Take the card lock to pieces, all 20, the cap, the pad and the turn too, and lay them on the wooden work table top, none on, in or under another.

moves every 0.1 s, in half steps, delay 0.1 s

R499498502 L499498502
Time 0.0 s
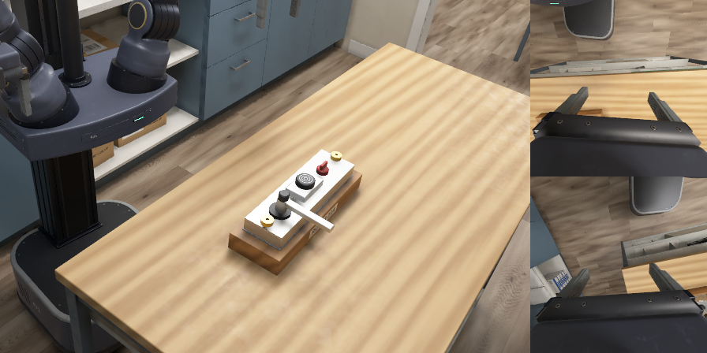C539 R402653457500600500569500572110e363592526 L526650588500600500569500572110e468592641

B504498502
B515494508
B529489516
L502502494 B542485524
B550482528
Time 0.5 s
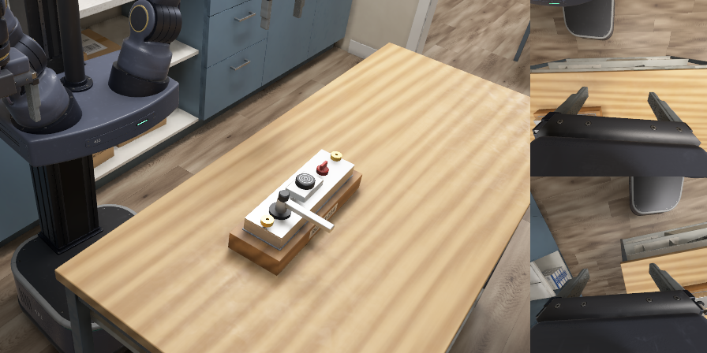C539 R412653448500600500566500575110e371592514 L531650583500600500566500575110e471592633

B555480531
B554480530
B549483527
B541486523
B527490516
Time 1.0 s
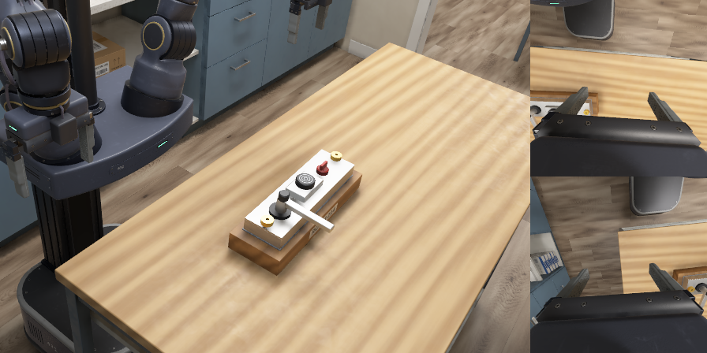C539 R439653425500600500559500581110e390592490 L544650572500600500559500581110e479592618

B512495507
hold
hold
hold
hold
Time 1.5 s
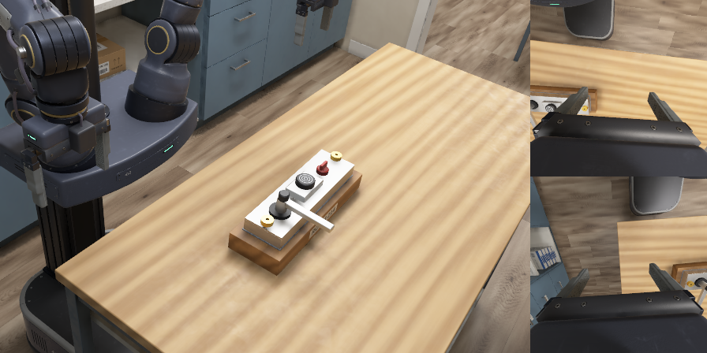C539 R444653422500600500557500582110e396592483 L546650571500600500557500582110e481592614

hold
hold
hold
L495504480500502500460
L491512456500502500460
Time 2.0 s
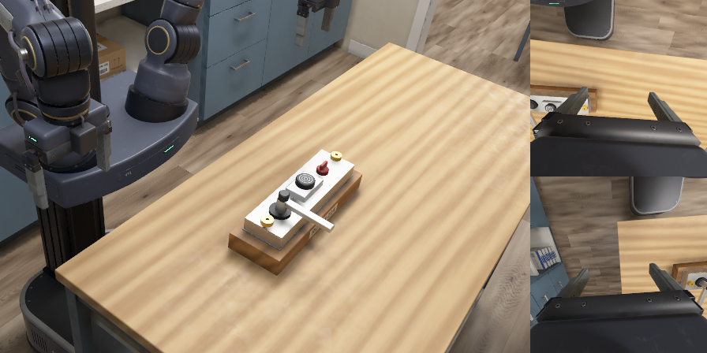C539 R445653422500600500557500582110e396592483 L547650570500600500557500582110e481592613

L488520428500502500460
L483526408500504500460
L480528399500506500460
L479528395499506499466
L481528394499506499500
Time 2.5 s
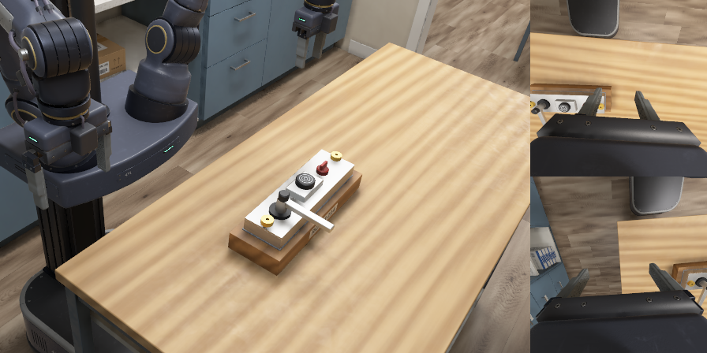C539 R445653422500600500557500582110e396592483 L543656547500600501560500580053e489593606

L482528395
L482530395499506501500
L482530392497506500500
L483530394499506499500
L483528396
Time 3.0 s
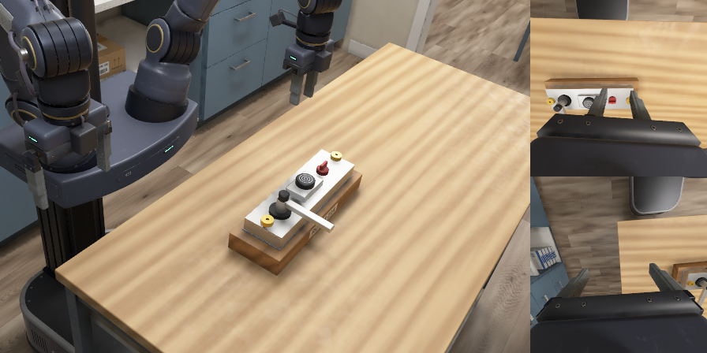C539 R445653422500600500557500582110e396592483 L539664518500600500564500577040e500596588

L483528396500504500500
L482528395497506500500
L483528399497506500500
L482528401499506499500
L483528399499506499500
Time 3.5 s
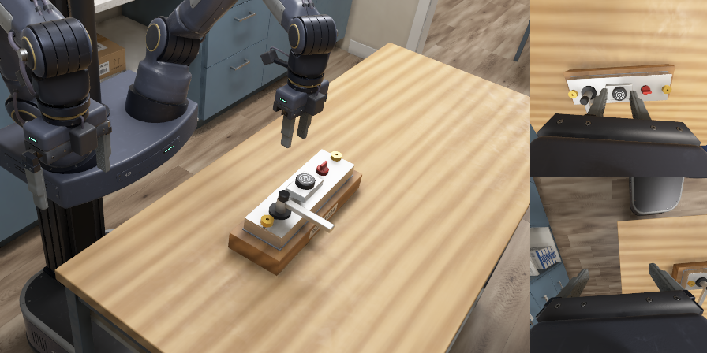C539 R445653422500600500557500582110e396592483 L535672490500600500568500574040e506605565

L483528396499506499500
L487526412
L491520436500504500500
L495508466
L496502487
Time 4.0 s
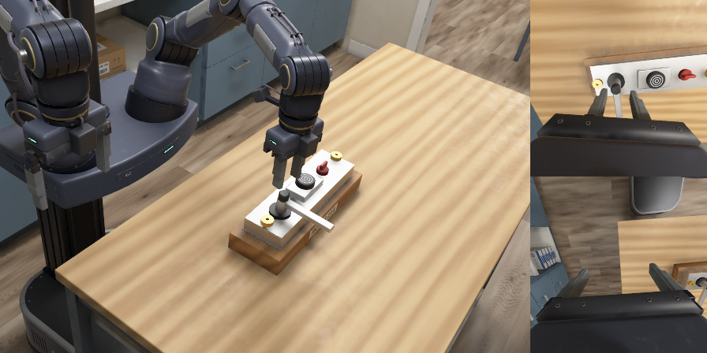C539 R444653422500600500557500582110e396592483 L532679467500600501571499570040e505619542

L499498499497500500500
hold
hold
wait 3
L500498506
L500496508
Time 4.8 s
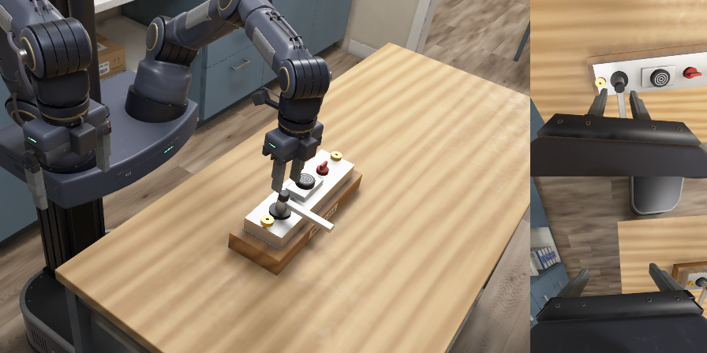C539 R444653422500600500557500582110e396592483 L532679466500600500571500570040e504621540

hold
L500498503
hold
L500502503
L500516503
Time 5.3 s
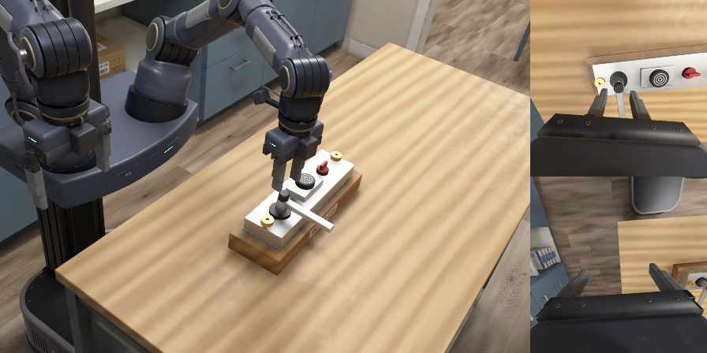C539 R444653422500600500557500582110e396592483 L532679467500600500571500570040e505620540

L501530504
L501534504
L500526503
L497518503
L499510504
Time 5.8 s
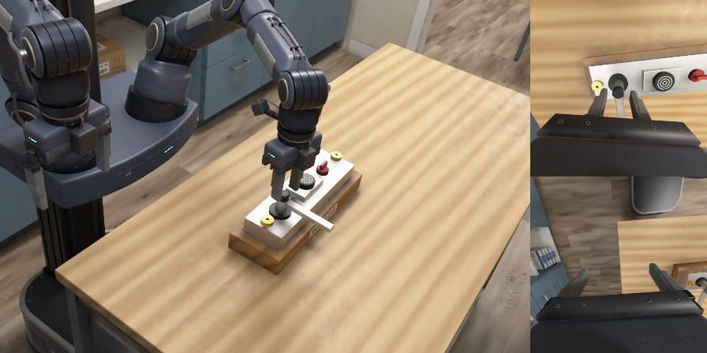C539 R444653422500600500557500582110e396592483 L532685467500600500571500570040e506621540

hold
hold
L499498501500500500472
hold
hold
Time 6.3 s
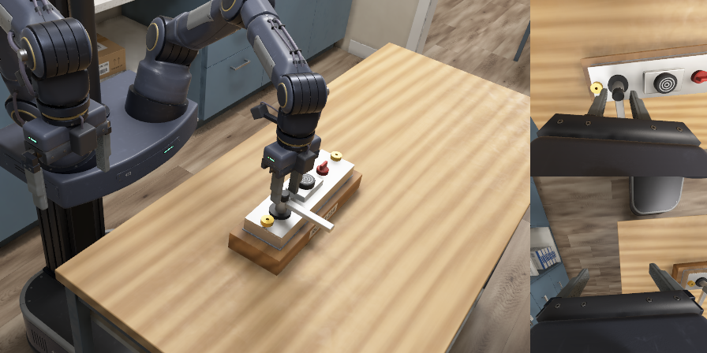C539 R444653422500600500557500582110e396592483 L532687467500600500571500571040e506621540

hold
hold
hold
hold
hold
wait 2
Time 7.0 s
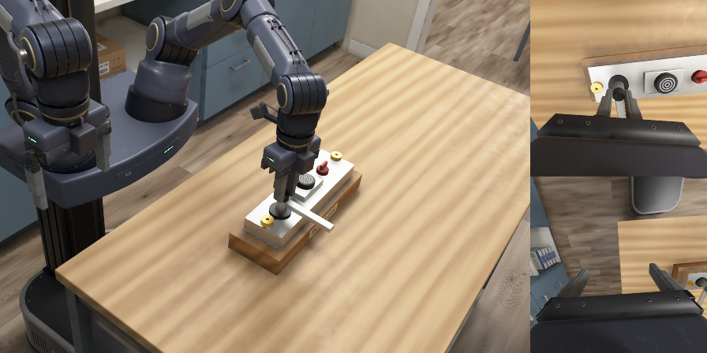C539 R444653422500600500557500582110e396592483 L532687467500600500571500570021e506621540

L500498503499492499500
L500498503499460499500
L500498503500426500500
L500498503500408500500
L501496501500410500500
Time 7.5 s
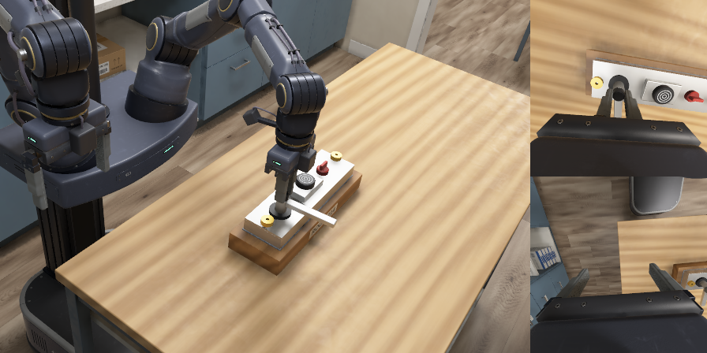C539 R444653422500600500557500582110e396592483 L532687467500600500541500591021e504621540

L500484503500444500500
L501468501499478499500
L500452503
L499452504500500500500
L500468503
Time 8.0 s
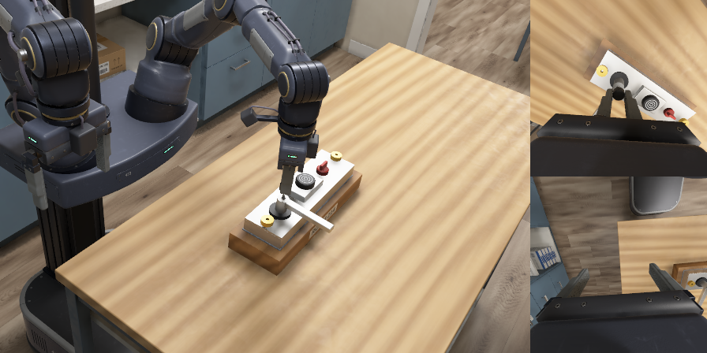C539 R444653422500600500557500582110e396592483 L532680467501600500509500600021e502619539

hold
hold
hold
R518504510500500500460 L514504517
R539510520500500500460 L532510533
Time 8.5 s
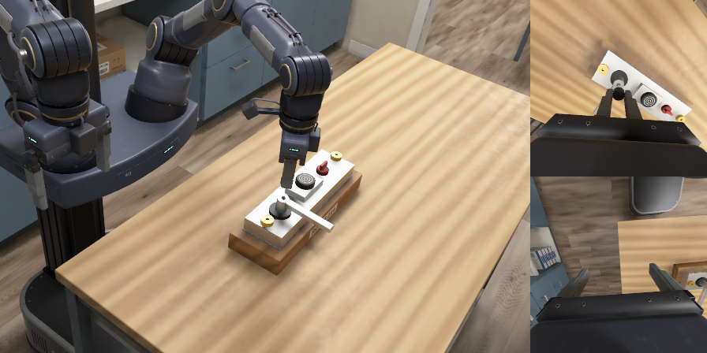C539 R445653422500600500557500582110e396592483 L532678467500600500509500600021e501619539

R567520535500500500460 L557516553
R584524541 L572522566
R593528544 L581524572e544498546
R595528544499498499460 L584526572
R593528544499498499460 L581526572
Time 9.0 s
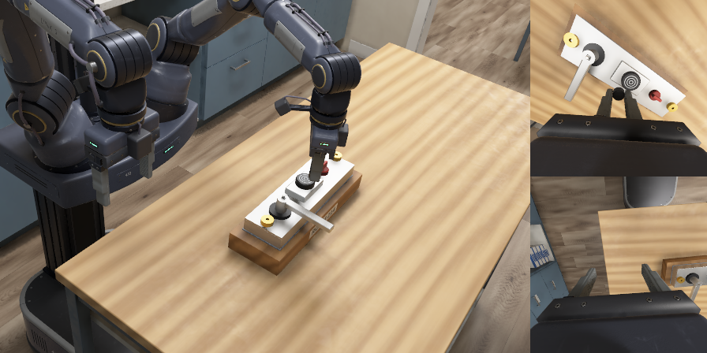C539 R465659431500600500557500582075e405592482 L549683482500600500509500600021e509617548

R594528545500500500468 L581528575
R594528545500500500500 L581526572
R597528545 L581528572
R594528543 L578530569
R594528543 L578536569
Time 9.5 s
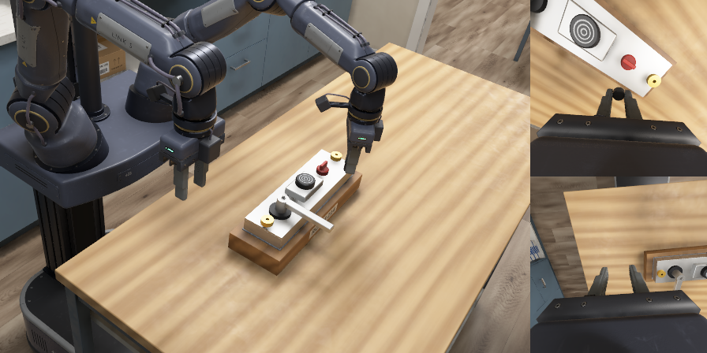C539 R491667443499600500557500582038e422594482 L571691501500600500509500600021e519620558

R591528543 L574546565
R594530545 L570554563
R593528544500498497500 L556548549
R591528543 L540538536
R591528543 L521522522
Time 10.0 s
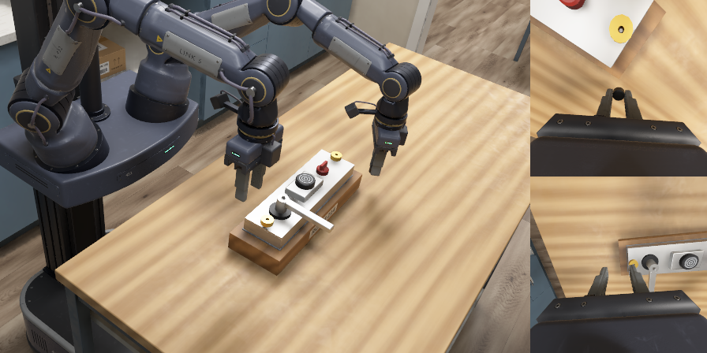C539 R516675454500600500556500583038e443601484 L589703516500600500509500600021e528628564

R587528538 L507508510
R574524534
R555518525
R531510515
R510504507 L497498500
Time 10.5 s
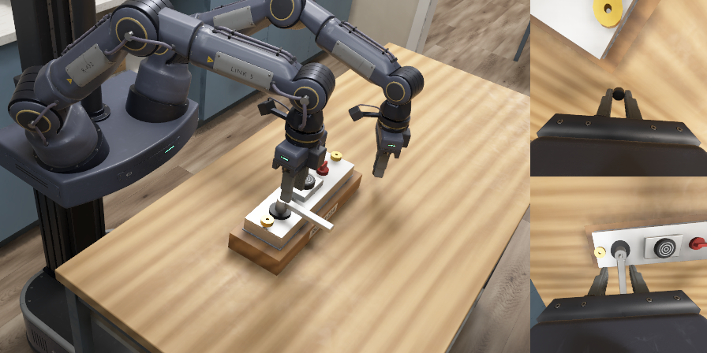C539 R536682463500600500556500583038e461613488 L591706518500600500509500600021e530630565

hold
hold
L497498500
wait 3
L496498499
R494498500
L496498499
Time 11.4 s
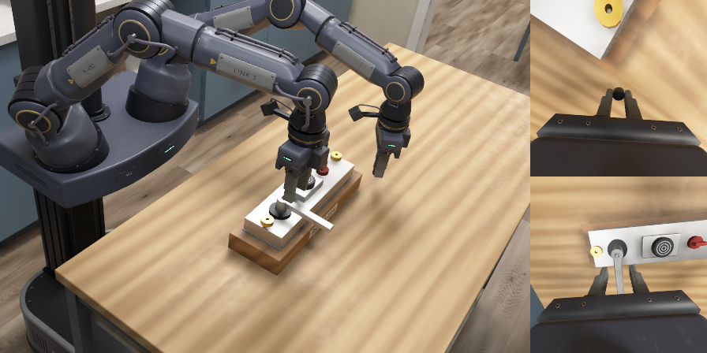C539 R536682464500600500556500583038e462614488 L591706518500600500509500600021e530630565

hold
hold
hold
R499524499 L497522500
R501548499e518518502 L497544500
R501552499 L499548501
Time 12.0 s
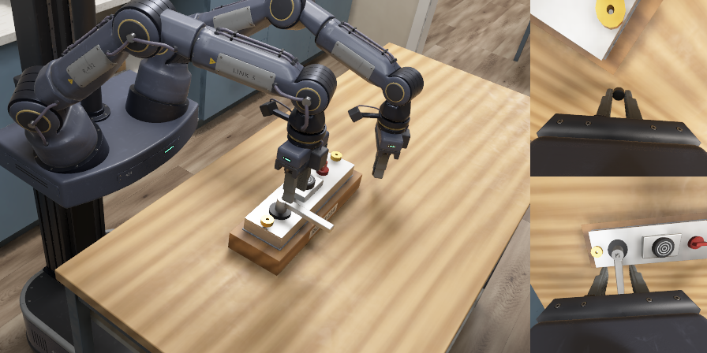C539 R536684463500600500556500583038e462614488 L591707518500600500509500600021e530631564

R499536501500500500500 L499536501
R496520501 L496520501
R497512500 L496512501
hold
R497502500
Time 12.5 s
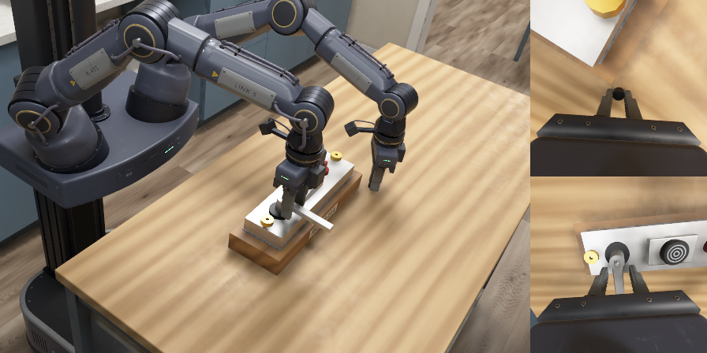C539 R537693463500600500556500583038e464616488 L591716518501600500509500600021e531634564

R497500500500500500471 L497504500499500501515
L497504500499500501514
hold
hold
hold
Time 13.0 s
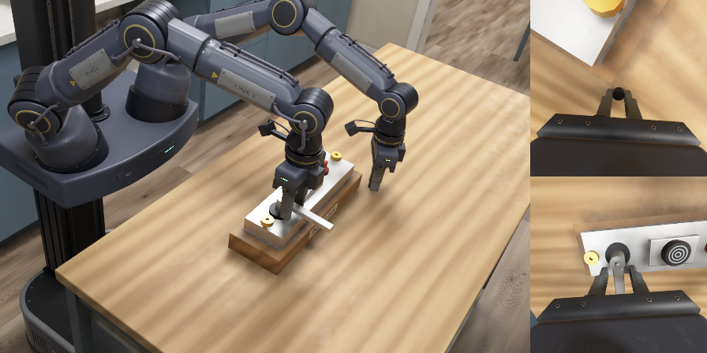C539 R536693463500600500556500583038e464616488 L591716518500600499509501600026e532634564

hold
hold
hold
R499496501 L497494500
R499488501497500497500 L499476501
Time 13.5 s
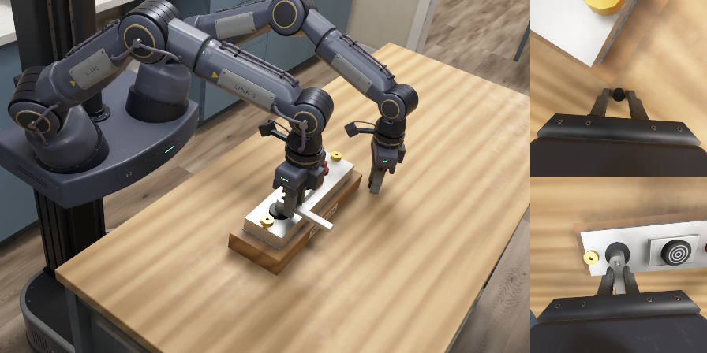C539 R537694463500600500556500583017e464616488 L591717518500600499509501600035e532634564

R497478500496500493500 L499454501
R497462500 L499446501
R497452500 L497448500
R497454500 L496470501
R497462500
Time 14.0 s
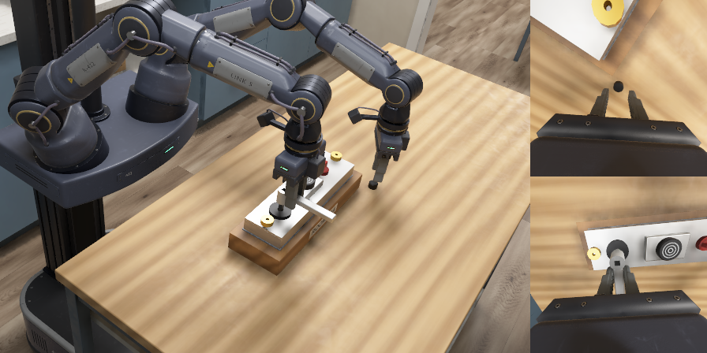C539 R537687463503600498556500583017e461613489 L591707518500600499509501600035e530631565

R499478501
hold
R497498500
R497498500499500499500
hold
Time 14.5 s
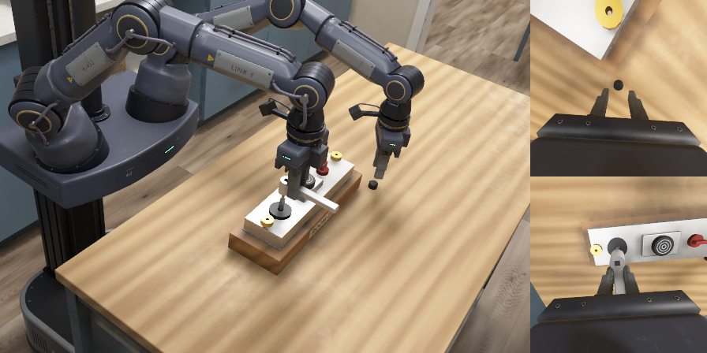C539 R537682463503600498556500583017e461613489 L591705518500600499509501600035e530630565

hold
R492492483500490503500 L489482494501508499523
R485490464501478504500 L475466485501518499500
R478506449503468506500 L455454471500528500500
R476526440501464507500 L438454462500534500500
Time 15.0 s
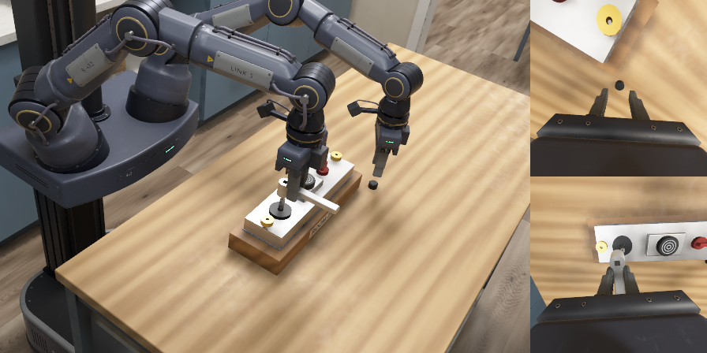C539 R536681460502600498549501587017e461613487 L589702517500600500515500599045e528628565

R476538437501462507500 L431456458500536500500
R476544440500462506500 L427458454500538500500
R477546442500462506500 L426464452500538500500
R478548446501462507500 L424468453500538500500
R478550446501462507500 L424472453500538500500e482486490
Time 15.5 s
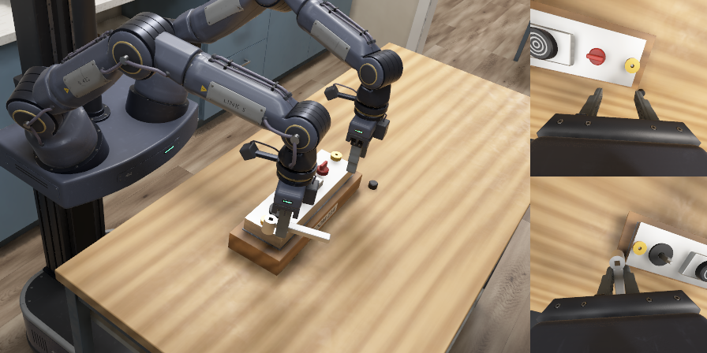C539 R530691443496600499517502599017e462620477 L572691505500600500547500588058e520618563

R478552446501462507500 L423474452500538500500e483488486
R481544452501464504500 L423482452500536500500
R485538459501470504500 L423490452500536500500
R489524474500482503500 L430494456500534500500
R494510491 L445496467500526500500
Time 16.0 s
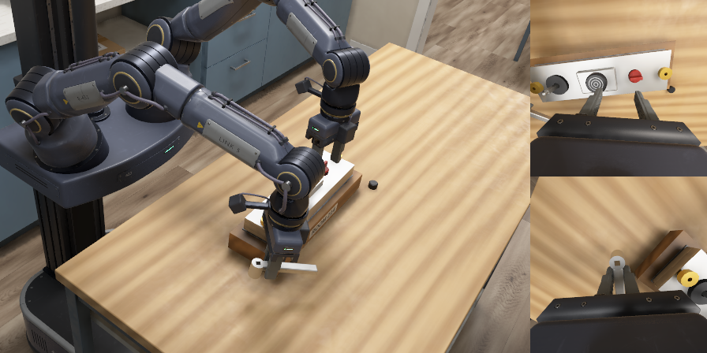C539 R525705429490599499482499598017e464630468 L550686490501600500576500565058e514614559

R497500500 L466496482501514501500
L483498494
hold
hold
hold
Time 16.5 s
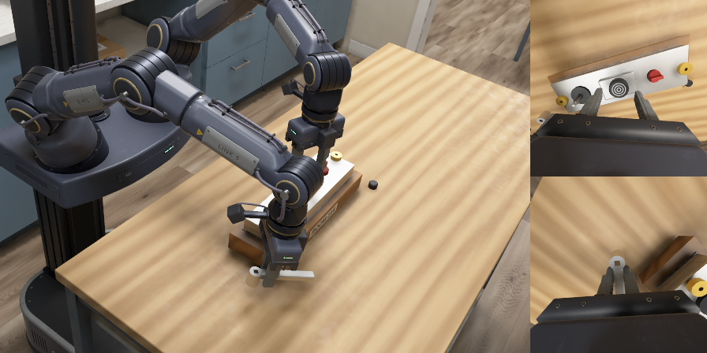C539 R525705428490599498481500598017e464630468 L544686486500600500582500558058e512614557

hold
hold
R499496504 L500498503
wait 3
R499522501 L499516501
R500544503 L499530501497502500500
R500548503 L499534501
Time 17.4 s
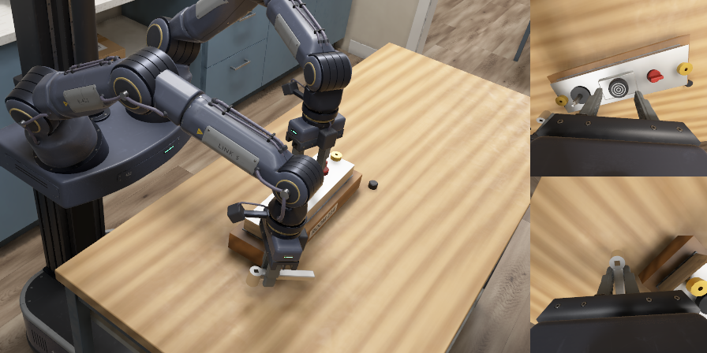C539 R525708429490599498481500598017e465631467 L544688487500600500582500558058e513615557

R499532501 L499522501
R499520501 L497516503
R499512501 L499508501
L499504501
hold
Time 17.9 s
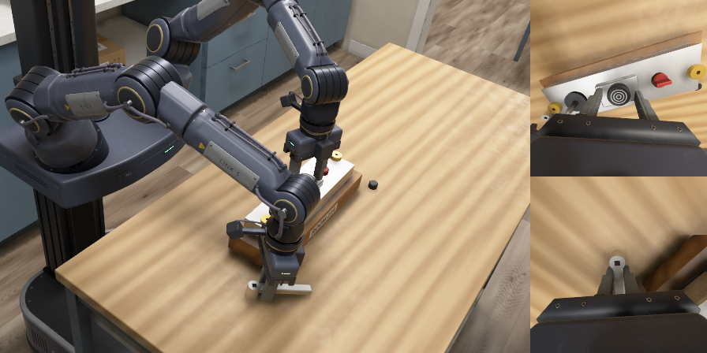C539 R525715429490599498481500598017e466633467 L544693487500600499582500557058e514615557

hold
R497502503500500500514 L499498501500500500474
hold
hold
hold
hold
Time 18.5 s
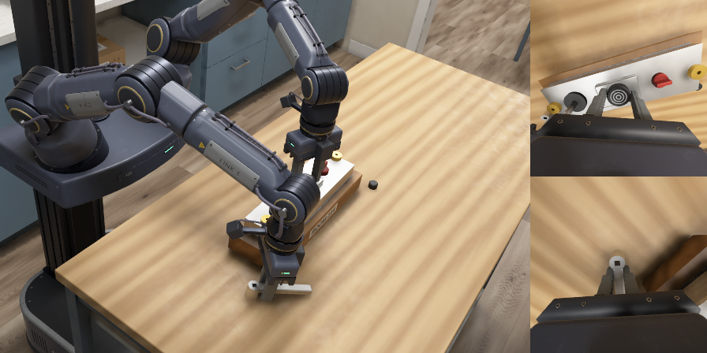C539 R525715429490599498481500598019e466633467 L544693487500600499582501557041e514615557

hold
R499494501 L497496503
R499480501 L497488503
R499462501501498499500 L500476506
R496450504504492493500 L508460517500506500500
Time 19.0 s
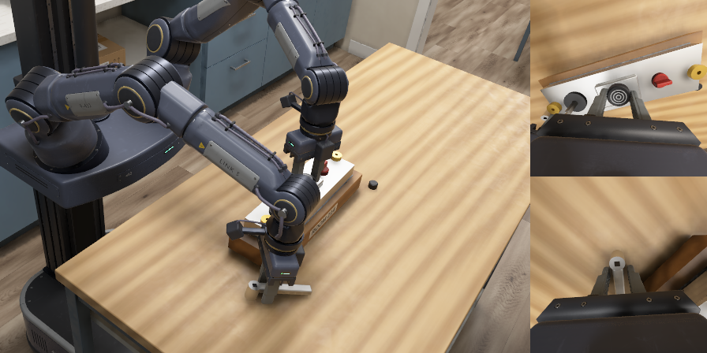C539 R525714428490599498481500598031e466633467 L544693487500600499582501557041e514615557

R497450508509486486500 L518462533500512500500
R500454514513480479500 L536478557500518500500
R501456521516478476503 L548492579500524500500
R500460528516478476500 L554500590500528500500
R501464535516478476500 L552502589501528499500
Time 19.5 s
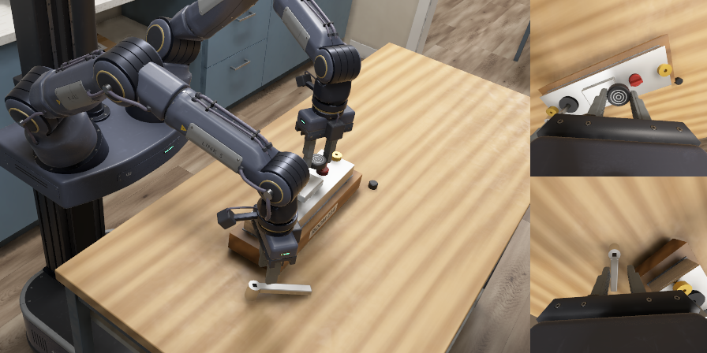C539 R525702431503600507468495595031e457624465 L552686498500600499589501546041e515612566

R501468535516478476500 L552508589501526499500
R501468535516476476496 L555514589500526500500
R502470537516478476500 L551524584500526500500
R502472540515478475500 L548536581501526499500
R501474541515478475507 L543556573501526499500
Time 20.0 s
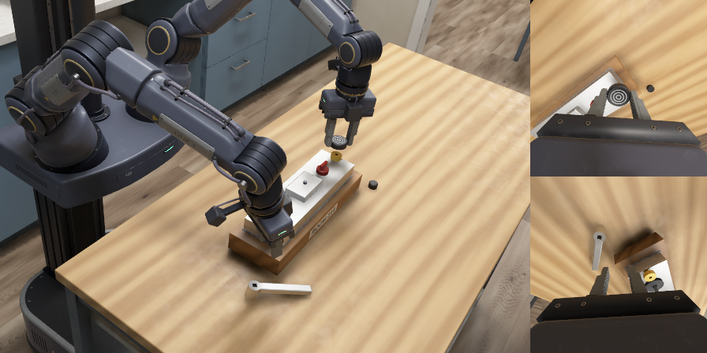C539 R526693441523594525446491583030e444616460 L567691523500600499598500520041e520611583

R501474541516476476500 L534568561500526500500
R502478542516476476500 L528564546500522500500e529528522
R502480542516478476500 L518546530500516500500
R502484545516478476500 L508526517500510500500
R501484544516478476500 L500510508
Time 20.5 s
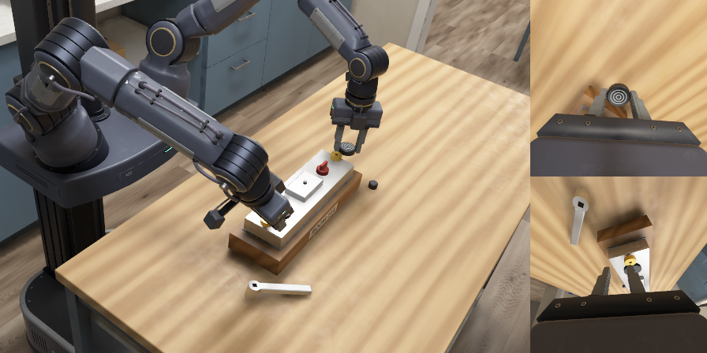C539 R527688451534584542429494570030e438615456 L575705535499600500600501502041e525616588

R502484542516478476500 L497500503
R501486538514480480500e496512487 L499498501
R500492525509488489500
R500496514
hold
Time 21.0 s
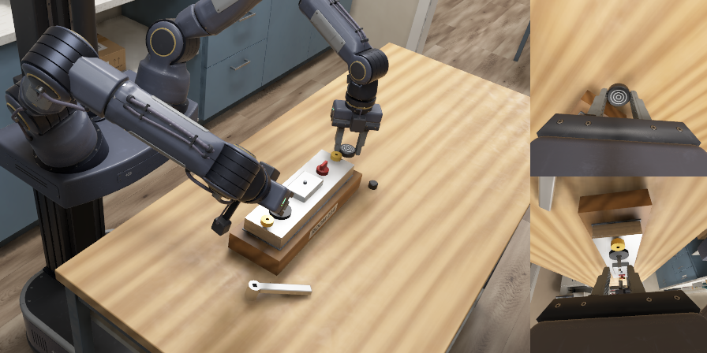C539 R528685461539571558417500556030e435617453 L575706536499600500600501500041e525616589

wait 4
R497500500 L497498500
hold
L497498500
hold
hold
R504516513 L499522501
R510530521 L499542501
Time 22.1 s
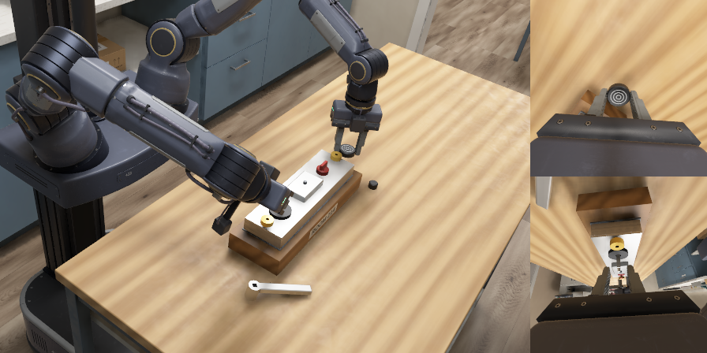C539 R528685461539571558417500556030e435617453 L575706536499600500600501500041e525616589

R512534524 L499546501
R508524517 L499532501
R504516513 L497522500
R503508509 L497512500
R501504504
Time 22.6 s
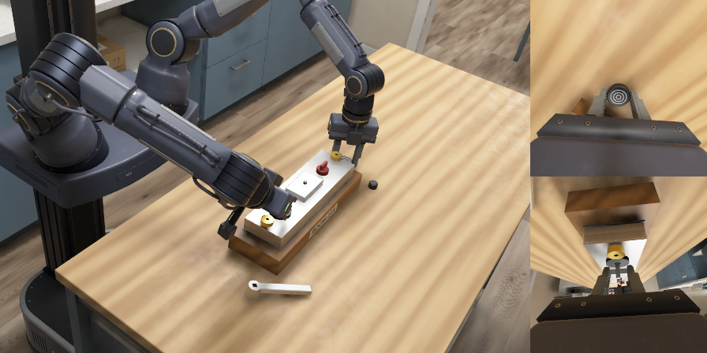C539 R531692466539571559417500556030e438620452 L575716536499600500600501500041e528620587

L499500501
hold
R497498500500500500470 L499500501500500500514
hold
hold
hold
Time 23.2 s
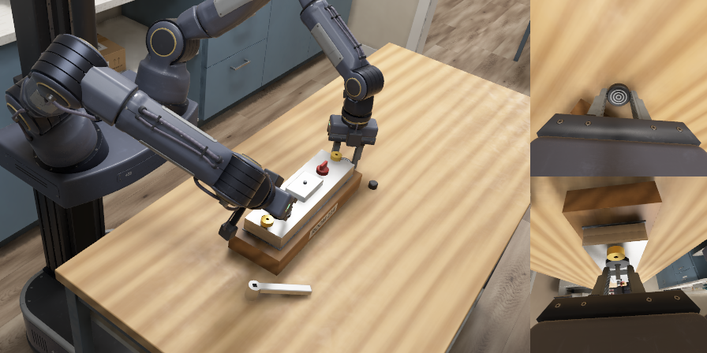C539 R531693466539571559417500556029e438620452 L575716536499600500600501500041e528620587

hold
hold
R499496501 L499494501
R499486501 L499478501
R499470501 L497458500
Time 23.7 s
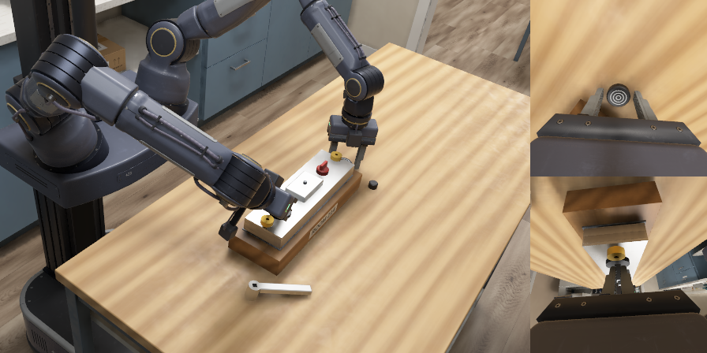C539 R531693466539571559417499556007e438620452 L575717536499600500600501500055e528620587

R499444501 L493432493
R496424501499500499500 L488412484501500499488
R489422500493500504500 L477412464
R483432497486500508500 L464422446500500500500
R468460492479500515500 L454438430
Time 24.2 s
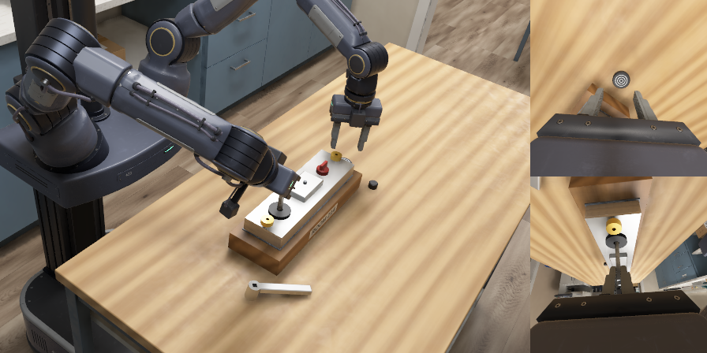C539 R530678466539573557417500556007e435614456 L573699532500600500600500500054e523614587

R449486488471500519500 L450456423
R441498488469500522500 L448470414
R439504486467500524500 L448480414
R442514486467500524500 L455488427
R446520488467500524500 L467494446
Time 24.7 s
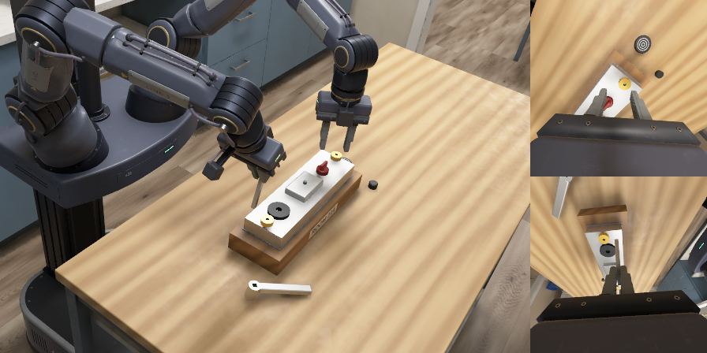C539 R518674463525590536417500556007e430604465 L560688511500600500600500500043e519612576

R449524491467498523500 L481498471
R449530491467498523500 L492498489
R452534491467500523500
R454536489469500522500
R455536491469500522500
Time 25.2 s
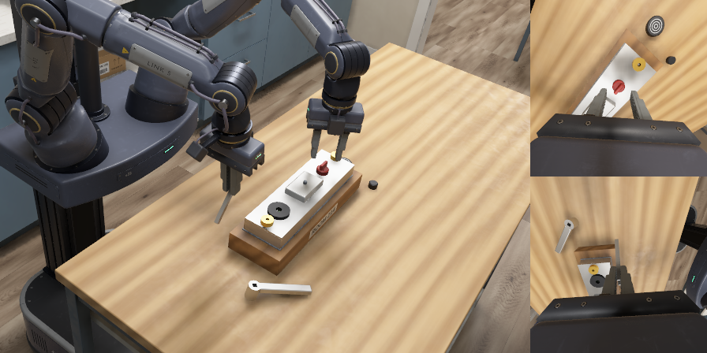C539 R504681460504600506417500556007e429600473 L556687503500600500600500500043e518613570

R455538491467500524500
R456538492466500522500
R455538491466500522500
R455538491469500522500
R455538491469500522500
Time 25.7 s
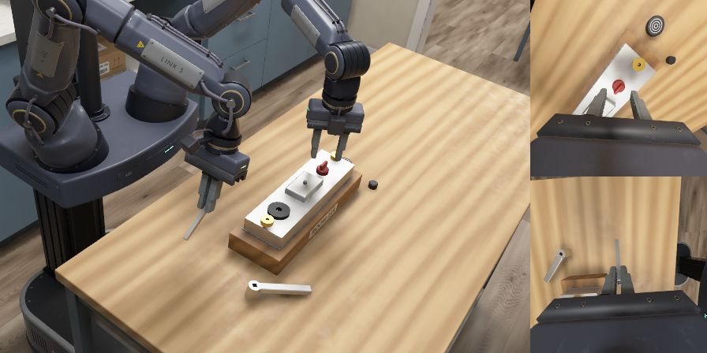C539 R493692457484596476417500556007e433598479 L556687503500600500600500500043e518613570

R455538491467500524500
R456536492469500522500
R458536491470500521500
R461532491473500518500
R473520495483500511500
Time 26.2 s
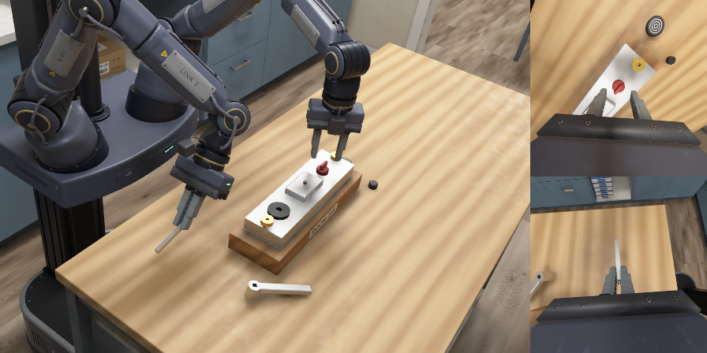C539 R482702454466580451417500556007e444601485 L556687503500600500600500500043e518613570

hold
R494500500
hold
hold
hold
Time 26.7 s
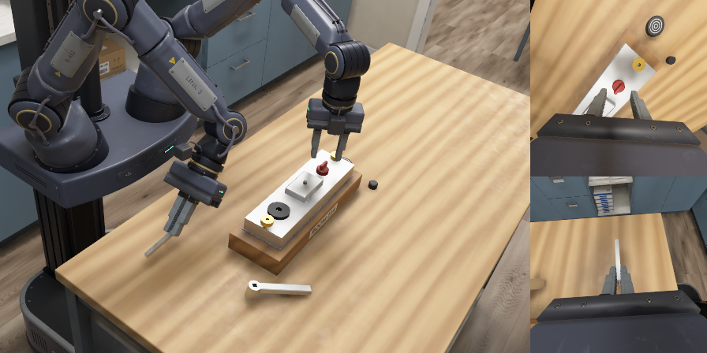C539 R478705453463575445417500556007e448603487 L556687503500600500600500500043e518613570

R500522503 L497520503
R500544503499500501500 L496540501
R499546501 L499544501
R499534501 L500532500
R497522503 L497520503
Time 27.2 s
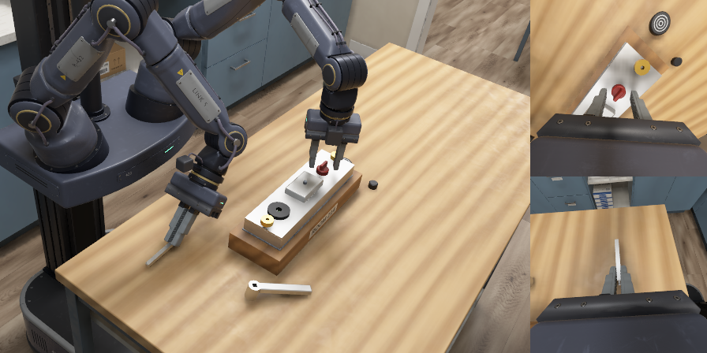C539 R479713453462574444417500556007e453606487 L556695503500600500600500500043e520614570

R497512500 L496512501
Re507504504
hold
hold
R499502501503500497514 L497498500500500500475
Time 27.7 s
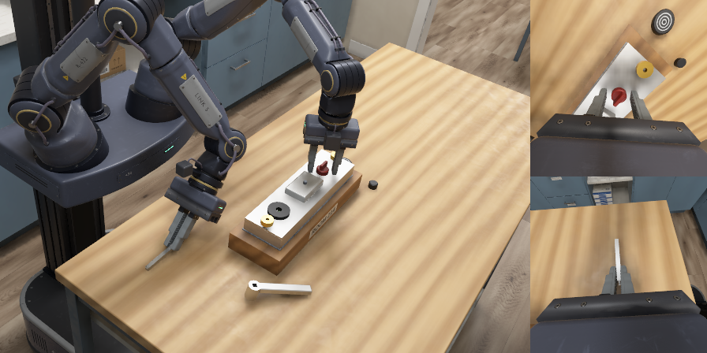C539 R478715453462573444417500556007e455608488 L556697503500600500600500500043e520615569

hold
hold
hold
L499498501
L499498501
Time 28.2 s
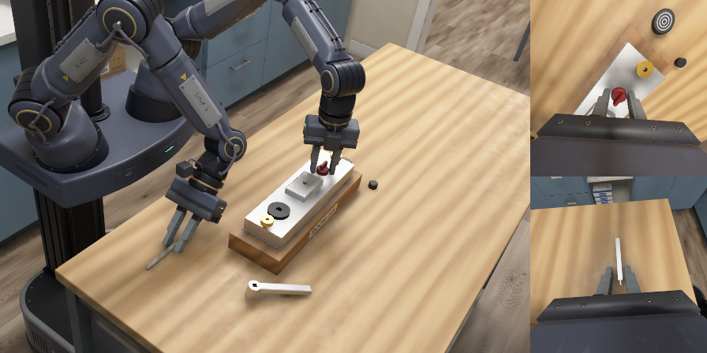C539 R479715453462574444417500556020e455608488 L556697503500600500600500500027e520615569

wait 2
R496498501 L497496500
R496482501503502500500 L497486500
R500462503503504497500 L497474506
R521448507509512489500 L500460525499510499500
R546444513514520480540 L503462550500522500500e498484547
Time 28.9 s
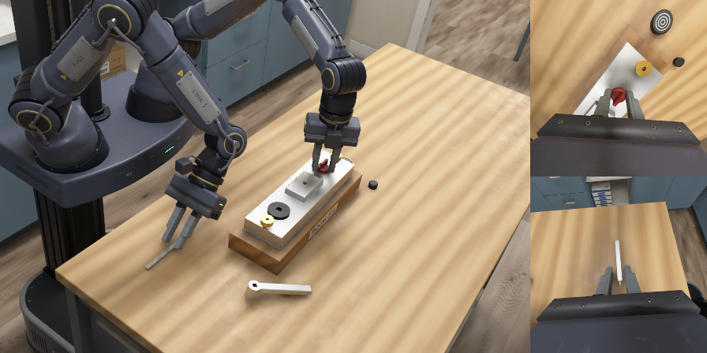C539 R479712453462575446418500557021e452606487 L556695503500600500600500500027e520614570

R562450515519524476540 L509474575500532500500
R566460517519522476540 L510494594500536500500
R570462518517522478540 L508510601500538500500
R570462518517522478530 L507526596500538500500
R569464520517522478500 L507546585501538501500
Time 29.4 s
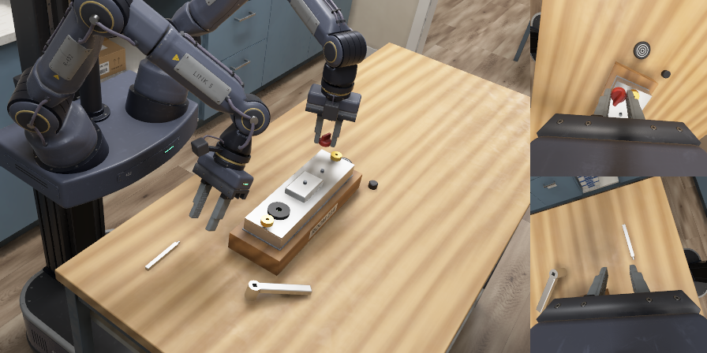C539 R495699457470589465431505573046e447604484 L558691523500600499596500472027e517608587

R569466520517522478500 L506560572501536501500
R575470520517524475500 L505560559500532500500
R573476518517524475500 L502546545499524499500
R577484520519524476500 L500528528501514499500
R575492520519522476500 L500510511
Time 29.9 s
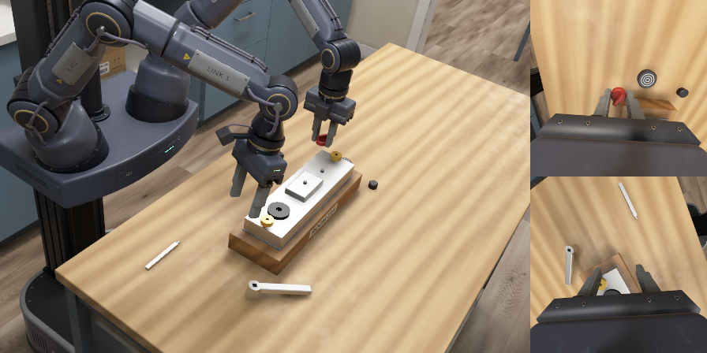C539 R515691462484598486450504586062e450607481 L559705541499600499583500444027e518609598

R566498517516518479500
R552498514512516483500 L497498500500500500500
R532498510506510489500
R513498504
R501498501501500499500
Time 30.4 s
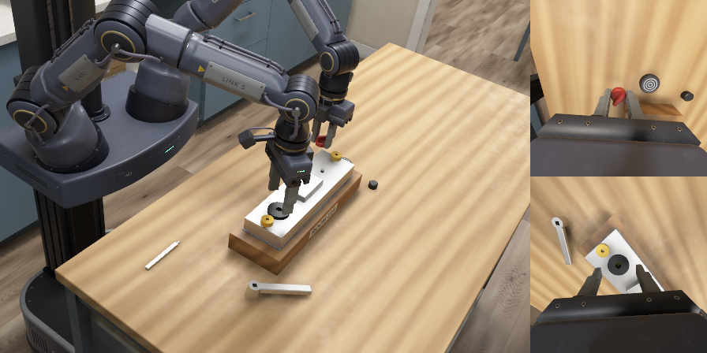C539 R531690467499600500464500593062e456612479 L560707543500600500582500442027e518610598

hold
hold
hold
R494516500 L499522501
R492530497 L499544501
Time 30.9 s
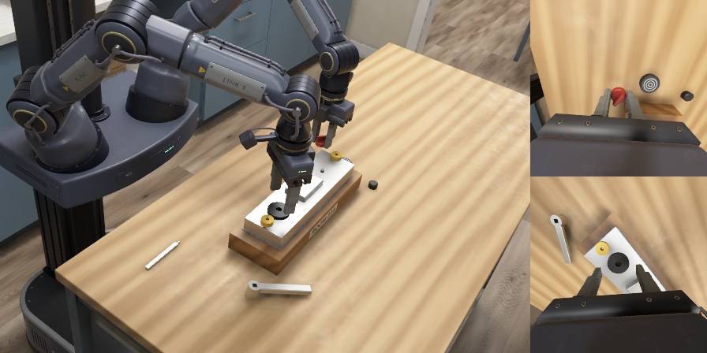C539 R531690467499600500464499593062e456612479 L560706543500600500582500442027e518610598

R494532497499500499500 L500546500
R496524499 L497534500
R496516501 L494520500
R497510500 L497512500499500499500
hold
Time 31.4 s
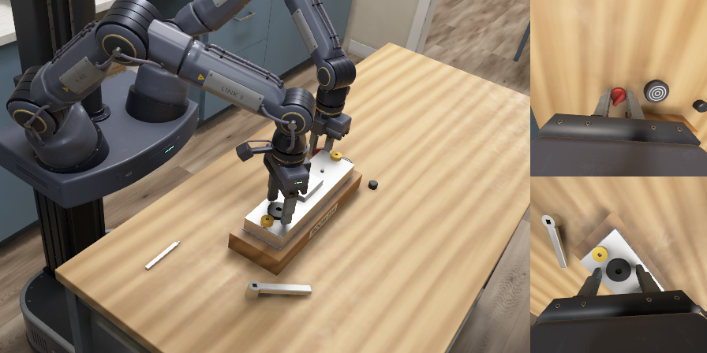C539 R530697467500600500464500593062e456613479 L559716543499600500582500443027e522613596

hold
R497500500500500500474 L497502500500500500514
hold
hold
hold
hold
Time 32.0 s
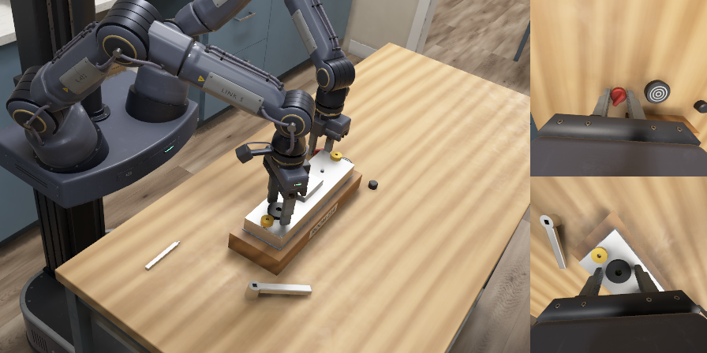C539 R530698467500600500464500593051e457614478 L559717543500600500582500443036e522613596

L500500500
R497496500 L500496500
R497480500500504500500 L500482500
R490464501500512500500 L499460499500502500500
R467460501500522500500 L499440493500512500500
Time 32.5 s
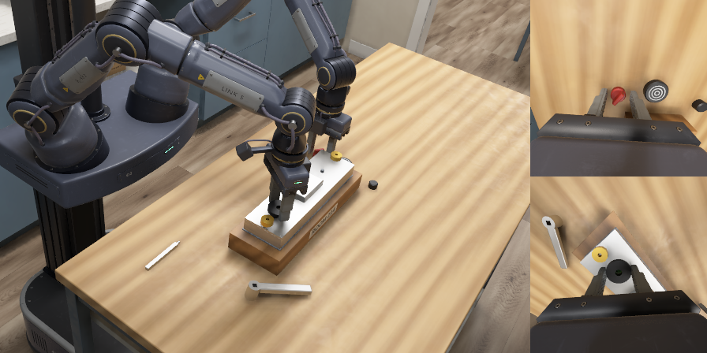C539 R530695467500600500467500594044e456613479 L560715543500600500582500442041e522613596

R443468499500528500500 L500432483500524500500
R426486499500532500500 L503432469500532500500
R419504500500534500500 L504438455500536500500
R422522500500536500500 L505446451500536500500
R425534500500536500500 L508448445500536500500
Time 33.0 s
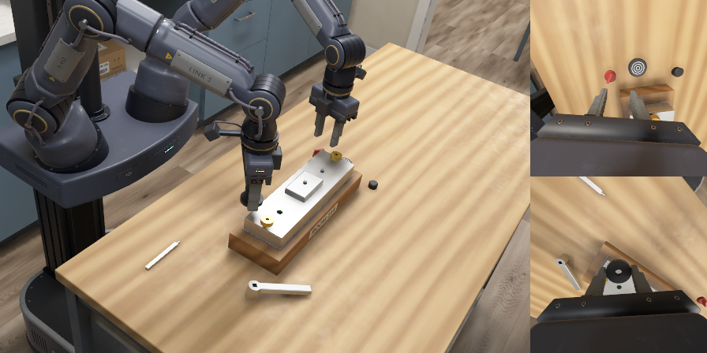C539 R514692466500600500494500600044e444604480 L561698535500600500565500424041e519610596

R431546500501536501500 L510458438500536500500
R438554499501534501500 L508470434500536500500
R449550499500530500500 L508484436499534499500
R460540499500524500500 L507492446500528497500
R476522501500514500500 L502496468
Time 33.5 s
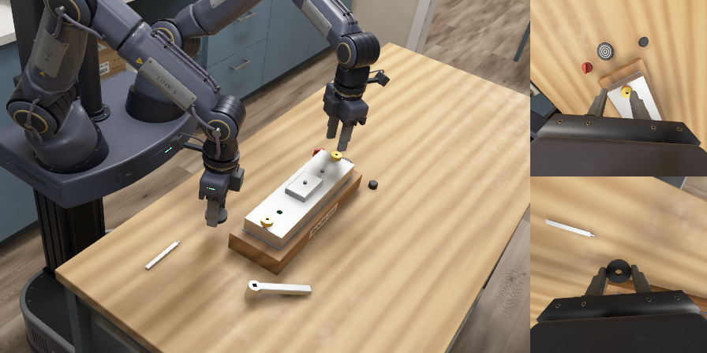C539 R498705466500600500526500597044e436599480 L564690518500600500535500407041e524616584

R487510501 L499498484500504500500
hold
hold
hold
R499522501
R499544501
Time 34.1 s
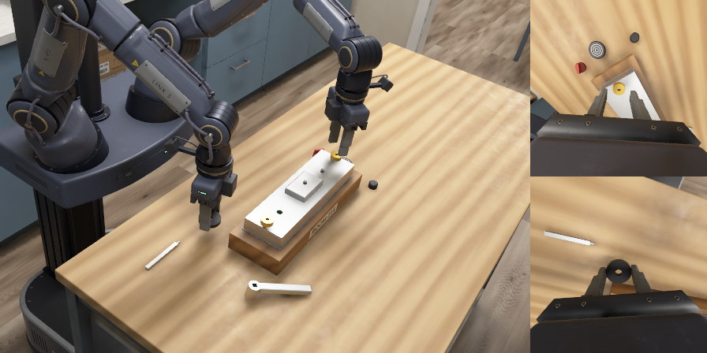C539 R496707466500600500528500596044e436599480 L564690516499600500534500406041e525616582

R500546500 L500498500
R500532500
R499522501
R499512501499500499514
hold
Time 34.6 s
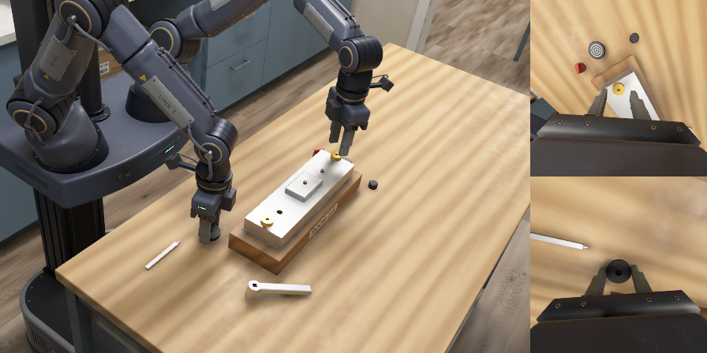C539 R497716466500600500528500596044e442603479 L564690516500600500534500406041e525617582

R497500500
R497500500
hold
hold
R499498501
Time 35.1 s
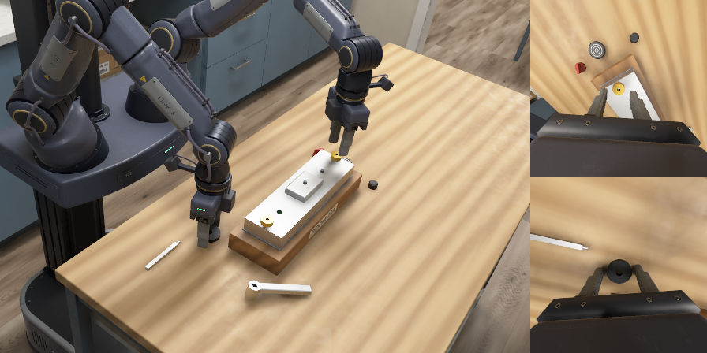C539 R496717466500600500528500596058e442603479 L564690516500600500534500406041e525617582

R499486501500506500500
R500474500500514500500
R503468500500524500500
R504468499500534500482
R507472499500538500500
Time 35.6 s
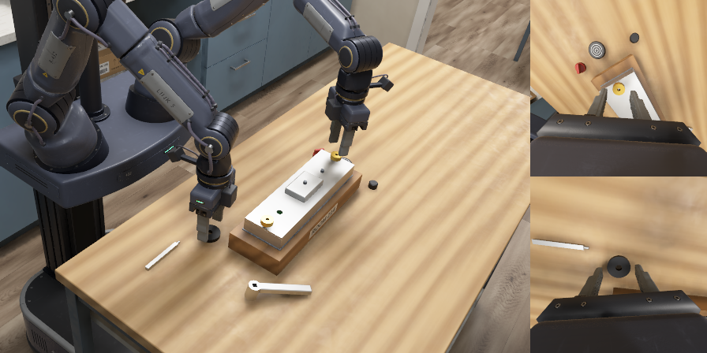C539 R497711466500600500544500590058e440601481 L564690516500600500534500406041e525617582

R510472496500540500500
R513474496500540500500
R513474496500538500500
R511474497500538500500
R513474496500538500500
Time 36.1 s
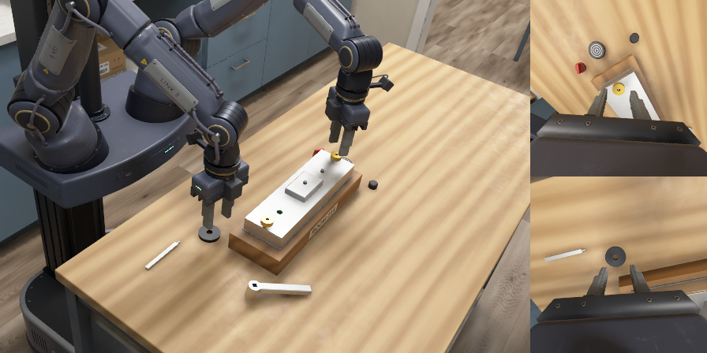C539 R500705465500600500571500571040e440600484 L564690516500600500534500406041e525617582

R513476496500538500500
R514474495500538500500
R516474496500538500500
R514476495500540500500
R516476496499540499500
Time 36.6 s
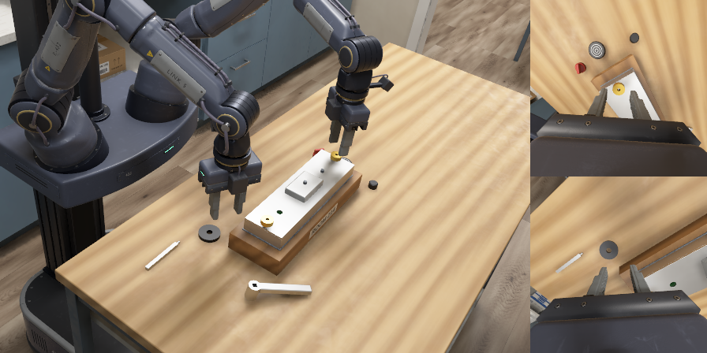C539 R505698464500600500591500541040e441599487 L564690516500600500534500406041e525617582

R516476493499538499500
R517476495500538500500
R517478495500538500500
R518480493500540500500
R520484492500538500500
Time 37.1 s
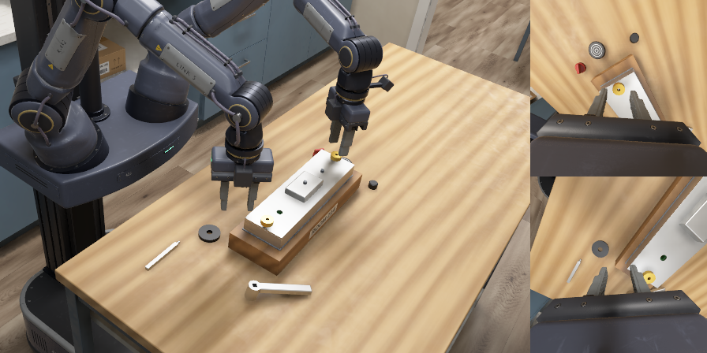C539 R510692462500600500600500507040e444600490 L564690516500600500534500406041e525617582

R524490493500538500500
R524492493500538500500
R526494492499540499500
R526494492499540499500e531518512
R527496491500538500500e534520509
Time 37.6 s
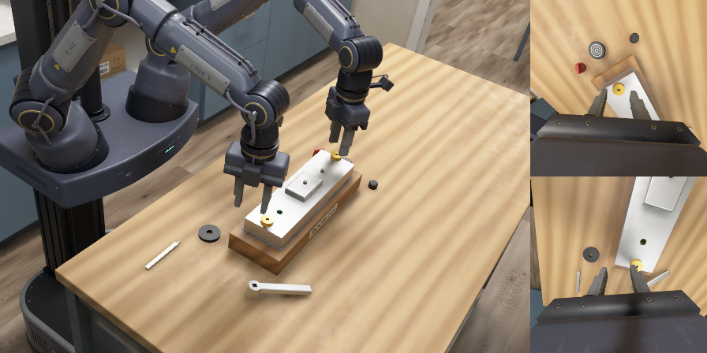C539 R517690460500600500596500470040e450603492 L564690516500600500534500406041e525617582

R527498491500538500500e532522505
R526500489501538499500e530522502
R523498492501536499500e527522502
R514498495499522499500
R506498497
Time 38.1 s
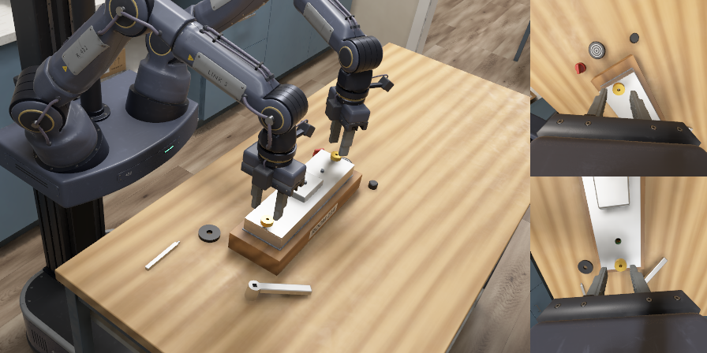C539 R524690457500600500580500440040e458608494 L564690516500600500534500406041e525616582

hold
R497498500500500500500
R497500500
hold
R497502500 L497502500
R497514500 L497514500
R496526501 L497528500
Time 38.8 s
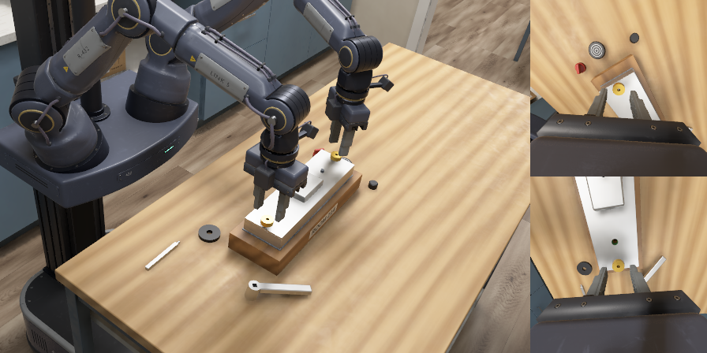C539 R525690457500600500579500439040e459609494 L564690516500600500534500406041e525616582

R497528500 L497530500
R499522501 L497524500
R497516503 L497516500
R499510501 L499508501
L499502501
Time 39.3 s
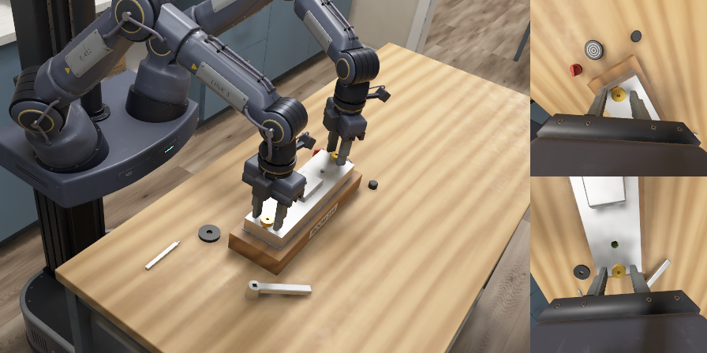C539 R524696457500600500580500439040e460610494 L564697516500600500534500406041e526618582

hold
R497498500500500500475 L497498500499500499475
hold
hold
hold
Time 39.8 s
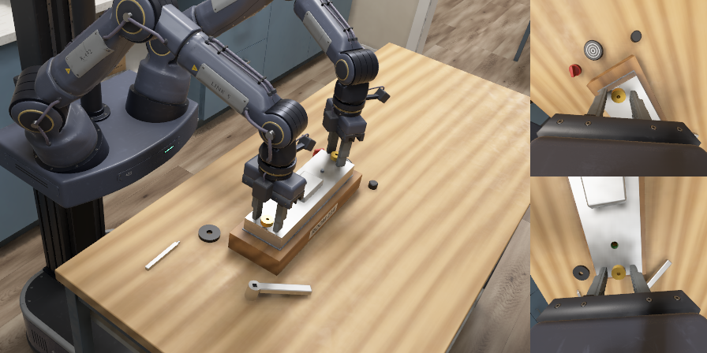C539 R525697457500600500580500439040e461611494 L564697516500600500534500406041e526618582

hold
hold
R497498500500492500500 L497500500500494500500e506508500
R497498500500454500500 L497500500500454500500
R497498500500412500500 L497500500500412500500
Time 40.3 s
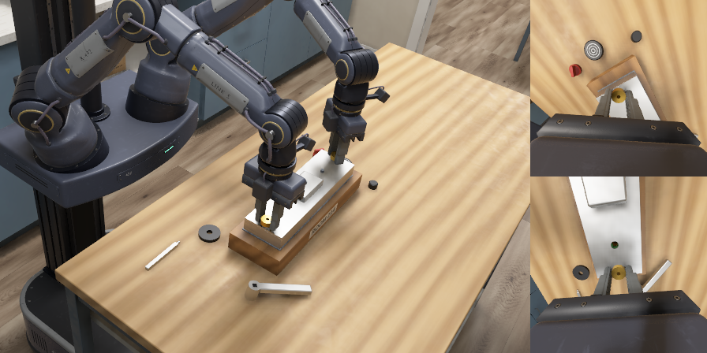C539 R525697457500600500581500441024e460611494 L564697516500600500535500406025e526618582

R497498500500390500500 L497500500500390500500
R497498500500386500500 L497500500500386500500
R497498500500386500500 L497500500500386500500
R497498500501386501500 L497500500500386500500
R497498500501386501500 L497500500500386500500
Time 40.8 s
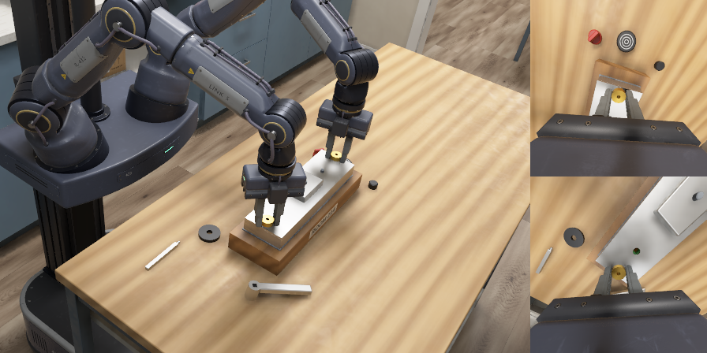C539 R524697457500600499595500530024e457610487 L564697516500600500596500473025e523615579

R497498500500388500500 L497500500500388500500
R497498500500388500500 L496500501500388500500
R497498500500388500500 L496498501500386500500
R497498500500388500500 L496498501500386500500e490496484
R497498500500386500500 L496500501500386500500
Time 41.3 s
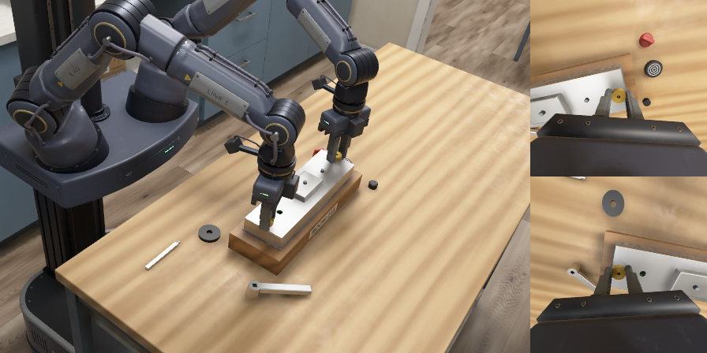C539 R524697457500600500522500598024e454611479 L564697516501600500571500570025e518612574

R497498500500388500500 L496498501500388500500
R497498500500388500500 L494498500500388500500
R497498500500388500500 L494498500499390501500
R497498500500388500500 L496498499499388501500
R497498500500388500500 L496498499500388500500
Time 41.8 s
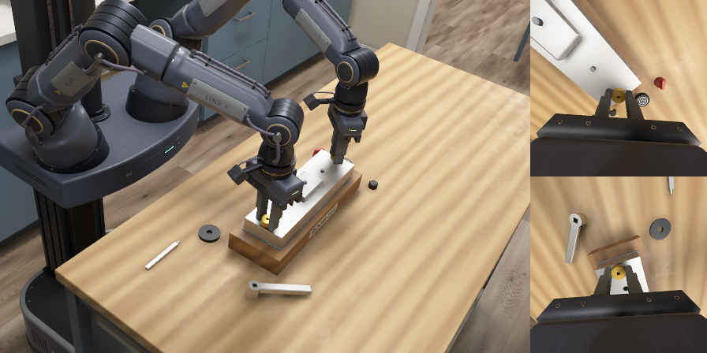C539 R524697457500600500426500567024e451613471 L564697516500600500475500597025e514610569

R497498500500388500500 L496498499500388500500
R496498501500388500500 L496498499500388500500
R496498501500388500500 L496498499500388500500
R496498501500386500500 L496498499500386500500
R496498501500392500515 L496498499500394500514
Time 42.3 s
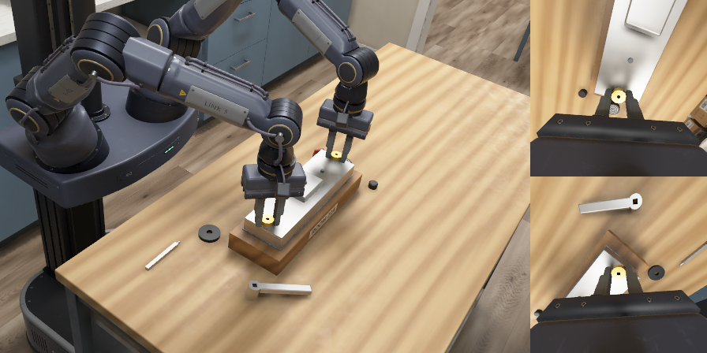C539 R525697457500600500404500470024e449616465 L564697516500600500404500527025e509608564

R496498501500430500510 L497498497500432500510
L497498497500476500500
L499498501500496500500
hold
hold
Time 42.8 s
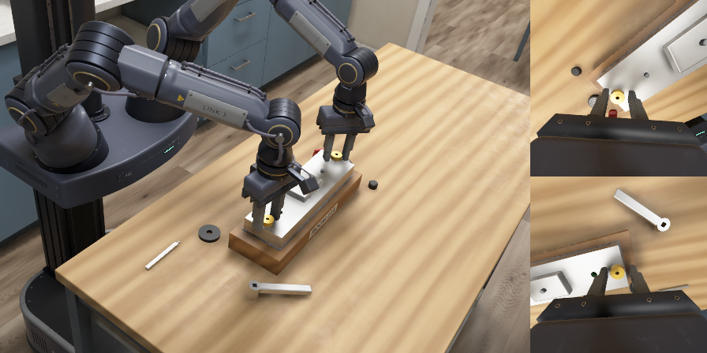C539 R524697457500600500431500427035e448617462 L564697515500600500403500476035e507608560

hold
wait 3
R500498503
hold
hold
hold
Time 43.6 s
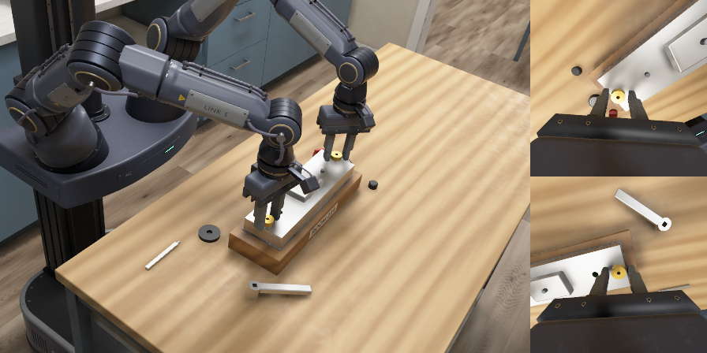C539 R524697457500600500431500427034e448618462 L564697516500600500403500477035e507608560

R497498500500546500500 L499500501500546500500
R499498501500592500500 L499500501500592500500
R500498503500610500500 L500498503500610500500
R499498501500614500500 L499498501500614500500
R497498500500614500500 L499498501500614500500
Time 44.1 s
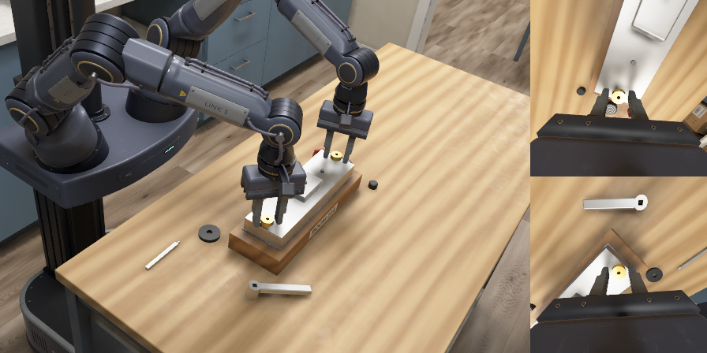C539 R524697457500600500401500483034e449616465 L564697516500600500408500539035e509608563

R499498501500612500500 L497498503500612500500e525508526
R499500501500616500500 L497498503500616500500
R499500501500614500500 L499500501500614500500
R499498501500614500500 L497500500500614500500
R499498501500612500500 L499500501500612500500
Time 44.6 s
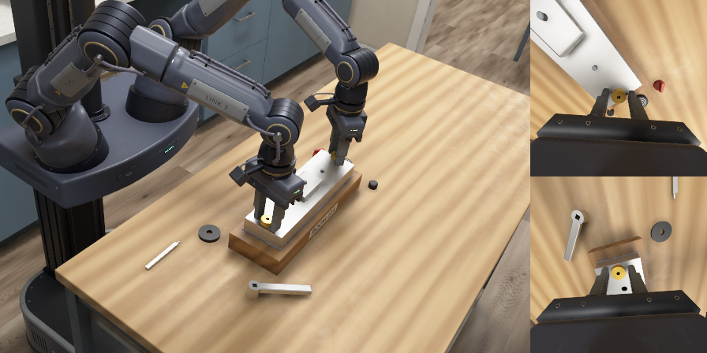C539 R524697457500600500445500583034e452612473 L564697516500600500499500600035e515610571

R499498501500612500500 L499498501500612500500
R499500501500612500500e515496530 L499498501500612500500
R497500500500612500500 L497498500500612500500
R497498503500612500500 L499500501500614500500
R496498501500614500500 L499500501500614500500
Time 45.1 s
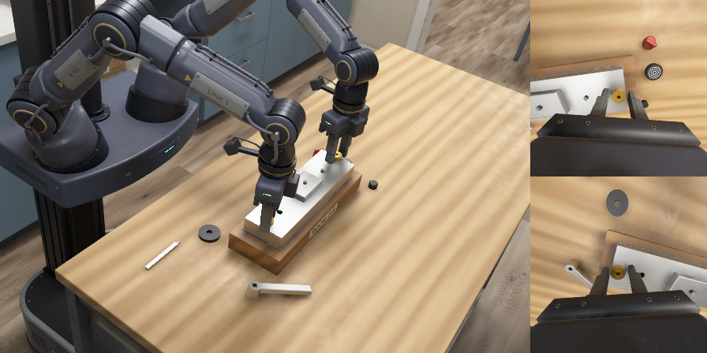C539 R525697457500600500535500594034e454611479 L564697516500600500580500559035e519612575

R499498501500612500500 L499500501500612500500
R499498501500614500500 L497500500500614500500
R499498501500614500500 L497498500500614500500
R497498500500614500500 L499498501500614500500
R497498500499614499500 L499498501500614500500
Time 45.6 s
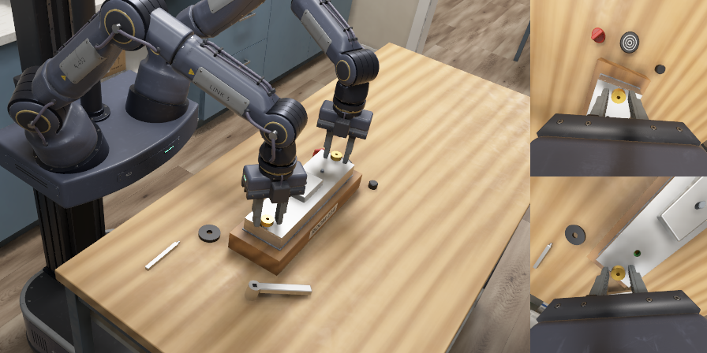C539 R525697458500600500598500518034e457610486 L564697516500600500592500461035e523615579

R497500500499614499500 L499498501500614500500
R499500501500612500500 L497498500500612500500e520520514
R497500500500614500500 L497500500499612499500
R499498501500612500500 L499500501499612499500
R496498501500612500500 L497498500500612500500
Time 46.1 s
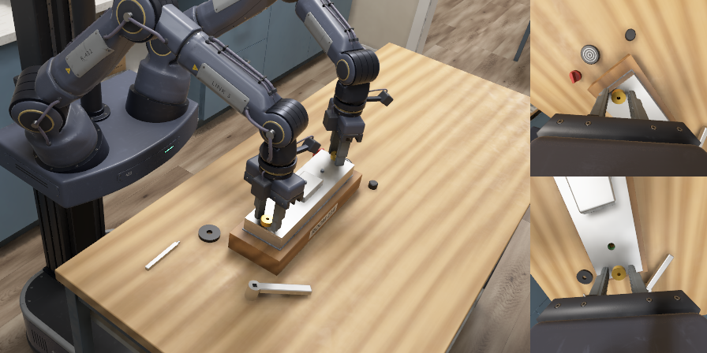C539 R525697458500600500555500416034e461611496 L565697516500600500501500400035e528620584

R497498500499604499500e519512531 L497498500500604500500
R497500500499564499500 L497500500500566500500
R499498501500524500500
hold
R499500499500500500481 L497498500500500500481
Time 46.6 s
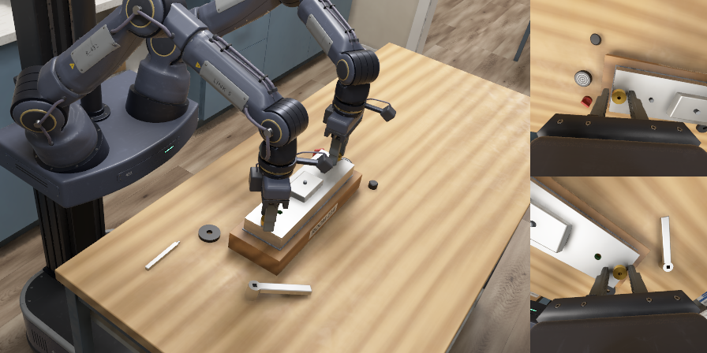C539 R525697458500600500508500400034e463612500 L564697516499600500452500412035e530623585

R497500500
hold
hold
hold
hold
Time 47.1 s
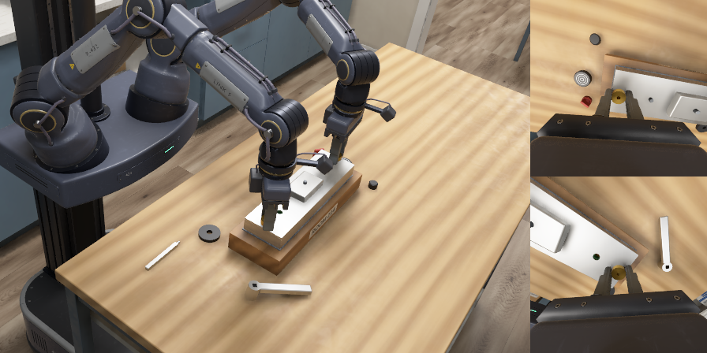C539 R525697457500600500508500400024e464613500 L564697516499600500452500412024e530623585

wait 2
R497498503500454500500 L499498501500454497500
R497498503500406500500 L499498501501406499500
R497498503501386499500 L499498501500388500500
R497498503503386500500 L499498501500388500500e489490489
R497498503501386501500 L499498501500386500500
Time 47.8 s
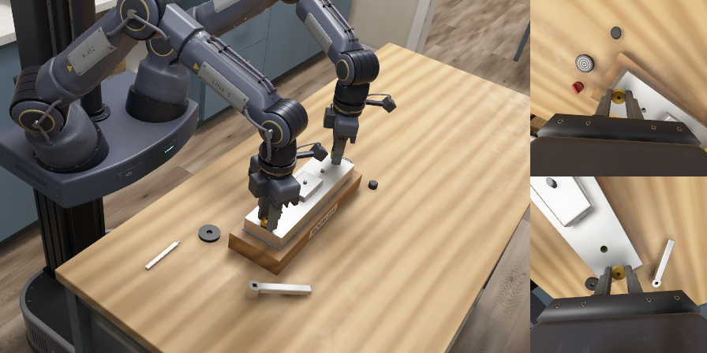C539 R525697457500600499558500418024e461611496 L564697516500600500504500400024e528620583

R497498503500388500500 L499496501500386500500
R499498501501388501500 L499496501500388500500
R499498501501386501500 L499496501501388499500
R499498501500388500500 L499496501501388499500
R499498501500388500500 L499496501500386500500
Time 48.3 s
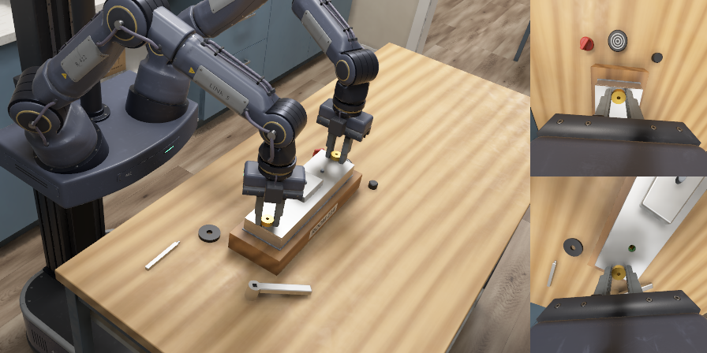C539 R524697457500600500600500510024e457610488 L564697516500600500589500454024e524616580

R500498503500386500500 L499496501500386500500
R500498503500386500500 L499496501500386500500
R500498503501388501500 L499496501500388500500e490494484
R500498503501386501500 L499496501500388500500
R500498503500386500500 L499496501500386500500
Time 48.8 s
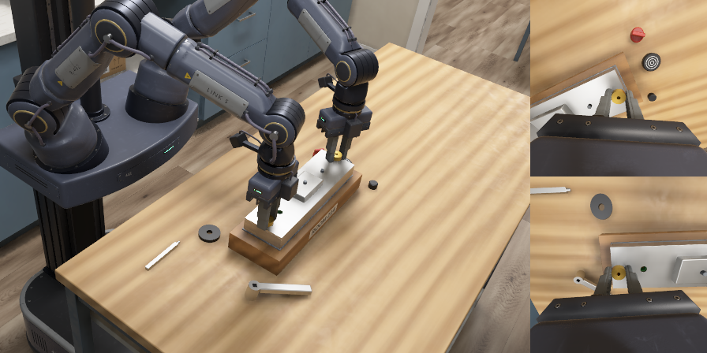C539 R524697457500600500542500591024e454611480 L564697516500600500585500553024e519613575

R500498503501386499500 L499496501500384500500
R501498504501384499500 L500496500500384500500
R501498504501384499500 L500496500500386500500
R501496504501386499500 L500496500500386500500
R501496504500388500500 L499496501500388500500
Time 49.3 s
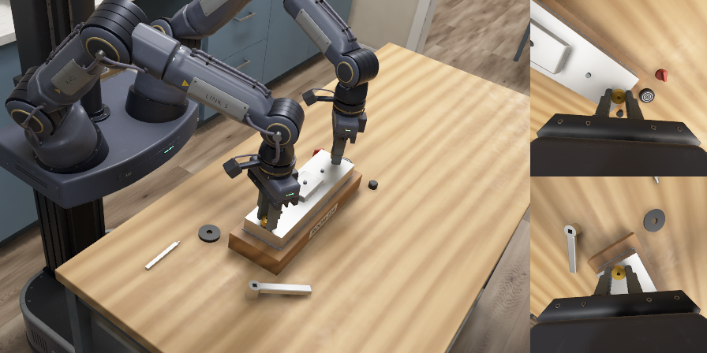C539 R524697457500600500441500581024e452612473 L564697516500600500495500600024e515610570

R501496504500384500500 L499496501500386500500
R500496506503388500500 L499496501500388500500
R500496506503388500500 L499496501500386500500
R500496506501384501500 L499496501500384500500
R500496506500384500500 L499496501500386500500
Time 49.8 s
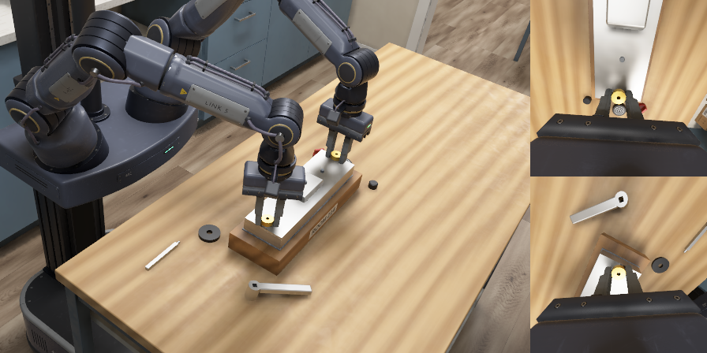C539 R524697457500600500400500491024e450615466 L564697516500600500412500547024e510608565

R500496506500396500515 L499496501500396500515e489500480
R499496504501432499511 L499496501500432500511
L499496501500474500500
R499496504500496500500
L499496501500500500500
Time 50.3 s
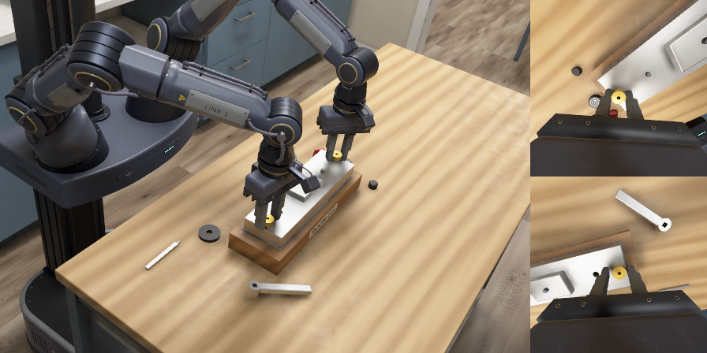C539 R525696457500600500431500427039e448617462 L564697516500600500403500477024e507608561

hold
R497500500
hold
hold
hold
R499500501500546500500 L499500501500546500500
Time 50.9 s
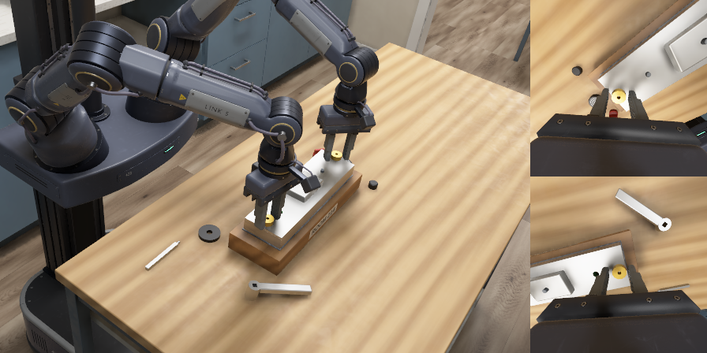C539 R525696457500600500431500427035e449618462 L564697516500600500403500477035e507608561

R499500501500592500500 L499500501500594500500
R499498501500614500500 L497498503500614500500
R499496501500616500500 L497498503500614500500
R497498500500616500500 L499498501500614500500
R499498501500612500500 L499498501500612500500
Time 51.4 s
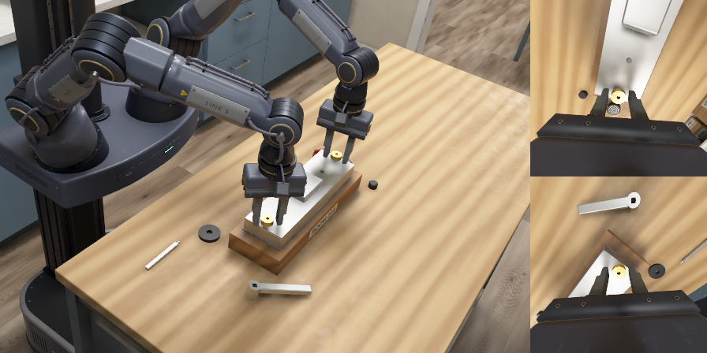C539 R525697457500600500400500494035e450615466 L564697516500600500413500549035e511608565

R499498501500614500500 L497498500500616500500
R499498501500612500500e512490530 L497498500500614500500
R497498500500614500500 L499498501500612500500
R497498500500614500500 L499498501500614500500
R497500500500612500500 L499498501500614500500
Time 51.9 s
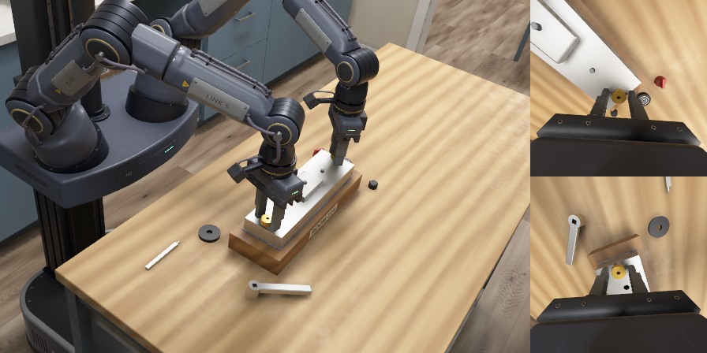C539 R525696457500600500453500588035e452612475 L564697516500600500509500600035e516610571

R499500501500614500500 L497498500500614500500
R499498501500616500500 L497500500500614500500
R497498500500612500500 L497500500500612500500e524516519
R496498501500612500500 L499498501500614500500
R497498503500612500500 L499498501500612500500
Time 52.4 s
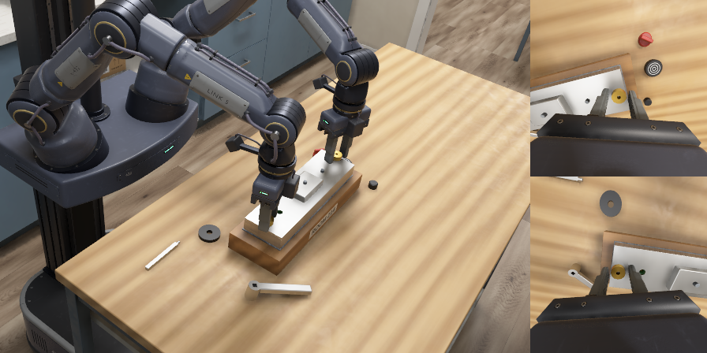C539 R525696457500600500544500590035e454610480 L564697516500600500586500551035e520613576

R499498501500612500500 L497498500500612500500
R499500499500614500500 L497498500500614500500
R497500500500614500500 L497498500500612500500
R497498503500614500500 L497500500500612500500
R497498500500614500500 L497500500500614500500
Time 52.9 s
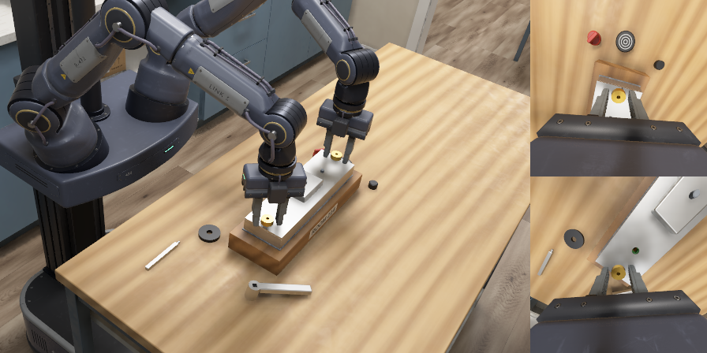C539 R525697457500600500600500507035e457610488 L564697516500600500587500451035e524616580

R497498500500614500500 L497498500500616500500
R497498500500614500500 L499498501499614499500
R499498501500612500500 L499498501499612499500
R497500500500612500500 L497498500500614500500e520524512
R497500500500606500500 L497498500500606500500
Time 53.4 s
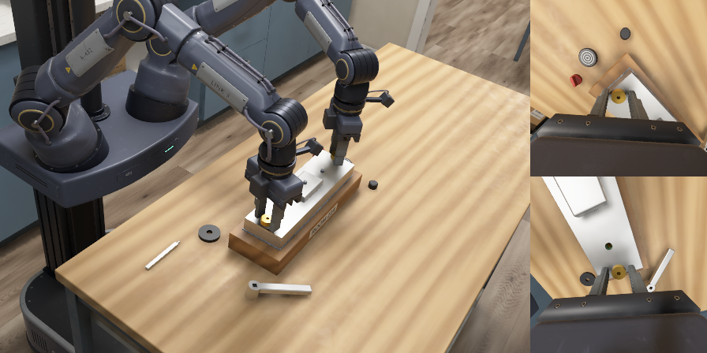C539 R525696457500600500555500417035e461611495 L564697516500600500501500400035e528620583

R497500500500566500500 L497500500500566500500
hold
R497498500499504499500
R497498500500500500481 L497498500500500500481
hold
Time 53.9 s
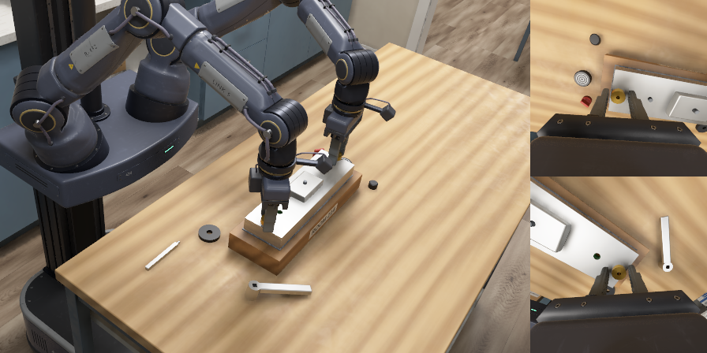C539 R525697457500600500508500400035e463612499 L564697516500600500452500412035e530623585

hold
hold
hold
hold
hold
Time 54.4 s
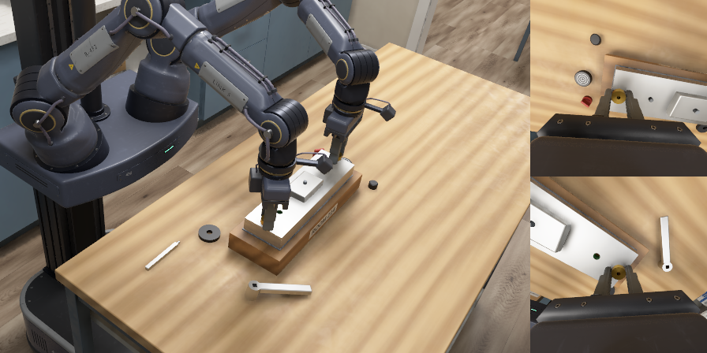C539 R525697457500600500508500400024e463612499 L564697516500600500452500412025e530623585

hold
R496498501500454500500 L497496500500454500500
R496498501500406500500 L497496500500406500500
R496498501500386500500 L497496500500386500500
R496498501500384500500e490498476 L497496500500386500500
R496498501500388500500 L497496500500388500500
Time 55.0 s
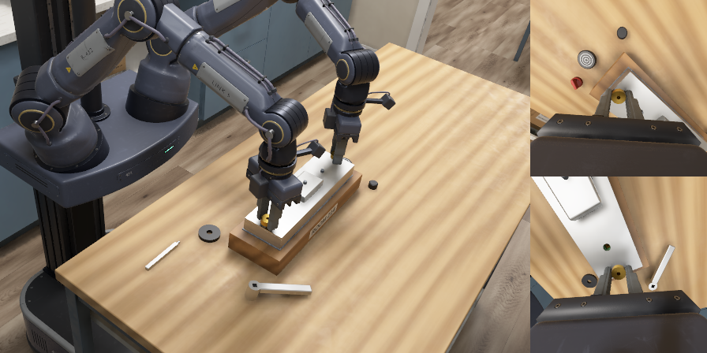C539 R525697457500600500566500425024e461611495 L564697516500600500515500401025e528620583

R496498501500386500500 L497496500500386500500
R496498501501386499500 L497496500500388500500
R497498500501384499500 L497496500500386500500
R499498501500384500500 L497496500501386499500e490492484
R499498501500388500500 L497496500501388499500
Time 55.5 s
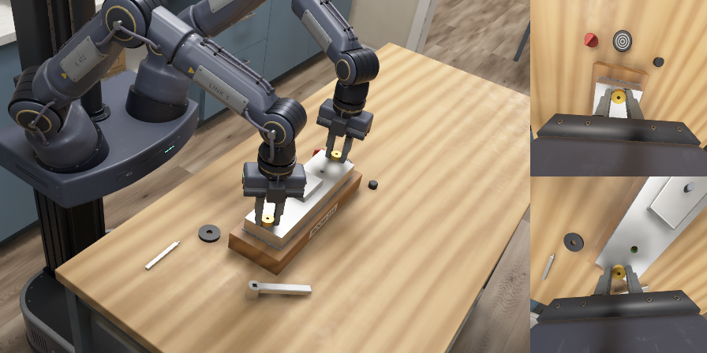C539 R524696457500600500598500520024e457610488 L564697516500600500593500463025e523615580

R499498501500386500500 L497496500500386500500
R499498501500388500500 L497496500500388500500
R499498501501386501500 L497496500500386500500
R499498501501386501500 L497496500500386500500
R499498501500386500500 L497496500500386500500
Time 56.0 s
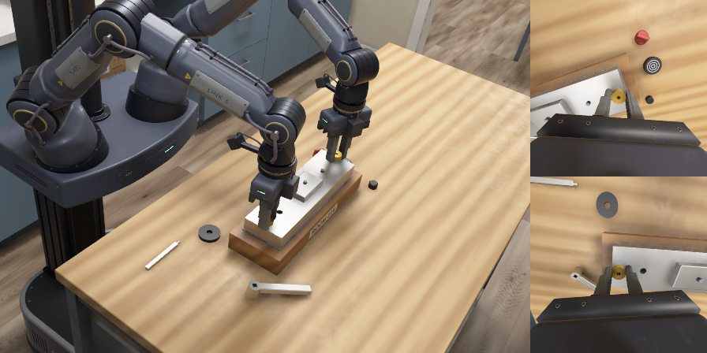C539 R524696457500600500532500595024e454610480 L564697516500600500578500562025e520613576

R497498503501388499500 L497496500500388500500
R497498503501386499500 L497496500500386500500
R497498503500388500500 L497496500500388500500
R497498503500388500500 L497496500500388500500
R497498503500384500500 L497496500500384500500
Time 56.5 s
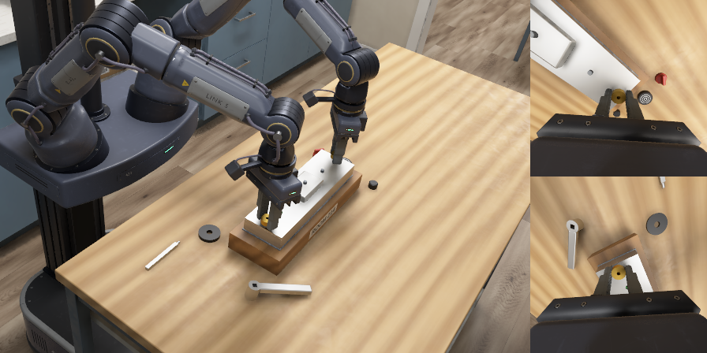C539 R524696457500600500434500575024e451612473 L564697516500600500485500599025e515610571

R497498503501386499500 L497496500500388500500
R497498503503386500500 L497496500500388500500
R497498503501386501500 L497496500500384500500e488500479
R497498503500388500500 L497496500500388500500
R497498503500388500500 L497496500500388500500
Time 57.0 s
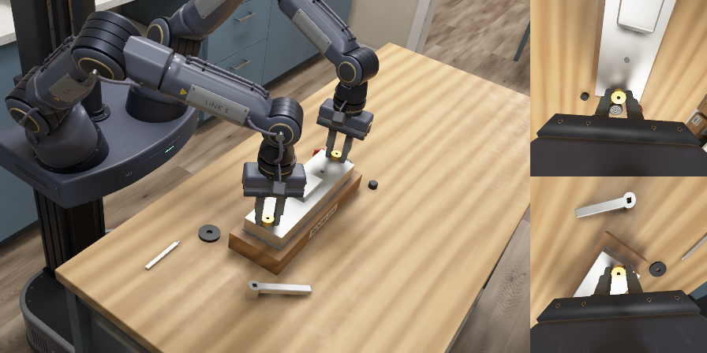C539 R524696457500600500402500481024e449615466 L564697516500600500407500537025e510608565

R497498503500392500514 L497496500500392500514
R497498503500434500510 L497496500500434500510
R497498503501474501500 L497496500500474500500
hold
hold
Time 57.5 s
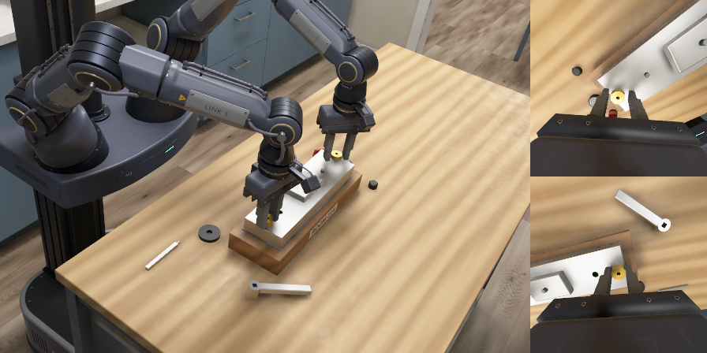C539 R525696457500600500432500427024e448618462 L564696515500600500403500476035e507607561

hold
L499500501
hold
hold
hold
R497498500500546500500 L499498501500546500500
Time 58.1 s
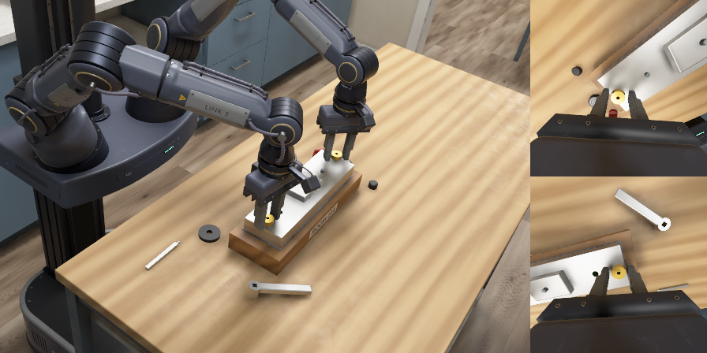C539 R524696457500600500431500427034e449618462 L564697516500600500403500476035e507608561

R497498500499594499500 L499498501500594500500
R499496501499612499500 L497498503500612500500
R500496503500612500500 L497498503500612500500
R499498501500614500500 L499498501500614500500
R499498501500614500500 L500498500500614500500
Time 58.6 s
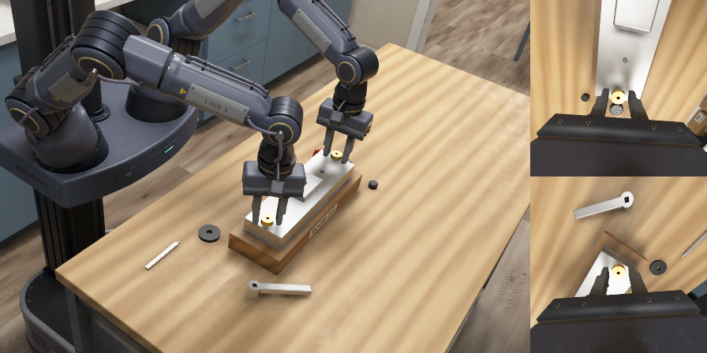C539 R524696457500600500400500503034e449615466 L564697516500600500418500558035e510608565

R499498501500614500500 L499498501500614500500
R497498500500616500500 L499498501500614500500
R497500500500612500500 L499498501500612500500e524512522
R499500501500614500500 L497498500500614500500
R499498501500612500500 L499500501500612500500
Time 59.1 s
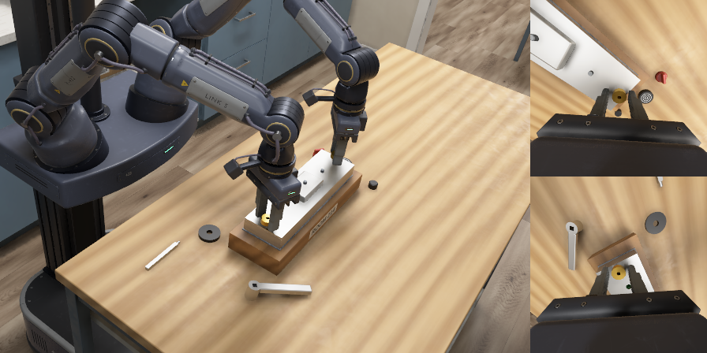C539 R524696457500600500453500588034e451612473 L564696516500600500509500600035e515610571

R499498501500614500500 L499500501500614500500
R499498501500614500500e516496531 L499500501500614500500
R499500501500612500500 L497498500500614500500
R497498500500614500500 L497498500500614500500
R497498500500612500500 L497498500500612500500
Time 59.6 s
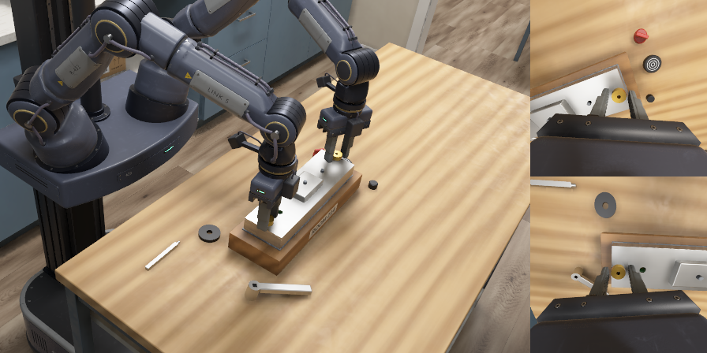C539 R525696457500600500553500585034e454610480 L564697516500600500591500541035e520613576

R499498501500612500500 L497500500500612500500
R499498501500616500500 L499498501500616500500
R497500500500614500500 L499498501500614500500
R497500500500612500500 L497498500500612500500
R497498500500614500500 L497498500499614499500
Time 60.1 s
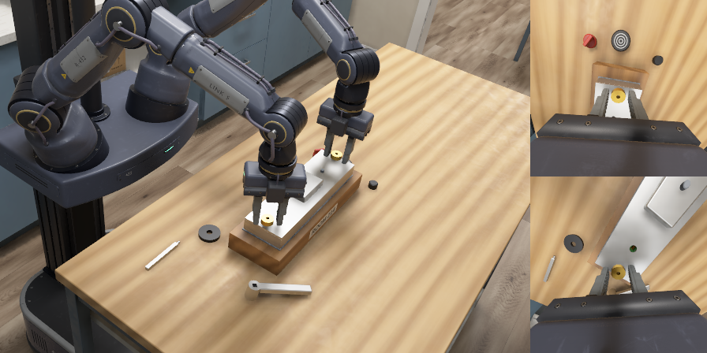C539 R525696457500600500600500496034e457610488 L564697516500600500581500442035e524616579

R499498501500612500500 L500498500499612499500e521522516
R499498501500612500500 L499500501500612500500
R499498499500614500500 L499500501500614500500
R497500497500614500500 L497498500500614500500
R497500500499606499500 L497498500500606500500
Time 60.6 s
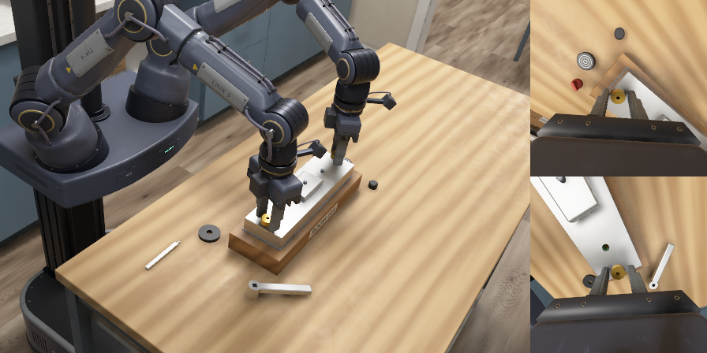C539 R525696457500600501547501412034e461611495 L565697516500600500491500400035e528621584

R497498500499568501500 L497498500500568500500
R499498501500526500500
L497498500500504500500
R496498501500500500481 L497498500500500500481
R497498500 L497498500
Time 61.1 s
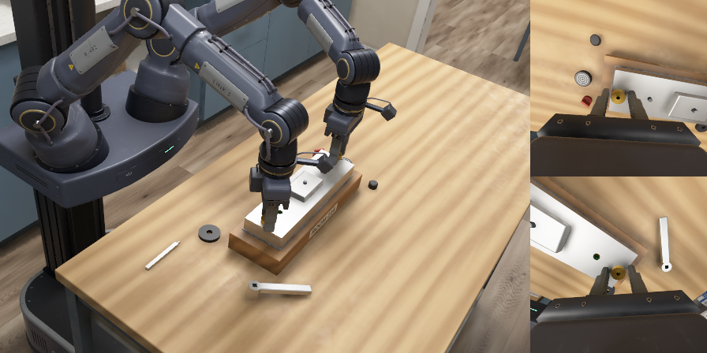C539 R525696457500600500508500400034e463612499 L564697516499600500452500412035e530623585

hold
hold
hold
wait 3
R497500500500452500500 L496498499499454499500
R497500500500406500500 L496498499499406499500
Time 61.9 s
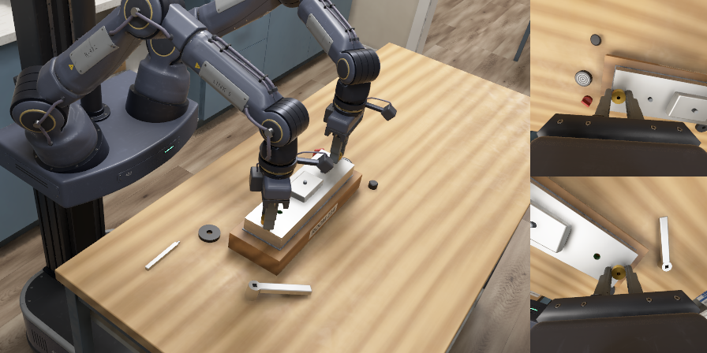C539 R525696457500600500511500401024e463612499 L564697516500600500455500410024e530623585

R497500500500388500500 L496498499500388500500
R497498500500386500500 L496498499500386500500
R499498499501388499500 L497498497500386500500
R499500499501386499500e489498474 L497498497500384500500e490492487
R499500499500384500500 L497498497500384500500
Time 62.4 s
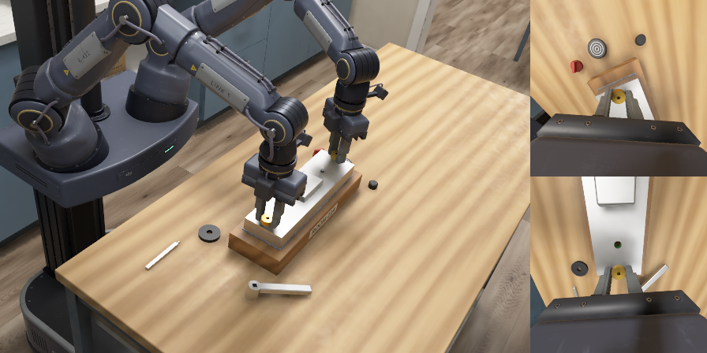C539 R525696457500600500591500459024e459610492 L565697516500600500554500416024e526618582

R499500499500388500500 L497498497500388500500
R499500499501388499500 L499498496500388500500
R499500499500388500500 L499498496500386500500
R500498497500388500500 L499498496499386499500
R501498499501386499500 L499498496499386499500
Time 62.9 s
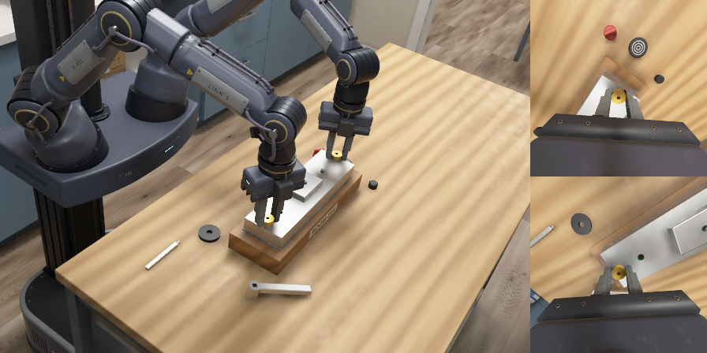C539 R524696457500600500582500558024e456610484 L564696516500600501600500504024e522615578

R501498499501386499500 L499498496499386499500
R501498499501386499500 L499498496499384499500
R500498500500388497500 L500498497499386499500
R500498500500386497500 L500498497499384499500
R500498500501388499500 L500498497501388499500
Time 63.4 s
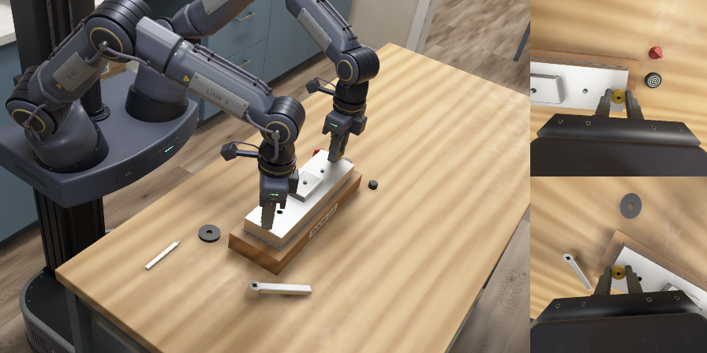C539 R524696457500600500491500600024e453611477 L564696516500600500547500588024e518611573

R501498501500384500500 L500498497501384499500
R501498501500388500500 L500498497500386497500e489496483
R501498501501386499500 L500498497499386499500
R501498501501384499500 L501498499499384499500
R500498503500384500500 L500498497499384499500
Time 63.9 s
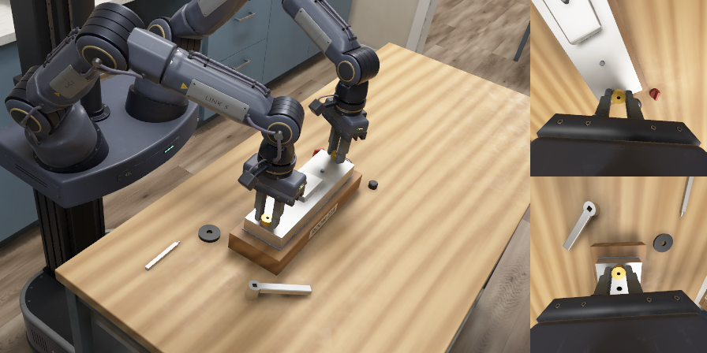C539 R524696457500600500409500542024e451613470 L564696516499600500447499585024e514610569

R500498503500386500500 L499498499499384499500
R499498501500386500500 L499498499500384500500
R499498501500384500500 L499498499500384500500
R499498501500392500514 L499498499501392499514
R499498501500432500510 L499498499500432500511
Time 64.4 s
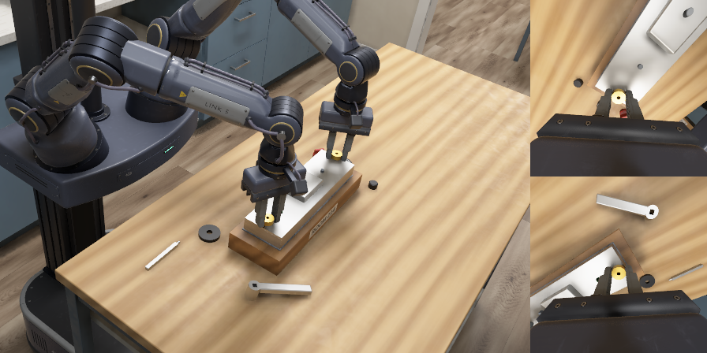C539 R525696457500600500419500442024e449616464 L564696516499600500400499496024e509608563

R499498501500476500500 L499498499499476499500
hold
hold
L499498501
hold
hold
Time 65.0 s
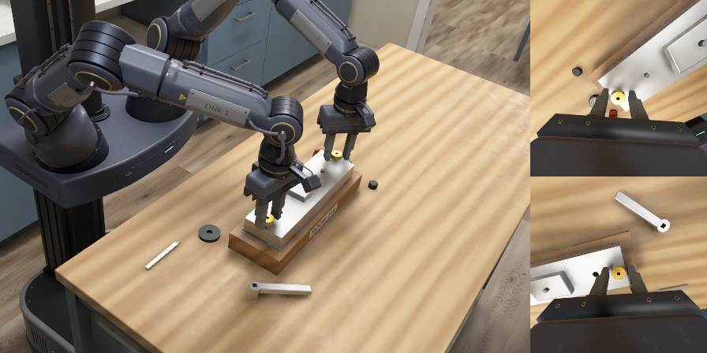C539 R525696457500600500431500427034e449617462 L564696515500600500403500477035e507608561

hold
R497500500500546500500 L499498501500546500500
R497500500500594500500 L499498501500592500500
R499498504500612500500 L500498503500612500500
R499498504500612500500 L497500503500612500500
R499498501500612500500 L497498503500612500500
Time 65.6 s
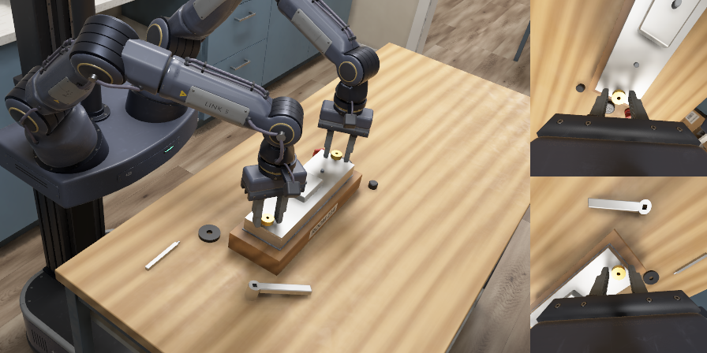C539 R525696457500600500404500473034e449616465 L564696515500600500405500531035e510608564

R497498500500614500500 L499498501500614500500
R499498501500612500500 L499498501500612500500
R499498501500612500500 L499500501500612500500
R499498501500612500500 L499500501500612500500
R499500501500612500500 L499498501500612500500e524512522
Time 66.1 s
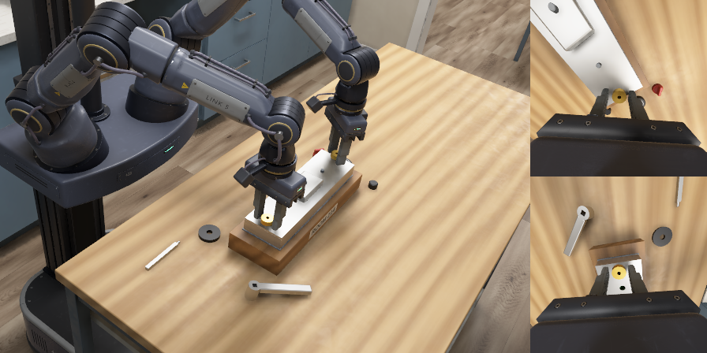C539 R525696457500600500429500570034e451613471 L564696516500600500479500598035e514610569

R497500503500614500500 L499498501500614500500
R497500503500614500500 L499498501500614500500
R497498500500614500500 L496500501500614500500
R497498500500614500500 L497500503500614500500
R499498501500612500500e515498533 L499498501500612500500
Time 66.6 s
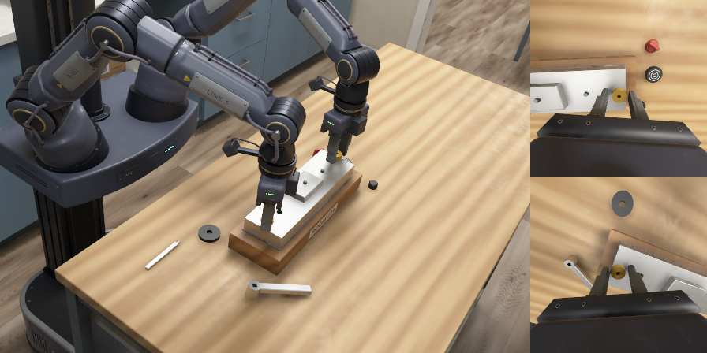C539 R524696457500600500525500597034e453611478 L564696516500600500574500567035e519612575

R499500501500614500500 L499498501500614500500
R497498500500614500500 L499498501500614500500
R497498500500614500500 L497498500500614500500
R497500500500614500500 L497498500500614500500
R499500501500612500500 L499500501500612500500
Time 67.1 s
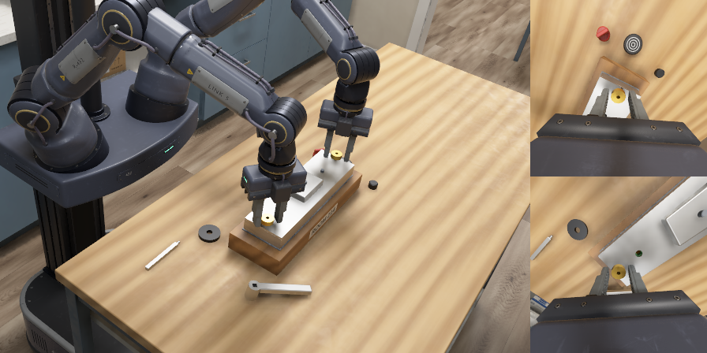C539 R525696457500600500596500527034e457610486 L565696516500600500595500470035e523615579

R497498503500612500500 L499500501499612499500
R497498503500614500500 L497498500499614499500
R496500501500616500500 L497498500500616500500e521524513
R497500500500612500500 L497498500500614500500
R497498500500610500500 L499498501500612500500
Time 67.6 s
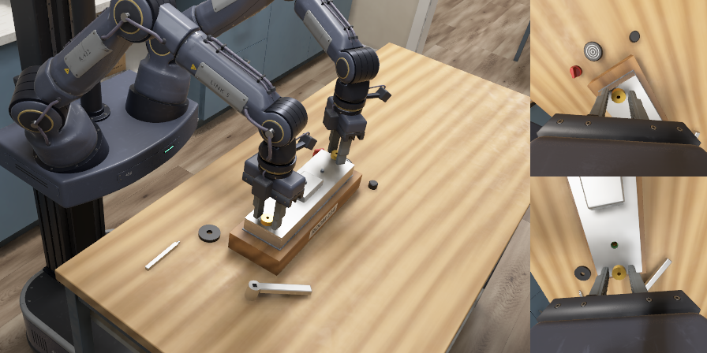C539 R524696457500600500571500429034e460610494 L564696516500600500521500402035e527619583

R497498500500606500500 L496498501500604500500
R497498500500570500500 L497500500500568500500
L497498500500524500500
hold
R497498500500500500481 L499498501500500500481
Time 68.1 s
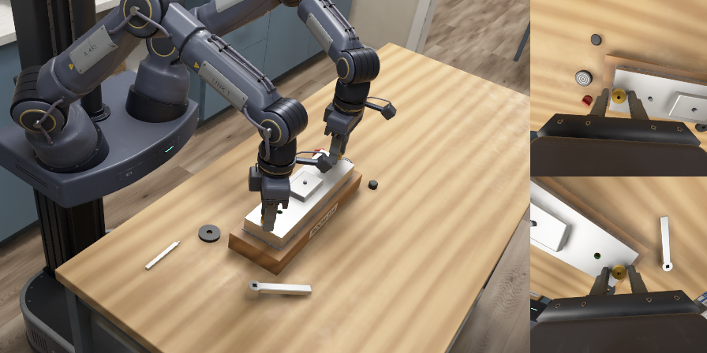C539 R525696457500600500508500400034e463612499 L564696516500600500452500412035e530623585

hold
hold
L497498500
hold
hold
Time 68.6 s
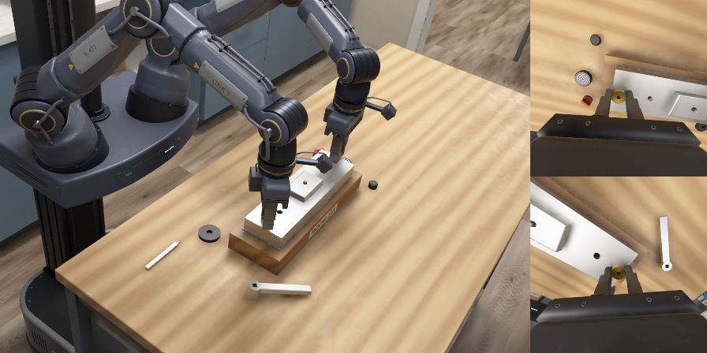C539 R525696457500600500508500400024e463612499 L564696516499600500452500412025e530623585

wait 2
R497500503500452500500 L499498501500452500500
R497500503500406500500 L499498501500406500500
R497500503500388500500 L499498501501388499500
R497498503500384500500 L499498501501384499500
R497498503500386500500 L497498500500386500500
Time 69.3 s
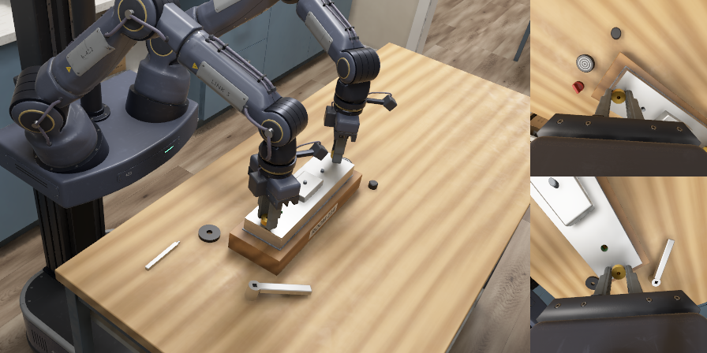C539 R525696457500600500558500418024e461611495 L564696516500600500504500400025e528620583

R497498503500386500500 L497498500501388499500e490490487
R497498503500384500500 L499498501501386499500
R497498503501384499500 L499498501500386500500
R497498503501384501500 L499498501500386500500
R497498503501386501500 L499498501500388500500
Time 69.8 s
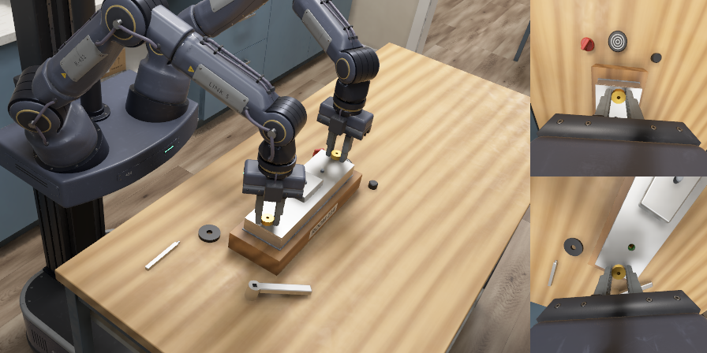C539 R525696457500600500600500509024e457609487 L564696516500600500589500454025e524616580

R497498503501384501500 L499498501500384500500
R497498503500386500500 L499498501500386500500
R497498503500384500500 L500498500500386500500
R497498503501386501500e495508477 L500498500500388500500
R497498503501386501500 L500498500500388500500
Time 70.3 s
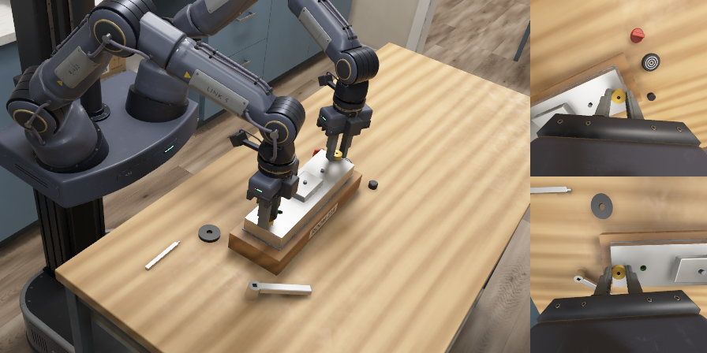C539 R524696457500600499542500591024e454610479 L564696516500600500584500554024e520612576

R497498503500386500500 L500498500500388500500
R497498503500386500500 L500498500500386500500
R497498503500384500500 L500498500500384500500
R497498503500384500500 L500498500501386499500
R497498503500384500500 L499498501501386499500e489498483
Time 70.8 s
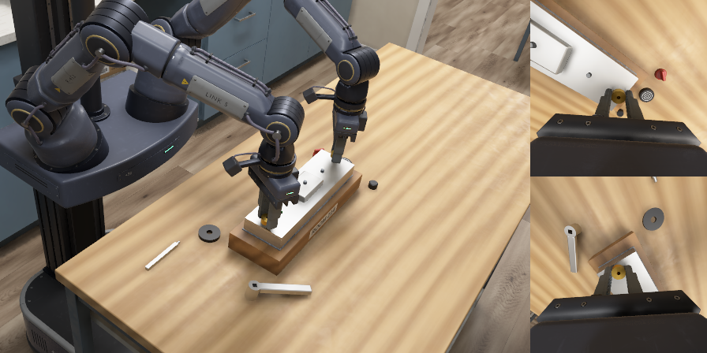C539 R524696457500600500443500582024e451612473 L564696516499600500496500600024e515610571

R497498503500384500500 L499498501500386497500
R497498503500386500500 L499498501500388500500
R499498501500384500500 L500496503500386500500
R497500500500388500500 L499498501500388500500
R497500500500388500500 L499498501501386499500
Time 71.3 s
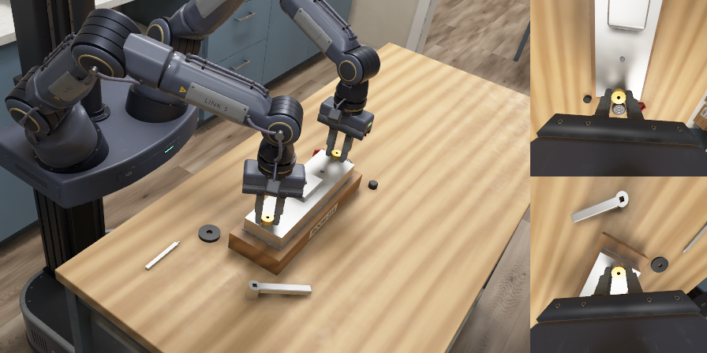C539 R524696457500600500401500490024e449615466 L564696516499600500411499546024e511608566

R499498501500396500500 L499498501501396499500
R499494501500432500500 L499492501500432500500
R499488501500474500500 L499490501
L497490503500496500500
hold
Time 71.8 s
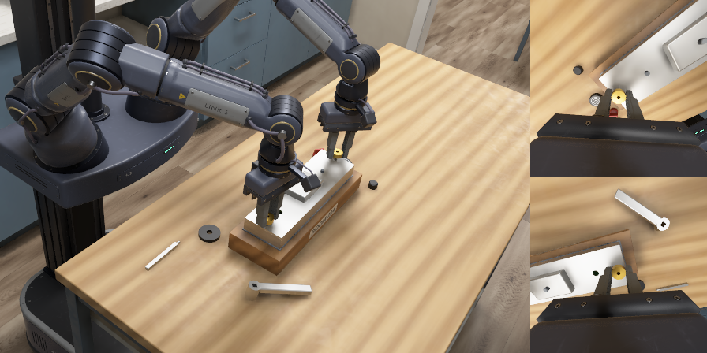C539 R524695457500600500431500427024e448617462 L564695516499600500403499476024e507607562

L499498501
hold
R497496500 L499496501
R494480497 L504482504
R486470488 L514470512
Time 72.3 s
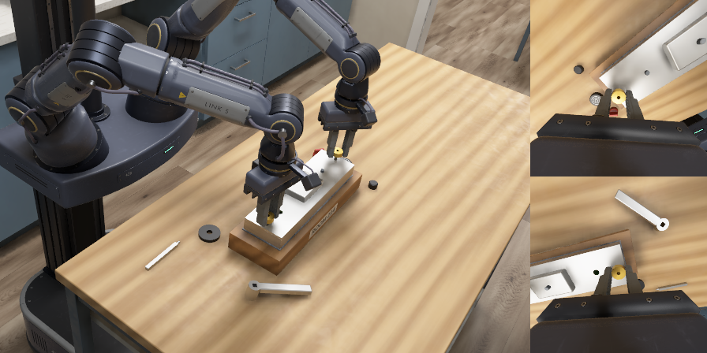C539 R524694457500600500431500427024e448617463 L564694516499600500403499476024e507607562

R467486471 L541486525
R448516450 L569514536
R442546440 L577546542
R440562441 L576562544
R448558452 L563558536
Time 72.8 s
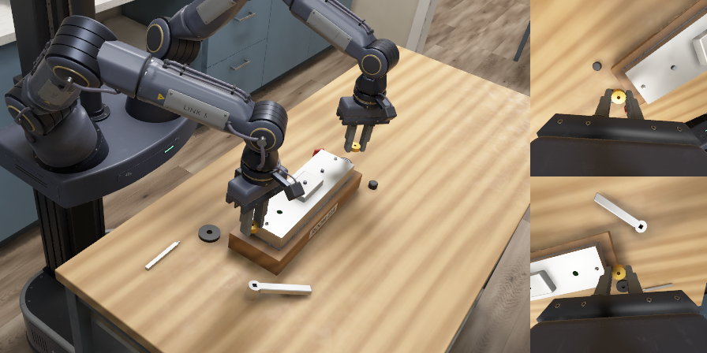C539 R515696447500600500431500427024e441615458 L577696523499600500403499476024e514612563

R461544465 L548546529
R478524480 L527524516
R490508493 L510508507500500497500
hold
L496498501
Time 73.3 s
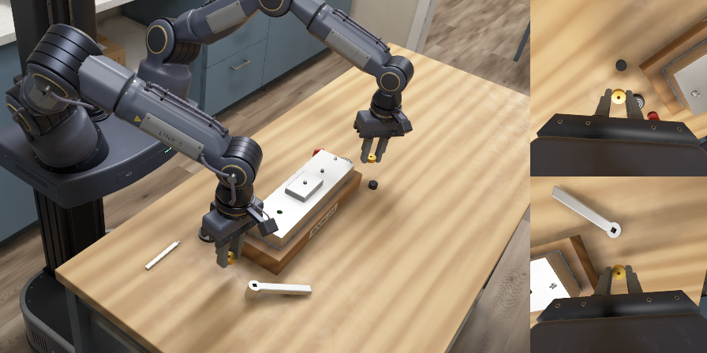C539 R507706439500600500431500427024e436617454 L588706529500600500403500476024e522621563

hold
hold
R497522500500502500500 L499522501
R497544500 L499544501
R497548500 L499548501
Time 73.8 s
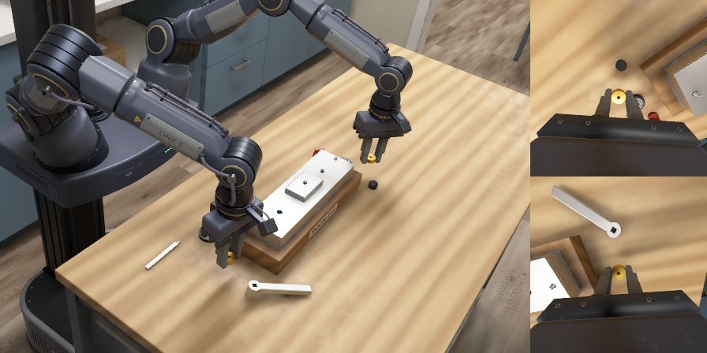C539 R507707439500600500431500428024e437617454 L588707529500600500403500476024e522621562

R500532500499500499500 L499534501
R499520501 L497520503
R499510501500500500515 L499512501500500500515
R499504501
hold
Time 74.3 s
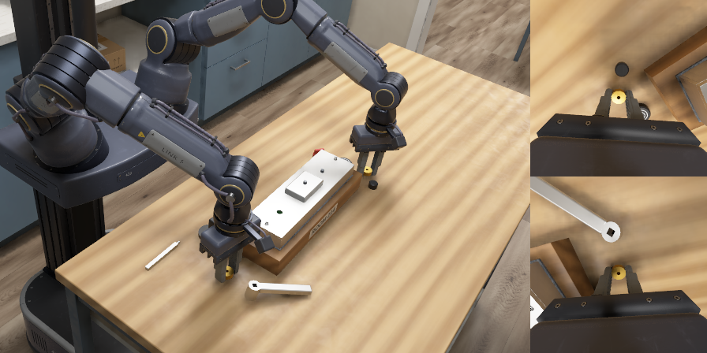C539 R507716439500600500431500428024e439620452 L588716529500600500403500476024e524624561

L497500500
hold
hold
R499496501 L499494501
R499484501 L499480501500502500500
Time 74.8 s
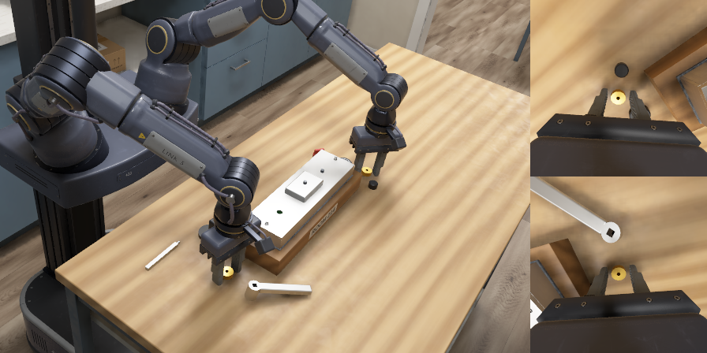C539 R507717439500600500431500428039e439621452 L588717529500600501403500476039e524624561

R499468501 L499458501500506500500
R497448500 L493432496500516500500
R497436500 L483414488500526500530
R497442500 L465414470500532500500
R497460500500506500500 L447428454500534500500
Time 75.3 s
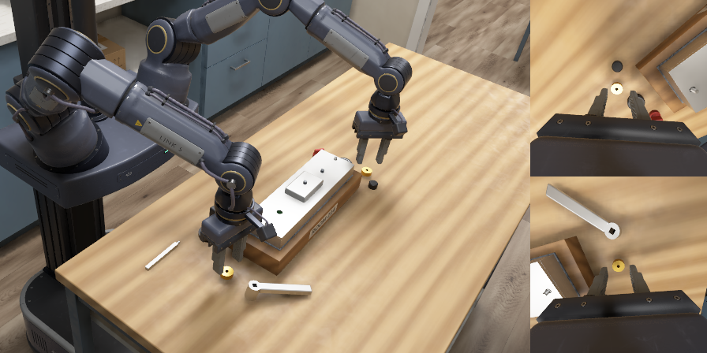C539 R507707439500600500431500428039e436617454 L587704528500600501401500487039e521619563

R499480501500536500500 L436448440500534500500
R499492501500568500500 L430464434500534500500
R500498503500584500500 L426480429500534500500
R499498501500586500500 L423488429500534500500e478492480
R499498501500586500500 L425492431500534500500
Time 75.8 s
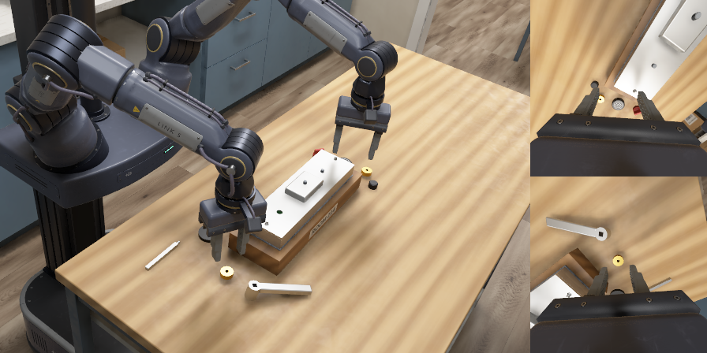C539 R507702439500600500407500462039e436614457 L571691512500600500402500519069e512612560

R499498501500580500500 L426492435499532501500
R499498501500550500500 L423492432499532501500
R499498501497520500500 L425490431500532500500
L436490442500528500500
R499498501500500500500 L453492460500520500500
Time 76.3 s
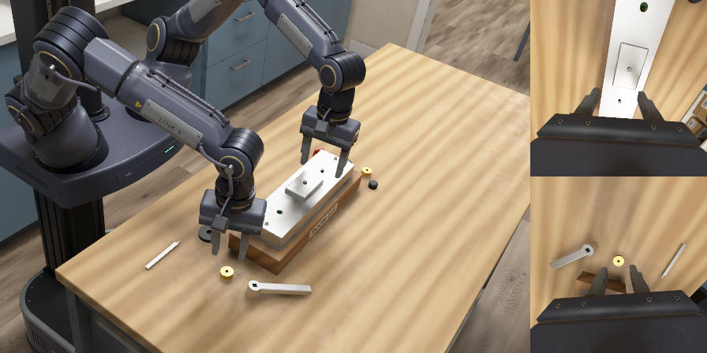C539 R507701439500600500401500516039e438612460 L551689493500600500412500548069e505610553

L473496478500510500500
L487498490500504500500
hold
hold
hold
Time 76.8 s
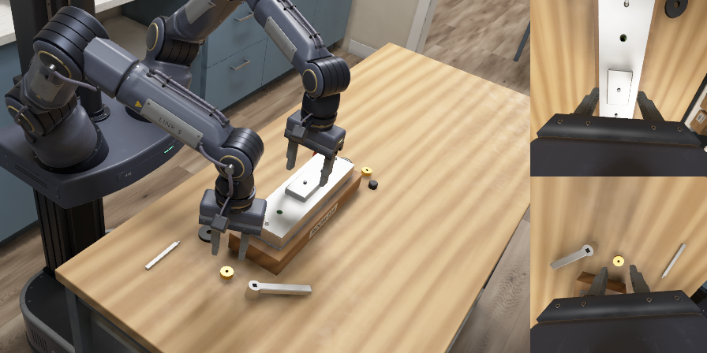C539 R507701439500600500401500516039e438612460 L544688486500600501417500556069e503611550

hold
hold
L500498506
hold
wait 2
L499518501
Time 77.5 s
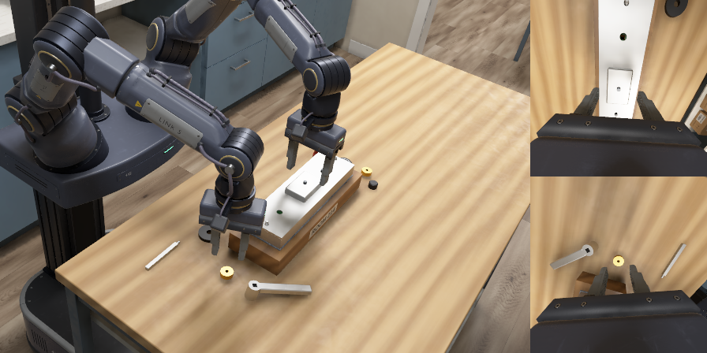C539 R507701439500600500401500516039e438612460 L544688487500600500417500556069e503610551

L497536503
L497540503
L499530501
L497520503
L499510504
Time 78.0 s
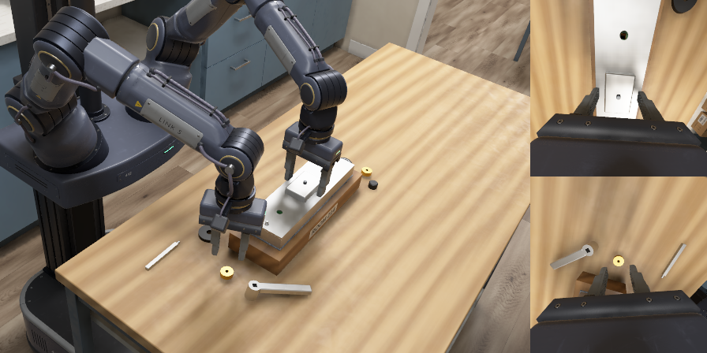C539 R507701439500600500401500516039e438612460 L544697487500600501417500556069e504612549

hold
L500500503
L499500501499500501471
hold
hold
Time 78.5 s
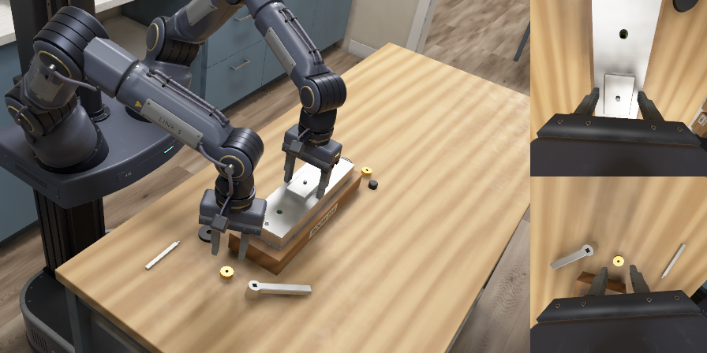C539 R507701439500600500401500516039e438612460 L544697487500600500417500556069e504612549

hold
hold
hold
hold
hold
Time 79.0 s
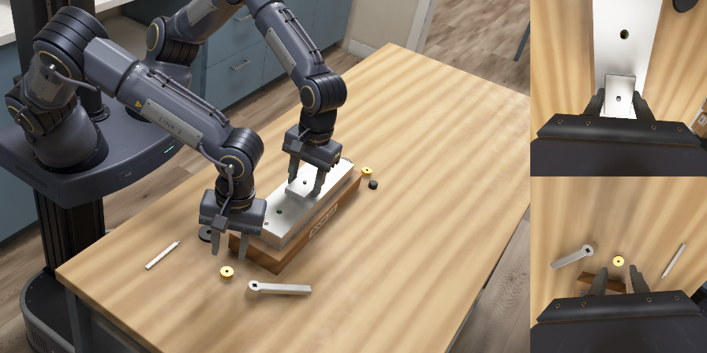C539 R507701439500600500401500516039e438612460 L544697487500600500417500556050e504612549

R500498503500500500511 L499496501
R504496507500502500500 L499486501
R508492514500506500500 L499470501
R512488521500508500500 L500444503
R518482527500512500500 L496426507
R525478534500514500500 L477436525
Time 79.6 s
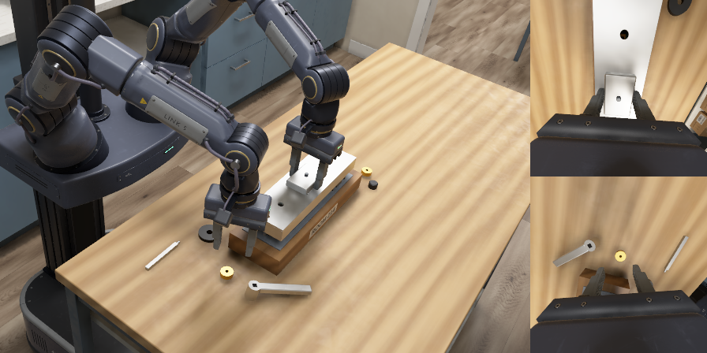C539 R509700441500600500402500521050e439612461 L544690487500600500417500556050e503611550

R529476539500518500500 L457462545
R532474542500520500500 L441494563
R533474543500518500500 L432518571
R536478543499518499500 L434540572
R537484544500520500500 L439552567
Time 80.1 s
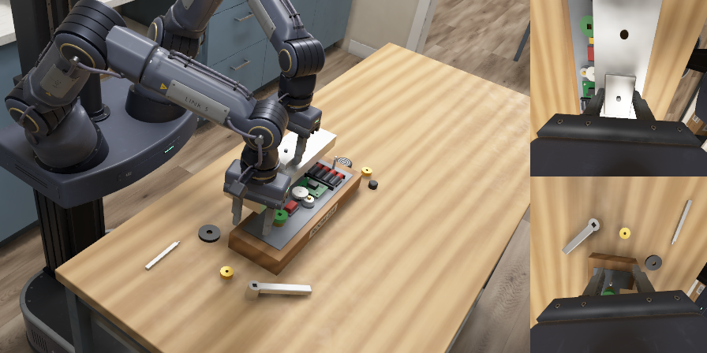C539 R518694452500600500407500536050e444611466 L531687500500600500417500556050e496600563

R539490546500520500500 L452552554
R537496544500518500500 L464540538
R533498540500516500500 L478520521
R526498536500514500500 L490504510
R521500530500512500500
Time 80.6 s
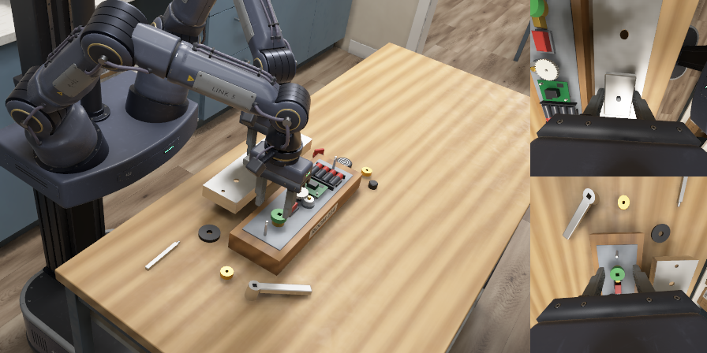C539 R528692464499600500415499553050e453613473 L522699511500600500417500556050e492596569

R515500521499508499500
R510500513499504499500
R504498507
hold
hold
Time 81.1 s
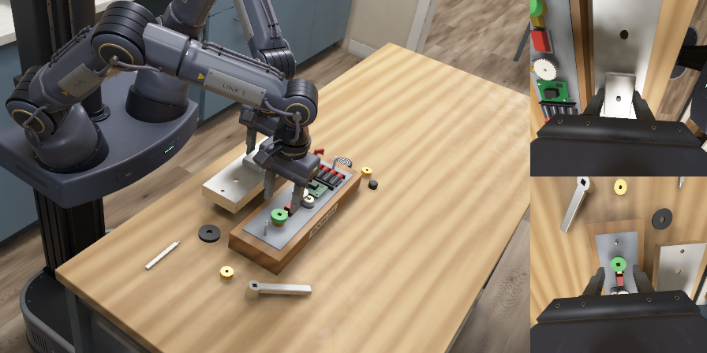C539 R531692467500600499417500556050e455614475 L521699511500600500417500556050e492596569

hold
hold
hold
R497498500 L497496500
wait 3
R499518501 L499516501
R499536501 L499536501
R499540501 L499540501
R499530501 L499528501
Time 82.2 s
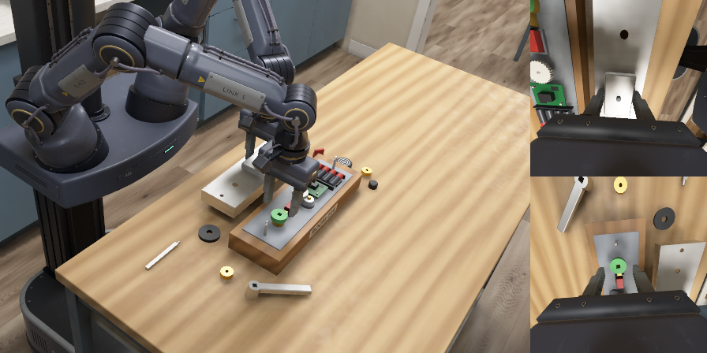C539 R531696467500600500417500556050e456615475 L521703511500600500417500556050e494598567

R499520501 L497516503
R499512501 L497508503
hold
hold
hold
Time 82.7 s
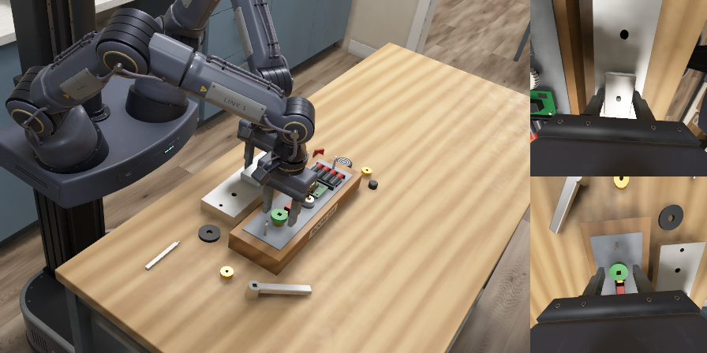C539 R531701467500600500417500556050e457617474 L521709511500600500417500556050e495599564

R499498501501500499474 L500498500500500500516
hold
hold
hold
hold
hold
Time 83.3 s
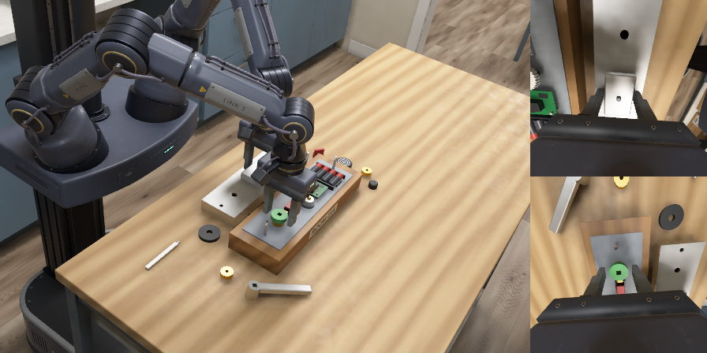C539 R531701467500600500417500556040e457617474 L522709511500600500417500556061e495599564

hold
hold
R496494501 L496498501
R493476498 L496484501e501496510
R485458496 L497468503500504500500e500492517
R456450484 L501464501500518500500e501494518
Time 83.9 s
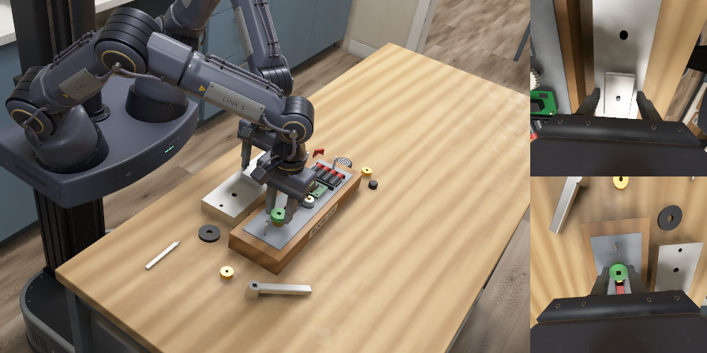C539 R531700467500600500417500556032e456616474 L521708511500600500417500556066e495599565

R426458469 L504468499499530499500e505498517
R407488456 L510472493501536499500
R406520455 L516474490501538499464
R412546458 L520482489500538500500
R417556463 L524486490500538500500
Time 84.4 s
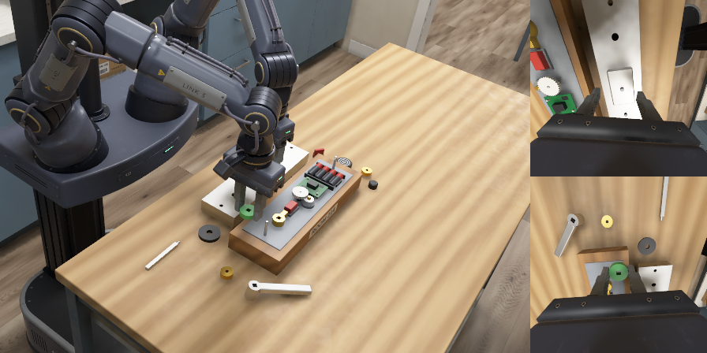C539 R513694458501600500417501556032e440607470 L523700509500600500435500576066e496598569

R428552469 L524488488500538500500
R444540476 L524490488500538500500
R466522485 L524492488500540500500
R486508494 L526492486500538500500
L526492486500538500500
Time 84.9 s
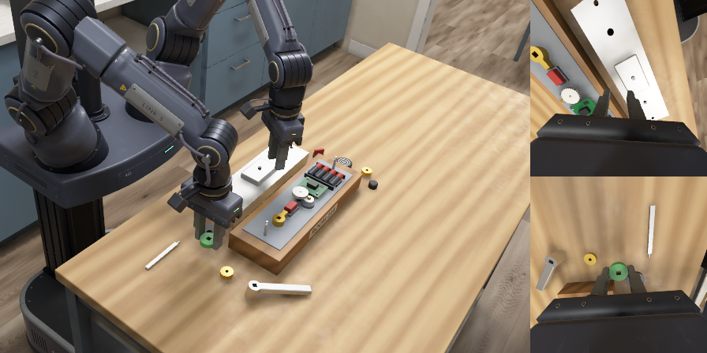C539 R496706450500600500417500556032e432605466 L530697506500600500465500594030e501601568

L526492486500538500500
L526490486499538499500
L526492486499538499500
L524492488500538500500
L526492486500538500500
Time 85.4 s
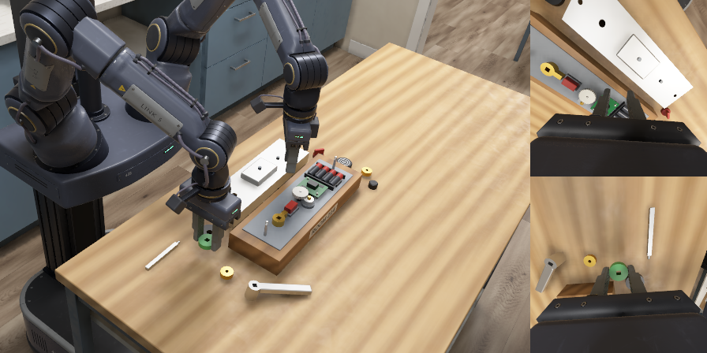C539 R496706450500600500417500556032e432605465 L538695502501600500500500600030e505604566

L527494488500538500500
L527494488500538500500
L524492488500538500500
L524492488500538500500
L524492488500536500500
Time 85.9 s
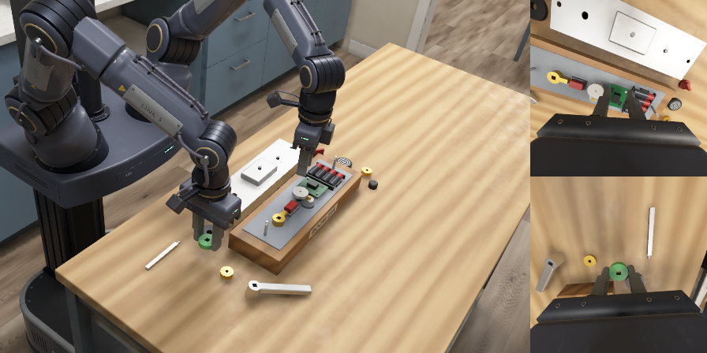C539 R496706450500600500417500556032e432605466 L545693498500600500535500594030e510609564

L524494488500534500500
L516494490499522499500
L507496499
L501496501
hold
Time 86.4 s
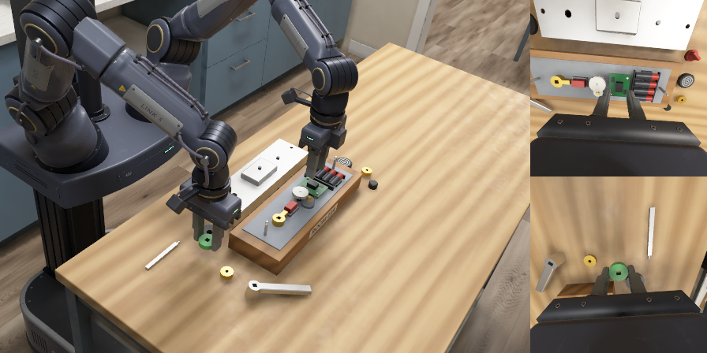C539 R496706450500600500417500556032e432605466 L550692495500600500556500583030e513612562

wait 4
R500498503
hold
hold
hold
R497522503 L499520501
R496544501499502501500 L499540501
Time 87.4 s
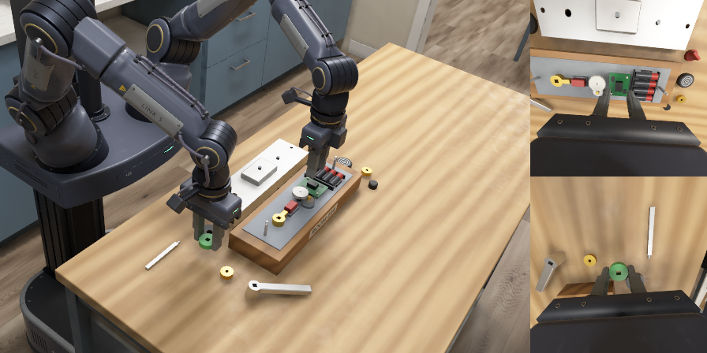C539 R496706450500600500417500556032e432605466 L550692495501600500556500583030e513612562

R497546500 L499544501
R499532501500500500500 L499534501
R497522503 L497522503499500501500
R499512501 L497512503
R499504501 L499504501
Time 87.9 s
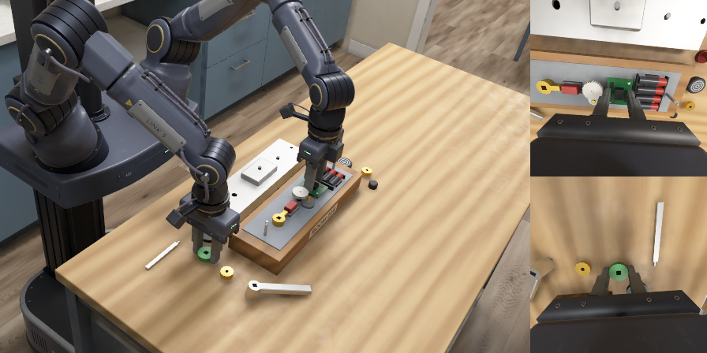C539 R496716450500600500417500556032e436608464 L550701495500600500556500583030e515615560

hold
hold
R499500501500500500515 L499498501500500500478
hold
hold
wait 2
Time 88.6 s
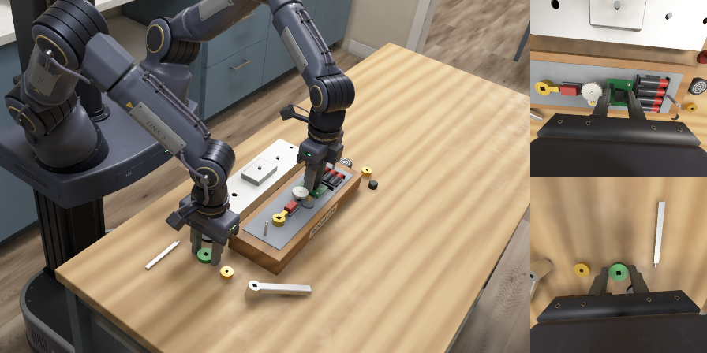C539 R496717450500600500417499556047e436609463 L550702495500600500556500583024e516615560

hold
R500496500
R500482500 L499486501
R503464503 L497472506
R520444512 L497462525
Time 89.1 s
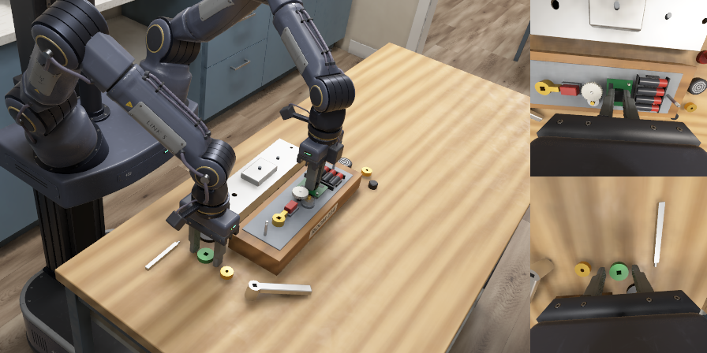C539 R496716450500600500417500556047e436608464 L550701495500600500556500583015e515615560

R539432520500500500495 L498462549
R552428528 L499478579
R562430532 L495498605
R567442535500500500505 L494508612
R574452537 L494510612
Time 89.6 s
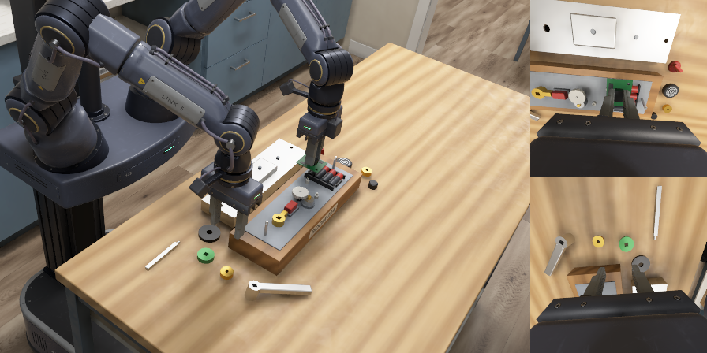C539 R507699455500600500417499556046e437606468 L550695511500600499556501583015e512606574

R580470540 L494510614
R581488541 L494512614
R567498535 L494516612
R549500525 L494522603
R527500513499500499500 L493532585
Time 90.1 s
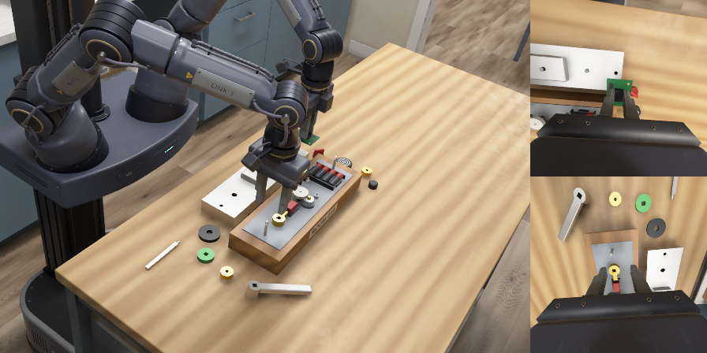C539 R527692465499600500417499556042e452612473 L548699541500600499556501583015e505599593

R511498506 L495536561
L497524531
L498508510
L497502503
hold
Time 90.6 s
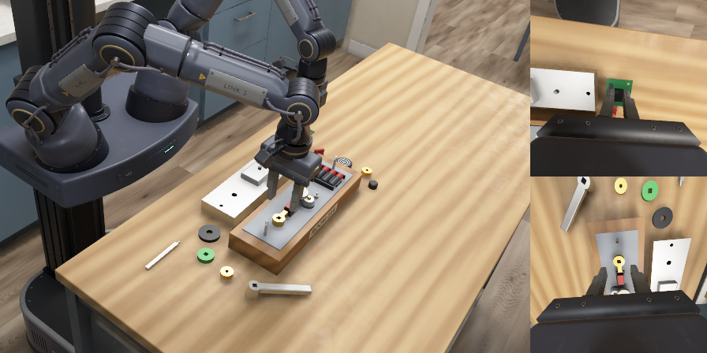C539 R532692467500600500417500556042e456614475 L547706555500600499556501583015e504599599

hold
R497500500
hold
hold
R496498499 L499498499
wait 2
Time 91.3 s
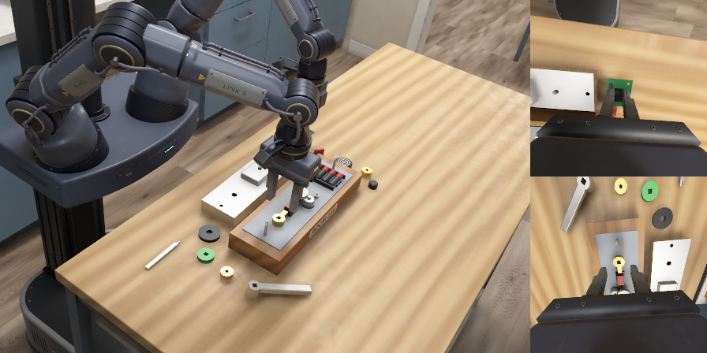C539 R531692467500600500417500556042e455614475 L547706555500600500556501583015e504599599

hold
R497514500 L497510500
R496530501 L497520500
R497538503 L500526500
R497536503 L500526500e520512495
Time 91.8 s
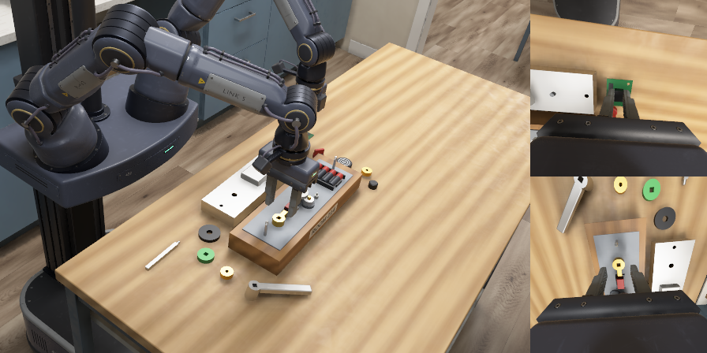C539 R531696467500600500417500556042e456615474 L547709555500600500556501583015e505599598

R499532501 L497528500
R499528501 L497528500
R499522501 L497520500
R497514500 L499512501
hold
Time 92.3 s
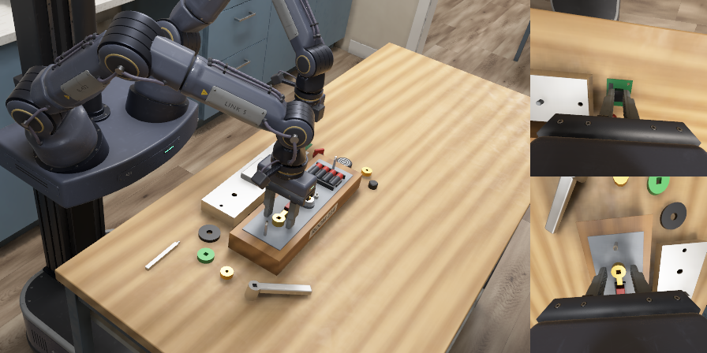C539 R531704467500600500417500556042e458617474 L548716555500600500556501583015e509602596

L497502500
R499498501500500500473 L497502500501500499515
hold
hold
hold
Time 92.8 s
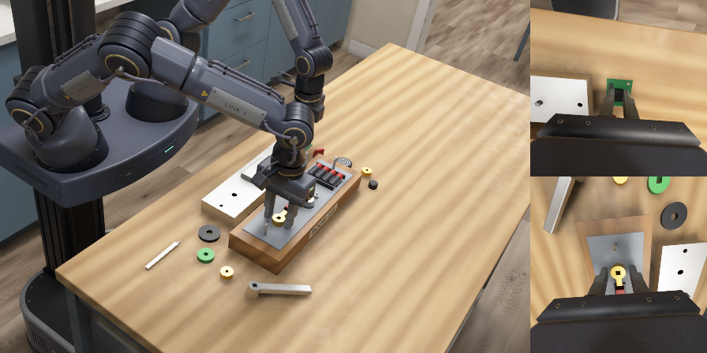C539 R531704467500600500417500556031e458618473 L548716555500600500556500583015e509602596

hold
hold
R497496500 L497494500
R494478500 L497476500
R484460501 L499456499
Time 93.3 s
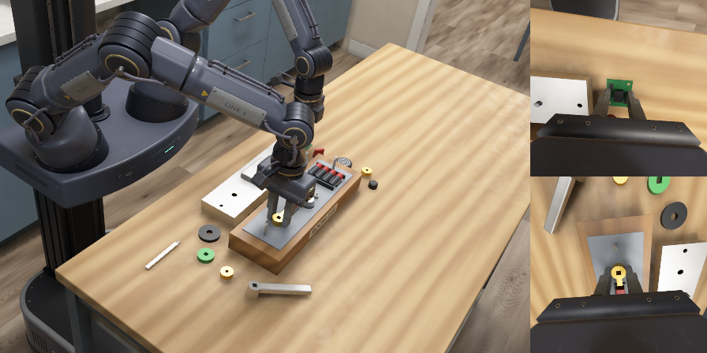C539 R531704467499600500417500556024e458618473 L547716555500600500556500583030e509602596

R457458508e463462508 L500430492
R431468512 L505416479500500500525
R405484514 L514424448
R394500514 L524450418
R391508514 L529470400
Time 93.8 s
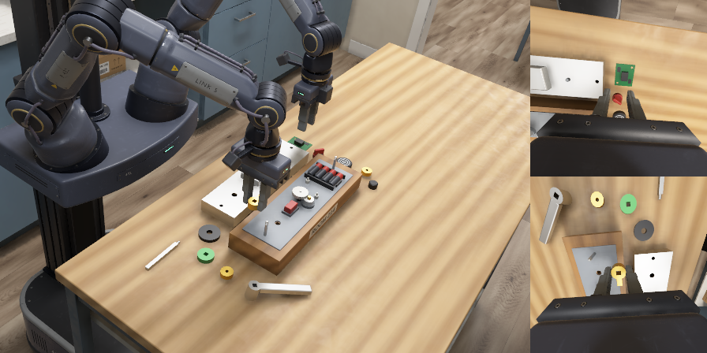C539 R515697470500600500417500556024e446607474 L550698547500600500556500583030e504599598

R392510515 L531478397
R394520517 L531480400
R398528515 L531480400
R418532513 L531486400
R439530512 L530492401
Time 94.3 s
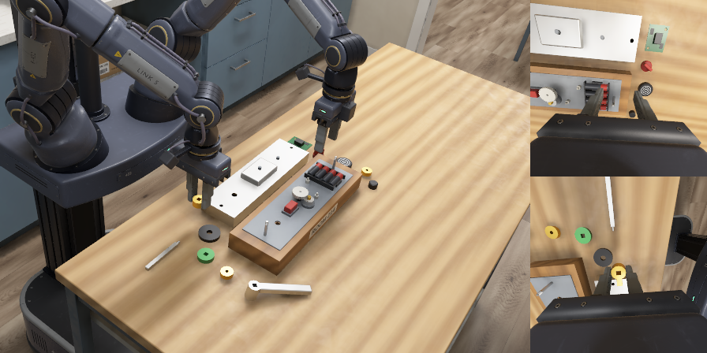C539 R488702473500600500417500556024e426598475 L559692520500600500556500583055e513606580

R465520506 L527498416
R486506503 L519500440
R496500501 L510500468
L503498486
hold
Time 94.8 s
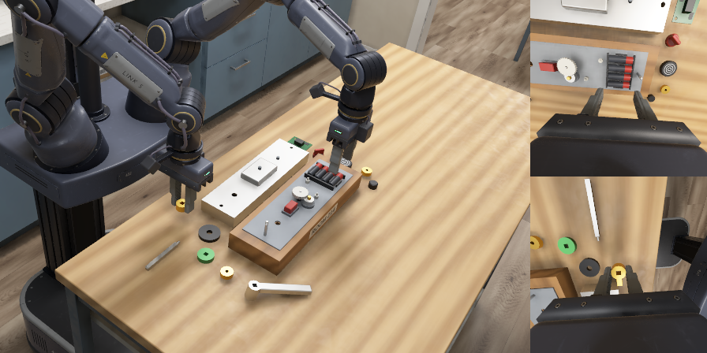C539 R482706474500600500417500556024e422597475 L565692503500600501556500583055e519616564

hold
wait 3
R500498503 L499498504
hold
hold
hold
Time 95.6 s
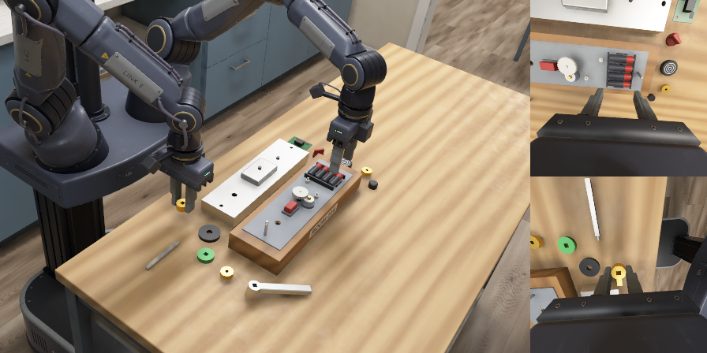C539 R482706474500600500417500556024e422597475 L565692503500600500556500583055e519616564

R499522501 L499524501
R497544500 L499546501
R499548499 L500548500
R500534500 L500534500
R497520503 L497520503
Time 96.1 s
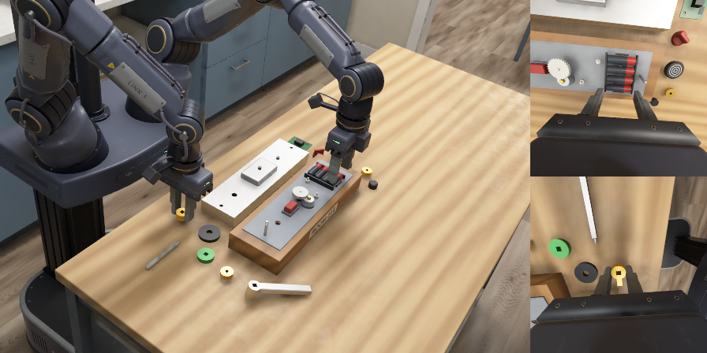C539 R482713474500600500417500556024e427599474 L565699503500600500556500583055e520618563

R497512503 L497512503
hold
hold
R499502501500500500515 L499500501500500500484
hold
hold
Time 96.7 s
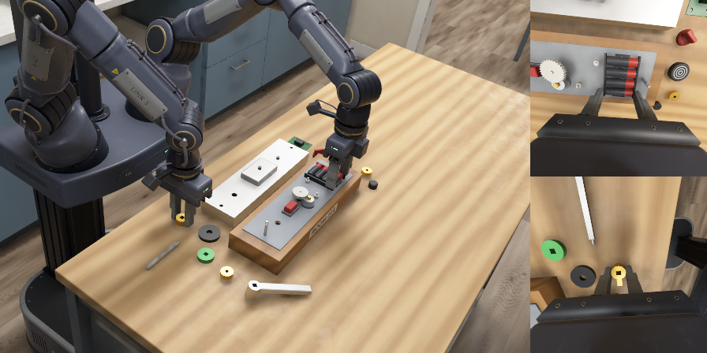C539 R482716474500600500417500556024e429600473 L565702503500600500556500583055e521619563

hold
hold
hold
R500496500
R500480500 L499490501
R504462501 L500478503
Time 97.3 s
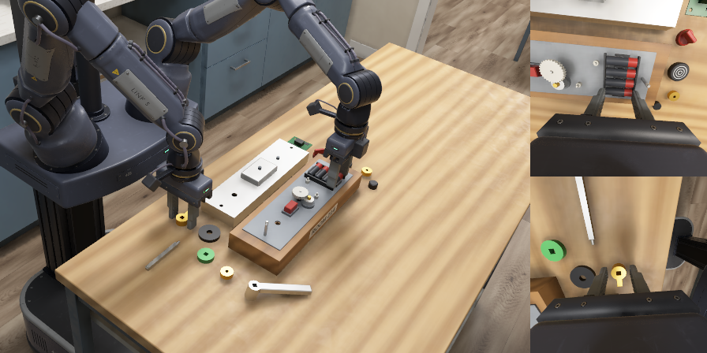C539 R482716474500600500417500556039e429600473 L565702503500600500556500583048e521619563

R527444505 L507460510
R552436505500500500492 L515454524
R576440507 L530472549
R586454506 L543492570
R595464506 L551506581
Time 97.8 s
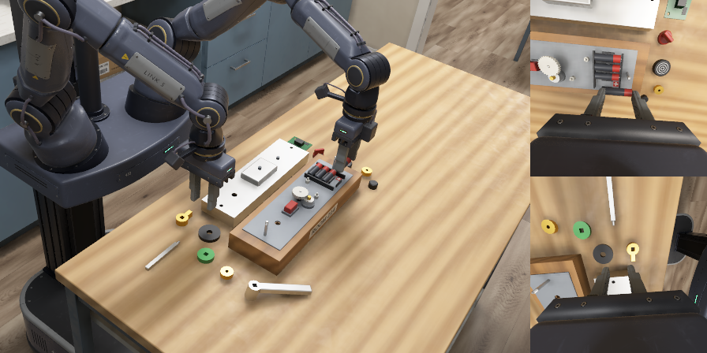C539 R495702475500600500417500556031e429599475 L570695510500600500556500583048e520616567

R598472503 L552514586e523508547
R600476503 L552522586
R600480503 L552524583
R599480504 L551524581
R596482504 L550522580
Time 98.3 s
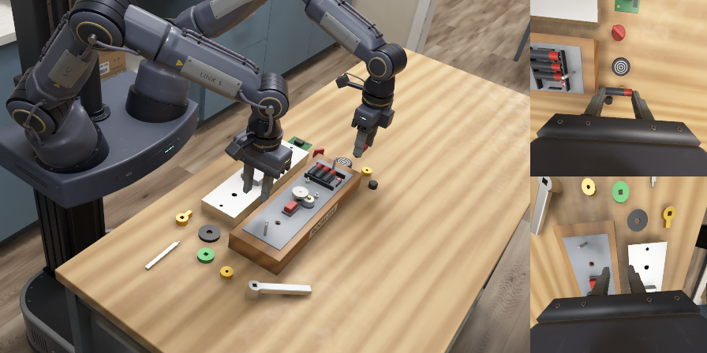C539 R521695476499600500417499556031e446606476 L584700533500600500556500583048e525618579

R579484504 L541518566
R559488504 L530512551
R533492499 L517506529
R510496499 L504500510
R501498499 L497498500
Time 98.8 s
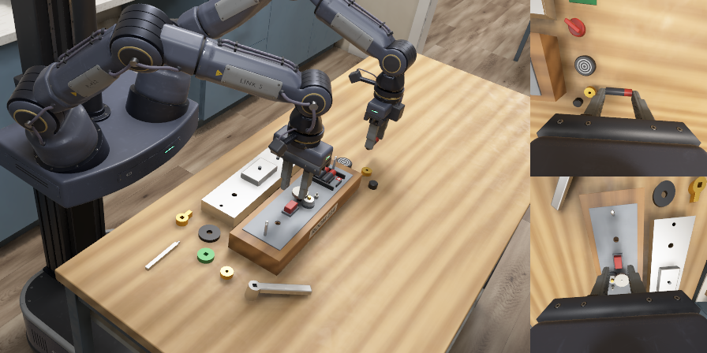C539 R538692477499600500417499556031e461617480 L593704546500600500556500583048e529621585

hold
R497498500
hold
L497498500500502500500
hold
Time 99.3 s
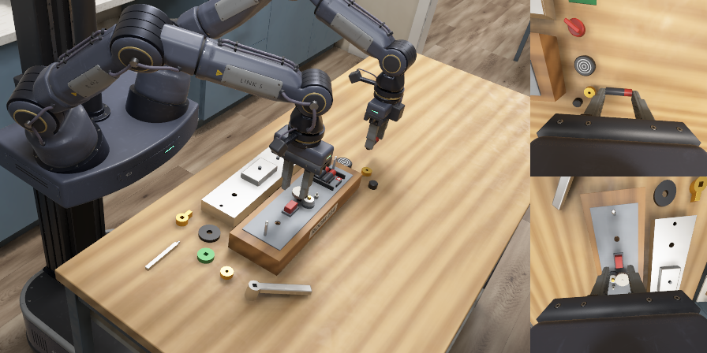C539 R538692477500600500417500556031e461617480 L593704546500600500556500583048e529621585

R496500499
hold
R496498499
hold
hold
hold
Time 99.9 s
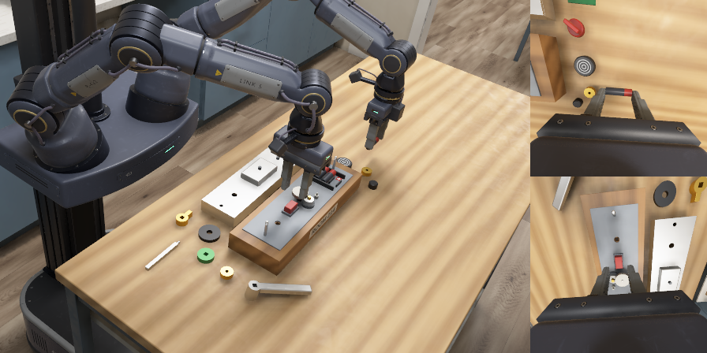C539 R538692477500600500417500556031e461617480 L593704546500600500557500582048e529621585

R497524500 L497522500
R497548500 L496544499
R497550500 L497546500
R497534500 L497532500499498499500
R496522501 L496520501
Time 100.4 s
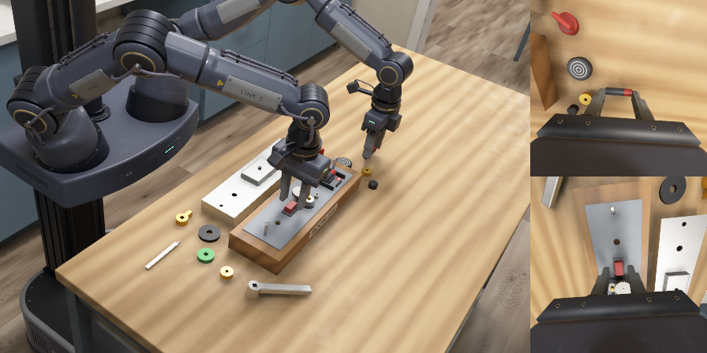C539 R538700477500600500417500556031e462619479 L593712546500600500557500582048e531624584

R496512501 L496512501
R497504500 L499504501
hold
R497500500500500500476 L499502501500500500514
hold
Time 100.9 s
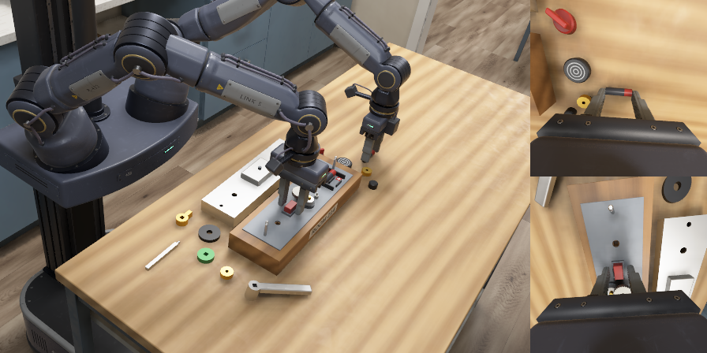C539 R538703477500600500417500556031e463620479 L593714546500600500556500583048e531624585

hold
hold
hold
L497498500
R497496500 L496494499
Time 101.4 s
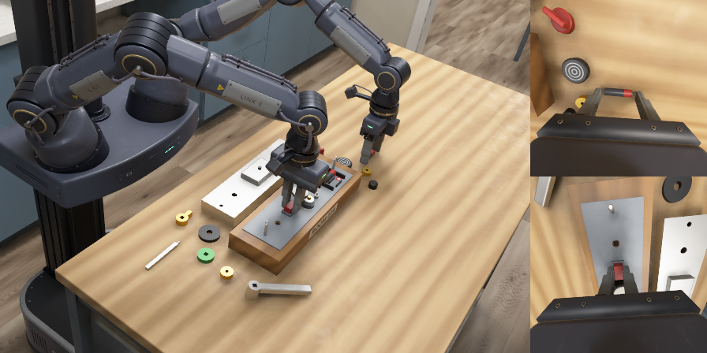C539 R538703477500600500417500556015e463620479 L593715546500600500556500583062e531625585

R497486500 L494476494
R494472497 L487458487
R476456481500506500500 L471442464
R455448460500510500500 L454436441500500500493
R435452438501514499500 L443436430
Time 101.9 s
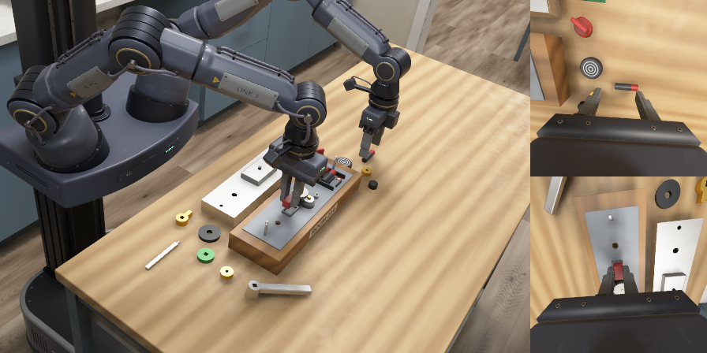C539 R535697474500600500419500559015e461617479 L589706541500600499556500583062e528621584

R423462427500514500500 L438442424
R418484424501514501500 L438452421
R418504424501516501500 L436460420501500501504
R419524422500516500500 L435474415
R422538428500514500500 L435488415
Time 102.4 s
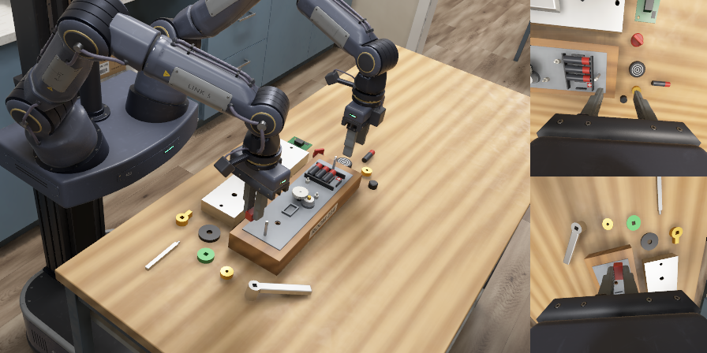C539 R515692455500600501428500569015e444608471 L573693520500600500556500583055e521614576

R422544431499514501500 L445496428
R425544431499516501500 L456498446
R436538442500514500500 L474498470
R451528455500510500500 L487498490
R471516475
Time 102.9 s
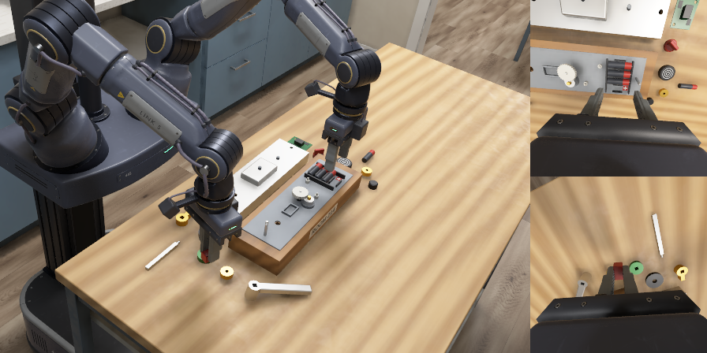C539 R497703437500600501437499578015e433607464 L562692505500600500556500583055e517614566

R489504491 L499500501
R497500500
hold
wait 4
R501498504
hold
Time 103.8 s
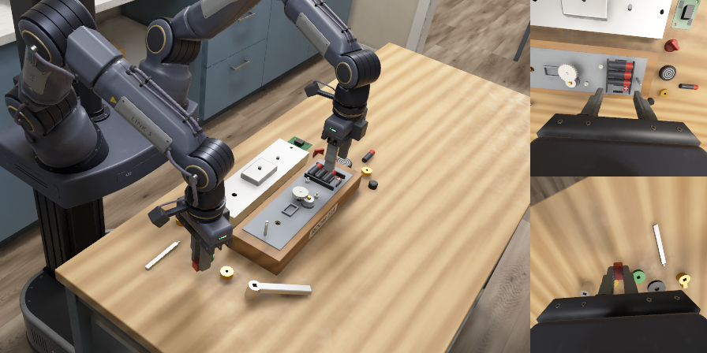C539 R494705434499600500438499578015e432607462 L562692505500600500556500583055e517614566

hold
hold
R499520501 L497522503
R499542501 L497544503e516516499
R499548501 L500548503
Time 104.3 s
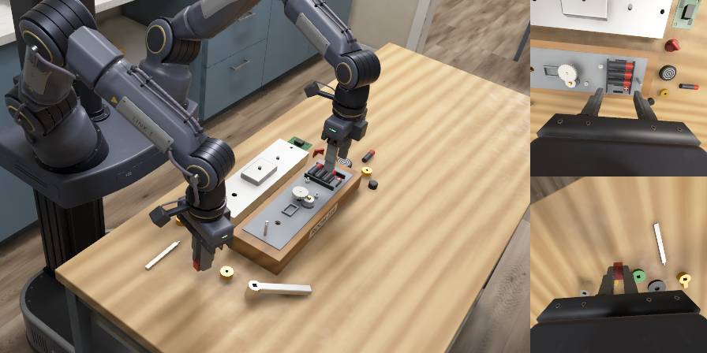C539 R495706435499600500438499578015e433608462 L562694505500600500556500583055e518614566

R500536500499500499500 L499534501499500499500
R497522500 L497520503
R499512501 L499512501
R499504501
hold
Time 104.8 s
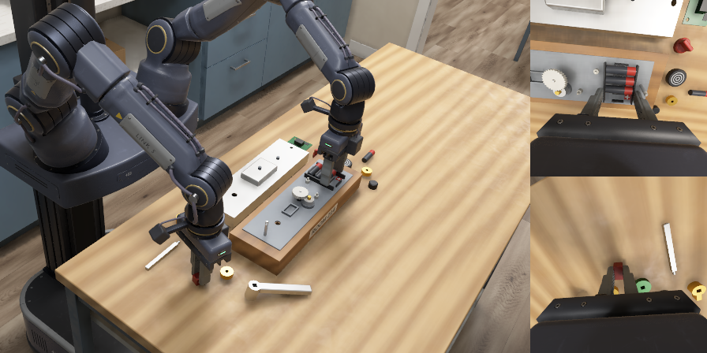C539 R495715435500600500438500578015e436611460 L562702505500600500556500583055e520616566

hold
R499502501500500500514 L499502501500500500484
hold
hold
hold
hold
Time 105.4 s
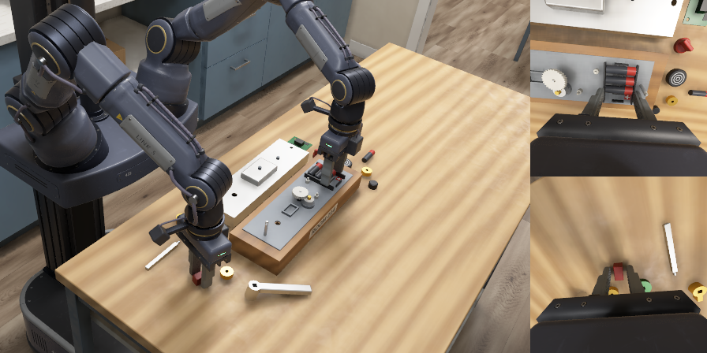C539 R495716435500600500438500578029e436611460 L562702505500600500556500583048e520616566

hold
R500494503 L499500501
R500478503500502500500 L499490501
R506460506500508500500 L499474501
R524446527500518500500 L500444506
R543440550500530500521 L503424517
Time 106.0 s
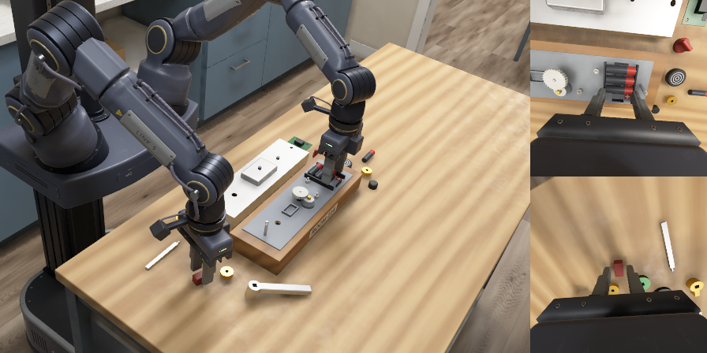C539 R495712435500600500440500580029e435610461 L562701505500600500556500583048e520616566

R558444566500536500500 L512440547
R564452569500536500500 L524468577
R567454572500536500500 L531496598
R564456572500536500500 L529516602
R564464572500536500500 L529530602
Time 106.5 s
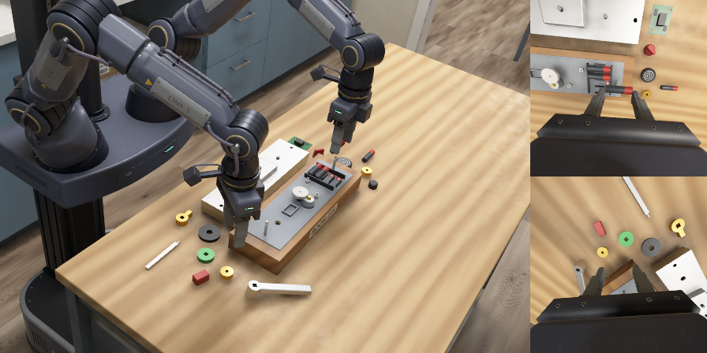C539 R510698451500600500467500594050e441606471 L567689520500600500556500583048e517610577

R568472576500538500500e553510549 L529540602
R571484576500538500500 L528546601
R569494578500536500500 L527544594
R569500578501536499500 L521536580
R567500575500534497500 L516526560
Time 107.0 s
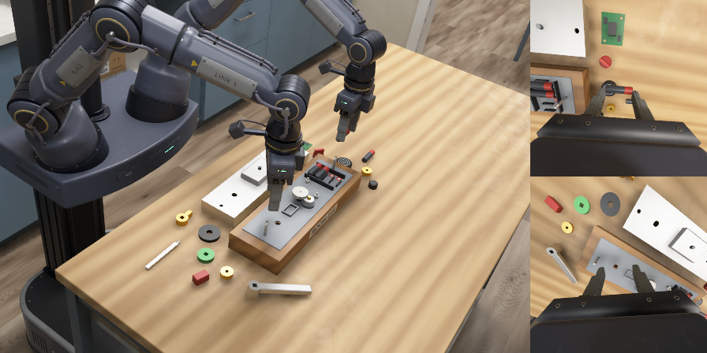C539 R529692471499600500501500600050e455610483 L574700546500600500556500583048e518609590

R557498565499530499500 L506514535
R543498547500522500500 L500504514
R524500527501512499500 L499500501
R508500511
L496498499
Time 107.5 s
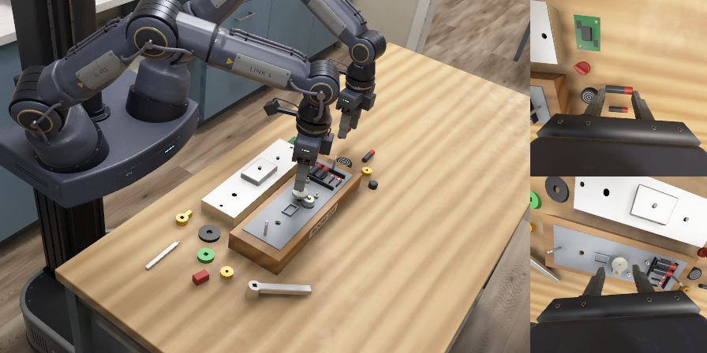C539 R542692486499600500524500597050e466617493 L577704555500600500556500583048e519609594

R499500499500500500500
hold
L497498500500502500500
R496498499
hold
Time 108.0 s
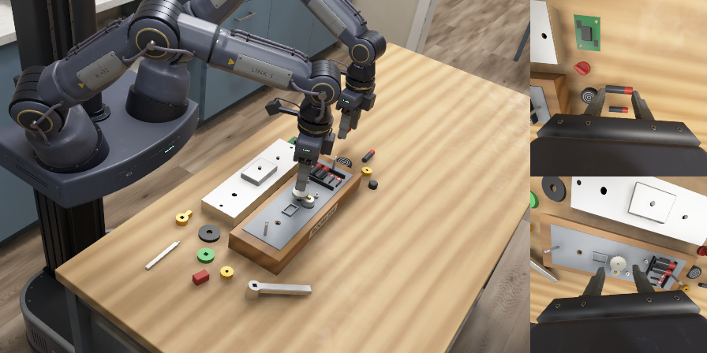C539 R543692487500600500524500597050e466617493 L577704555500600500556500583048e519609594

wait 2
R496498499 L497498497
R494498497
hold
L496496499
hold
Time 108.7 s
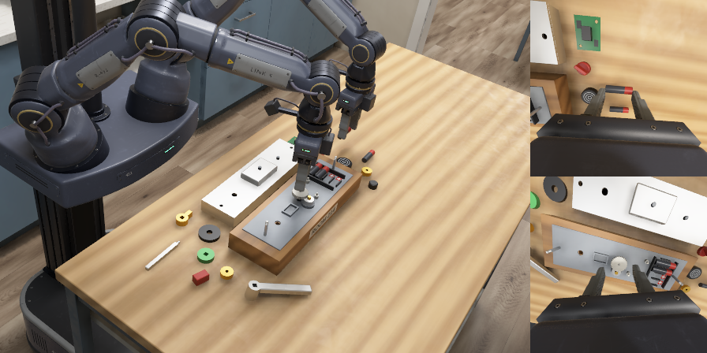C539 R542692486500600500524500597050e466617493 L577704555500600500556500583048e519610594

hold
R499518499 L497522500
R500536497 L499544501
R500540497 L500546500
R497530500 L499532499
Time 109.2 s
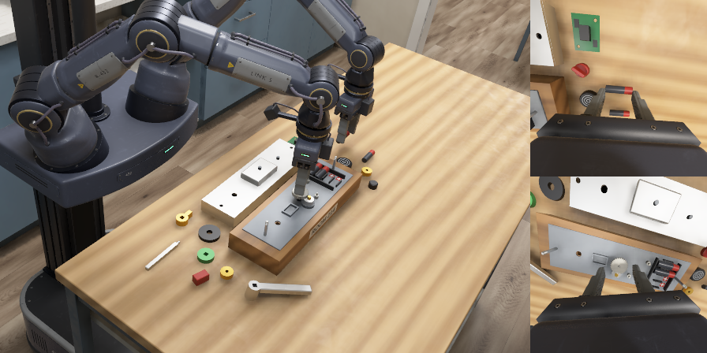C539 R543696486499600500524500597050e467618492 L577709555500600500557500582048e520611593

R496518501 L496518501
R497510500 L497510503
R497506500
hold
hold
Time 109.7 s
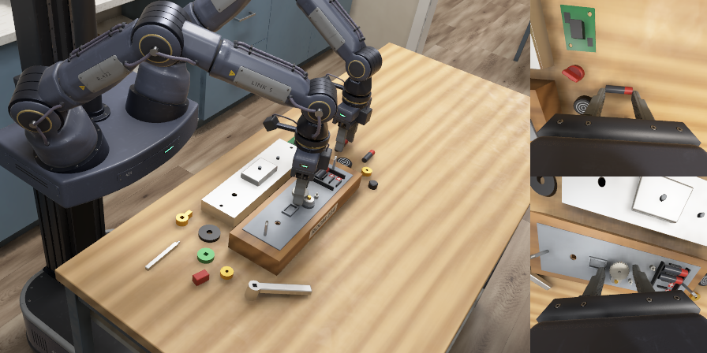C539 R543701486500600500524500597050e468619492 L577714555500600500556500583048e522613592

R497498500500500500476 L497502500500500500514
hold
hold
hold
hold
hold
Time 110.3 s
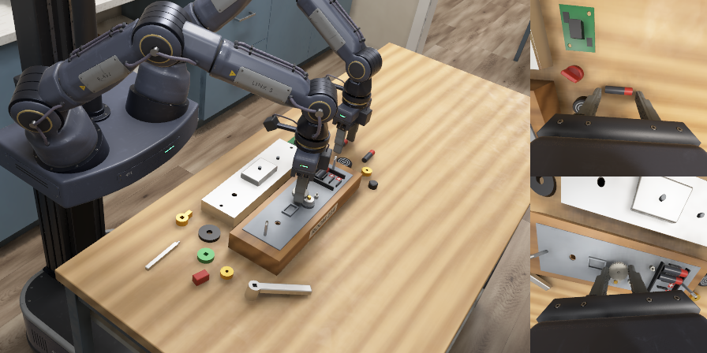C539 R543701486499600500524500597034e468620492 L577715555500600500556500583062e522613592

R499496499 L497492497
R499484499 L494478494
R496472493 L489462486
R482462473 L475454460
R466460447 L460454433501500499493
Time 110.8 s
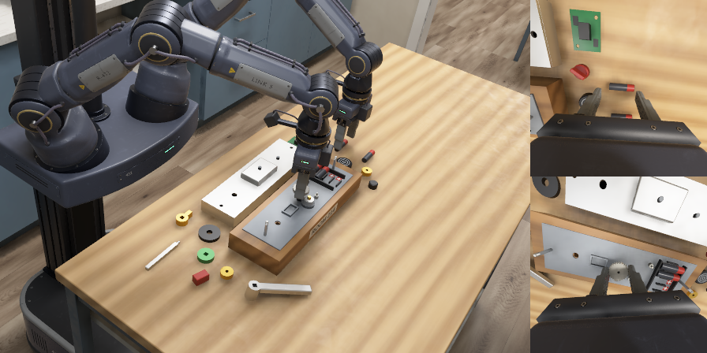C539 R543698485500600500524500597034e468619492 L576710553500600500556500583062e521612592

R450470426 L450458417
R441482410 L448462411500500500500
R438490407 L449466413
R438492404 L448466414e492498466
R437496403 L446466413
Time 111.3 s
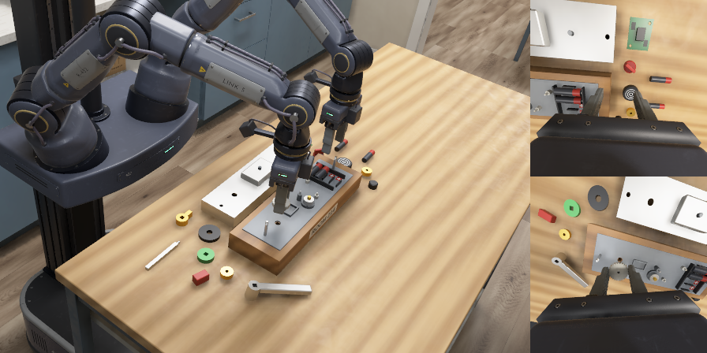C539 R529692463500600500524500597034e457612483 L563700530500600500556500583055e516608584

R439502406 L450466417
R441520407 L457472430
R444540410 L468478450
R446550413 L481486471
R446552416 L490492490
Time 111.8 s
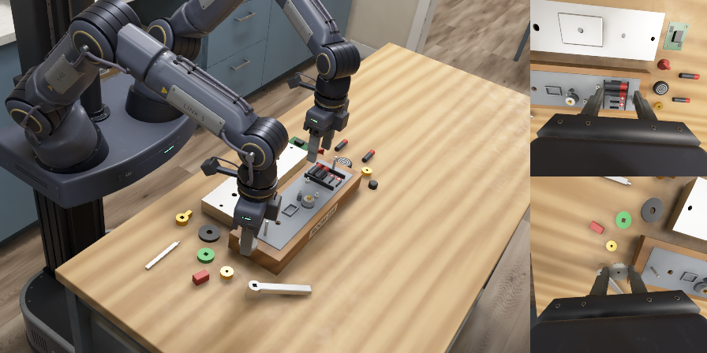C539 R514698438499600500524500597034e448611471 L553692512500600500556500583055e513607575

R454544430
R464534446 L499498501
R479518470
R492506489
hold
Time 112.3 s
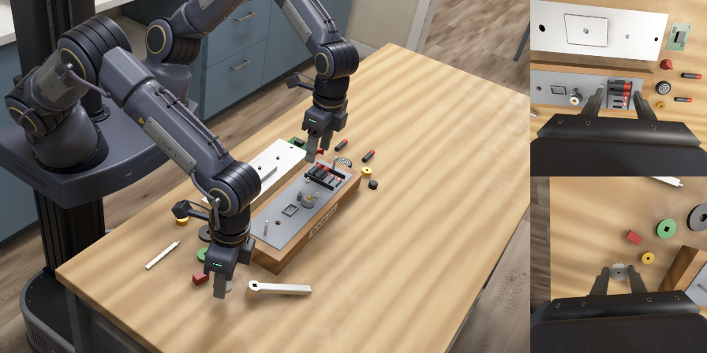C539 R505707423500600500524500597034e446615462 L552692511500600500556500583055e513607574

hold
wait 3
R501496504 L500500503
hold
hold
hold
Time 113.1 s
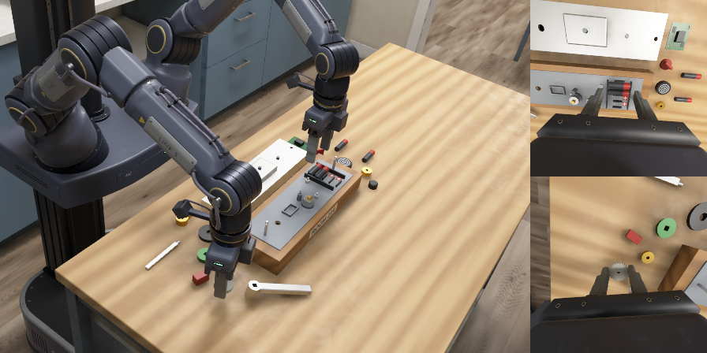C539 R506707423500600500524500597034e446615462 L553692511500600500556500583055e513607574

R497524503 L497522503
R497546503 L497546503
R499548501499502499500 L499548504500498500500
R499532501 L500532503
R499518501 L497520503
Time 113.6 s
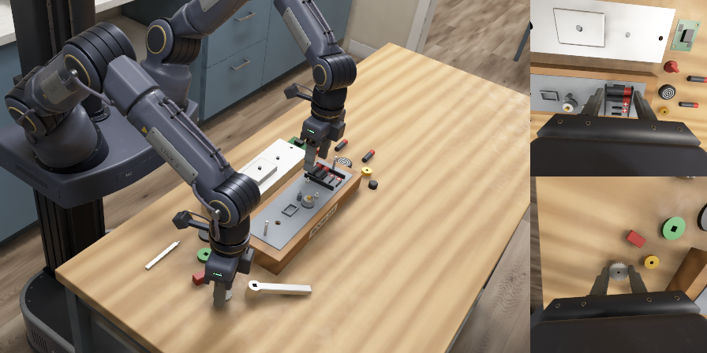C539 R506715424500600500525500597034e448618461 L553700512500600500556500583055e515609572

R499510501 L497512500
R499506501
L499502501
hold
R499502501500498500515 L499502501500500500484
hold
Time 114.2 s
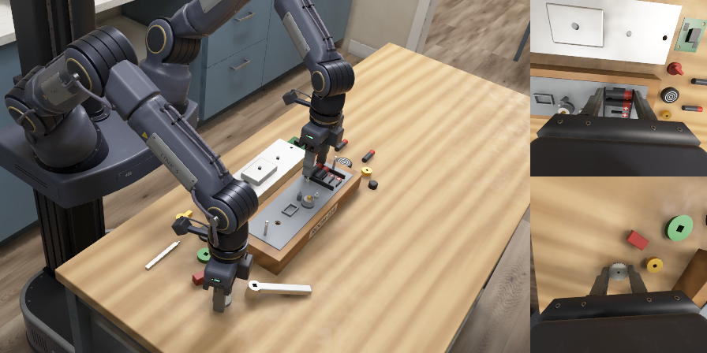C539 R506717424500600500525500597034e448619461 L552702512500600500556500583055e515610572

R499502501500500500500
hold
hold
hold
R499498501
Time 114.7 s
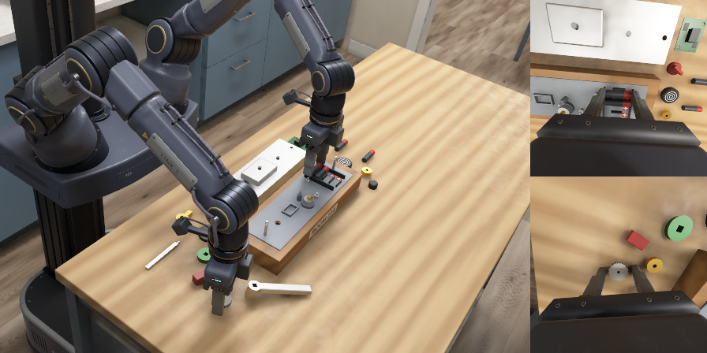C539 R506717424500600500525500597049e448619461 L552702512500600500556500583048e515610572

R500482503 L499492501
R503458509 L497480503
R518436530 L491462511
R536426554500498500486 L483452525
R550432572 L467470552
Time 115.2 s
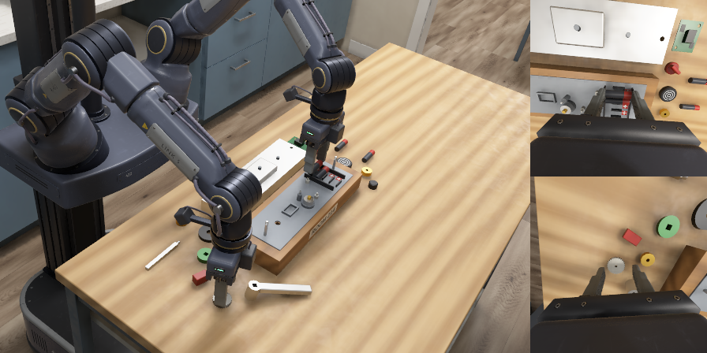C539 R508710426500600500525500597049e447616463 L552699512500600500556500583048e514608574

R554440579 L452492574
R552446580500498500500 L445502584
R555452583 L443504588
R559468584 L443506588
R562486587 L443506583
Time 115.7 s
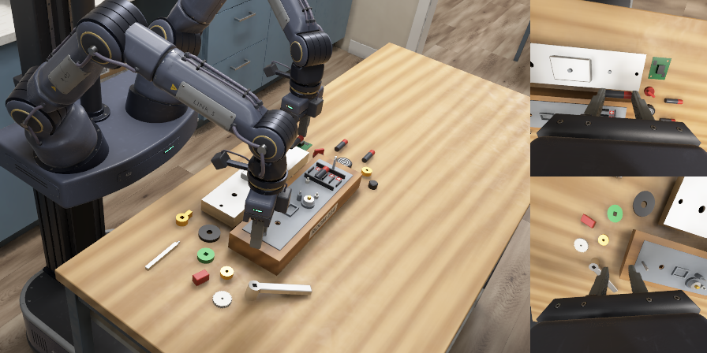C539 R523693449500600500523500597035e453612476 L538696533500600499556500583048e501597593

R564496592500498500500 L448512576
R564500592 L454520567
R561502589 L465530550
R561502589501498499500 L473534535
R551500576 L484524521
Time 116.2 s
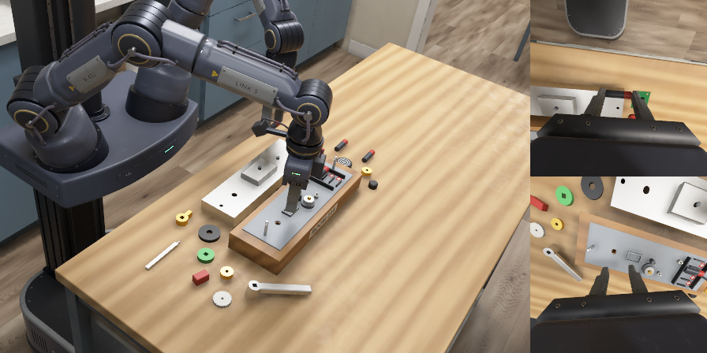C539 R539692470500600500522500598035e463617485 L527701549500600500556500583048e494594602

R537498556
R519498531
R508498514
R500498503
L497500500
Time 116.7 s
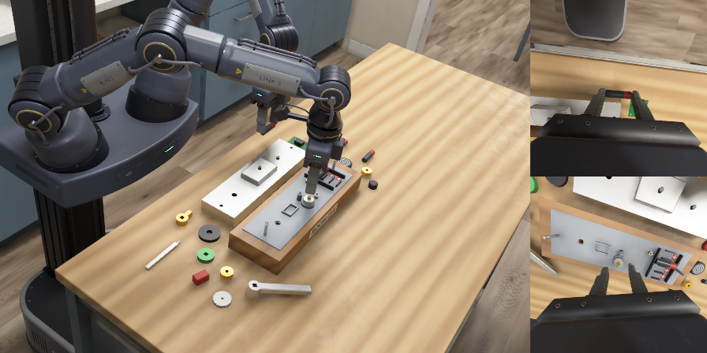C539 R548692483500600500521500598035e470622491 L526704552500600500556500583048e494594602

hold
hold
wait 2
L497498497
R496500496
hold
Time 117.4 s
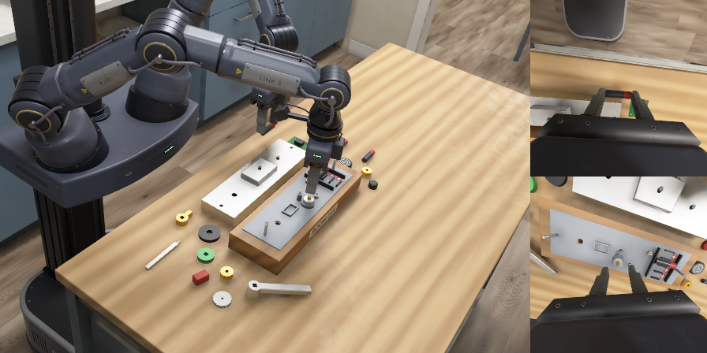C539 R548692483500600500521500598035e470622491 L526704552500600500556500583048e494594602

R496498499
L497498500
hold
R497512500 L497510500
R497538500 L496532501
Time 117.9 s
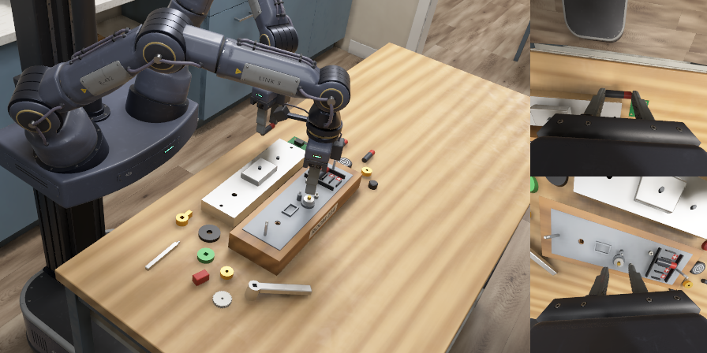C539 R547692483500600500521500598035e470622491 L526704551500600500556500583048e494594602

R497550500499500501500 L496544501
R500544500 L497540500
R499530501 L497528500499502499500
R497516500 L497516500
R497506500 L497508500
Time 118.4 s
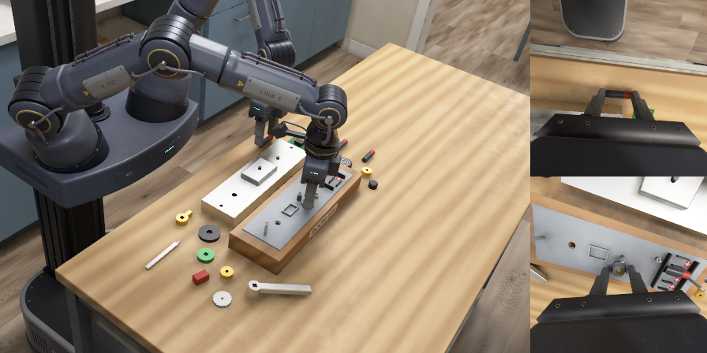C539 R548703483500600500521500598035e472625491 L525714552500600499556500583048e499596598

hold
hold
hold
R497500500500500500477 L499500499500500500514
hold
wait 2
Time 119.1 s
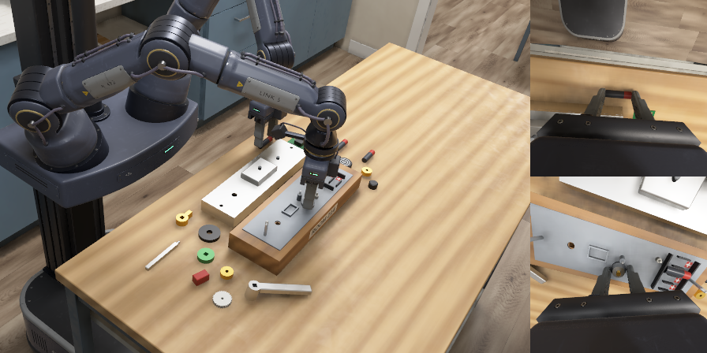C539 R548703483500600500521500598023e472625491 L525714552500600500556500583049e500597597

hold
hold
R497494500 L497488500
R497482500 L497470500
R492466497 L500446497
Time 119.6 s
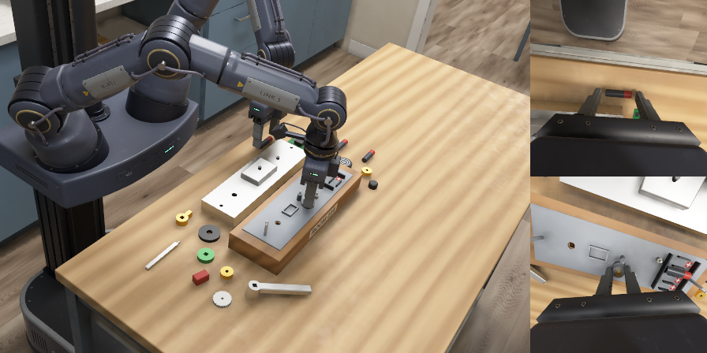C539 R548703483500600500521500598020e472625491 L525713551500600499556500583062e500597597

R485450493 L504428490
R464454480 L517430469500500500493
R440476464 L536450443
R422500451 L546470424
R413510445 L552480416
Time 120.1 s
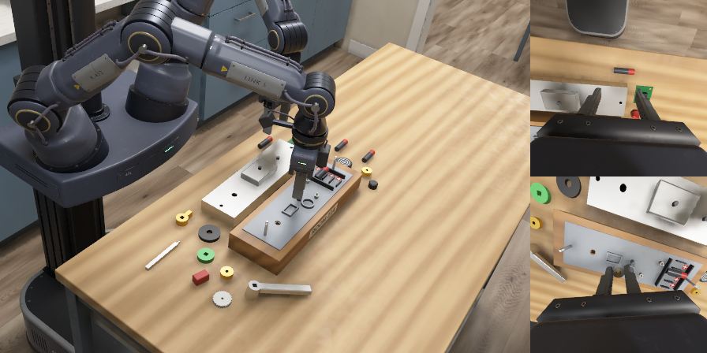C539 R539694477500600500521500598020e465617488 L531698543500600499556500583062e496595600

R410512445 L555484416
R409512446 L557486417
R409512449e444468479 L555486419e548534437
R406512446 L557486417e548540434
R410512448 L549488427
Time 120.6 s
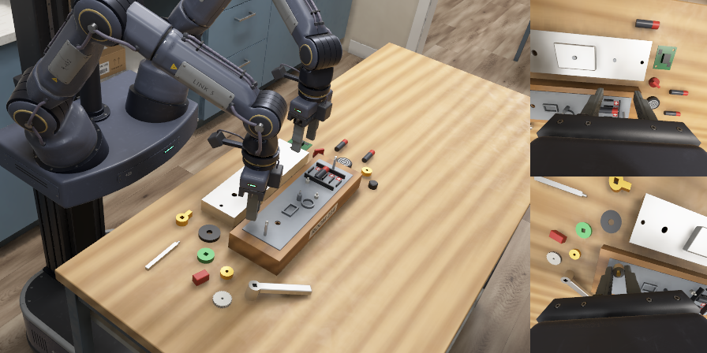C539 R515698463500600500521500598020e448606480 L547694521500600500556500583055e508602583

R409514446 L539488440
R409518446 L525490462
R412520446 L512494483
R422520453 L503498494
R437516464 L500500500500500500500
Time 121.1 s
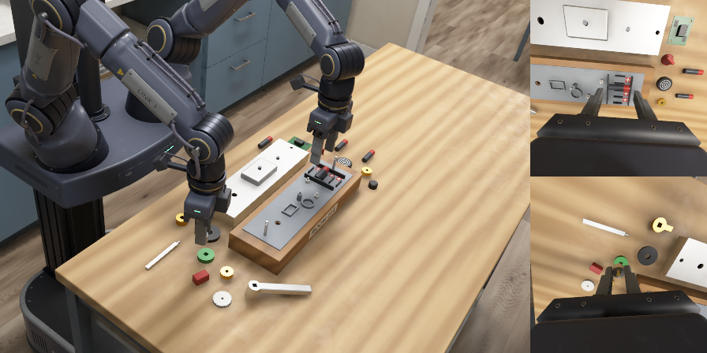C539 R492703448500600500521500598020e433601474 L555692509500600500556500583055e514608573

R458508477
R478502488
R492500497
hold
hold
hold
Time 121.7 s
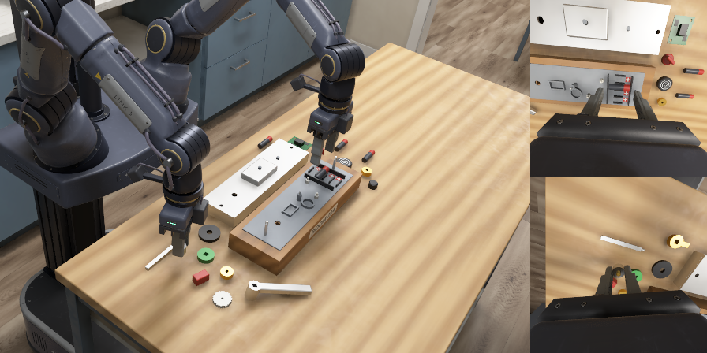C539 R484705443500600500521500598020e428600472 L555692509500600500556500583055e514609572

hold
hold
R501498504
hold
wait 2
R499522501 L499522504
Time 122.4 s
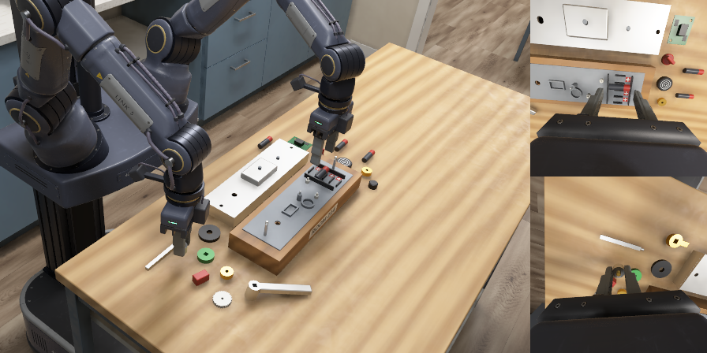C539 R485705443500600500521500598020e428600472 L555692509500600500556500583055e514609572

R500544500 L500546506
R500546500 L500548503
R499534501 L501534501
R499518501 L497522503
R499512501 L497514503
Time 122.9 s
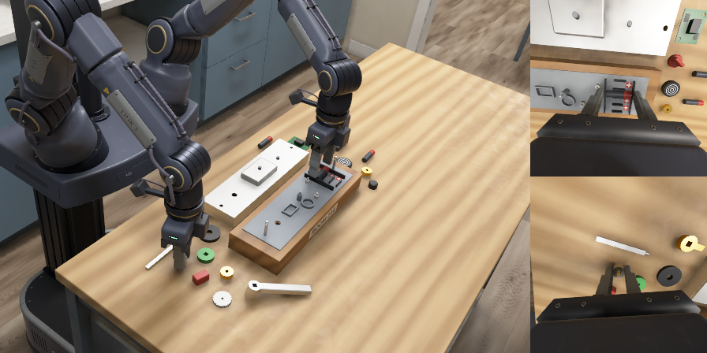C539 R485714443500600500521500598020e432603470 L555701510500600500556500583055e516611571

hold
hold
R499502501500500500515 L501502501500500500484
hold
hold
hold
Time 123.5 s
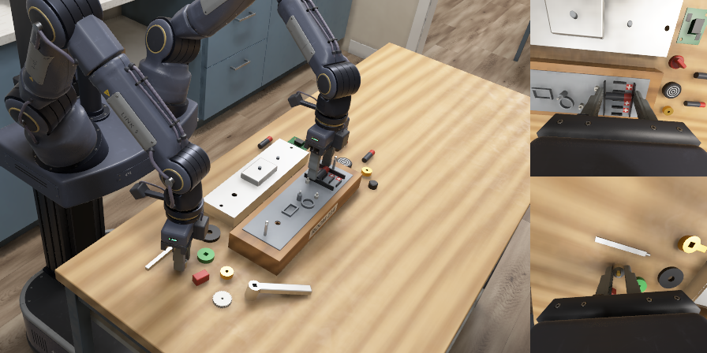C539 R485715443500600500521500598024e433603469 L555702510500600500556500583052e517612570

hold
L499502501
R499494501 L499500501
R499478501 L499488501
R499454501 L499472501
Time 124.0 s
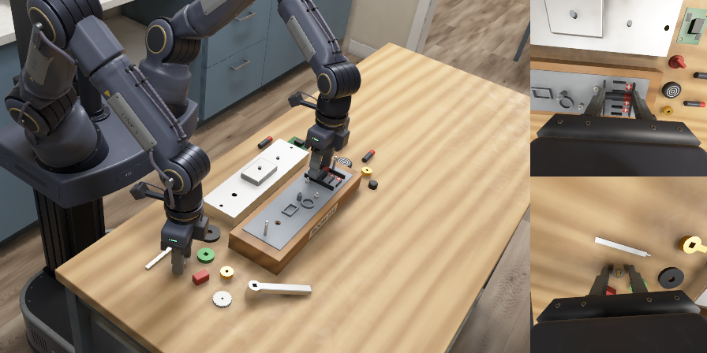C539 R485715443500600500521500598035e433603469 L555702510500600500556500583048e517612570

R497426500 L503444506
R497406500 L510428516
R499396501 L525444543
R500400503500500500540 L543470570
R500420503500500500540 L555496589
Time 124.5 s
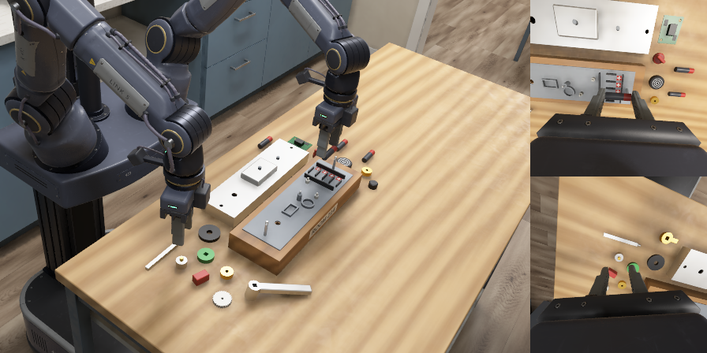C539 R485693443500600500521500598035e424598474 L559690516500600500556500583048e514608575

R499442501500500500540 L558516594
R499470501501500501540 L555532591
R499490501501500501540 L554540590
R499500501500500500540 L554544587
R497500500500500500534 L552544586
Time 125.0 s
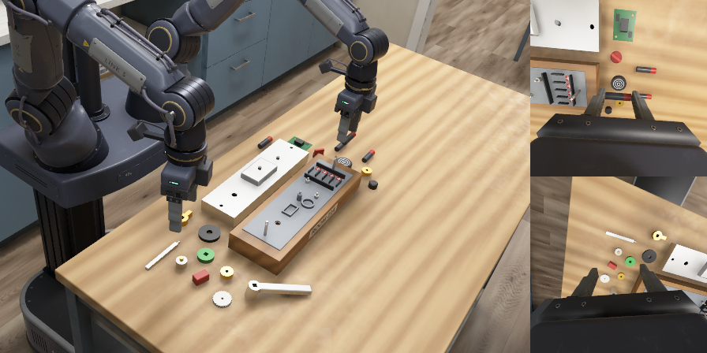C539 R485683443500600500521500598083e419596476 L574696540500600500556500583048e518609586

L544536571
R499500501 L534528556
L519516531
L505504511
hold
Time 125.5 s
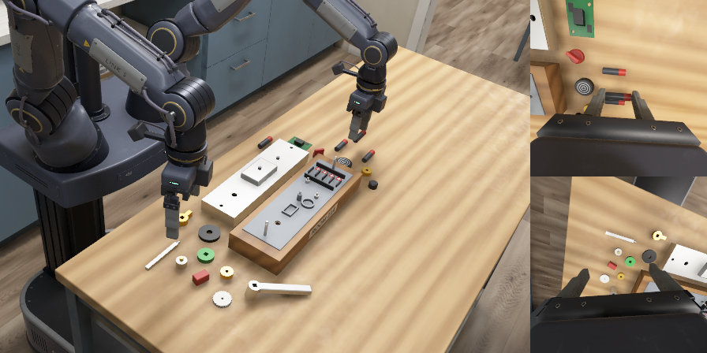C539 R485683443500600500521500598109e419596476 L583704554500600500556501583048e522613592

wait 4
R497498500
hold
hold
R497500500 L497522503
L497544503
L497546503
L500532500
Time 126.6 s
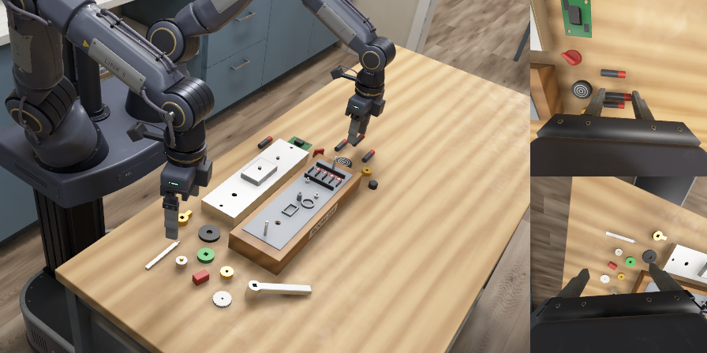C539 R485683443500600500521500598109e419596476 L583709554500600500556500583048e524614591

L499520499
L497512500500500500514
hold
hold
hold
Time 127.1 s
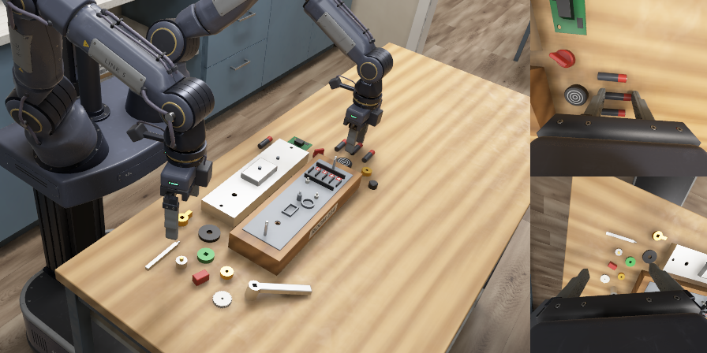C539 R485683443500600500521500598109e419596476 L583714554500600500556500583048e526616590

hold
L497500500
L497496500
L497478500
L497454500
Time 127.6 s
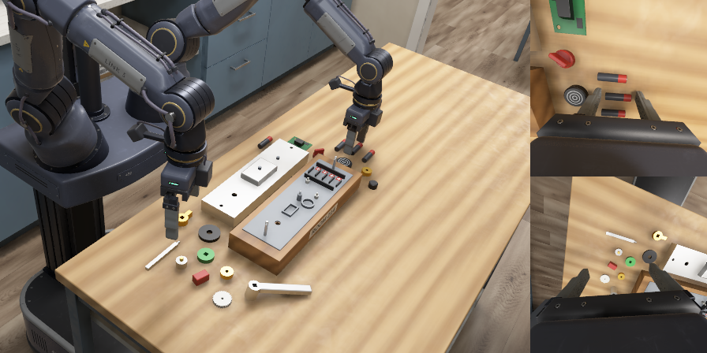C539 R485683443500600500521500598109e419596476 L583714554500600500556500583062e526616590

L499428501e481480512
L500408500e477476514
L499396501e474474511
L496396501500500500540
L497420503500500500540
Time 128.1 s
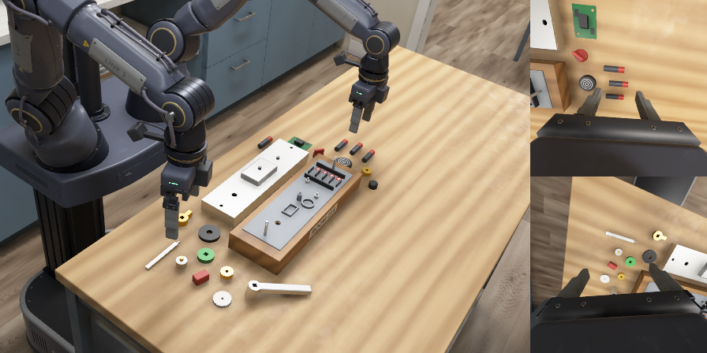C539 R485683443500600500521500598109e419595476 L583695554500600500556500583062e520610593

L499442501500500500540
L499472501500500500540
L499488501500500500534
hold
hold
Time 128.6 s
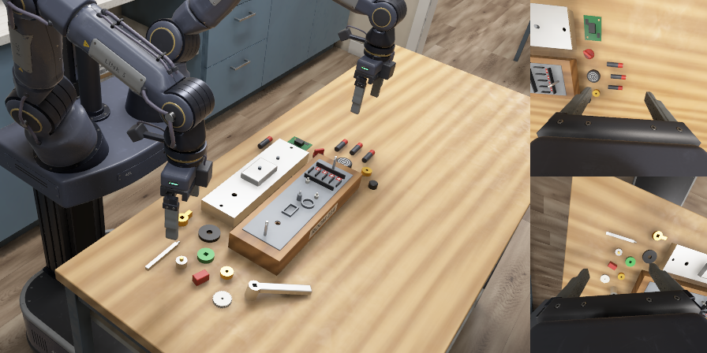C539 R485683443500600500521500598109e419596476 L583682555500600499556500583102e517608594

hold
hold
hold
hold
hold
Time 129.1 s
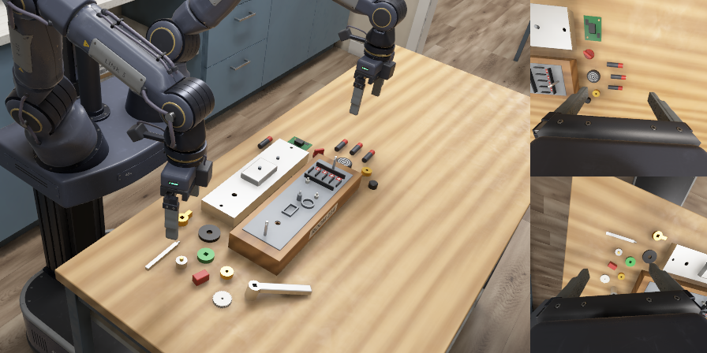C539 R485683443500600500521500598109e419596476 L583682555500600500556500583110e517608594

hold
hold
hold
hold
hold
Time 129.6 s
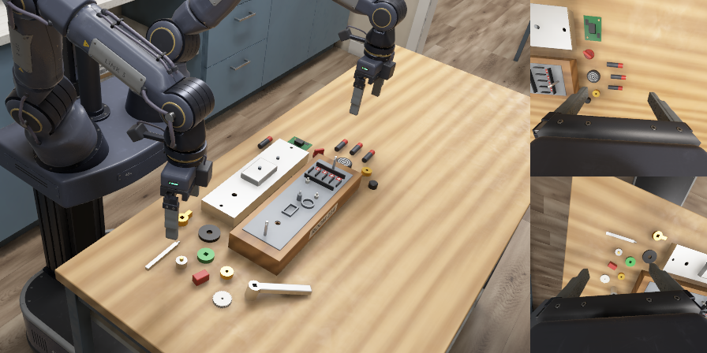C539 R485683443500600500521500598109e419596476 L583682555500600500556500583110e517608594

done
